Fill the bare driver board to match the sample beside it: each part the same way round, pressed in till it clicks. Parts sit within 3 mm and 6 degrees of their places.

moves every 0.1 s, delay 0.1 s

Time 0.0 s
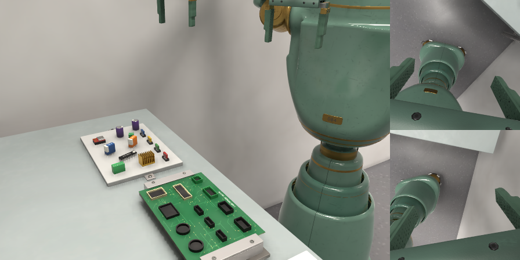C525 R486543532500600500420500560110e531482588 L556542452500600500420500560110e623494424

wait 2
B502501498
B505503495
L500500499 B508505493
B510506491
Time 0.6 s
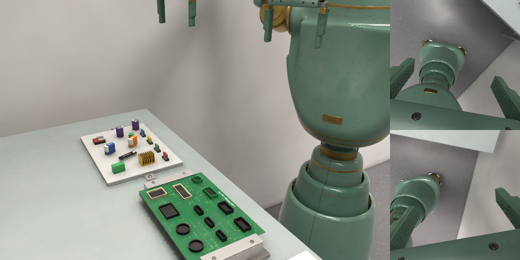C525 R486543532500600500421500561110e531482588 L556542452500600500421500561110e622494423

R501499500 B513507489
R501499501 B515509487
B517510485
B519511484
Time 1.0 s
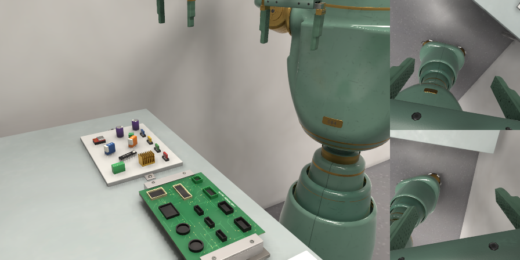C525 R485543530500600500423500564110e532482585 L552542448500600500423500564110e618494417

B521512482
B523513480
B525514479
B526515477
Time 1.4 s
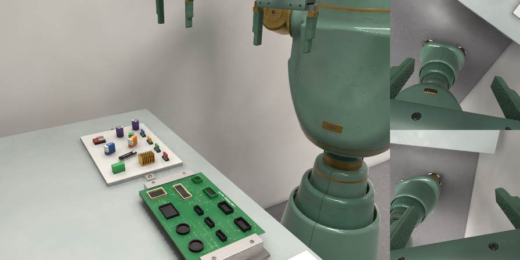C525 R484543527500600500426500568110e534482579 L547542441500600500426500568110e610494407

B527515476
B528516476
B529516475
B530517474
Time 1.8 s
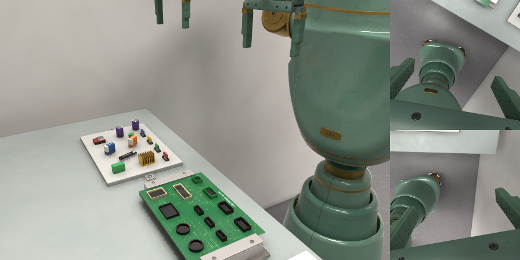C525 R483543524500600500431500573110e536482573 L539542434500600500431500573110e600494395

B530517474
B530517474
B530517474
B530517473
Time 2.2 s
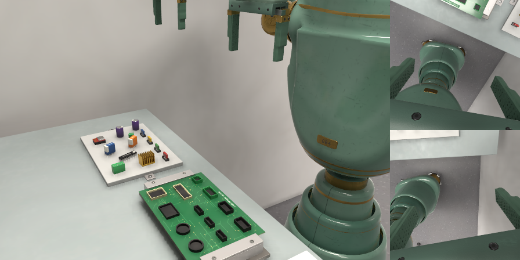C525 R481542521500600500437500578110e538482565 L530542426500600500437500578110e587494383

B530517474
B529516475
B528515476
B527515477
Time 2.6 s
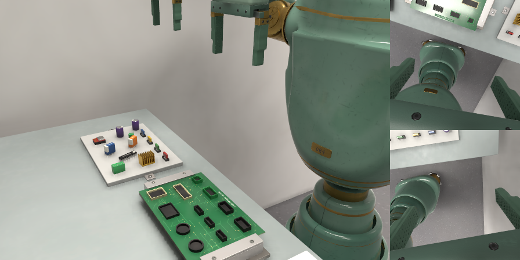C525 R479542518500600500444500583110e539482557 L520542419500600500444500583110e574494372

B526515478
B524514479
B522513480
B521512482
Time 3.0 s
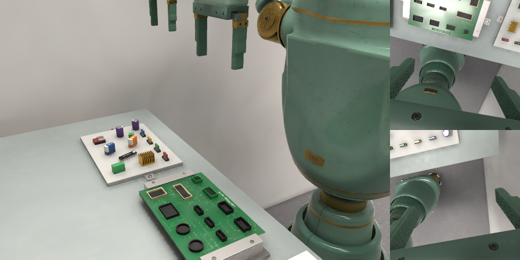C525 R476542515500600500450500586110e540482550 L511542414500600500450500586110e561494363

B519510484
B516509486
B514508487
B512507489
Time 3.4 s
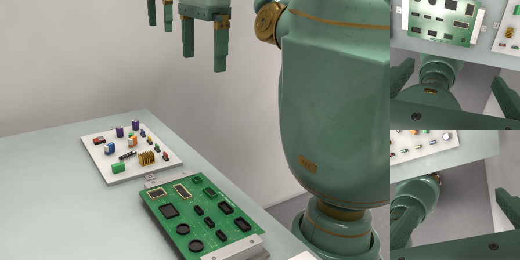C525 R475543513501600500454500589110e540482545 L504542411500600500454500589110e552494357

B509506492
B507504494
B504503496
hold
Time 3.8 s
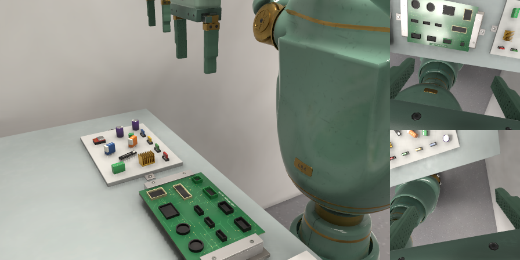C525 R474542512500600500457500590110e540482542 L500542409500600500457500590110e547494354

hold
hold
hold
L504500495
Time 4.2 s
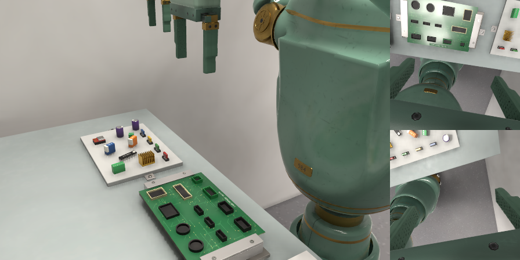C525 R474542512500600500457500590110e540482542 L500542409500600500457500590110e546494354

L509499489
L517498478500499500500
L524499469
L530503460500499500500
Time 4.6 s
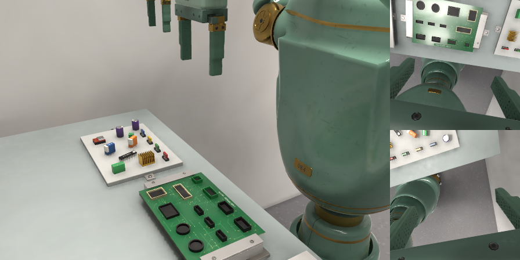C525 R474543512500600500457500590110e540482542 L504542404500600500456500590110e550493348

L535509454
L536518451500499499500
L535524450500498499500
L535526448
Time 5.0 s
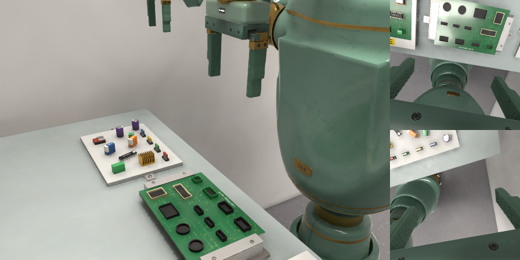C525 R474542512500600500457500590110e540482542 L518546385499600500455499589110e563497328

L537525447499499499500
L539523447499498499500
L540522449
L539524449499499499500
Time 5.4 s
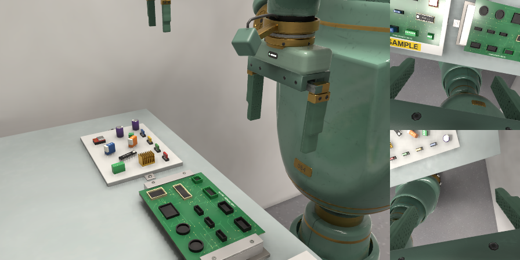C525 R474543512500600500457500590110e540482542 L533557362499600500453499588110e585506310

L538526449499499499500
L534525454499498499500
L529522461
L520517473
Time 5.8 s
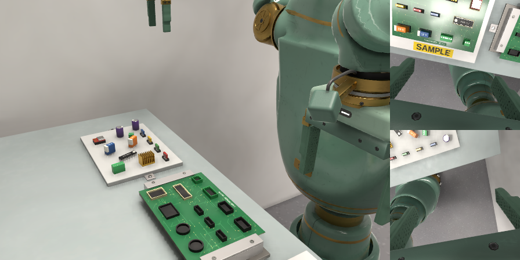C525 R474542512500600500457500590110e540482542 L549568340499600500451499587110e611519303

L512512483
L506506491
hold
hold
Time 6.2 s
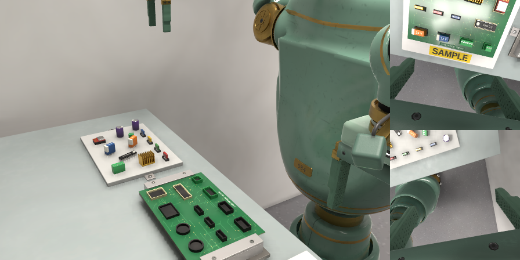C525 R474542512500600500457500590110e540482542 L555574332500600500451500587110e621526303

hold
hold
R502503502499501499500
R504508506498502498500e499512511
R506514508497503497500e498522519
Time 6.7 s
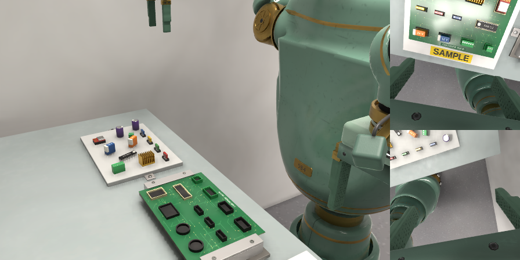C525 R475543513501600500457501590110e540482542 L555574331500600499451501587110e621526303

R507520509496504496500e495529523
R508526507496503494500e492537525
R508531502496502493500e488545525
R506535496496501493500e483551522
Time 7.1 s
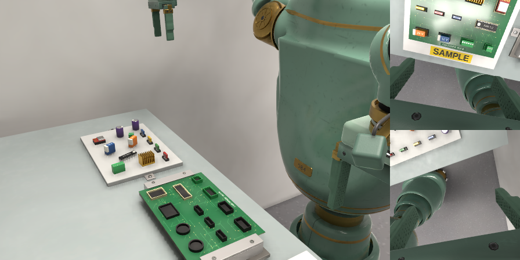C525 R478552516507600494462509592110e538495552 L555574332500600499451501587110e621526303

R503535488497499494500e477554516
R500534480499496496500e471556509
R497531472500494498500e466554500
R494526466501492500500e462550492
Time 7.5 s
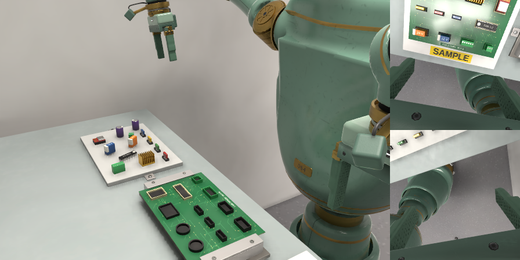C525 R479567511516598489462516591110e529519560 L555574332500600499451501587110e621526303

R491520462503491503500
R490513460503490505500
R491508461503491507500e464526474
R491503463503492508500e469517475
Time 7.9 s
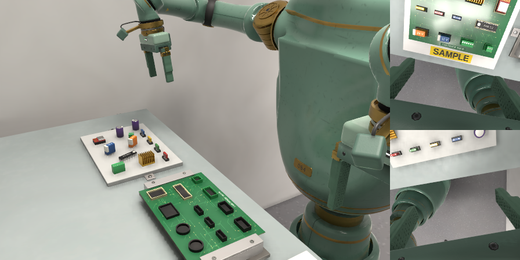C525 R475576495514599494449512585110e511538553 L555574332500600499451501587110e621526303

R492499468503493508500e474511477
R494497475502494507500
R496497484501496505500
R498498493
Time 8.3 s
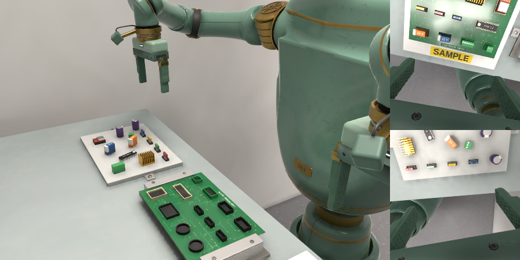C525 R471577481503600500440501580110e500544543 L555574331500600499451501587110e621526303

R500499498
hold
hold
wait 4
R500499500500495500460
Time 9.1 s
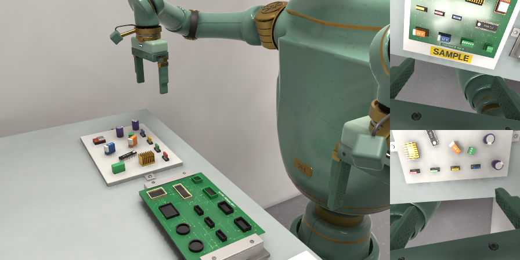C525 R471576479501600500438500579110e498544541 L555574331500600499451501587110e621526303

R499499498500490500460
R498500496500482500460
R497500494499473500460e496500495
R495500492499465500460e495498495
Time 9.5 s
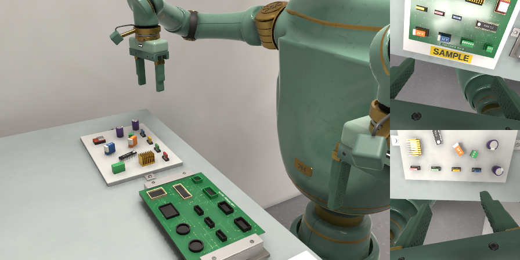C525 R470576478501600500427500568070e497545540 L555574332500600499451501587110e621526303

R493500491500461501500e493499492
R493500490500459501500e492500490
R494499490500458500500e492500490
R494499490500459500500e492500489
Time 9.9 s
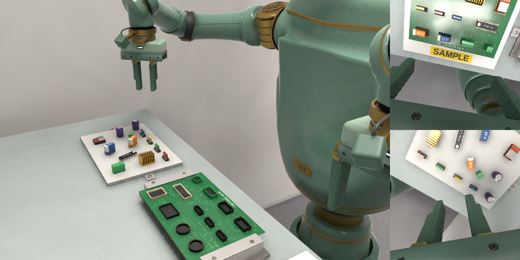C525 R467576474500600500402500517030e494545537 L555574331500600499451501587110e621526303

R494500489500459500500e493498491
R493500489499458500500e493499490
R493500490499458500500e493501489
R494500490500458501500e494501491
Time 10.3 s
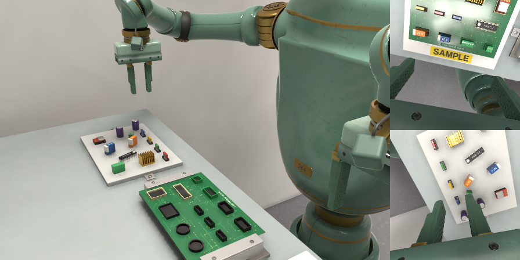C525 R464576469501600500410501456030e491544533 L555574331500600499451501587110e621526303

R494500491500459501500e494501490
R494500490500459500500e494500490
R494503489499458500500e494500489
R494512489499458500500e496509491
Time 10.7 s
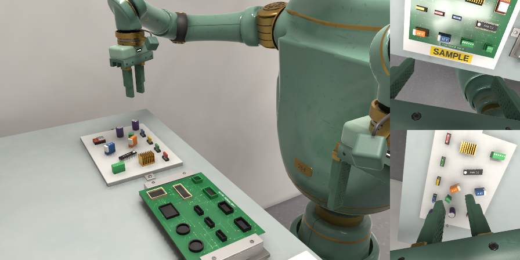C525 R461577465501600501454501411030e488544528 L555574331500600499451501587110e621526303

R494523490500459501500
R494532489500459501500
R494537489499459500500
R494540490499460500500
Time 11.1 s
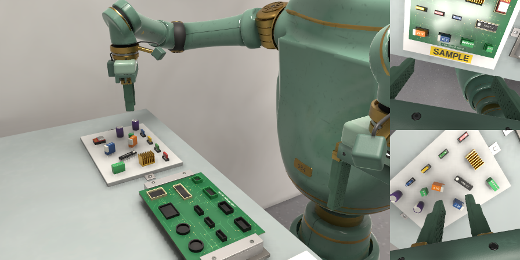C525 R458586460500600500516500401030e486552523 L555574331500600499451501587110e621526303

R495541492500463501500
R496541494500471501500e512541485
R497539496500480501500e514539487
R499530499500489501500
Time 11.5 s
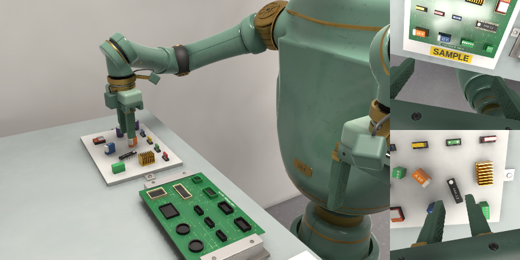C525 R456604456501600500565500424030e490570516 L555574331500600499451501587110e621526303

R500519500500495501500
R500509501
hold
hold
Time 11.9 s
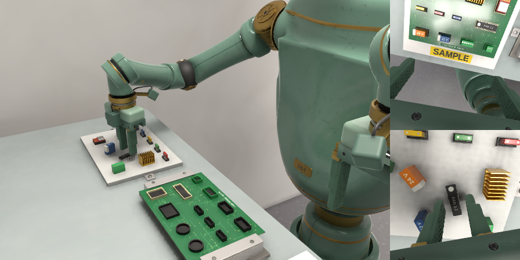C525 R455613456500600500573500432030e493578514 L555574331500600499451501587110e621526303

hold
R499503501500501500500
R498506501
R498507500
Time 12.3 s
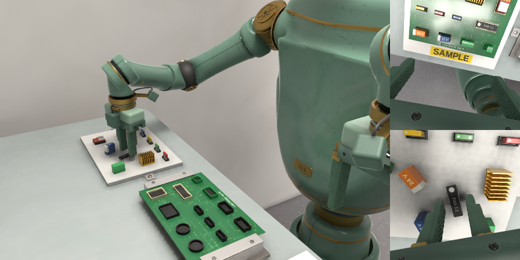C525 R455615456500600500572500431030e494578514 L555574331500600499451501587110e621526303

R498506500
R500504500
R501501500499500500470
hold
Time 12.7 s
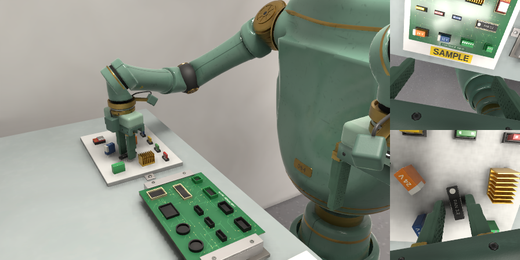C525 R454617456500600500572500431030e494580513 L555574331500600499451501587110e621526303

hold
hold
R500499500
R501492500
R501484500500501500500
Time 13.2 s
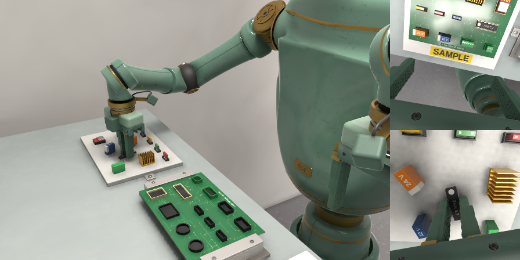C525 R454617456500600500572500431014e495580513 L555574331500600499451501587110e621526303

R503474497500504500500
R505468491500508500500
R512475485500516500500
R519487479500524499500
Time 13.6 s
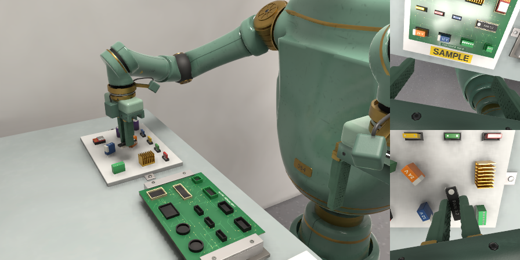C525 R456605453499600500565500424014e490572514 L555574332500600499451501587110e621526303

R525495473500532499500e491490487
R529498468500537500500e491492482
R529499465500539500500e491492479
R528499465499540500500e490491476
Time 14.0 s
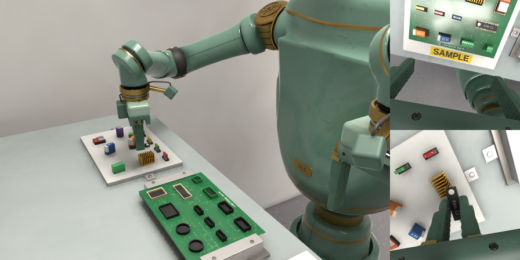C525 R467603441499600500521501402014e486567509 L555574331500600499451501587110e621526303

R529500467499540499500e491491475
R531501468500540499500e492490473
R531499467500540500500e494490470
R530498467499539500500
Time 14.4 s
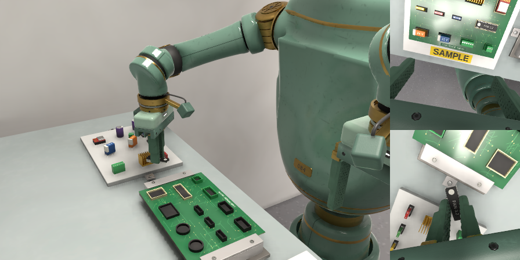C525 R480604426500600501461501408014e482563498 L555574332500600499451501587110e621526303

R528498468499537500500
R525500470500533500500
R518504477500526499500
R513508484499518500500
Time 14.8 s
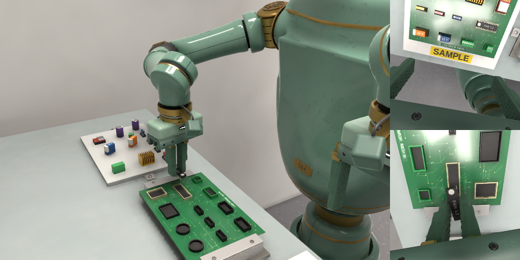C525 R491604412499600501420500440014e480558484 L555574331500600499451501587110e621526303

R507510492499509500500
R502509498499503500500
R500505501
R501501501500500500500
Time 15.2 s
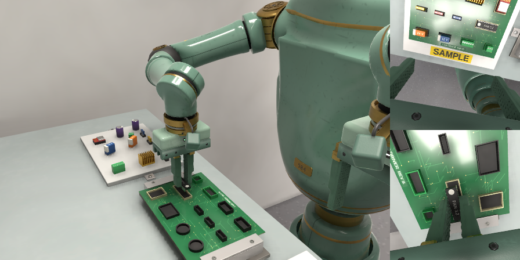C525 R493608409500600500413500451014e480559480 L555574331500600499451501587110e621526303

hold
hold
R498501500
R497503499
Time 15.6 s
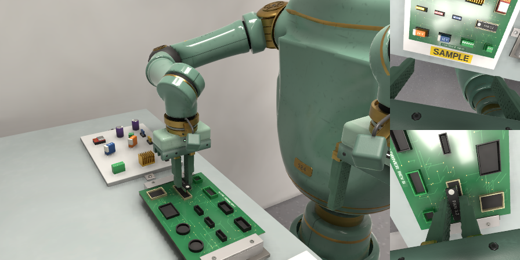C525 R494608409500600500413500451014e480560480 L555574331500600499451501587110e621526303

R499505499
R501505499
R501505500e502508500
R500505500
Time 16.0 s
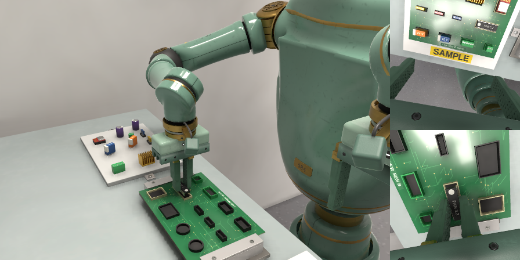C525 R493610408500600500413500451014e481561480 L555574331500600499451501587110e621526303

R499504501
R500503501
R500504501
hold
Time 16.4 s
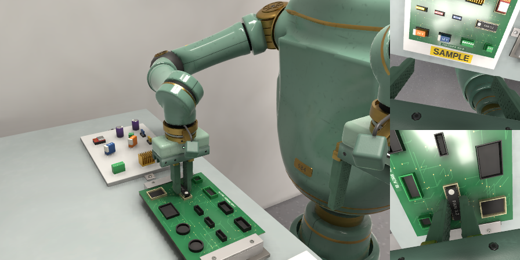C525 R493612408500600500413500451014e482563480 L555574331500600499451501587110e621526303

R499502500
R499500500
hold
hold
R499500500500500500514
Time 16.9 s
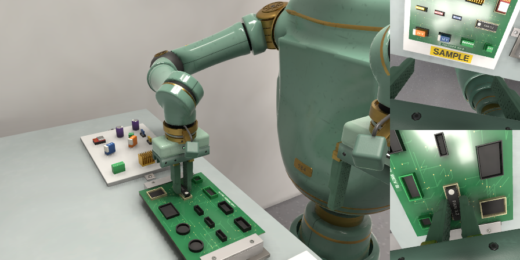C525 R493612408500600500413500451014e482563480 L555574331500600499451501587110e621526303

R499500500500500500513
hold
hold
R501495501
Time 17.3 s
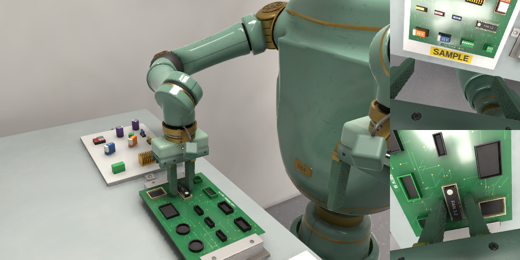C525 R493612408500600500413500451027e482563479 L555574331500600499451501587110e621526303

R500487501
R497480504
R493476510
R485480520
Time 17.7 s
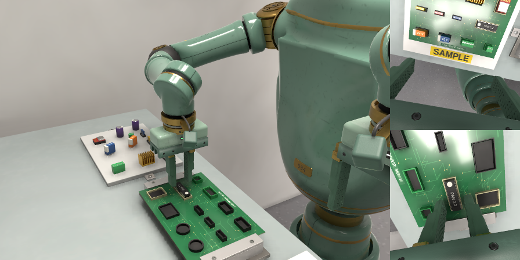C525 R492606410500600500413500451027e480559480 L555574331500600499451501587110e621526303

R475489530
R466497538500499500500e500500540
R459500543e504504543
R456500546500500500519e506503542
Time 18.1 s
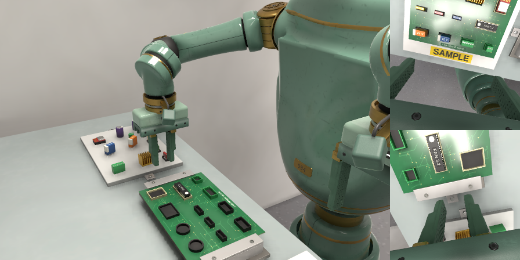C525 R480601424500600500413500450027e479556493 L555574331500600500451501587110e621526303

R456501547e508501540
R455501547501499500500e509500535
R454499547
R454500548
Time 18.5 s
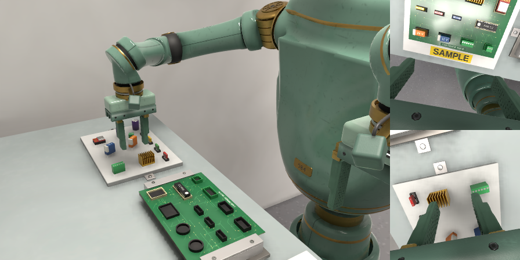C525 R460602444500600500414500449046e483556511 L555574331500600499451501587110e621526303

R455501548
R457503547
R459505546
R464511541
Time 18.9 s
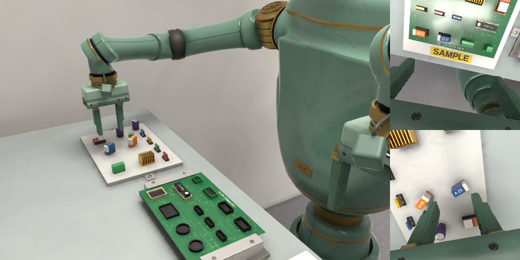C525 R441603466501600500414501449046e486555520 L555574331500600499451501587110e621526303

R472519532500499501500
R482522521
R491518509
R497511501
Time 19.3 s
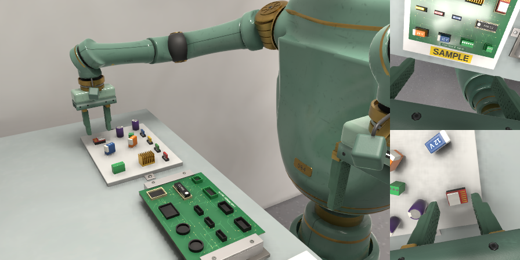C525 R430610478501600500414501448046e488558522 L555574332500600499451501587110e621526303

R500505499
R500501499
hold
hold
hold
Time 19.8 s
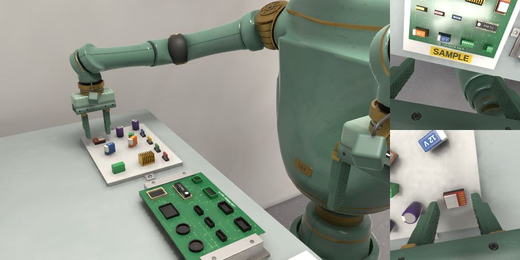C525 R429612478500600500414500448046e488559521 L555574331500600499451501587110e621526303

R501503501
R501507502
R501508501
R501507500500501500500
R501505500
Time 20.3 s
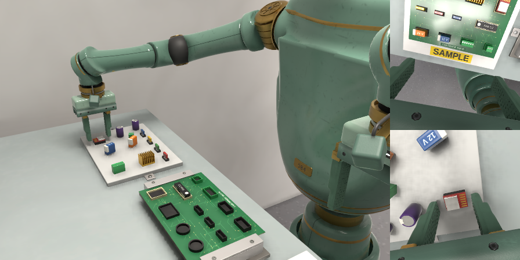C525 R430615479500600500414500448046e488560521 L555574332500600499451501587110e621526303

R500502501500500500460
R500500500500500500460
R500499500500500500462
hold
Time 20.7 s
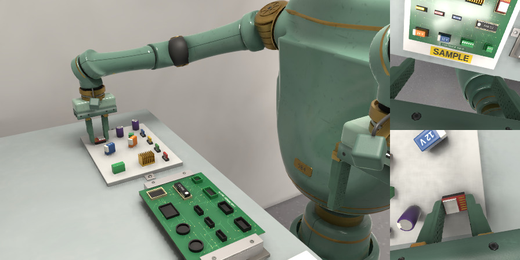C525 R430616479500600500414500449031e488561521 L555574332500600499451501587110e621526303

R501498500
R501491500
R501483499
R505473495
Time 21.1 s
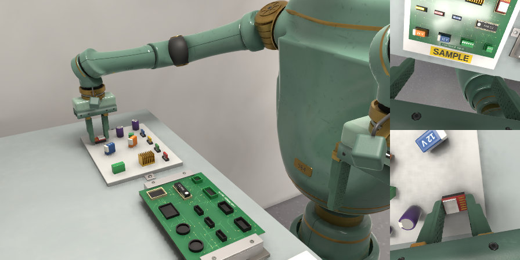C525 R430615478500600500414500449031e488560521 L555574332500600499451501587110e621526303

R511468488
R519476477
R526489466
R530498455
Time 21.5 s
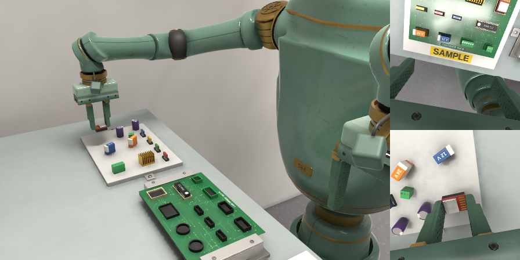C525 R434604473500600500414500449031e487556522 L555574332500600499451501587110e621526303

R534502447
R533499446500501500500
R532495447
R535495448
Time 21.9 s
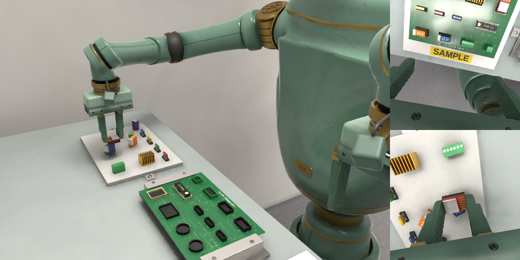C525 R448603451499600501414500450031e483557513 L555574331500600499451501587110e621526303

R539498448
R539501447499501499500e494505460
R537502447e497506456
R536502452
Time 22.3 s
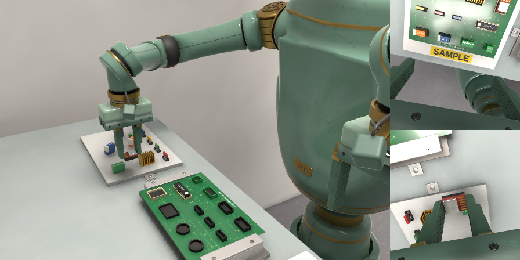C525 R463602428500600501413500451031e480557497 L555574332500600499451501587110e621526303

R534500459
R526503468
R515507477
R508509488
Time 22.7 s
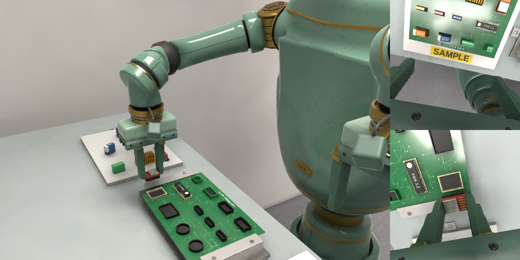C525 R477603409500600501413500451031e480557481 L555574331500600499451501587110e621526303

R503509497
R501505501
hold
hold
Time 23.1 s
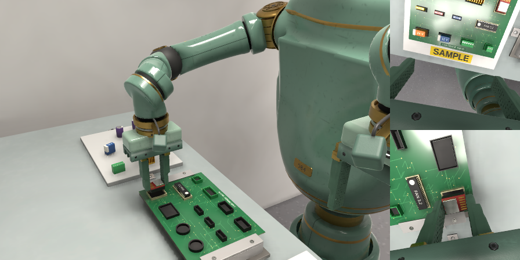C525 R479607406500600500413500451031e481559478 L555574332500600499451501587110e621526303

R500504501500501500500
R500508501
R500508501
R501506501
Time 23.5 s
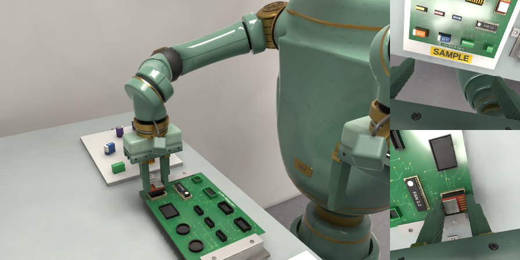C525 R479609406500600500413500451031e481561478 L555574331500600499451501587110e621526303

R501505501500500501500
R501504500
R501503500
R500504500
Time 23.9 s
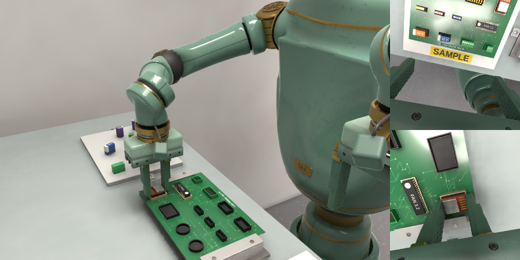C525 R479611406500600500413500451031e481562479 L555574332500600499451501587110e621526303

R500502500
R500501500
hold
R500500499
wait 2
R500500499500500500515
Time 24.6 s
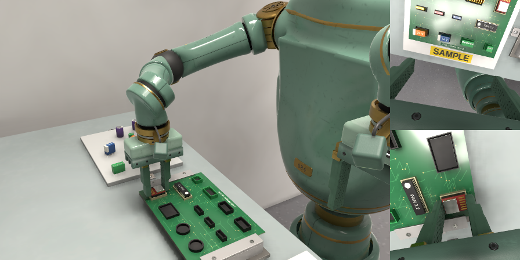C525 R479611406500600500413500451031e481562478 L555574332500600499451501587110e621526303

R500500499500500500512
R500500500
hold
R500496501
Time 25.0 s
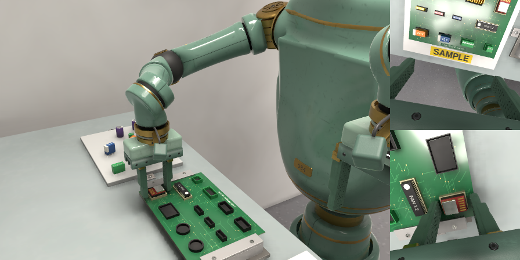C525 R479611406500600500413500451043e481562478 L555574331500600499451501587110e621526303

R500490501
R500483504
R499478509
R498481520e495491518
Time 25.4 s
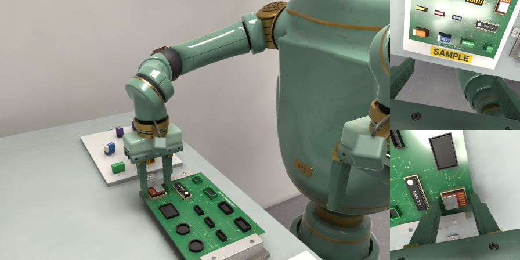C525 R479607407500600500413500451043e480559479 L555574331500600499451501587110e621526303

R495489532
R493498543
R492503552
R492504557500500499476
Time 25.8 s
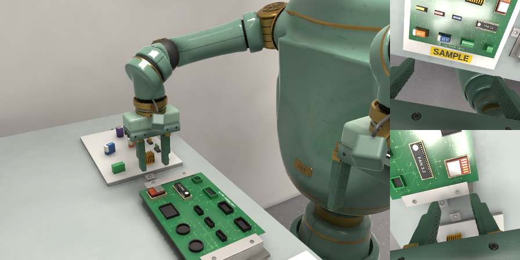C525 R477602420499600500413499451043e479556492 L555574331500600500451501587110e621526303

R490501558
R489499558501499500500
R489499557e519496551
R489500558e523495549
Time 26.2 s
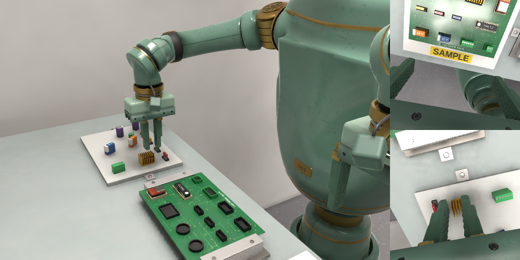C525 R473603445499600500413499451019e484555516 L555574331500600500451501587110e621526303

R490501559
R491507553
R492517543
R494521530
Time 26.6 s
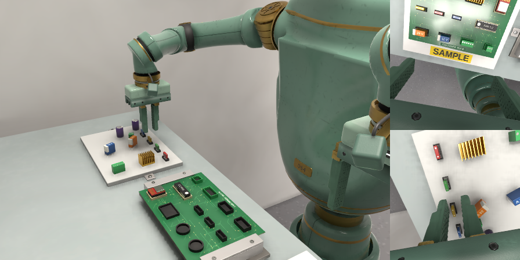C525 R469604469500600500413500451019e495552537 L555574332500600500451501587110e621526303

R496517516
R498510507
hold
hold
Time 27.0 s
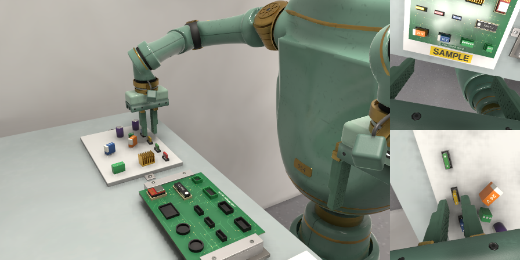C525 R467611478500600500413500451019e500552542 L555574331500600499451501587110e621526303

hold
hold
hold
R500500499
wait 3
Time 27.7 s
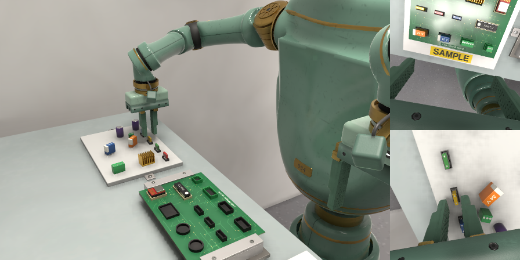C525 R467611478500600500413500451019e500552542 L555574331500600499451501587110e621526303

R501503500500501500500
R501507499500502500500
R500509499
R499509499
R499505499
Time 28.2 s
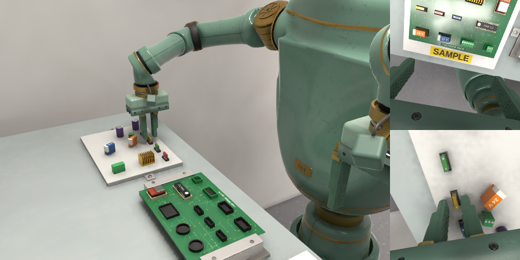C525 R467614477500600500412500452019e500553542 L555574331500600499451501587110e621526303

R500502500500501500481
hold
R500500500500500500500
R500499500
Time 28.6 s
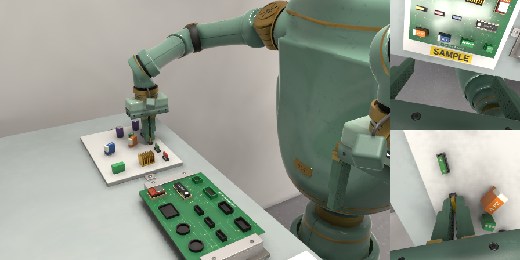C525 R467616477500600501412500453004e500554541 L555574331500600499451501587110e621526303

R500498500
R500491500
R500482498
R503473494
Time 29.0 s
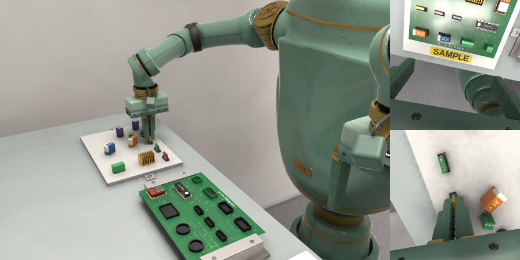C525 R467614477500600500412500453004e500554541 L555574332500600499451501587110e621526303

R507469487
R511478475
R516491462
R521497451
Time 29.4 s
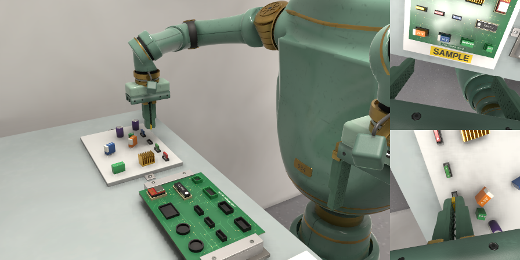C525 R469603471500600500412500453004e496552538 L555574332500600499451501587110e621526303

R526498445
R527498443
R526499442499499500500
R526499442
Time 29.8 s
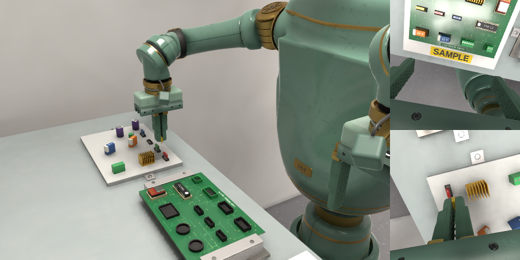C525 R479602448500600501412500453004e485555519 L555574331500600499451501587110e621526303

R527499442
R526499442e493503439
R525499442e499504439
R526500444e504502440
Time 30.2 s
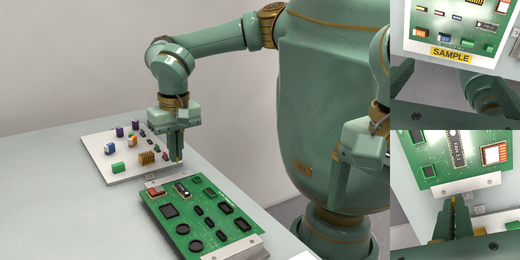C525 R490602422500600501412500452004e479556492 L555574331500600499451501587110e621526303

R527500445499499500500e508500442
R528499444e514500442
R528499443e519500443
R525500447e522500448
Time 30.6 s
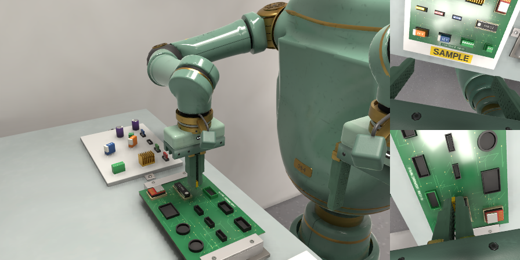C525 R502602397500600501413501451004e482556466 L555574331500600499451501587110e621526303

R522501453e523501456
R517504463e522503466
R512508473e518506477
R506509486
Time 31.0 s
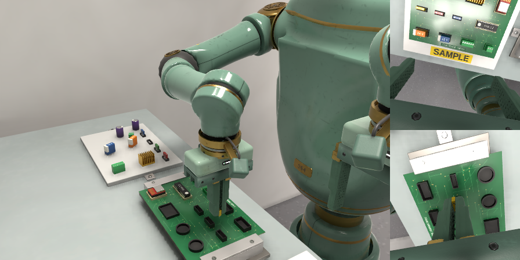C525 R511603376500600501413500451004e492556445 L555574331500600499451501587110e621526303

R501508496
R499505500
hold
hold
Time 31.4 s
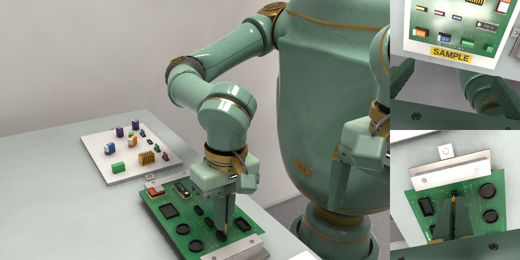C525 R513606373500600500413500451004e495558442 L555574331500600499451501587110e621526303

hold
hold
hold
R500500501
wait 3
R499501501
R499503502
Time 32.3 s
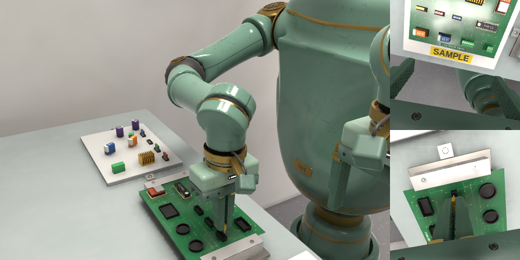C525 R512606373500600500413500451004e495558443 L555574331500600499451501587110e621526303

R499503502
R499502501
R500503500
R500505501
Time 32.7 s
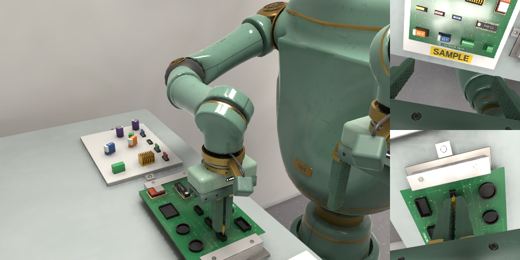C525 R512608373500600500413500451004e495559443 L555574331500600499451501587110e621526303

R501507501
R501508501
R500506501
R500504501
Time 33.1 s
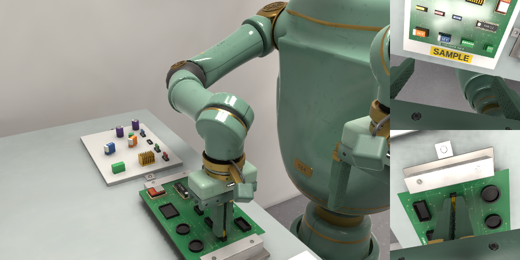C525 R512610373500600500413500451004e495561444 L555574331500600499451501587110e621526303

R499502501
R499500501
hold
hold
R499499501500500500515
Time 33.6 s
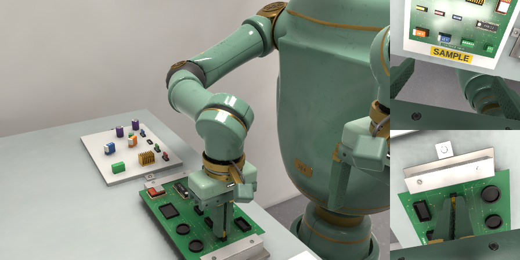C525 R512610373500600500413500451004e495561444 L555574331500600499451501587110e621526303

R499499501500500500512
R500498501
R501491501
R500484502
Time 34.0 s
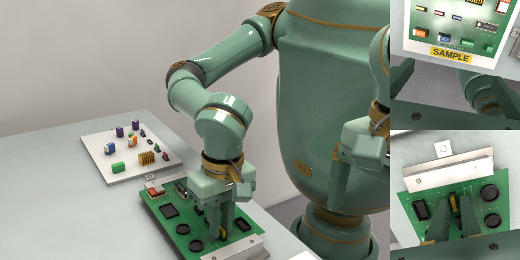C525 R512610374500600500413500451016e495561444 L555574331500600499451501587110e621526303

R496480509
R492480520
R485487534e480494530
R479494546501500500503e477500543
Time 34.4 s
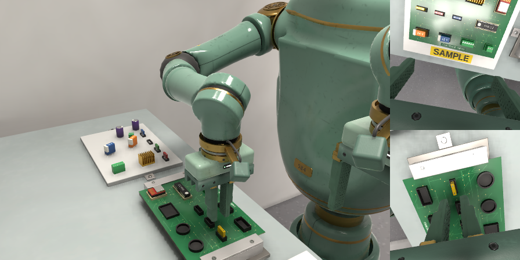C525 R510602378500600500413500451016e491555447 L555574331500600500451501587110e621526303

R476500555e477503552
R476502559e480503559
R476502563e485503564
R477502565
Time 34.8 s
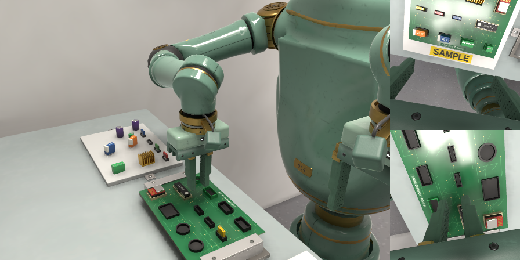C525 R501601400499600500413499451019e481556470 L555574331500600500451500587110e621526303

R477501564
R476500562
R475501562e510500565
R475503560e516502562
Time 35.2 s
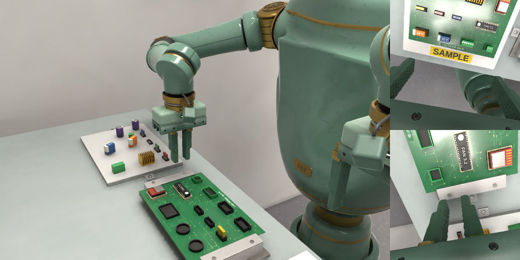C525 R490602428500600500413500451019e480556499 L555574331500600500451500587110e621526303

R478512551
R483519539
R489520526
R494516514
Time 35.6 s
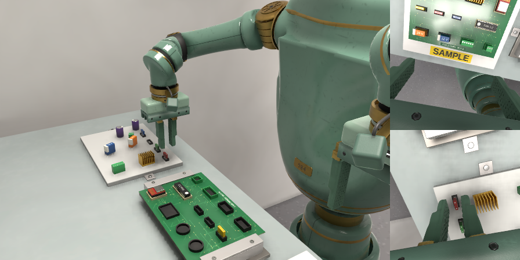C525 R481606450500600500413500451019e487558522 L555574332500600500451501587110e621526303

R497509506
hold
hold
hold
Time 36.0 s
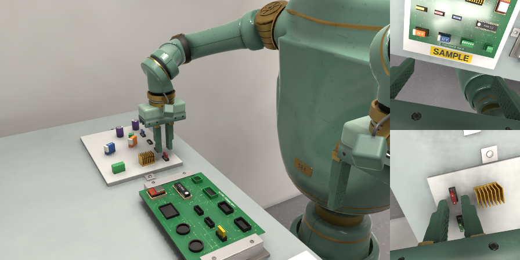C525 R480611454500600501413500451019e490560525 L555574331500600499451501587110e621526303

R501504500
R501509500500501500500
R501510500
R501509500
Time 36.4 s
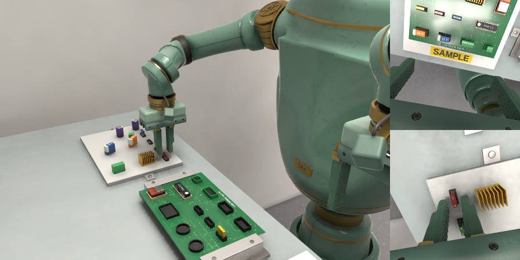C525 R480614454500600501412500452019e490561525 L555574331500600499451501587110e621526303

hold
R501501500499501500481
hold
R500500500500500500500
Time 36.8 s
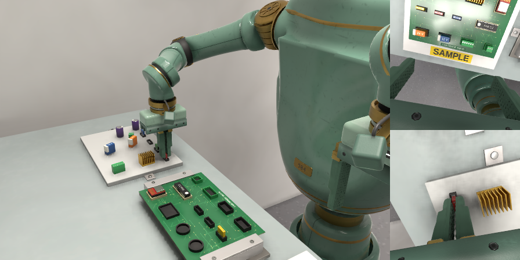C525 R480616453500600500412500453004e491562525 L555574331500600499451501587110e621526303

hold
R501498500
R502491500
R502482499
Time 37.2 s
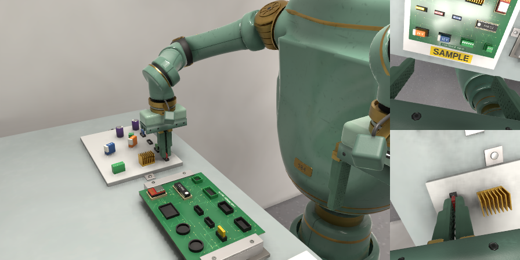C525 R480615453500600500412500452004e491562525 L555574331500600499451501587110e621526303

R504473493
R506469484
R511478471
R515490460
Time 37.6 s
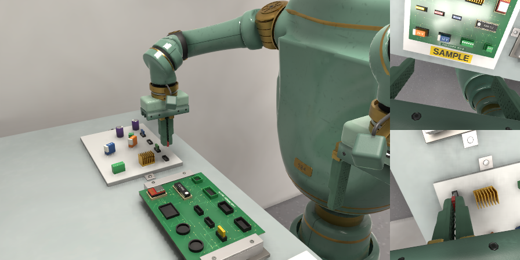C525 R482604448500600500412500452004e487557522 L555574332500600499451501587110e621526303

R520497449
R524498441500499500500e487504437
R526499439e492503435
R526500441e499502437
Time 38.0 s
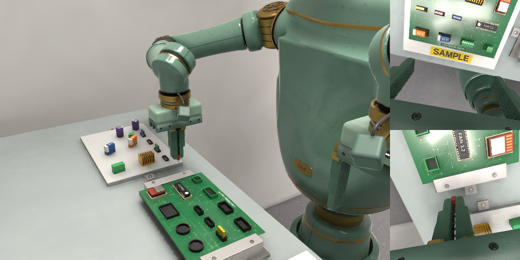C525 R491602425500600501412501452004e480557499 L555574331500600499451501587110e621526303

R523498442e504501439
R522497441e509500440
R521498443e514500444
R521500448498499500500
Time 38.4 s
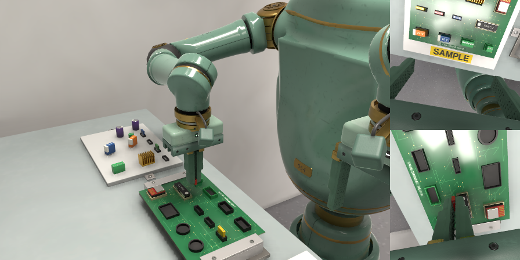C525 R501602399500600502412501452004e481556471 L555574331500600499451501587110e621526303

R518504460
R512508472
R506511485
R502511495
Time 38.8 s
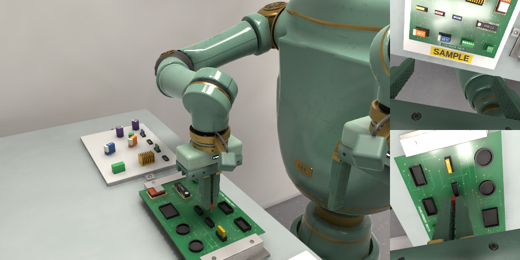C525 R507604383500600501413500451004e488557453 L555574331500600499451501587110e621526303

R500506499
hold
hold
R499503501
R499506501
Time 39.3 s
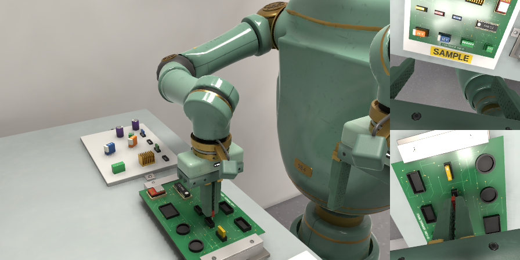C525 R507606382500600500413500451004e489559452 L555574331500600499451501587110e621526303

R500506500
R500505500
R500506500
R499507500
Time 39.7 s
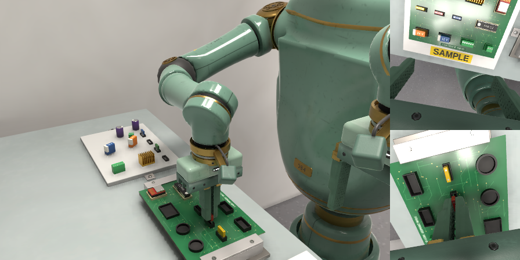C525 R507609382500600500413500451004e489561452 L555574331500600499451501587110e621526303

R499506500
R499504500500500501500
R499503500
R500501500
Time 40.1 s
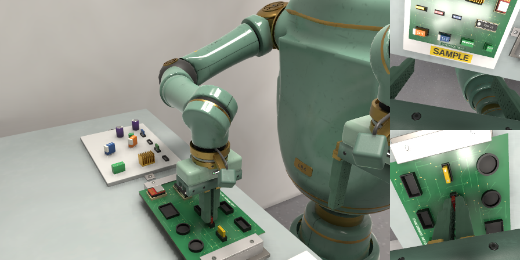C525 R507610383500600500413500451004e490562452 L555574332500600499451501587110e621526303

hold
hold
hold
R499501500500500500515
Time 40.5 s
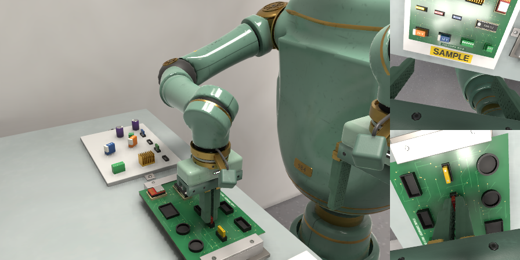C525 R507610383500600500413500451004e490562452 L555574332500600499451501587110e621526303

R499501500500500500512
R500500500
R501499500
R501495500
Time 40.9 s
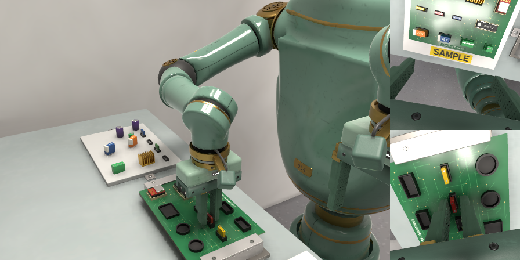C525 R507611382500600501413500451016e490562452 L555574331500600499451501587110e621526303

R500489501
R499483505
R496479511e492489509
R491483521
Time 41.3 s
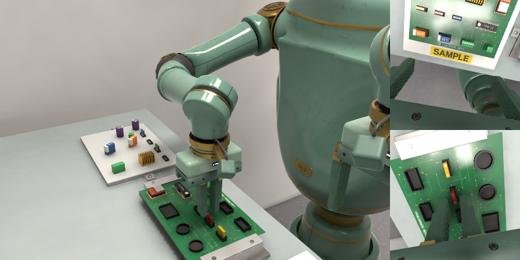C525 R506605384499600500413500451016e488559453 L555574331500600499451501587110e621526303

R486492532
R481499543
R477501552
R476500557500500499503e488504559
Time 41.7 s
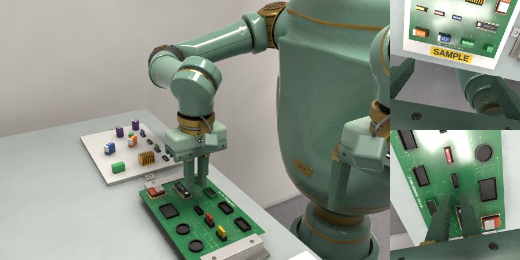C525 R499602399499600500413499451016e482556466 L555574331500600500451500587110e621526303

R477500558e493504560
R477500557501500500500e498501559
R476499557e503498558
R474498556e508497557
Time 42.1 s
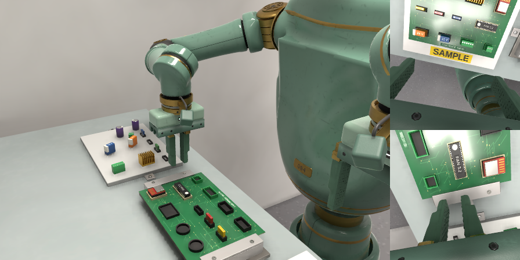C525 R489602424500600499413499451019e479558492 L555574331500600500451500587110e621526303

R472498555e512496555
R473499555e516495553
R475500557e520494552
R476501559
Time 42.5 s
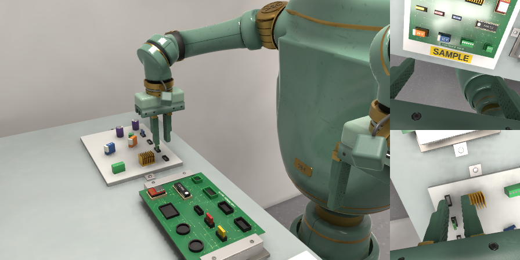C525 R478601448500600500413500451019e485556517 L555574331500600500451500587110e621526303

R476501560
R475501558
R476501554
R479507546
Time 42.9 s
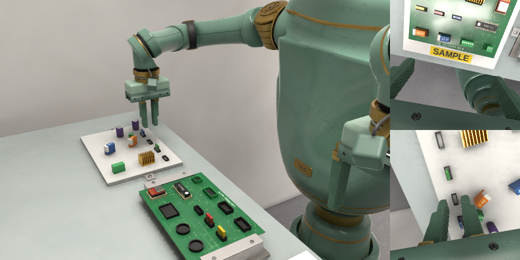C525 R467602474500600500413500451019e496552538 L555574332500600500451501587110e621526303

R482516537
R487520526
R493517515
R497511506
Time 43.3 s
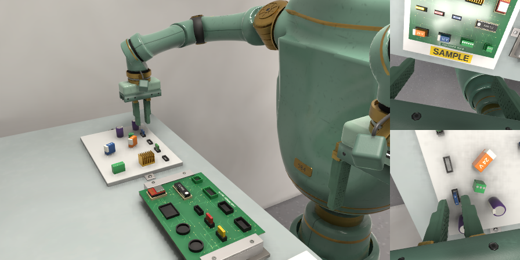C525 R461608489500600500413500451019e504549546 L555574332500600499451501587110e621526303

R499505501
R500501500
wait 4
R501499499
hold
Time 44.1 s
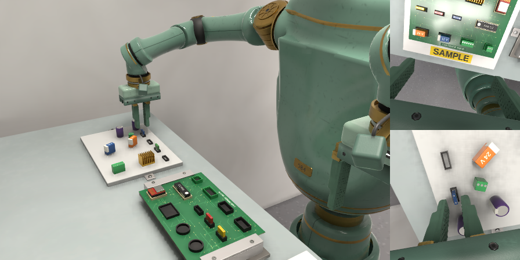C525 R460611489500600500413500451019e504549547 L555574331500600499451501587110e621526303

hold
hold
R500505500
R500510501500501500500
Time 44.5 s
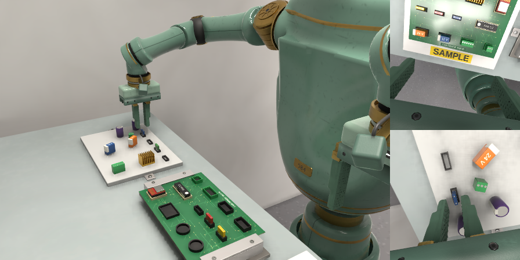C525 R460611489500600500413500451019e504549547 L555574331500600499451501587110e621526303

R500511501
R500510501500501500500
R500506500
R500502500500500500481
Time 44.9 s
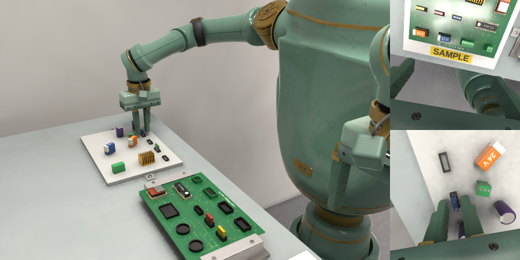C525 R460615489500600500412500452019e504551546 L555574332500600499451501587110e621526303

hold
hold
hold
R500498500
R501491500
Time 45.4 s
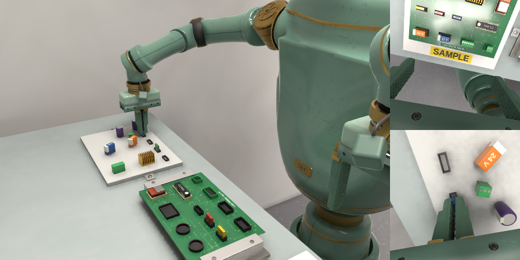C525 R460616489500600500412500452004e504551546 L555574331500600499451501587110e621526303

R501482498
R503474493
R506470485
R512478471
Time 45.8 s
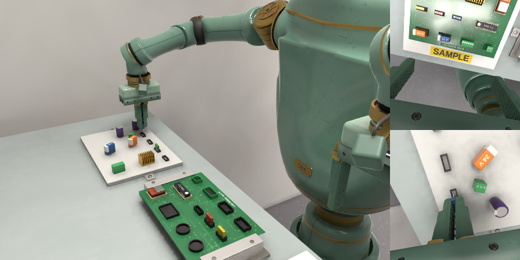C525 R460609488500600500412500452004e504549546 L555574332500600499451501587110e621526303

R518489458
R522497447
R525499441
R527499439
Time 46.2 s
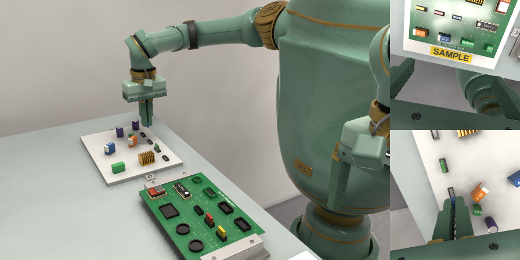C525 R467603471500600501412500452004e496553537 L555574332500600499451501587110e621526303

R527498438
R528499440
R528499442
R528497443499499500500
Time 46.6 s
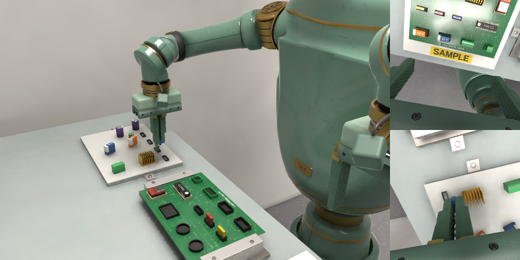C525 R479602444500600501412500452004e484557515 L555574331500600499451501587110e621526303

R527496443e490501441
R528497442e496502439
R528499442e501501439
R526499443e506499441
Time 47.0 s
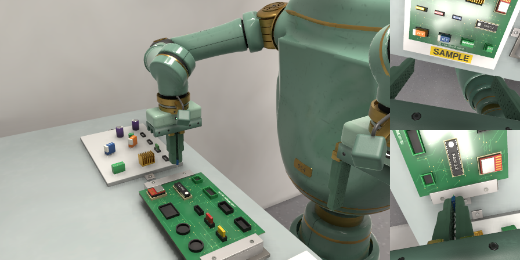C525 R491601418500600501413500451004e479557488 L555574331500600499451501587110e621526303

R523500447e511500446
R518504458e512504458
R513509471e511508472
R507511484e508510486
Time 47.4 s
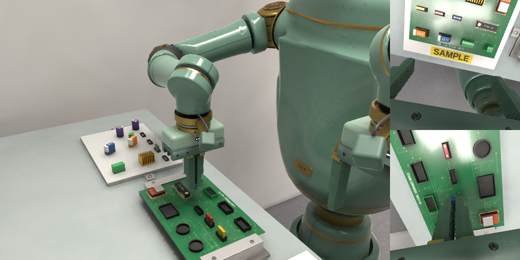C525 R500602396499600501413500451004e483556465 L555574331500600499451501587110e621526303

R503510494
R501507500
hold
hold
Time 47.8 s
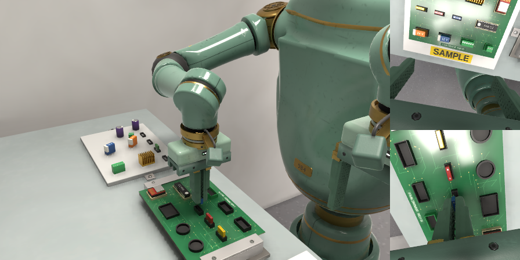C525 R502606391500600500413500451004e485560461 L555574331500600499451501587110e621526303

hold
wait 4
R499502501
R498504502
R499504501
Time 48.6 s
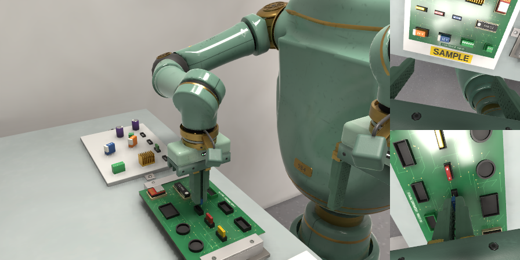C525 R502606391500600500413500451004e485560461 L555574331500600499451501587110e621526303

R500503500
R500504500
R500505501
R500507501
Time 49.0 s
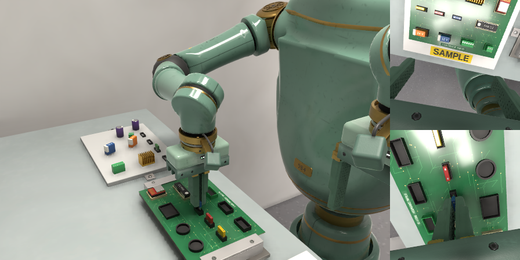C525 R502608392500600500413500451004e485562462 L555574331500600499451501587110e621526303

R500507501
R500505501
R499504501
R499503501
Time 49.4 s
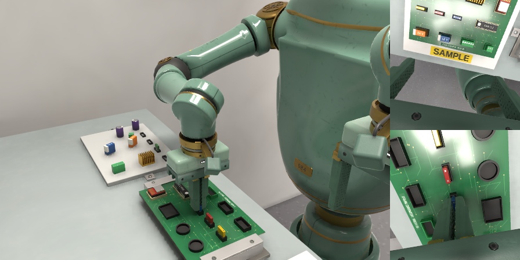C525 R502610392500600500413500451004e486563462 L555574331500600499451501587110e621526303

R499501501
R499500501
hold
hold
R499500501500500500515
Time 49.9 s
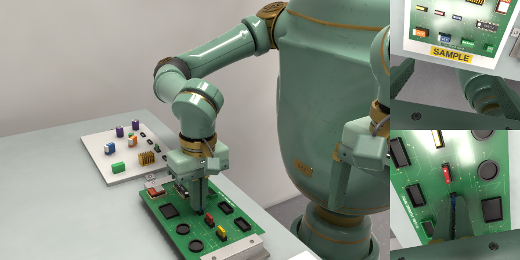C525 R502610392500600500413500451004e486563462 L555574331500600499451501587110e621526303

R499500501501500500512
hold
hold
R500495500
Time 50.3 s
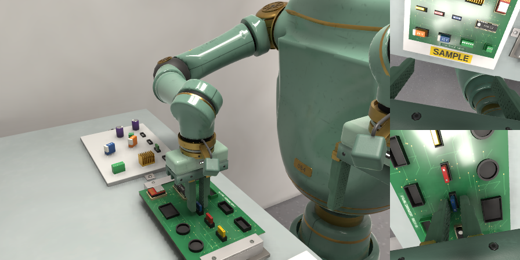C525 R501611392500600501413501451016e486563462 L555574331500600499451501587110e621526303

R500488499
R498482504499498500500
R494479512500495500500
R487482523500491500500e490492521
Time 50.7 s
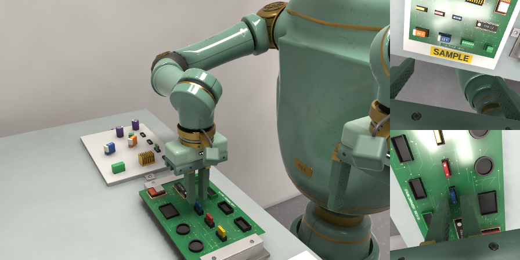C525 R501605393500600500414500449016e484560462 L555574331500600499451501587110e621526303

R481490535500487500500e490501535
R476497546500483500505e491506547
R471499555500480500500e495508556
R469500559501479500500
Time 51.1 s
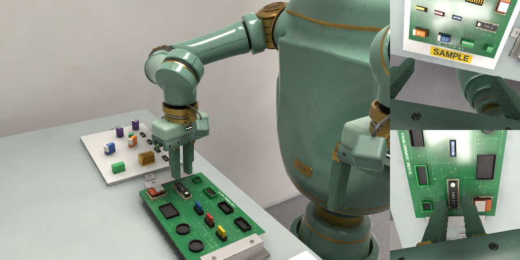C525 R492601410500600499427499432021e480559477 L555574331500600500451500587110e621526303

R468501560501479500500
R467502559501479500500
R467502558501478500500e513507553
R468501558501478500500e517506550
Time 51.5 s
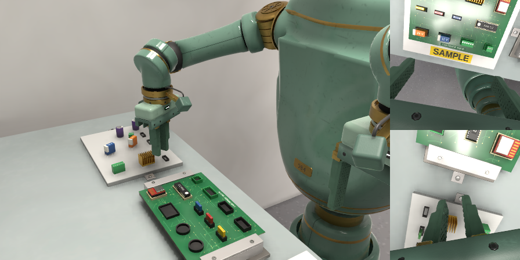C525 R478601435500600499452499412021e482561503 L555574331500600500451500587110e621526303

R469499560501479500500e519501548
R470499561501479500500e520498545
R470501560501478500500e521498540
R471506555501480500500e521500533
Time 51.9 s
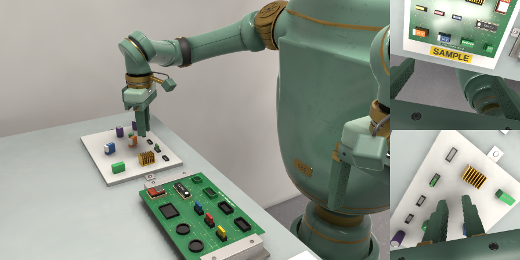C525 R464601462500600500483500401021e490563525 L555574332500600500451501587110e621526303

R473514548500483501500e519504524
R478518537500486501500e515507515
R485516524501491500500e509507507
R491511513501495500500
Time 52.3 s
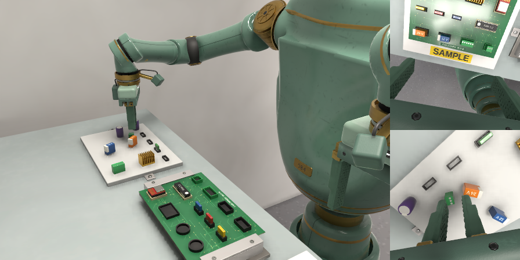C525 R454607480500600499508499400021e499564535 L555574332500600499451501587110e621526303

R497505505
hold
hold
hold
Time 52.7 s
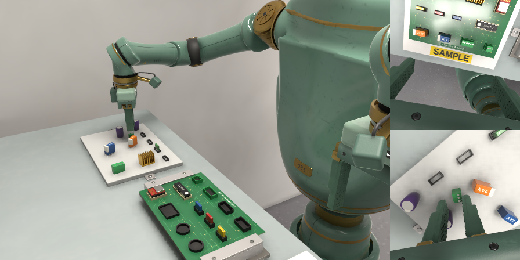C525 R453609483500600500511500401021e500565536 L555574332500600499451501587110e621526303

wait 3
R501499499
hold
R500500500
hold
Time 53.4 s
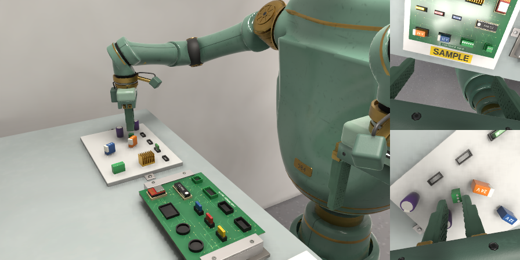C525 R453609482500600500511500401021e500565536 L555574331500600499451501587110e621526303

hold
R501504499
R501509498
R501512498
R502512499
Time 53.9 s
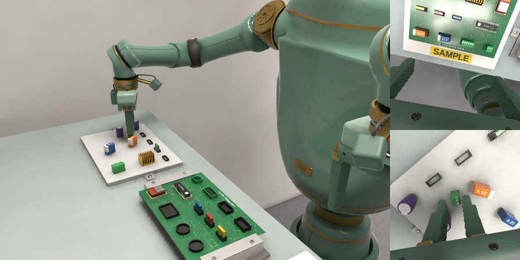C525 R453611482500600500510500401021e500566536 L555574331500600499451501587110e621526303

R501509499
R499505500
R499502500
R500501500500500501479
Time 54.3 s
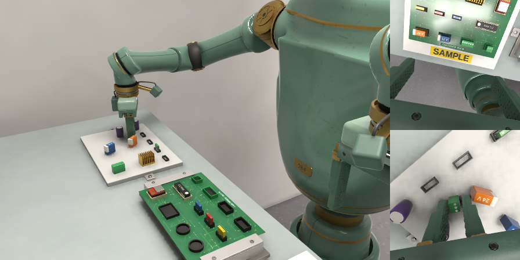C525 R453615481500600500510500401021e501568535 L555574331500600499451501587110e621526303

hold
hold
hold
R500498500
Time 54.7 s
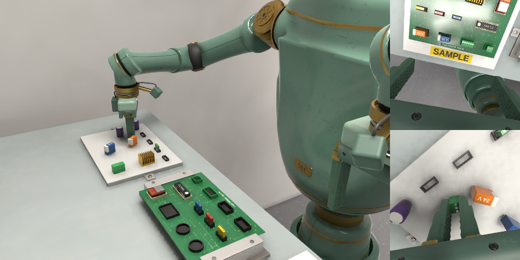C525 R453616481499600500510500401013e501569535 L555574331500600499451501587110e621526303

R500491499
R501482498500501500500
R504472494500504500500
R510468487500507499500
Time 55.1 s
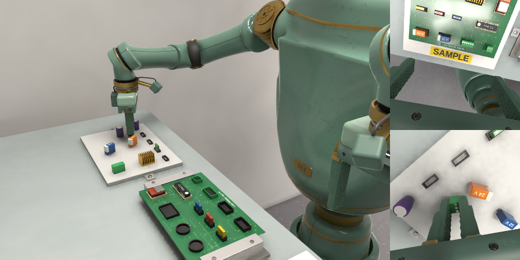C525 R453610481499600500509500400013e500567535 L555574332500600499451501587110e621526303

R519478476500513499500
R528491465500519500500
R536498456500524500500
R541500451499527499500
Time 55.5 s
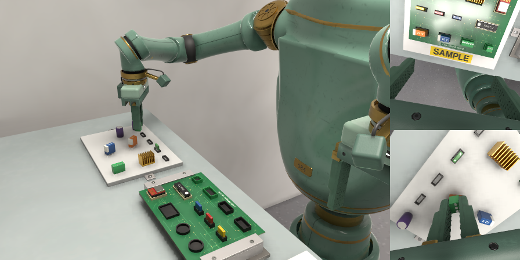C525 R462602468499600501486501401013e495562532 L555574332500600499451501587110e621526303

R542501449499528499500e483504468
R542501449499528499500e482504461
R542500449499527499500e482502456
R542500449500527500500
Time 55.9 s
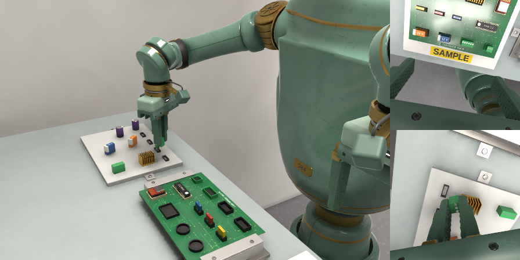C525 R480603446499600500446500416013e488563519 L555574332500600499451501587110e621526303

R540499451500527500500
R538499454499525500500
R531503463499520499500
R522507474499514499500e500505470
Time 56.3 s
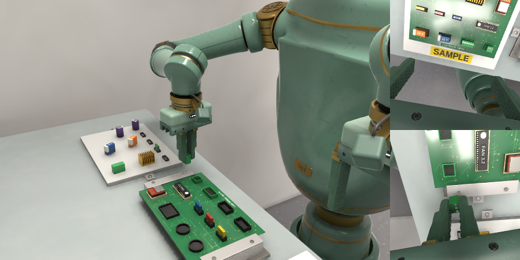C525 R497603425499600501419500442013e480560497 L555574331500600499451501587110e621526303

R512508485499508499500e503509484
R505508494499504500500
R502505499
hold
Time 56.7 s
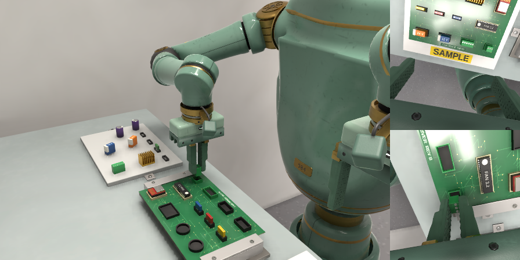C525 R502607420500600500413500451013e481562488 L555574331500600499451501587110e621526303

hold
R499502500
R499505500
R500505500
R500504500
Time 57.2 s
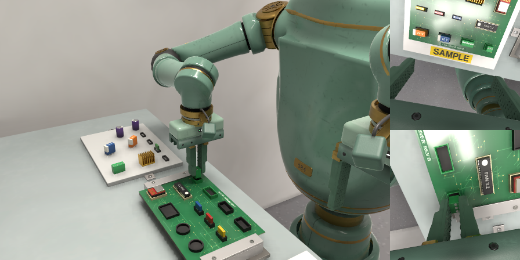C525 R501608419500600500413500451013e481563488 L555574331500600499451501587110e621526303

R500506500
R500507500
R499506500
R499505500
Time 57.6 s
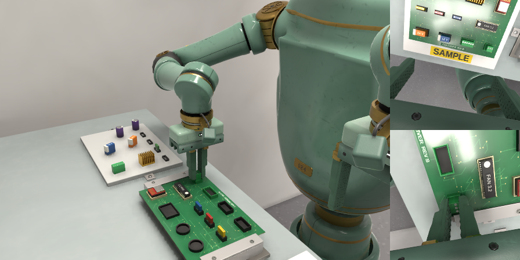C525 R501610419500600500413500451013e482565488 L555574331500600499451501587110e621526303

R499503499
R499501499
hold
R499500499
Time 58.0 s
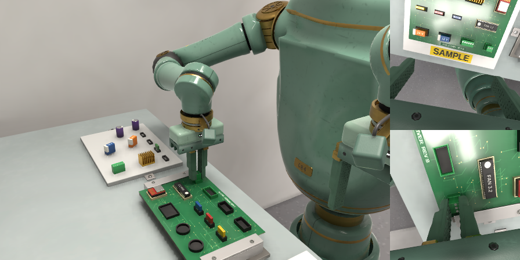C525 R501610419500600501413500451013e482565488 L555574332500600499451501587110e621526303

hold
hold
R499500499500500500515
R499500499500500500512
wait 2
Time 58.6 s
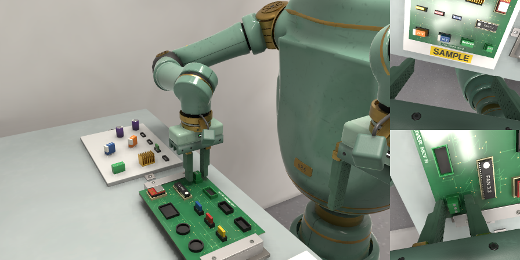C525 R501610419500600501413501451025e482565488 L555574331500600499451501587110e621526303

R501495501
R500487501
R496482502500497500500
R490480503500491500500
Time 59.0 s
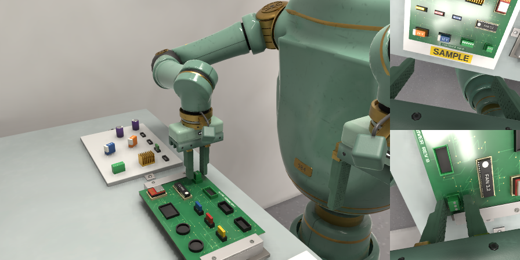C525 R501608419500600501413500451025e481563488 L555574331500600499451501587110e621526303

R481484506500482500500e498496509
R472492510500472500500e502507514
R464498514500464500503e505512518
R459500517500460500500e506514518
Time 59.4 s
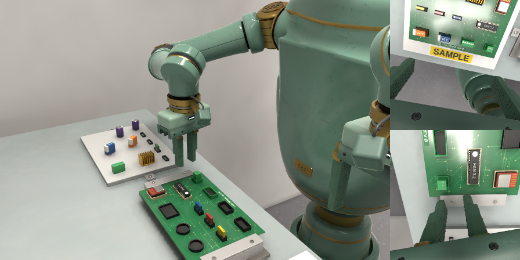C525 R493602422500600500429500430025e480561491 L555574331500600499451501587110e621526303

R457501518500458501500
R455502519500457501500
R455503519500457501500
R457503518500457501500e505508507
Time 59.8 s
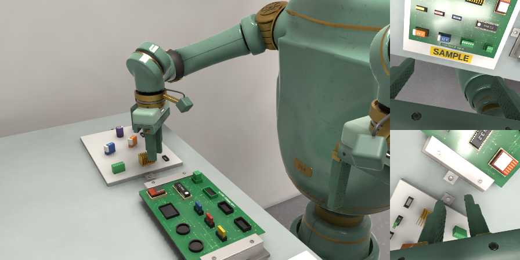C525 R474602430500600500484500401028e483567498 L555574331500600499451501587110e621526303

R460507516500460501500e503505504
R465514512500466501500e505511499
R473518508500475501500
R484516505500485501500
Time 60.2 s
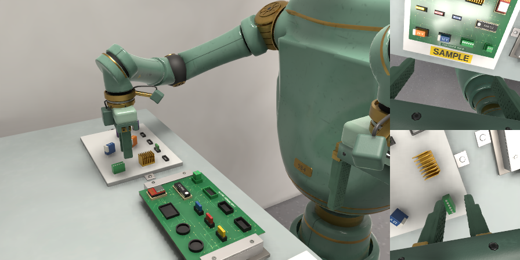C525 R457606437501600500543500409028e485571500 L555574332500600499451501587110e621526303

R493511503500493501500
hold
hold
hold
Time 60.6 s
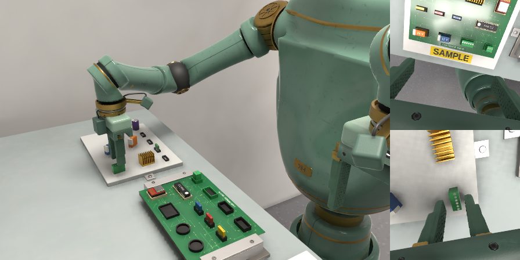C525 R452611438500600500555500417028e487575498 L555574331500600499451501587110e621526303

hold
R500503500
R499507499500499500500
R499509499
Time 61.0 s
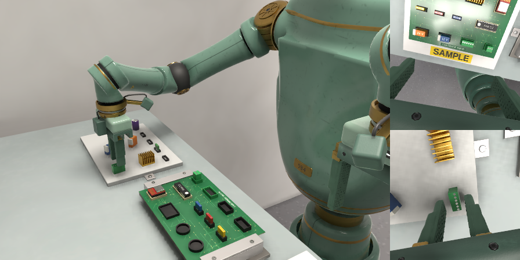C525 R452612438500600500555500417028e487576498 L555574331500600499451501587110e621526303

R500508499
R500506500
R500504501
R500502501
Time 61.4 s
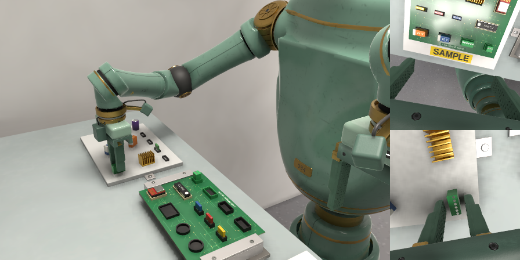C525 R452615438500600500556500417028e489578497 L555574331500600499451501587110e621526303

R500501500499500500472
hold
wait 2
R500498500
R500492500
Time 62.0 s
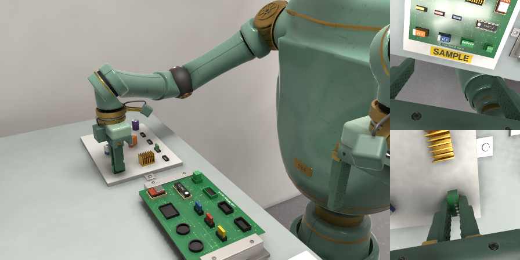C525 R451615438500600499556500417013e489579497 L555574331500600499451501587110e621526303

R501483500500501500500
R505474498500505500500
R511470494500509500500
R521478489501518500500
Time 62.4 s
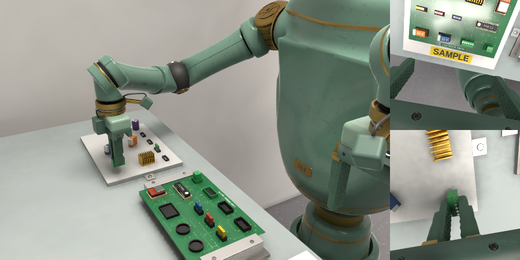C525 R452609437500600499553500415013e486574498 L555574331500600499451501587110e621526303

R531489483500526499500
R540496476500533499500e495491492
R546499471500539499500e495491485
R550500471500541500500e494489482
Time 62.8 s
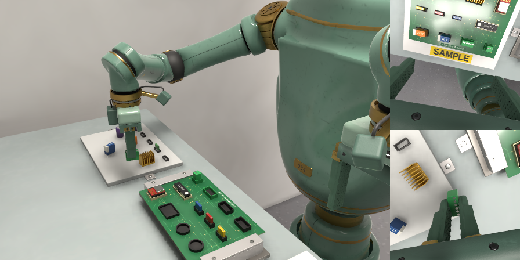C525 R465603430499600500519500402013e483567497 L555574332500600499451501587110e621526303

R551499473500541500500e494487480
R551499473500541499500e495486475
R551498473499541499500e496485470
R549499474499539499500e498486468
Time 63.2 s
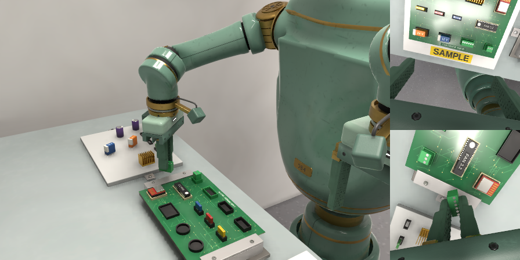C525 R486603418499600501457500410013e480561488 L555574332500600499451501587110e621526303

R544500476500535499500e500488467
R534504482500527499500
R524508488499519500500
R514509494499511500500
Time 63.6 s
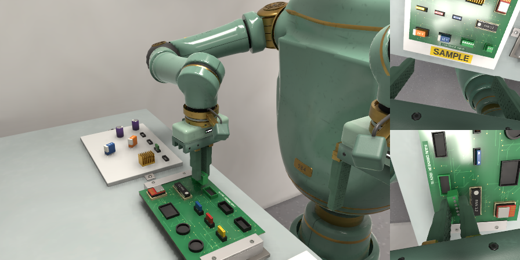C525 R505603407500600501418500442013e480556475 L555574331500600499451501587110e621526303

R505508498
R501505500
hold
R500499500500500500500
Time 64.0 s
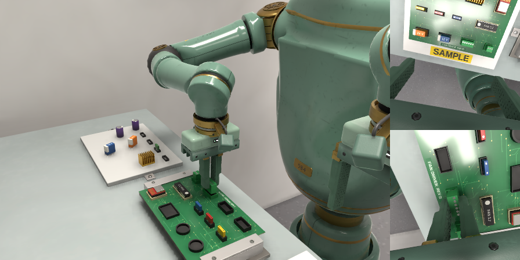C525 R508607406500600500413500451013e481558473 L555574331500600499451501587110e621526303

hold
hold
R501501502
R501502503
R500503503
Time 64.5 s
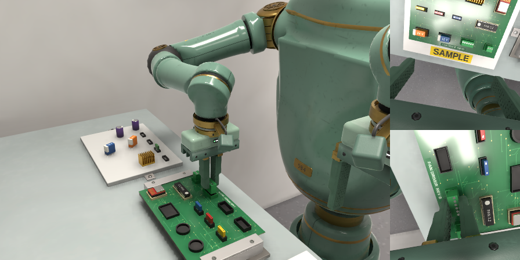C525 R508607406500600500413500451013e481558473 L555574331500600499451501587110e621526303

hold
R500503501
R500505501
R500506501
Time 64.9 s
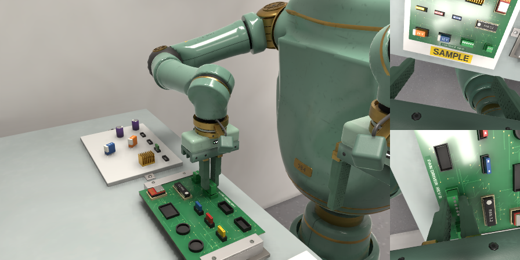C525 R508608407500600500413500451013e481559474 L555574331500600499451501587110e621526303

R500507501
R500506501
R500505501
R500504501
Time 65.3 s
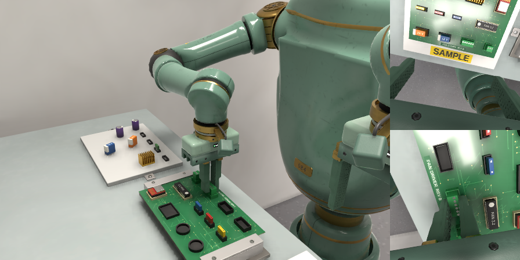C525 R508610407500600500413500451013e481560474 L555574332500600499451501587110e621526303

R500502501
hold
hold
R500502501501501500515
R500502501501501500512
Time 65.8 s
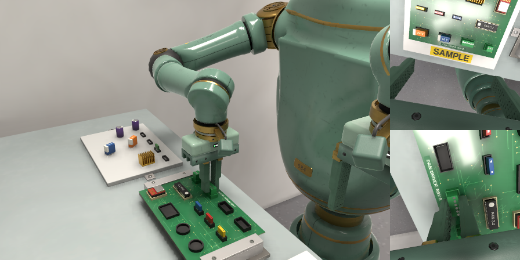C525 R508610407500600500413500451013e481560474 L555574331500600499451501587110e621526303

hold
hold
R500495501
R500488501
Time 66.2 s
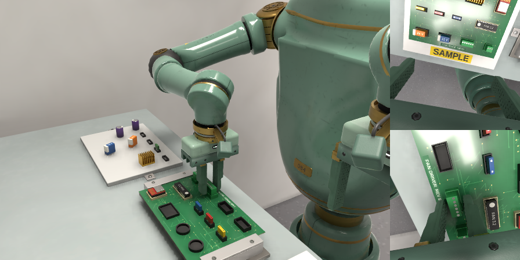C525 R508611407500600501413500452025e481560474 L555574331500600499451501587110e621526303

R498482503500502500500
R495479507500507500500e495485506
R488483514500514500500
R479492522500523500500
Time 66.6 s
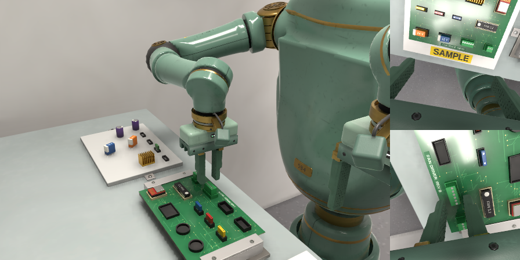C525 R507604409500600501410500456025e480555475 L555574331500600499451501587110e621526303

R471498529500531500500
R464498534500536500500
R463497537500539500513
R463497537500540500500e503492544
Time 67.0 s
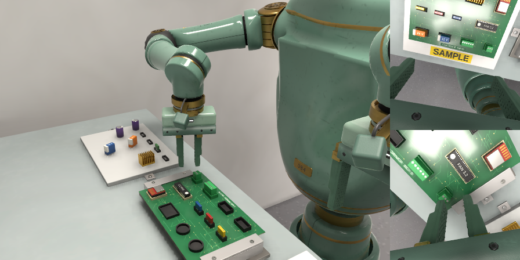C525 R495602421500600500400500499025e478550491 L555574331500600500451501587110e621526303

R463499538501539500500e506494542
R462502540501539500500e508494541
R465506537500537500500
R471514532500532500500
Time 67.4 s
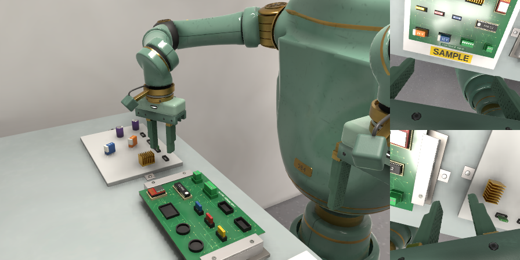C525 R478601438500600500417500556038e480546510 L555574331500600500451501587110e621526303

R479516524501524500500
R487513515501516500500
R492508507500509501500
hold
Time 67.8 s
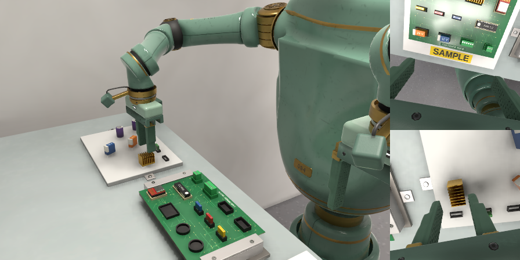C525 R468607449501600500445500583038e484548519 L555574332500600499451501587110e621526303

hold
hold
R501505499
R501510498
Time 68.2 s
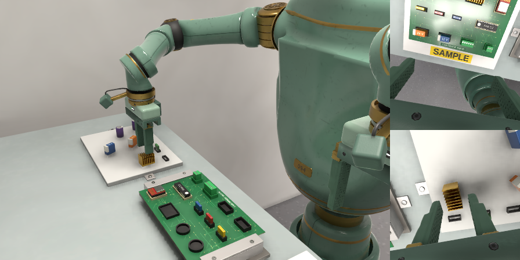C525 R468608449500600500447500585038e484548520 L555574331500600499451501587110e621526303

R501512498
R501511499
R501509500
R500506500
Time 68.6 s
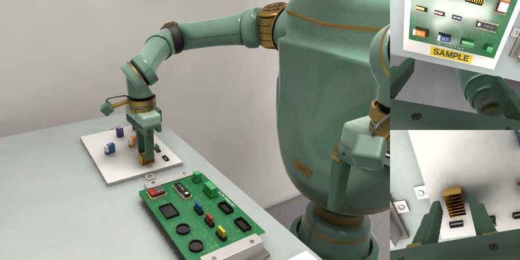C525 R468613448500600500447500585038e484550519 L555574331500600499451501587110e621526303

R500503500
R500501500500500500462
hold
R501500500
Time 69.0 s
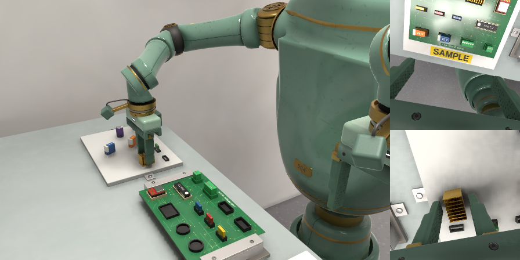C525 R468615448500600500447500585026e484551518 L555574331500600499451501587110e621526303

hold
R501499500
R501493500
R501485499500499500500
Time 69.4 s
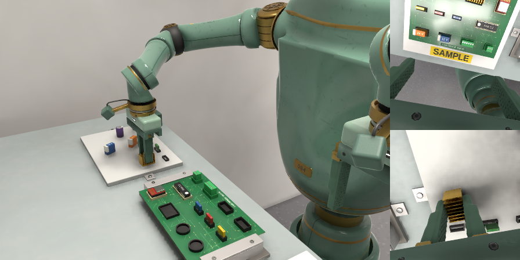C525 R468615448500600500447500585023e484551518 L555574331500600499451501587110e621526303

R503475494500496500500
R504470488500492500500
R506478478500485500500
R510489468500477500500
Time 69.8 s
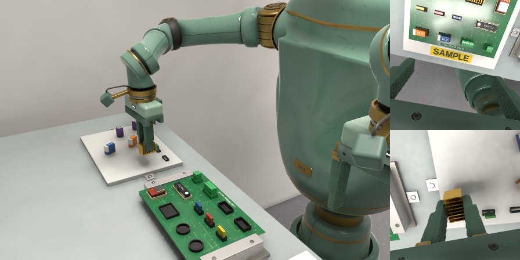C525 R469604444500600500439500579023e482547517 L555574332500600499451501587110e621526303

R514496459500469500500
R516499453500464500500
R518500450500462500500
R519501449500461500500
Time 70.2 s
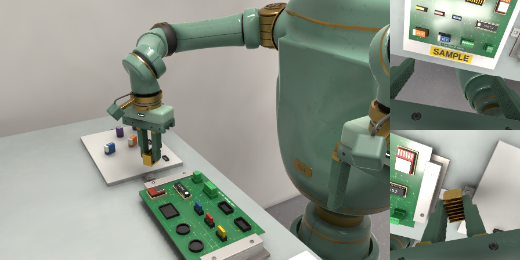C525 R475603425501600501409500541023e478548500 L555574331500600499451501587110e621526303

R519501449499461500500e503514450
R518500452499462500500e507514452
R516499456499464501500
R514499460499468501500
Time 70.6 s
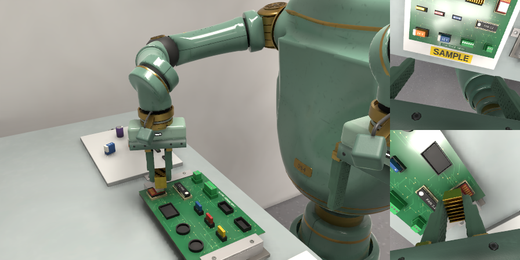C525 R483603404501600501401501483023e479552478 L555574331500600499451501587110e621526303

R511503469499476501500
R508507480499484500500
R504508490499491500500
R501507497
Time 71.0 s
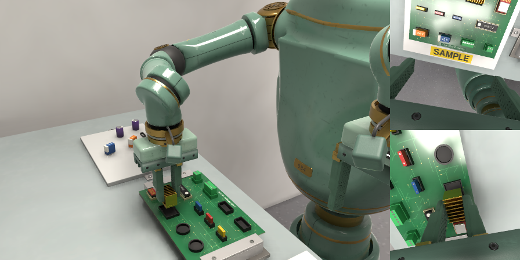C525 R487605392500600501412500452023e483556464 L555574331500600499451501587110e621526303

R500504500500499500500
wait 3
R500500501
hold
R500500501
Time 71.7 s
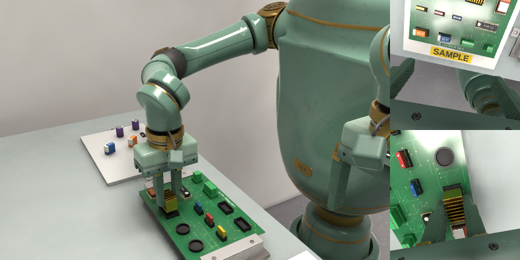C525 R487606391500600501413500451023e483557463 L555574331500600499451501587110e621526303

hold
hold
R501503501
R501506501
R501506501
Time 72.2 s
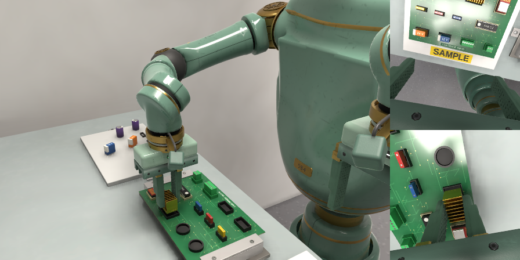C525 R487608392500600501413500451023e484558463 L555574331500600499451501587110e621526303

R501505501
R500504501
R500503500
R500504500
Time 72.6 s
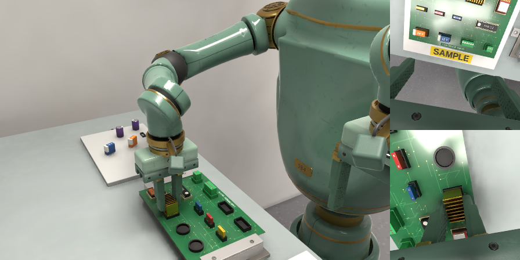C525 R487609391500600500413500451023e484559464 L555574331500600499451501587110e621526303

hold
R500502501
R501500501
hold
hold
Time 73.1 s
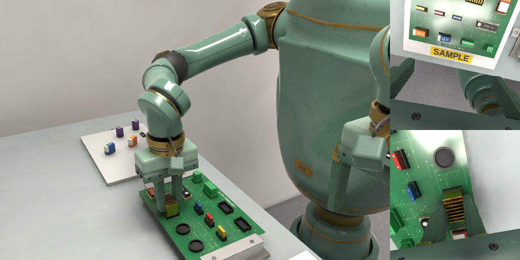C525 R487610391500600500413500451023e484559464 L555574331500600499451501587110e621526303

hold
R501500501500500500514
R501500501500500500512
hold
hold
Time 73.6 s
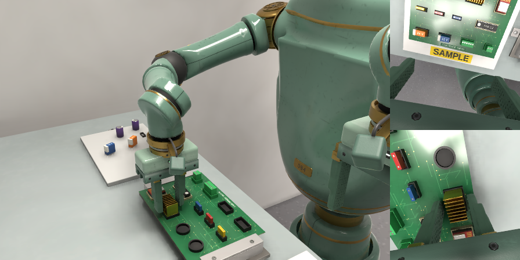C525 R487610392500600500413500451035e484560464 L555574331500600499451501587110e621526303

R500495500
R499487501
R497482506500502500500
R495481514500505500500
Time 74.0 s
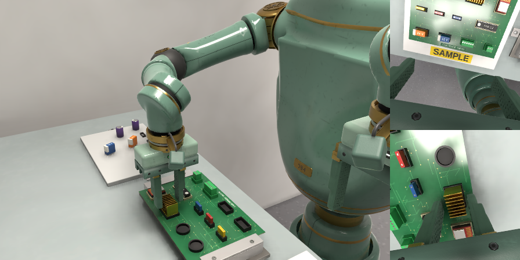C525 R487606392500600500413500451035e483558464 L555574331500600499451501587110e621526303

R490486525500509500500
R484494539500513500500e490497538
R480499550500516500492e492500549
R478501556500518500500e494498555
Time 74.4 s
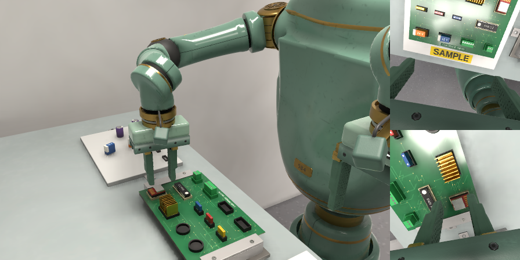C525 R482602405499600500406499466030e480554475 L555574331500600500451500587110e621526303

R477501560501519499500e498496558
R476501563501519499500e504496561
R476500562500519500500e509495559
R477500561501520500500
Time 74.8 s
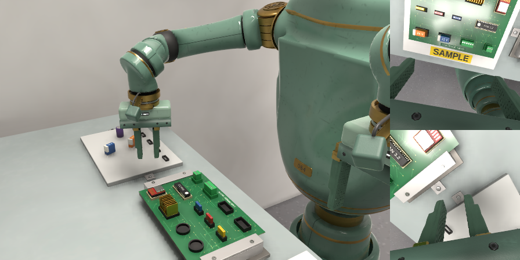C525 R471602432500600500400500493027e479553501 L555574331500600500451500587110e621526303

R476500559501520499500
R475501558500519499500
R477506556501518500500
R480512550501516500500
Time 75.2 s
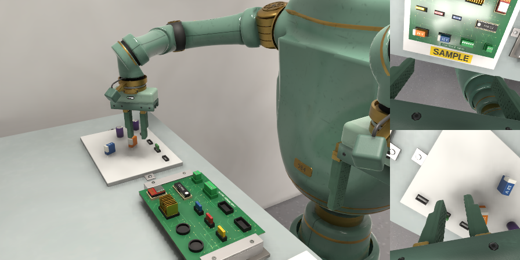C525 R461603458500600500403501523027e486550523 L555574331500600500451501587110e621526303

R484514538500512500500
R489514524500508500500
R493510512501505501500
R497504505
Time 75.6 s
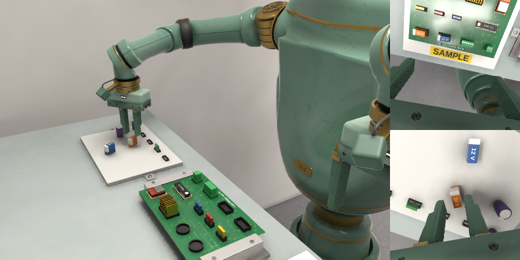C525 R455609472501600500408501539027e493550534 L555574332500600499451501587110e621526303

hold
hold
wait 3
R501499498
hold
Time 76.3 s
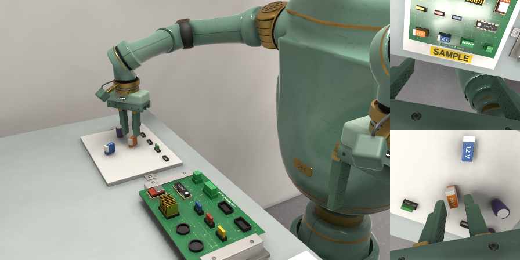C525 R455609473500600501408500539027e493550534 L555574331500600499451501587110e621526303

hold
hold
R501504500
R501508499
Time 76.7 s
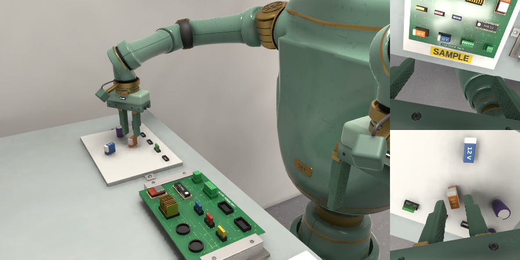C525 R455609472500600501408500539027e493550534 L555574331500600499451501587110e621526303

R501510499500501500500
R501509499
R501507499
R501504499
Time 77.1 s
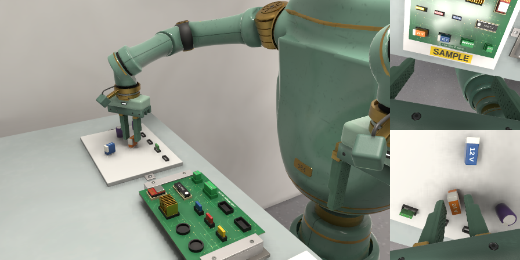C525 R455613472500600501408500540027e493551533 L555574331500600499451501587110e621526303

R501502499
R501501500500500500473
hold
R500500500
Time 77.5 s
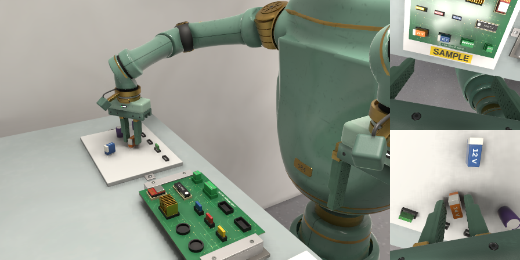C525 R455615471500600501408500540022e493552533 L555574331500600499451501587110e621526303

hold
R500498500
R500492500
R501483499
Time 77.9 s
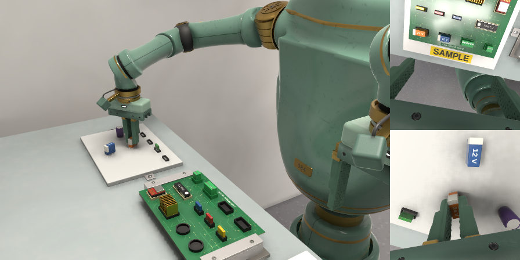C525 R455614471500600501408500540012e493552533 L555574331500600499451501587110e621526303

R505472494500499500500
R511467487500496500500
R518475476500493500500
R524486465500490499500
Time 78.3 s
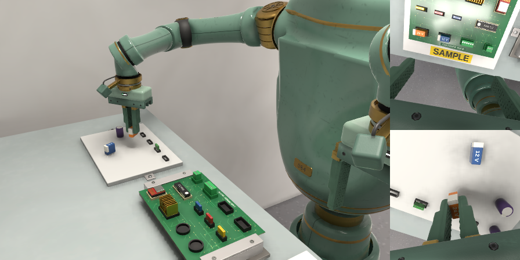C525 R458604468500600500407499538012e491548533 L555574332500600499451501587110e621526303

R530494456500487499500
R535498451500486500500
R539499451500485500500
R541499453500485499500
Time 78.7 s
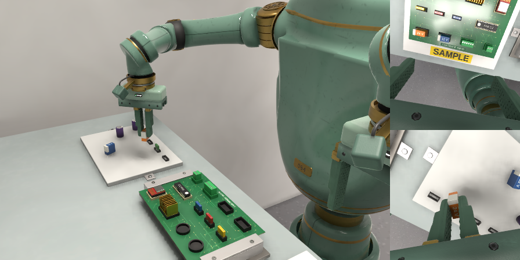C525 R470600450500600501402500520012e485549521 L555574331500600499451501587110e621526303

R539501454499485499500
R536503454499485500500
R538502451499485500500e494508446
R540500448500485500500e498507440
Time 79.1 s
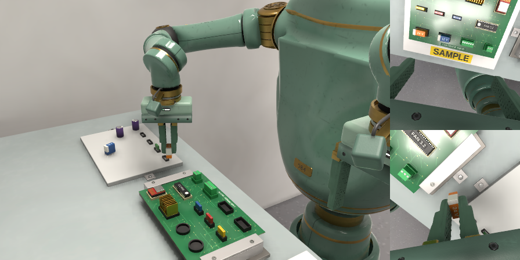C525 R487601429500600501400500497012e479550501 L555574332500600499451501587110e621526303

R540500447500485500500
R538499448499486500500
R539498448499486500500
R539497449499485499500e519504442
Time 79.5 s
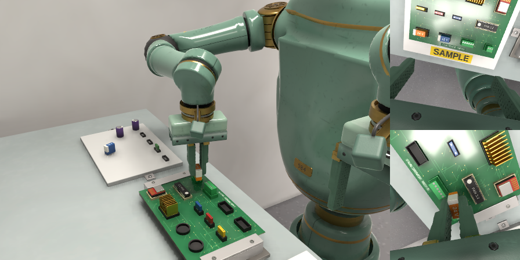C525 R504601406500600502403500475012e479552473 L555574331500600499451501587110e621526303

R537498454499486499500e521506450
R532500462498488500500e521505459
R523505473498491500500e518507472
R514511483499495500500e514511484
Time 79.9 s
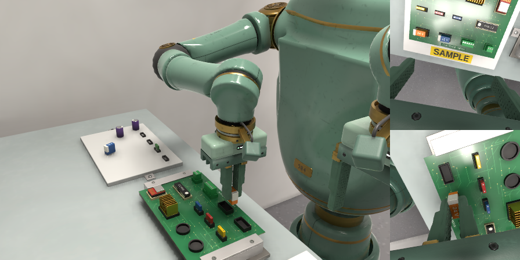C525 R519600386500600501411500455012e488553450 L555574331500600499451501587110e621526303

R506512492e508512493
R501511497499499500500
hold
hold
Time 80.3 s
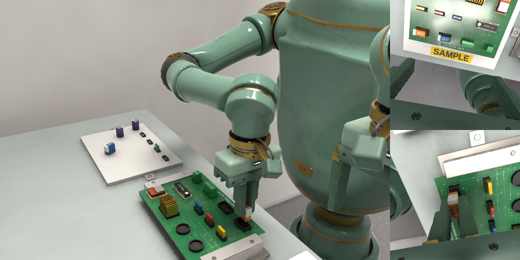C525 R523605381500600500413500451012e492557446 L555574331500600499451501587110e621526303

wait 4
R500500501
hold
hold
hold
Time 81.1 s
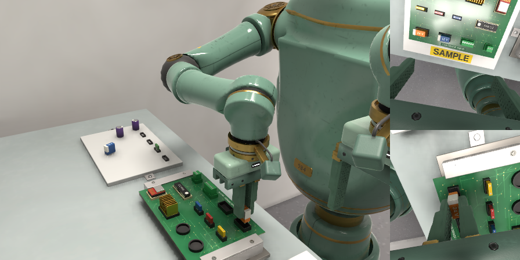C525 R523606381500600500413500451012e492558446 L555574331500600499451501587110e621526303

R500502500
R500504500
R500505501
R499506501
R500506501
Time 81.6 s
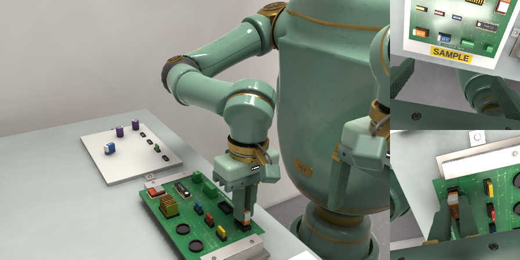C525 R523607381500600500413500451012e492559446 L555574331500600499451501587110e621526303

R500507501
R499507501
R499505501
R499504500
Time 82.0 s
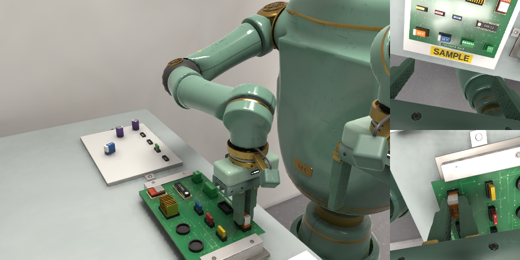C525 R523609381500600500413500451012e493560447 L555574331500600499451501587110e621526303

R499502500
hold
hold
R499501500500500500515
R499501500501500500512
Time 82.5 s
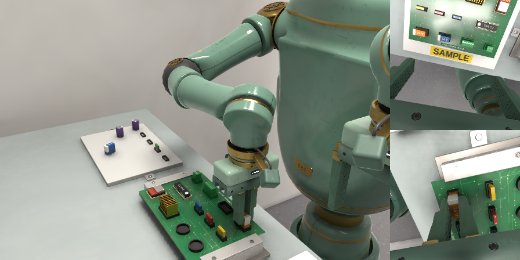C525 R523609381500600500413500451012e493560446 L555574332500600499451501587110e621526303

hold
hold
R500498501
R500492501
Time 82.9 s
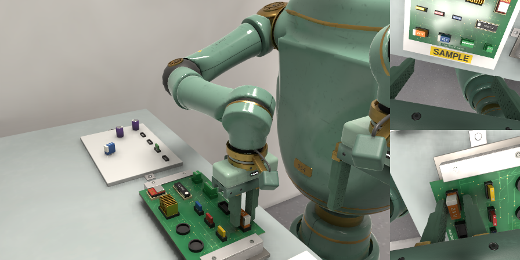C525 R523610381500600501413501451024e493560446 L555574331500600499451501587110e621526303

R500485501499501500500
R496482506500503500500
R488483514500506500500
R475489525500511500500e482492527
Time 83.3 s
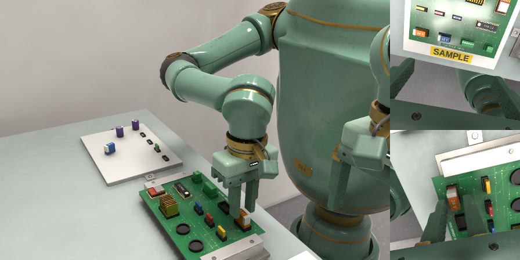C525 R522604382500600500412500452024e491556447 L555574331500600499451501587110e621526303

R463496535500515500503e479497540
R457500541500517500500e479498548
R455501543501518500500e481497552
R453502544501519500500e486498553
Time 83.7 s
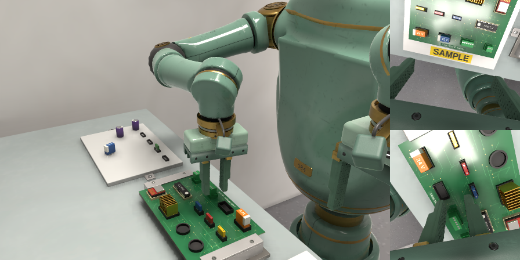C525 R507602396500600500404500471027e482553464 L555574331500600500451501587110e621526303

R452502545501519500500e490499554
R453501546501519500500
R455500547500520500500
R456499545500520500500
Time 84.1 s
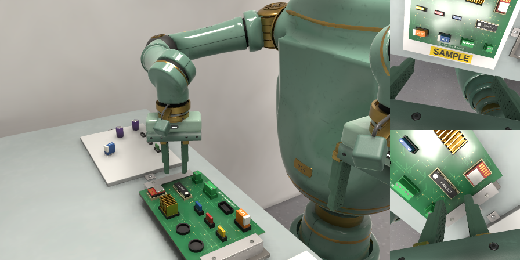C525 R487602415500600500400500500027e478553487 L555574331500600500451501587110e621526303

R456499544501519500500
R456499543501519500500
R455499543501519500500
R454499544501519501500
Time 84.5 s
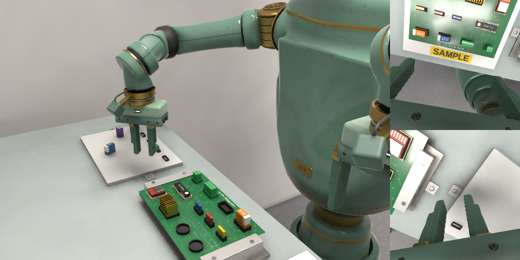C525 R468602435501600500404501530027e480550506 L555574331500600500451501587110e621526303

R455501544500519501500
R459507539500517501500
R465513534500514500500
R476513523500510500500
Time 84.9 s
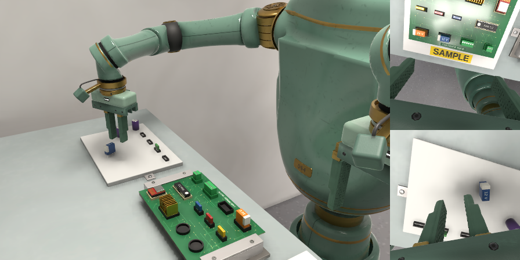C525 R448603454501600500416501555027e483549517 L555574332500600499451501587110e621526303

R487510514501506501500
R495506506
hold
hold
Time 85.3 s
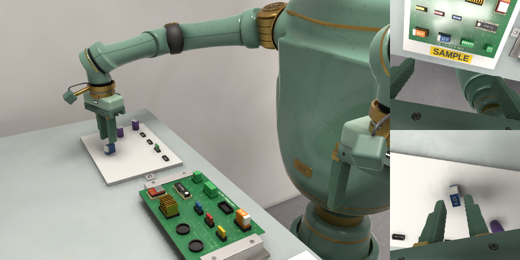C525 R441608461501600501423500563027e484551519 L555574331500600499451501587110e621526303

hold
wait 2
R501499499
hold
hold
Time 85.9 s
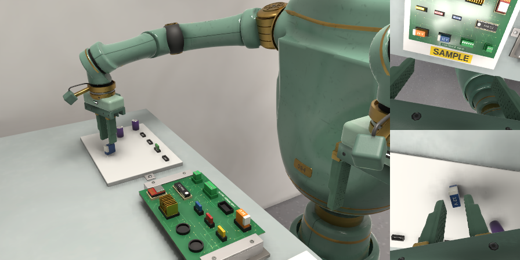C525 R441608461500600501422500563027e484551519 L555574331500600499451501587110e621526303

hold
R500505501
R500511501
R500512500
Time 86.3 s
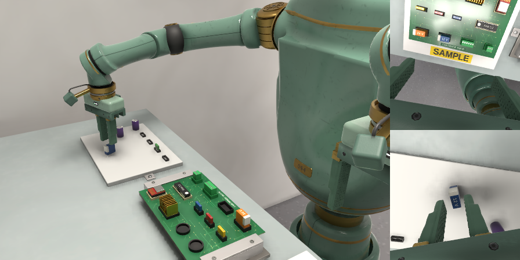C525 R441609461500600501422500563027e484551519 L555574331500600499451501587110e621526303

R500511500
R500509500
R500506500
R500503500
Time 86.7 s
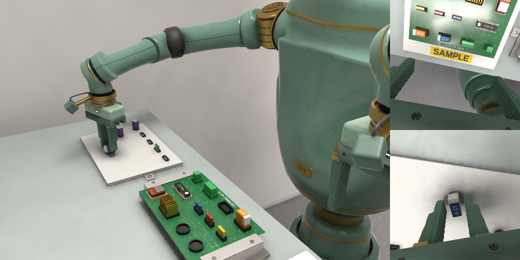C525 R441614461500600501422500563027e484553519 L555574331500600499451501587110e621526303

R501502500499500500473
hold
hold
hold
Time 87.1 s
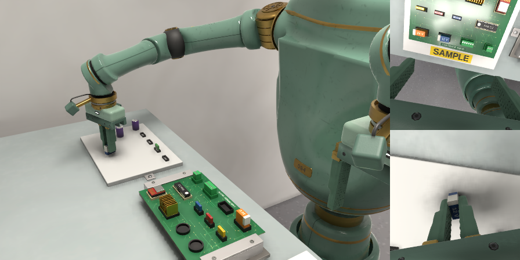C525 R441615461500600500422500563012e485554519 L555574331500600499451501587110e621526303

R500498500
R500490501
R501479500
R506469495501497500500
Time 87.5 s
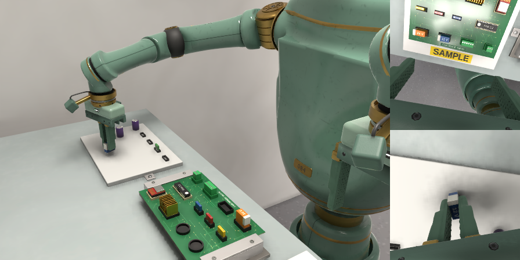C525 R441612461500600500423500563012e485553519 L555574331500600499451501587110e621526303

R512464487501494500500
R522473478500490500500
R533486471500485499500
R541495465500481499500
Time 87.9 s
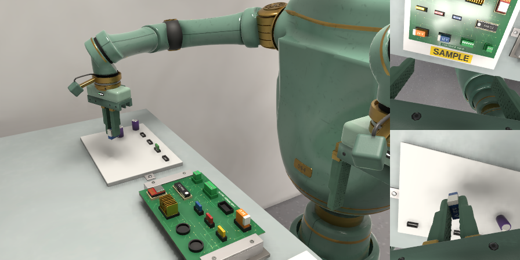C525 R448600454500600500416500554012e483548518 L555574331500600499451501587110e621526303

R546498460500479500500e494506478
R548501458500478500500
R547502458500478499500
R547502458500478499500
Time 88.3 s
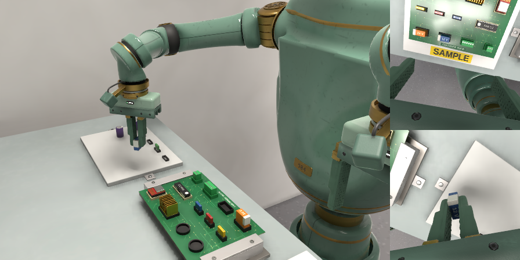C525 R468599436499600501403499524012e480549509 L555574331500600499451501587110e621526303

R548502457500478499500
R550500457499478500500
R552499457499478500500e500506451
R551500457500478499500e504507447
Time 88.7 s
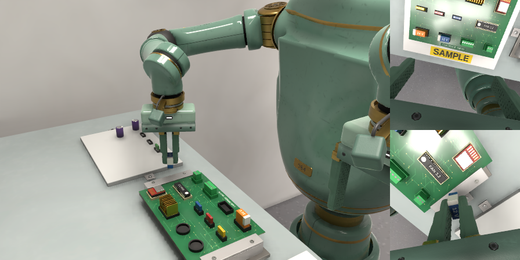C525 R489600417499600500400499490012e478551491 L555574331500600499451501587110e621526303

R548501457500479499500e509506446
R542500460499481500500e512505451
R536500466499483500500e514505458
R527505475499487500500
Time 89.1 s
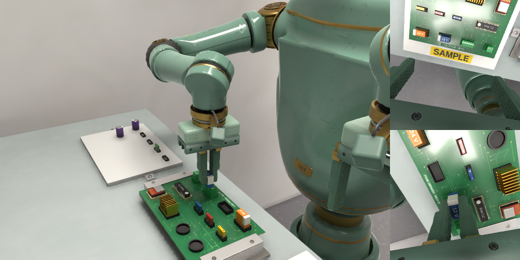C525 R509600399500600501408500461012e481553467 L555574331500600499451501587110e621526303

R517510484499492500500
R508512493
R503510499500499500500
R500505501
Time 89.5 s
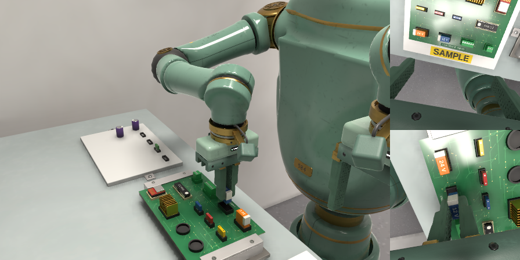C525 R515605393500600501413500451012e485556458 L555574331500600499451501587110e621526303

R500502501
hold
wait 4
R499499501
hold
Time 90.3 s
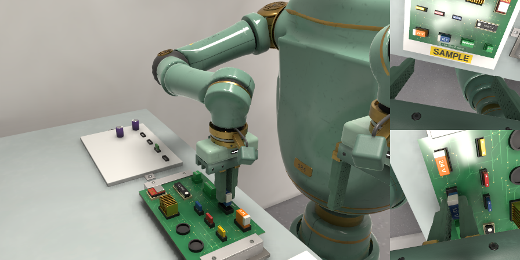C525 R515606393500600501413500451012e486558458 L555574331500600499451501587110e621526303

hold
hold
R501501501
R502502502
R502503503
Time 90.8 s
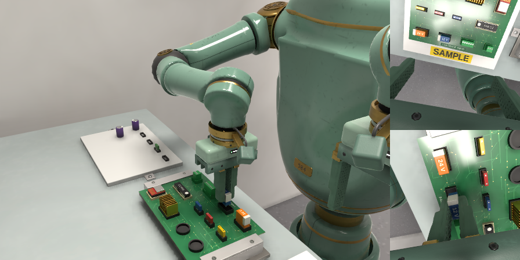C525 R515606393500600501413500451012e486558458 L555574331500600499451501587110e621526303

R501503502
R501504501
R501505500
R501507500
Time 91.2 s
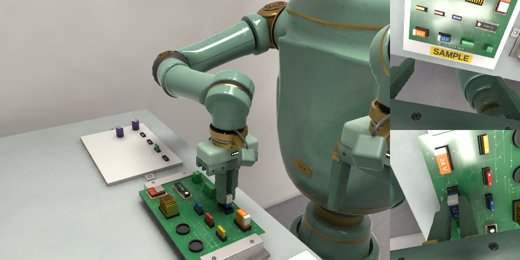C525 R516607394500600501413500451012e486559459 L555574331500600499451501587110e621526303

R501507501
R501506502
R501504502
R501502502500500500500
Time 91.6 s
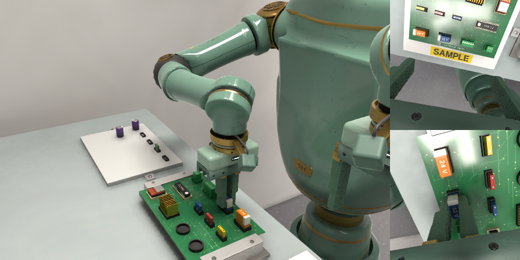C525 R516610393500600500413500451012e486561459 L555574331500600499451501587110e621526303

R500500502
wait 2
R501500502500500500514
R501500502500500500512
hold
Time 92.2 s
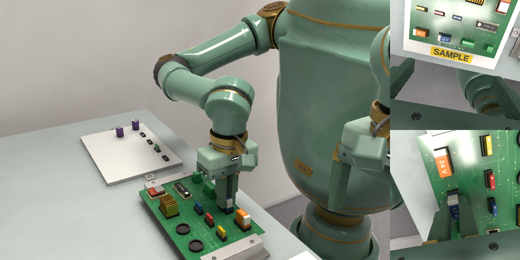C525 R516610393500600500413500451017e486561459 L555574331500600499451501587110e621526303

hold
R500495500
R499487500
R496481505500501500500e495488503
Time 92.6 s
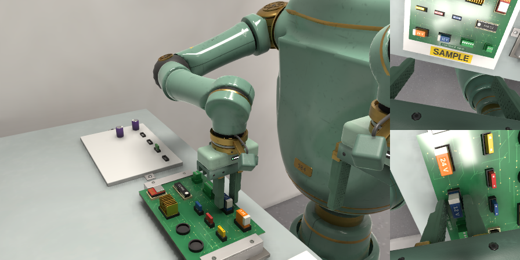C525 R516609394500600500413500451024e486560460 L555574331500600499451501587110e621526303

R490480513500502500500e491487512
R481485523500505500500e487489525
R472492534500507500500e486493539
R466498543501508500512e488498550
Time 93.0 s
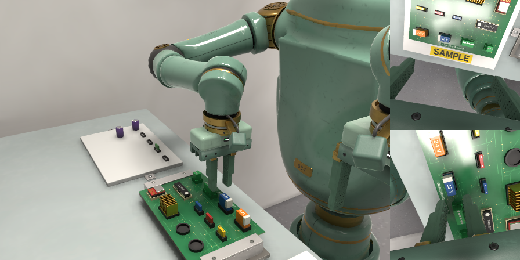C525 R511602399500600500411500454024e482555465 L555574331500600500451501587110e621526303

R464501548501509500500e492500557
R463503551500510500500e496501561
R460502552500510500500e501500561
R459501552501510500500e506498558
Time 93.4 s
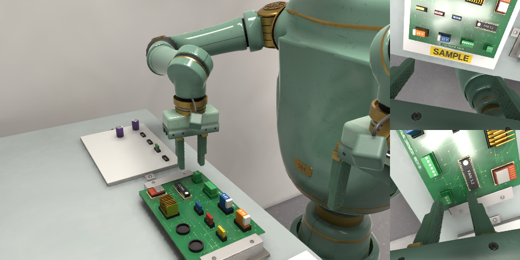C525 R496601420500600499406499467036e479555490 L555574331500600500451501587110e621526303

R459499551501510500500e510496554
R459499551501510500500
R458499551501509500500
R459500552501510500500
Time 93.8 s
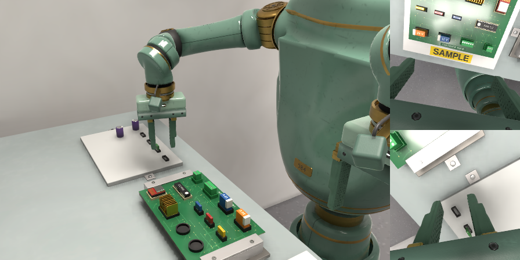C525 R478601442500600500402500481036e483553514 L555574331500600500451501587110e621526303

R461501553500510500500
R461500553500510501500
R459500554501510501500
R461503550501509500500
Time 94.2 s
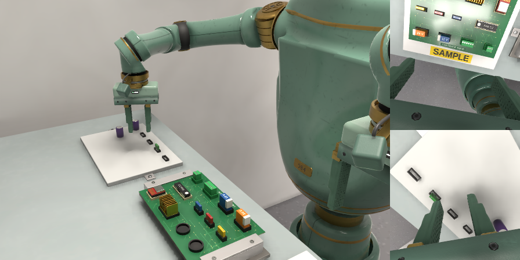C525 R461602465500600500400500496036e491550531 L555574332500600500451501587110e621526303

R466508543500508500500
R474512532500506501500
R482514522501504501500
R490511512
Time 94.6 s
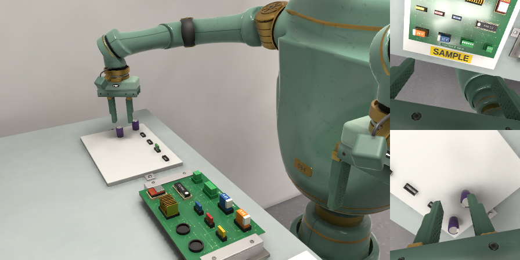C525 R446605485501600500400501508036e495549537 L555574332500600499451501587110e621526303

R496505504500501501500
hold
hold
hold
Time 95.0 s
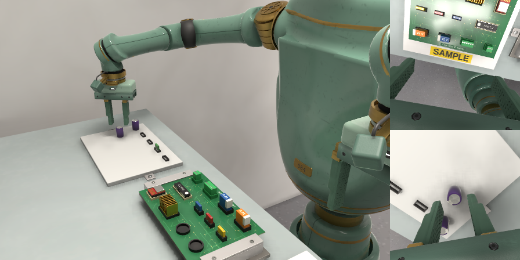C525 R443608488500600500401500510036e496550538 L555574331500600499451501587110e621526303

hold
R501500499
hold
R501500499
hold
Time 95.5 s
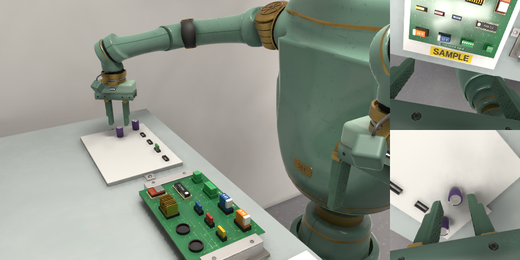C525 R443608487500600500401500510036e496550538 L555574331500600499451501587110e621526303

hold
hold
R500504501500501500500
R500510501500502500500
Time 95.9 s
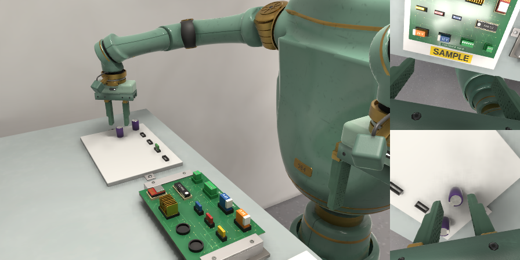C525 R443608487500600500401500511036e496550538 L555574331500600499451501587110e621526303

R500511500500502500500
R500510499500502500500
R500508500
R500507500
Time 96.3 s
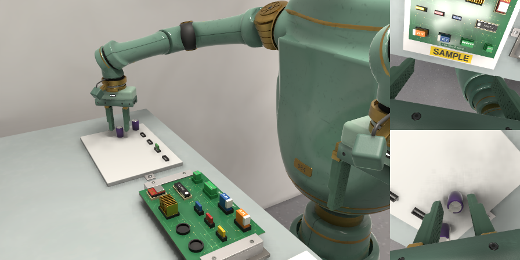C525 R443613487500600500401500514036e496552537 L555574331500600499451501587110e621526303

R500504500
R500501501500501500464
R500500501
R500500500500500500500
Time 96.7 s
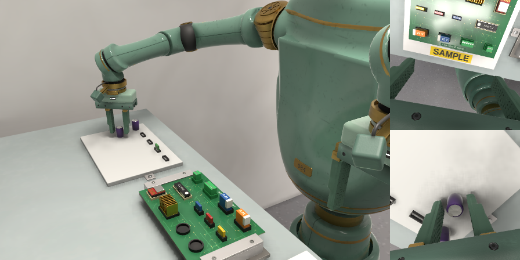C525 R443615487500600500401500514021e496553537 L555574331500600499451501587110e621526303

hold
R500498500
R500490500
R501481499
R505470493
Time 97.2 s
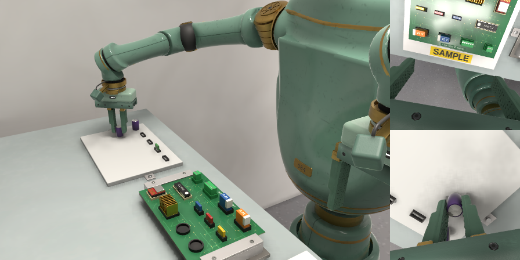C525 R443613487500600500401500514020e495552537 L555574331500600499451501587110e621526303

R510465484
R516475470500499500500
R521488457500498499500
R525496447500498499500
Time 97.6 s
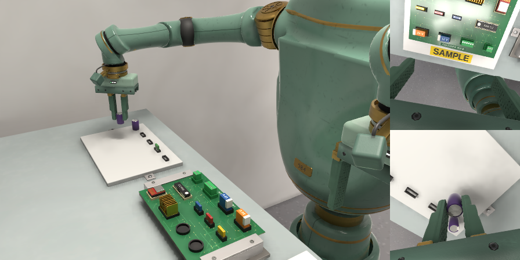C525 R447601480500600500401499514020e494549536 L555574332500600499451501587110e621526303

R528499443500498500500
R531500441500498500500
R532500441
R532499443499498500500
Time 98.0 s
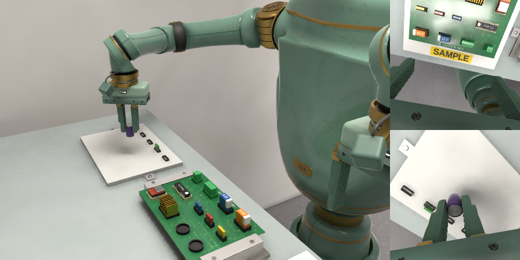C525 R459600455500600501401500511020e486551522 L555574332500600499451501587110e621526303

R531498444499497500500
R530498443
R530500441500498499500
R529501441e497504443
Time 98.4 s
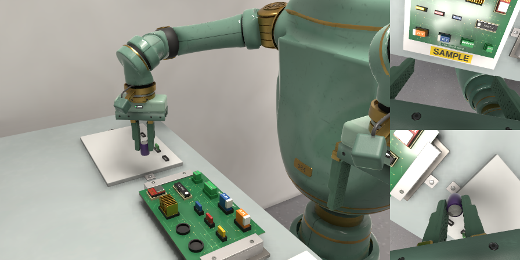C525 R472600430500600501400500508020e479551501 L555574332500600499451501587110e621526303

R528502442499498500500
R527501442
R527498442499498501500
R529497441
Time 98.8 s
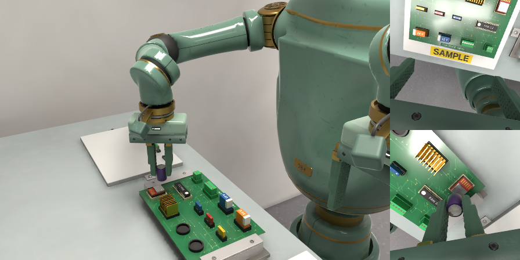C525 R484600404501600501400500505020e479551475 L555574331500600499451501587110e621526303

R529497441499498500500e522500442
R527497445e526502447
R524500452498498500500
R517506465
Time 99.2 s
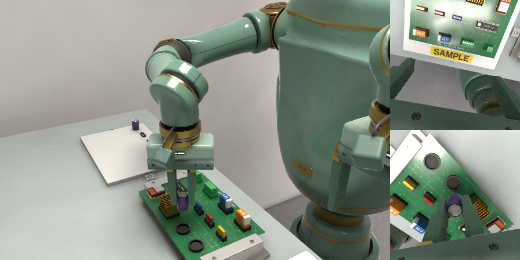C525 R496599378501600502400501503020e488550450 L555574331500600499451501587110e621526303

R510512478
R504514490
R500513497
R498508500
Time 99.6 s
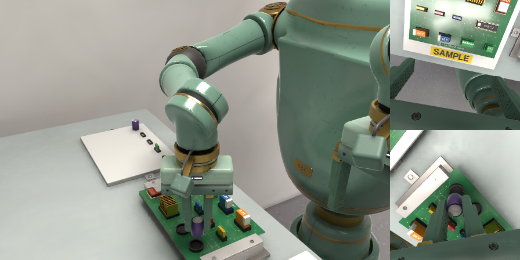C525 R501603367500600501400500501020e496552439 L555574331500600499451501587110e621526303

R499502501
R500500501
hold
hold
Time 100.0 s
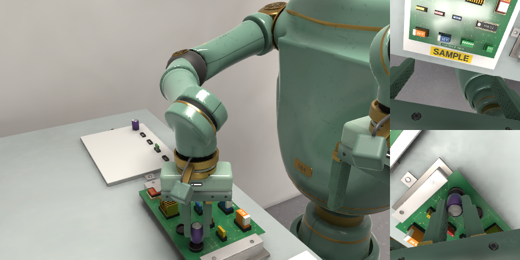C525 R501606367500600500400500501020e496554440 L555574331500600499451501587110e621526303

hold
hold
R500499501
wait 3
R500503500
R499507500
R500507500
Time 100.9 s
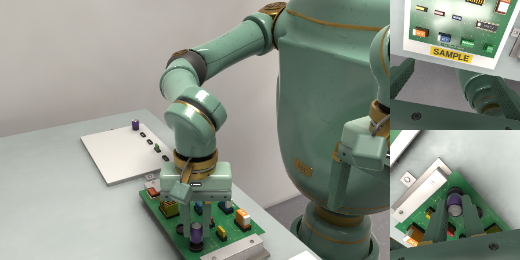C525 R501606367500600500400500501020e496554440 L555574331500600499451501587110e621526303

R500506500
R500505501
R500504501
R499504501
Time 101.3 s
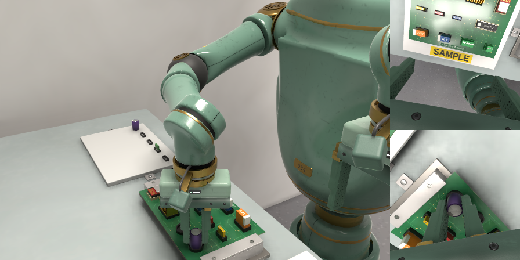C525 R501609367500600500400500501020e496556440 L555574331500600499451501587110e621526303

R499504500
R499503500
R499501500
R499500500
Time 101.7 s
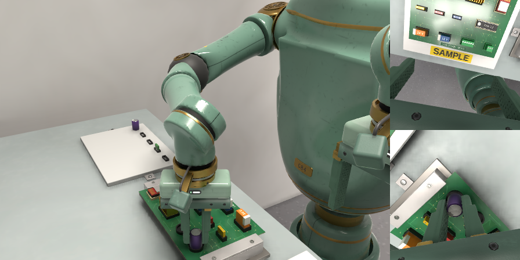C525 R501609367500600500400500501020e496556439 L555574332500600499451501587110e621526303

hold
hold
R499500500500500500515
R499500500500500500513
hold
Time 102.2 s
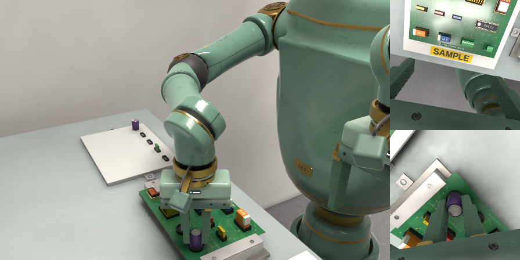C525 R500609367500600500400500501034e496556440 L555574331500600499451501587110e621526303

hold
R501495501
R500488502
R498483506500498500500
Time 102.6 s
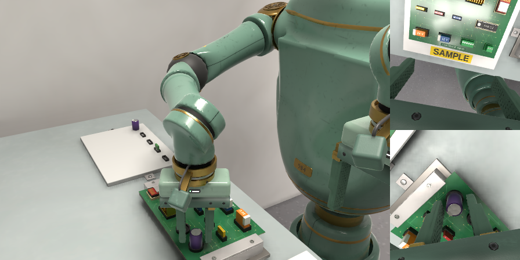C525 R500608367500600500400500501033e496555440 L555574331500600499451501587110e621526303

R496482514500494500500
R491486526500490500500
R485494539500485500500
R482499549501481500503
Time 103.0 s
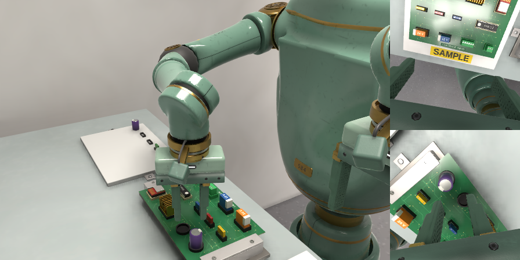C525 R497601376500600500401500490033e491552446 L555574331500600500451500587110e621526303

R480501556501478500500
R479500559501477500500e482511556
R478500560501477499500
R478501561501477499500
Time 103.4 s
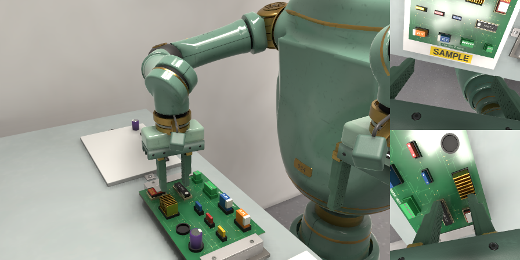C525 R489601400499600500409499458036e481556468 L555574331500600500451500587110e621526303

R478501562501477500500
R479500561501477500500e502507558
R479499560501477500500e507506557
R479499560501477500500e511504556
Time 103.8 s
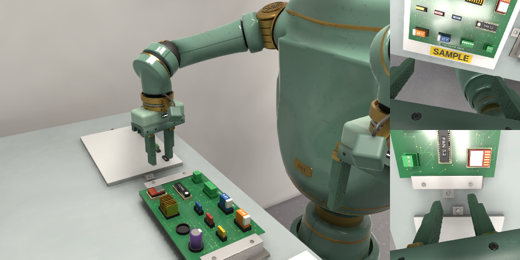C525 R479601426500600499429499430036e480559495 L555574331500600500451500587110e621526303

R478499561501476500500e515502555
R479500561501476500500e519500552
R479500560501477500500e521498548
R479500559501477500500e523496545
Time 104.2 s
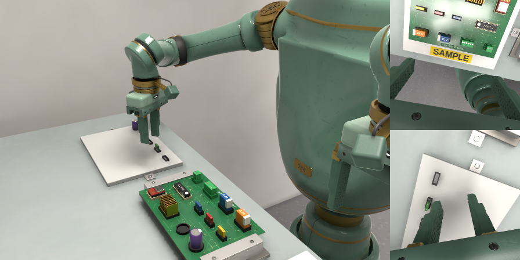C525 R470601453500600499458499409036e487560519 L555574331500600500451500587110e621526303

R478502560501477500500e525494541
R476501560501477500500
R477500558501477500500
R479502553500479500500
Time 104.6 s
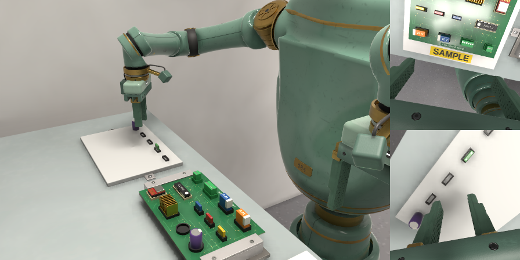C525 R460601479500600500492500400036e498558537 L555574332500600500451501587110e621526303

R481508548500481501500
R485512539501485501500
R491513526501490500500
R496510513500495500500
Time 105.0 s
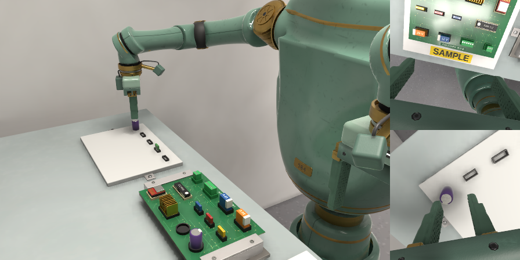C525 R453605498500600500517500401036e506553547 L555574332500600499451501587110e621526303

R499505505500498501500
hold
hold
hold
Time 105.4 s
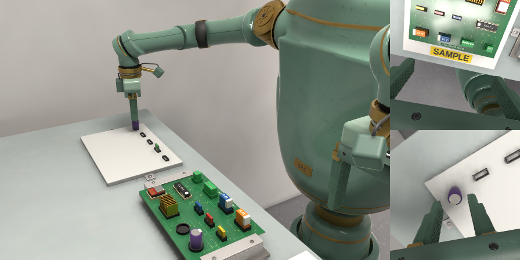C525 R453607500499600500520500402036e507553548 L555574331500600499451501587110e621526303

hold
R501504500
R501510501
R501512501
R501512500
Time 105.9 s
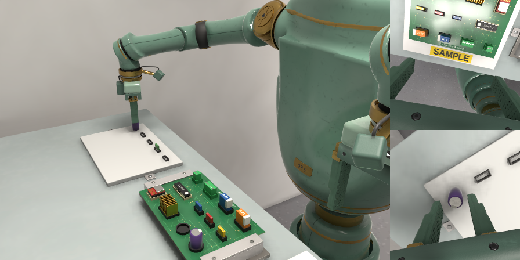C525 R453610500500600500520500402036e507553548 L555574331500600499451501587110e621526303

R501510499
R501507499
hold
R500501500500500500464
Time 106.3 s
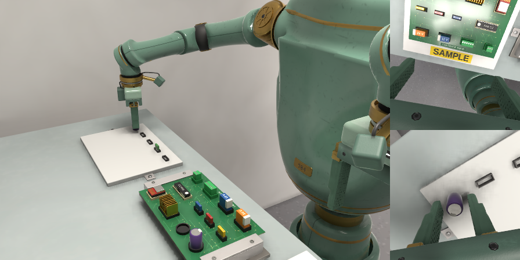C525 R453614500500600500520500402036e507555548 L555574331500600499451501587110e621526303

hold
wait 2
R501499500
R501492500
R502483499500501500500
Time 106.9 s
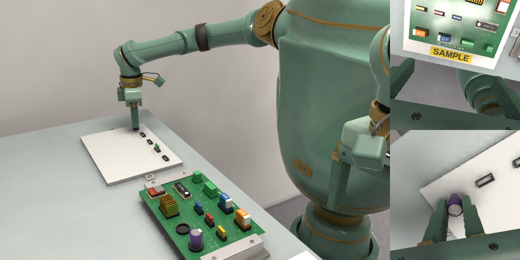C525 R453614500500600500520500402020e507555548 L555574332500600499451501587110e621526303

R503472493500504500500
R505466483500508500500
R510474471500516500500
R516485459500523499500
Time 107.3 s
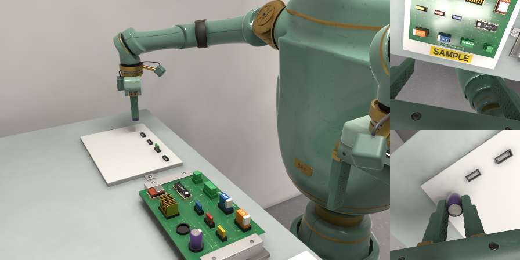C525 R454603496499600500514500401020e506552547 L555574332500600499451501587110e621526303

R519493448500528499500
R520496441500532500500
R521499438500533500500
R521501437499533500500
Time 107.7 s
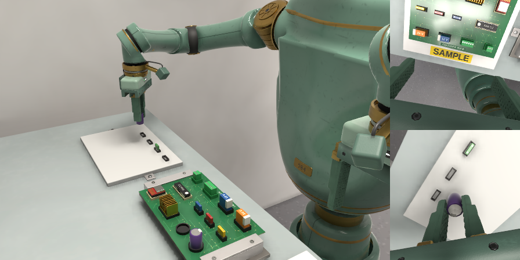C525 R462599475499600501473500404020e497556537 L555574332500600499451501587110e621526303

R521500437499534500500
R522497439499534500500
R523498441499534499500
R523500443499534499500e484498449
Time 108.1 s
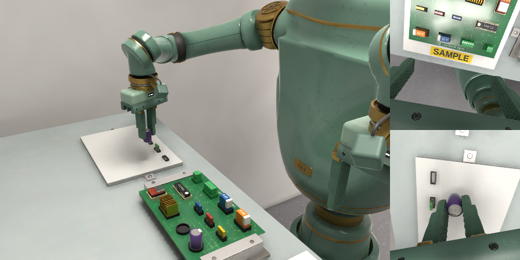C525 R471599447499600501430500429020e485557516 L555574332500600499451501587110e621526303

R522501441499534500500e488498444
R520502437499534500500e492495440
R519500436499534500500e497492438
R520499437499534500500e502491439
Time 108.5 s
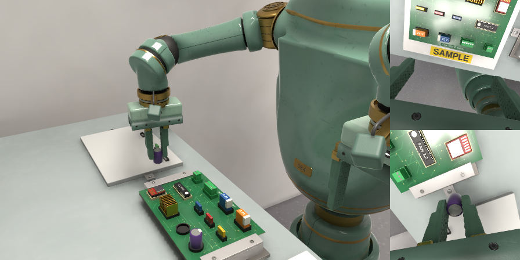C525 R480600421500600501404500473020e479555492 L555574332500600499451501587110e621526303

R521499439499533500500e507490441
R522500442499533500500e512491444
R520500448498530500500
R516502456498526500500
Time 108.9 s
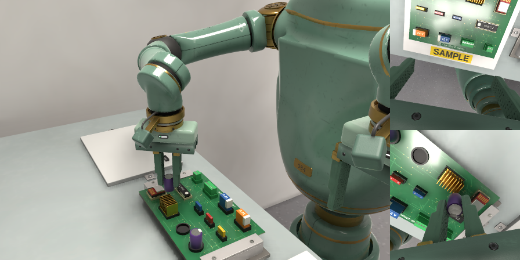C525 R488600394500600502403500523020e481550465 L555574331500600499451501587110e621526303

R512508468498519500500
R508513480499511500500
R505514491499505500500
R503512497
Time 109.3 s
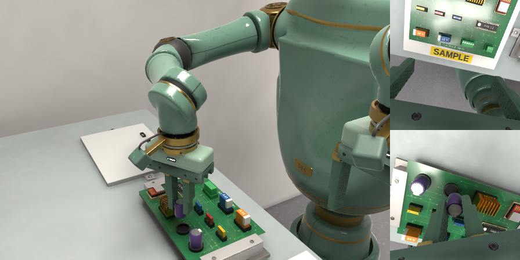C525 R494603379500600501413499549020e487549450 L555574331500600499451501587110e621526303

R501507500
hold
hold
hold
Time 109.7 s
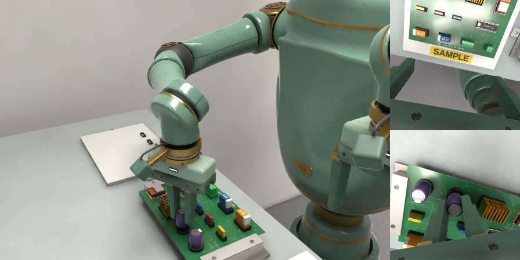C525 R494606378500600500414500551020e488552450 L555574331500600499451501587110e621526303

R500502501500501500500
R500505501500502500500
R500506500
R501506500
R501505501
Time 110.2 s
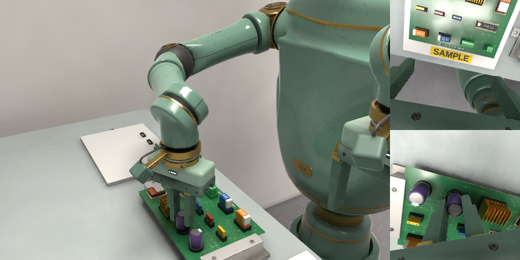C525 R494608378500600500415500552020e488553450 L555574331500600499451501587110e621526303

R500504501
R500504500
hold
R500503500
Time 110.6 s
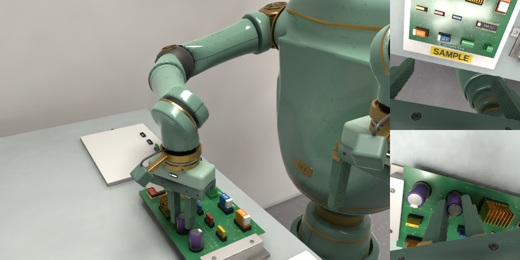C525 R495609378500600500415500552020e488553450 L555574332500600499451501587110e621526303

R500501500
hold
hold
R500500500500500500515
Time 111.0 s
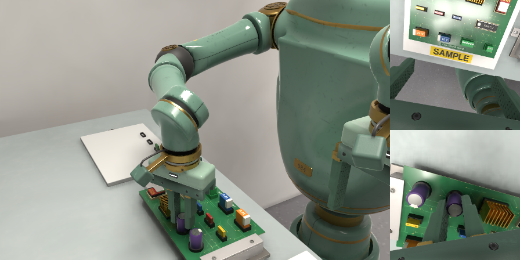C525 R495609378500600500415500552020e488553450 L555574332500600499451501587110e621526303

R500500500500500500513
hold
hold
R500496501
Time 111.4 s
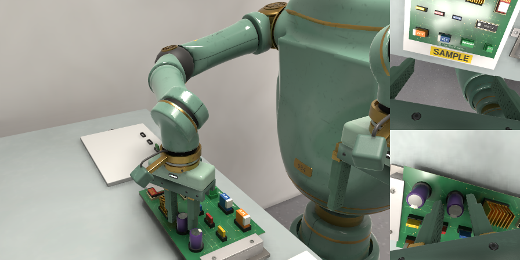C525 R494609378500600501415500552033e488553450 L555574331500600499451501587110e621526303

R500489501
R501478504500499500500
R503465508500498500500
R506458516500495500500
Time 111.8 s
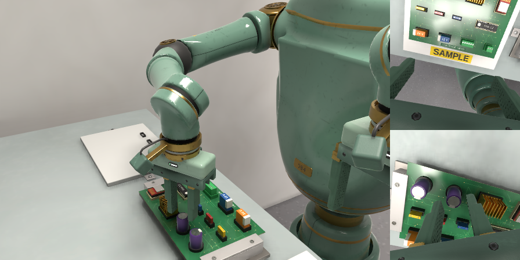C525 R495602379500600500414500551033e487550451 L555574331500600499451501587110e621526303

R510457527500491500500
R514463538500487499500e486479528
R519473546501483499500e486486534
R521483547501483500540e489490533
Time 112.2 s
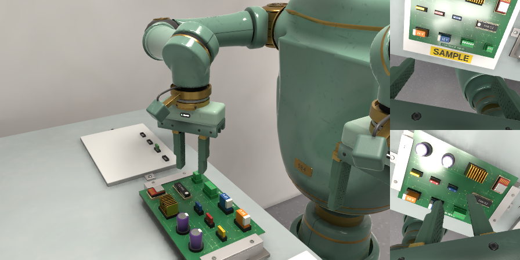C525 R500585392500600499407500537033e482539460 L555574331500600500451501587110e621526303

R519493543501485500540
R515498534501488499540
R510500522502492499540
R506500512502496499500
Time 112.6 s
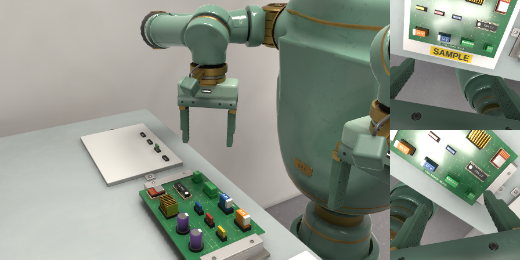C525 R507582409500600499401500517093e478537474 L555574332500600500451501587110e621526303

hold
hold
hold
hold
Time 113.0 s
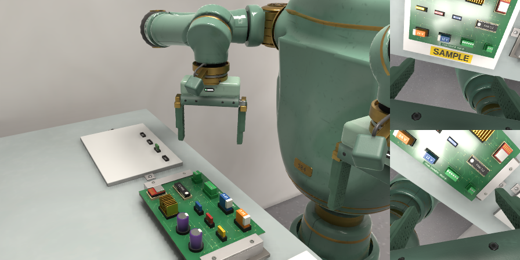C525 R508582410500600501401500515110e478536475 L555574331500600499451501587110e621526303

hold
hold
hold
hold
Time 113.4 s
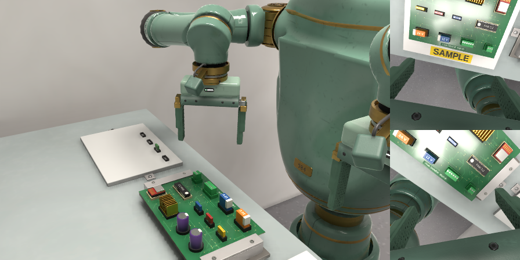C525 R508582410500600501401500515110e478536475 L555574331500600499451501587110e621526303

hold
hold
hold
hold
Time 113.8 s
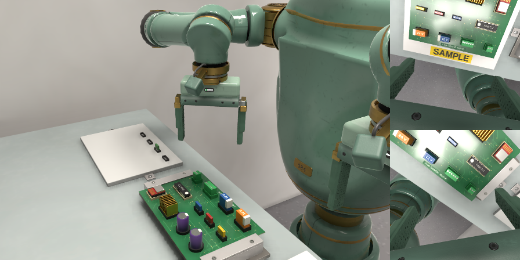C525 R508582410500600501401500515110e478536475 L555574331500600499451501587110e621526303

done
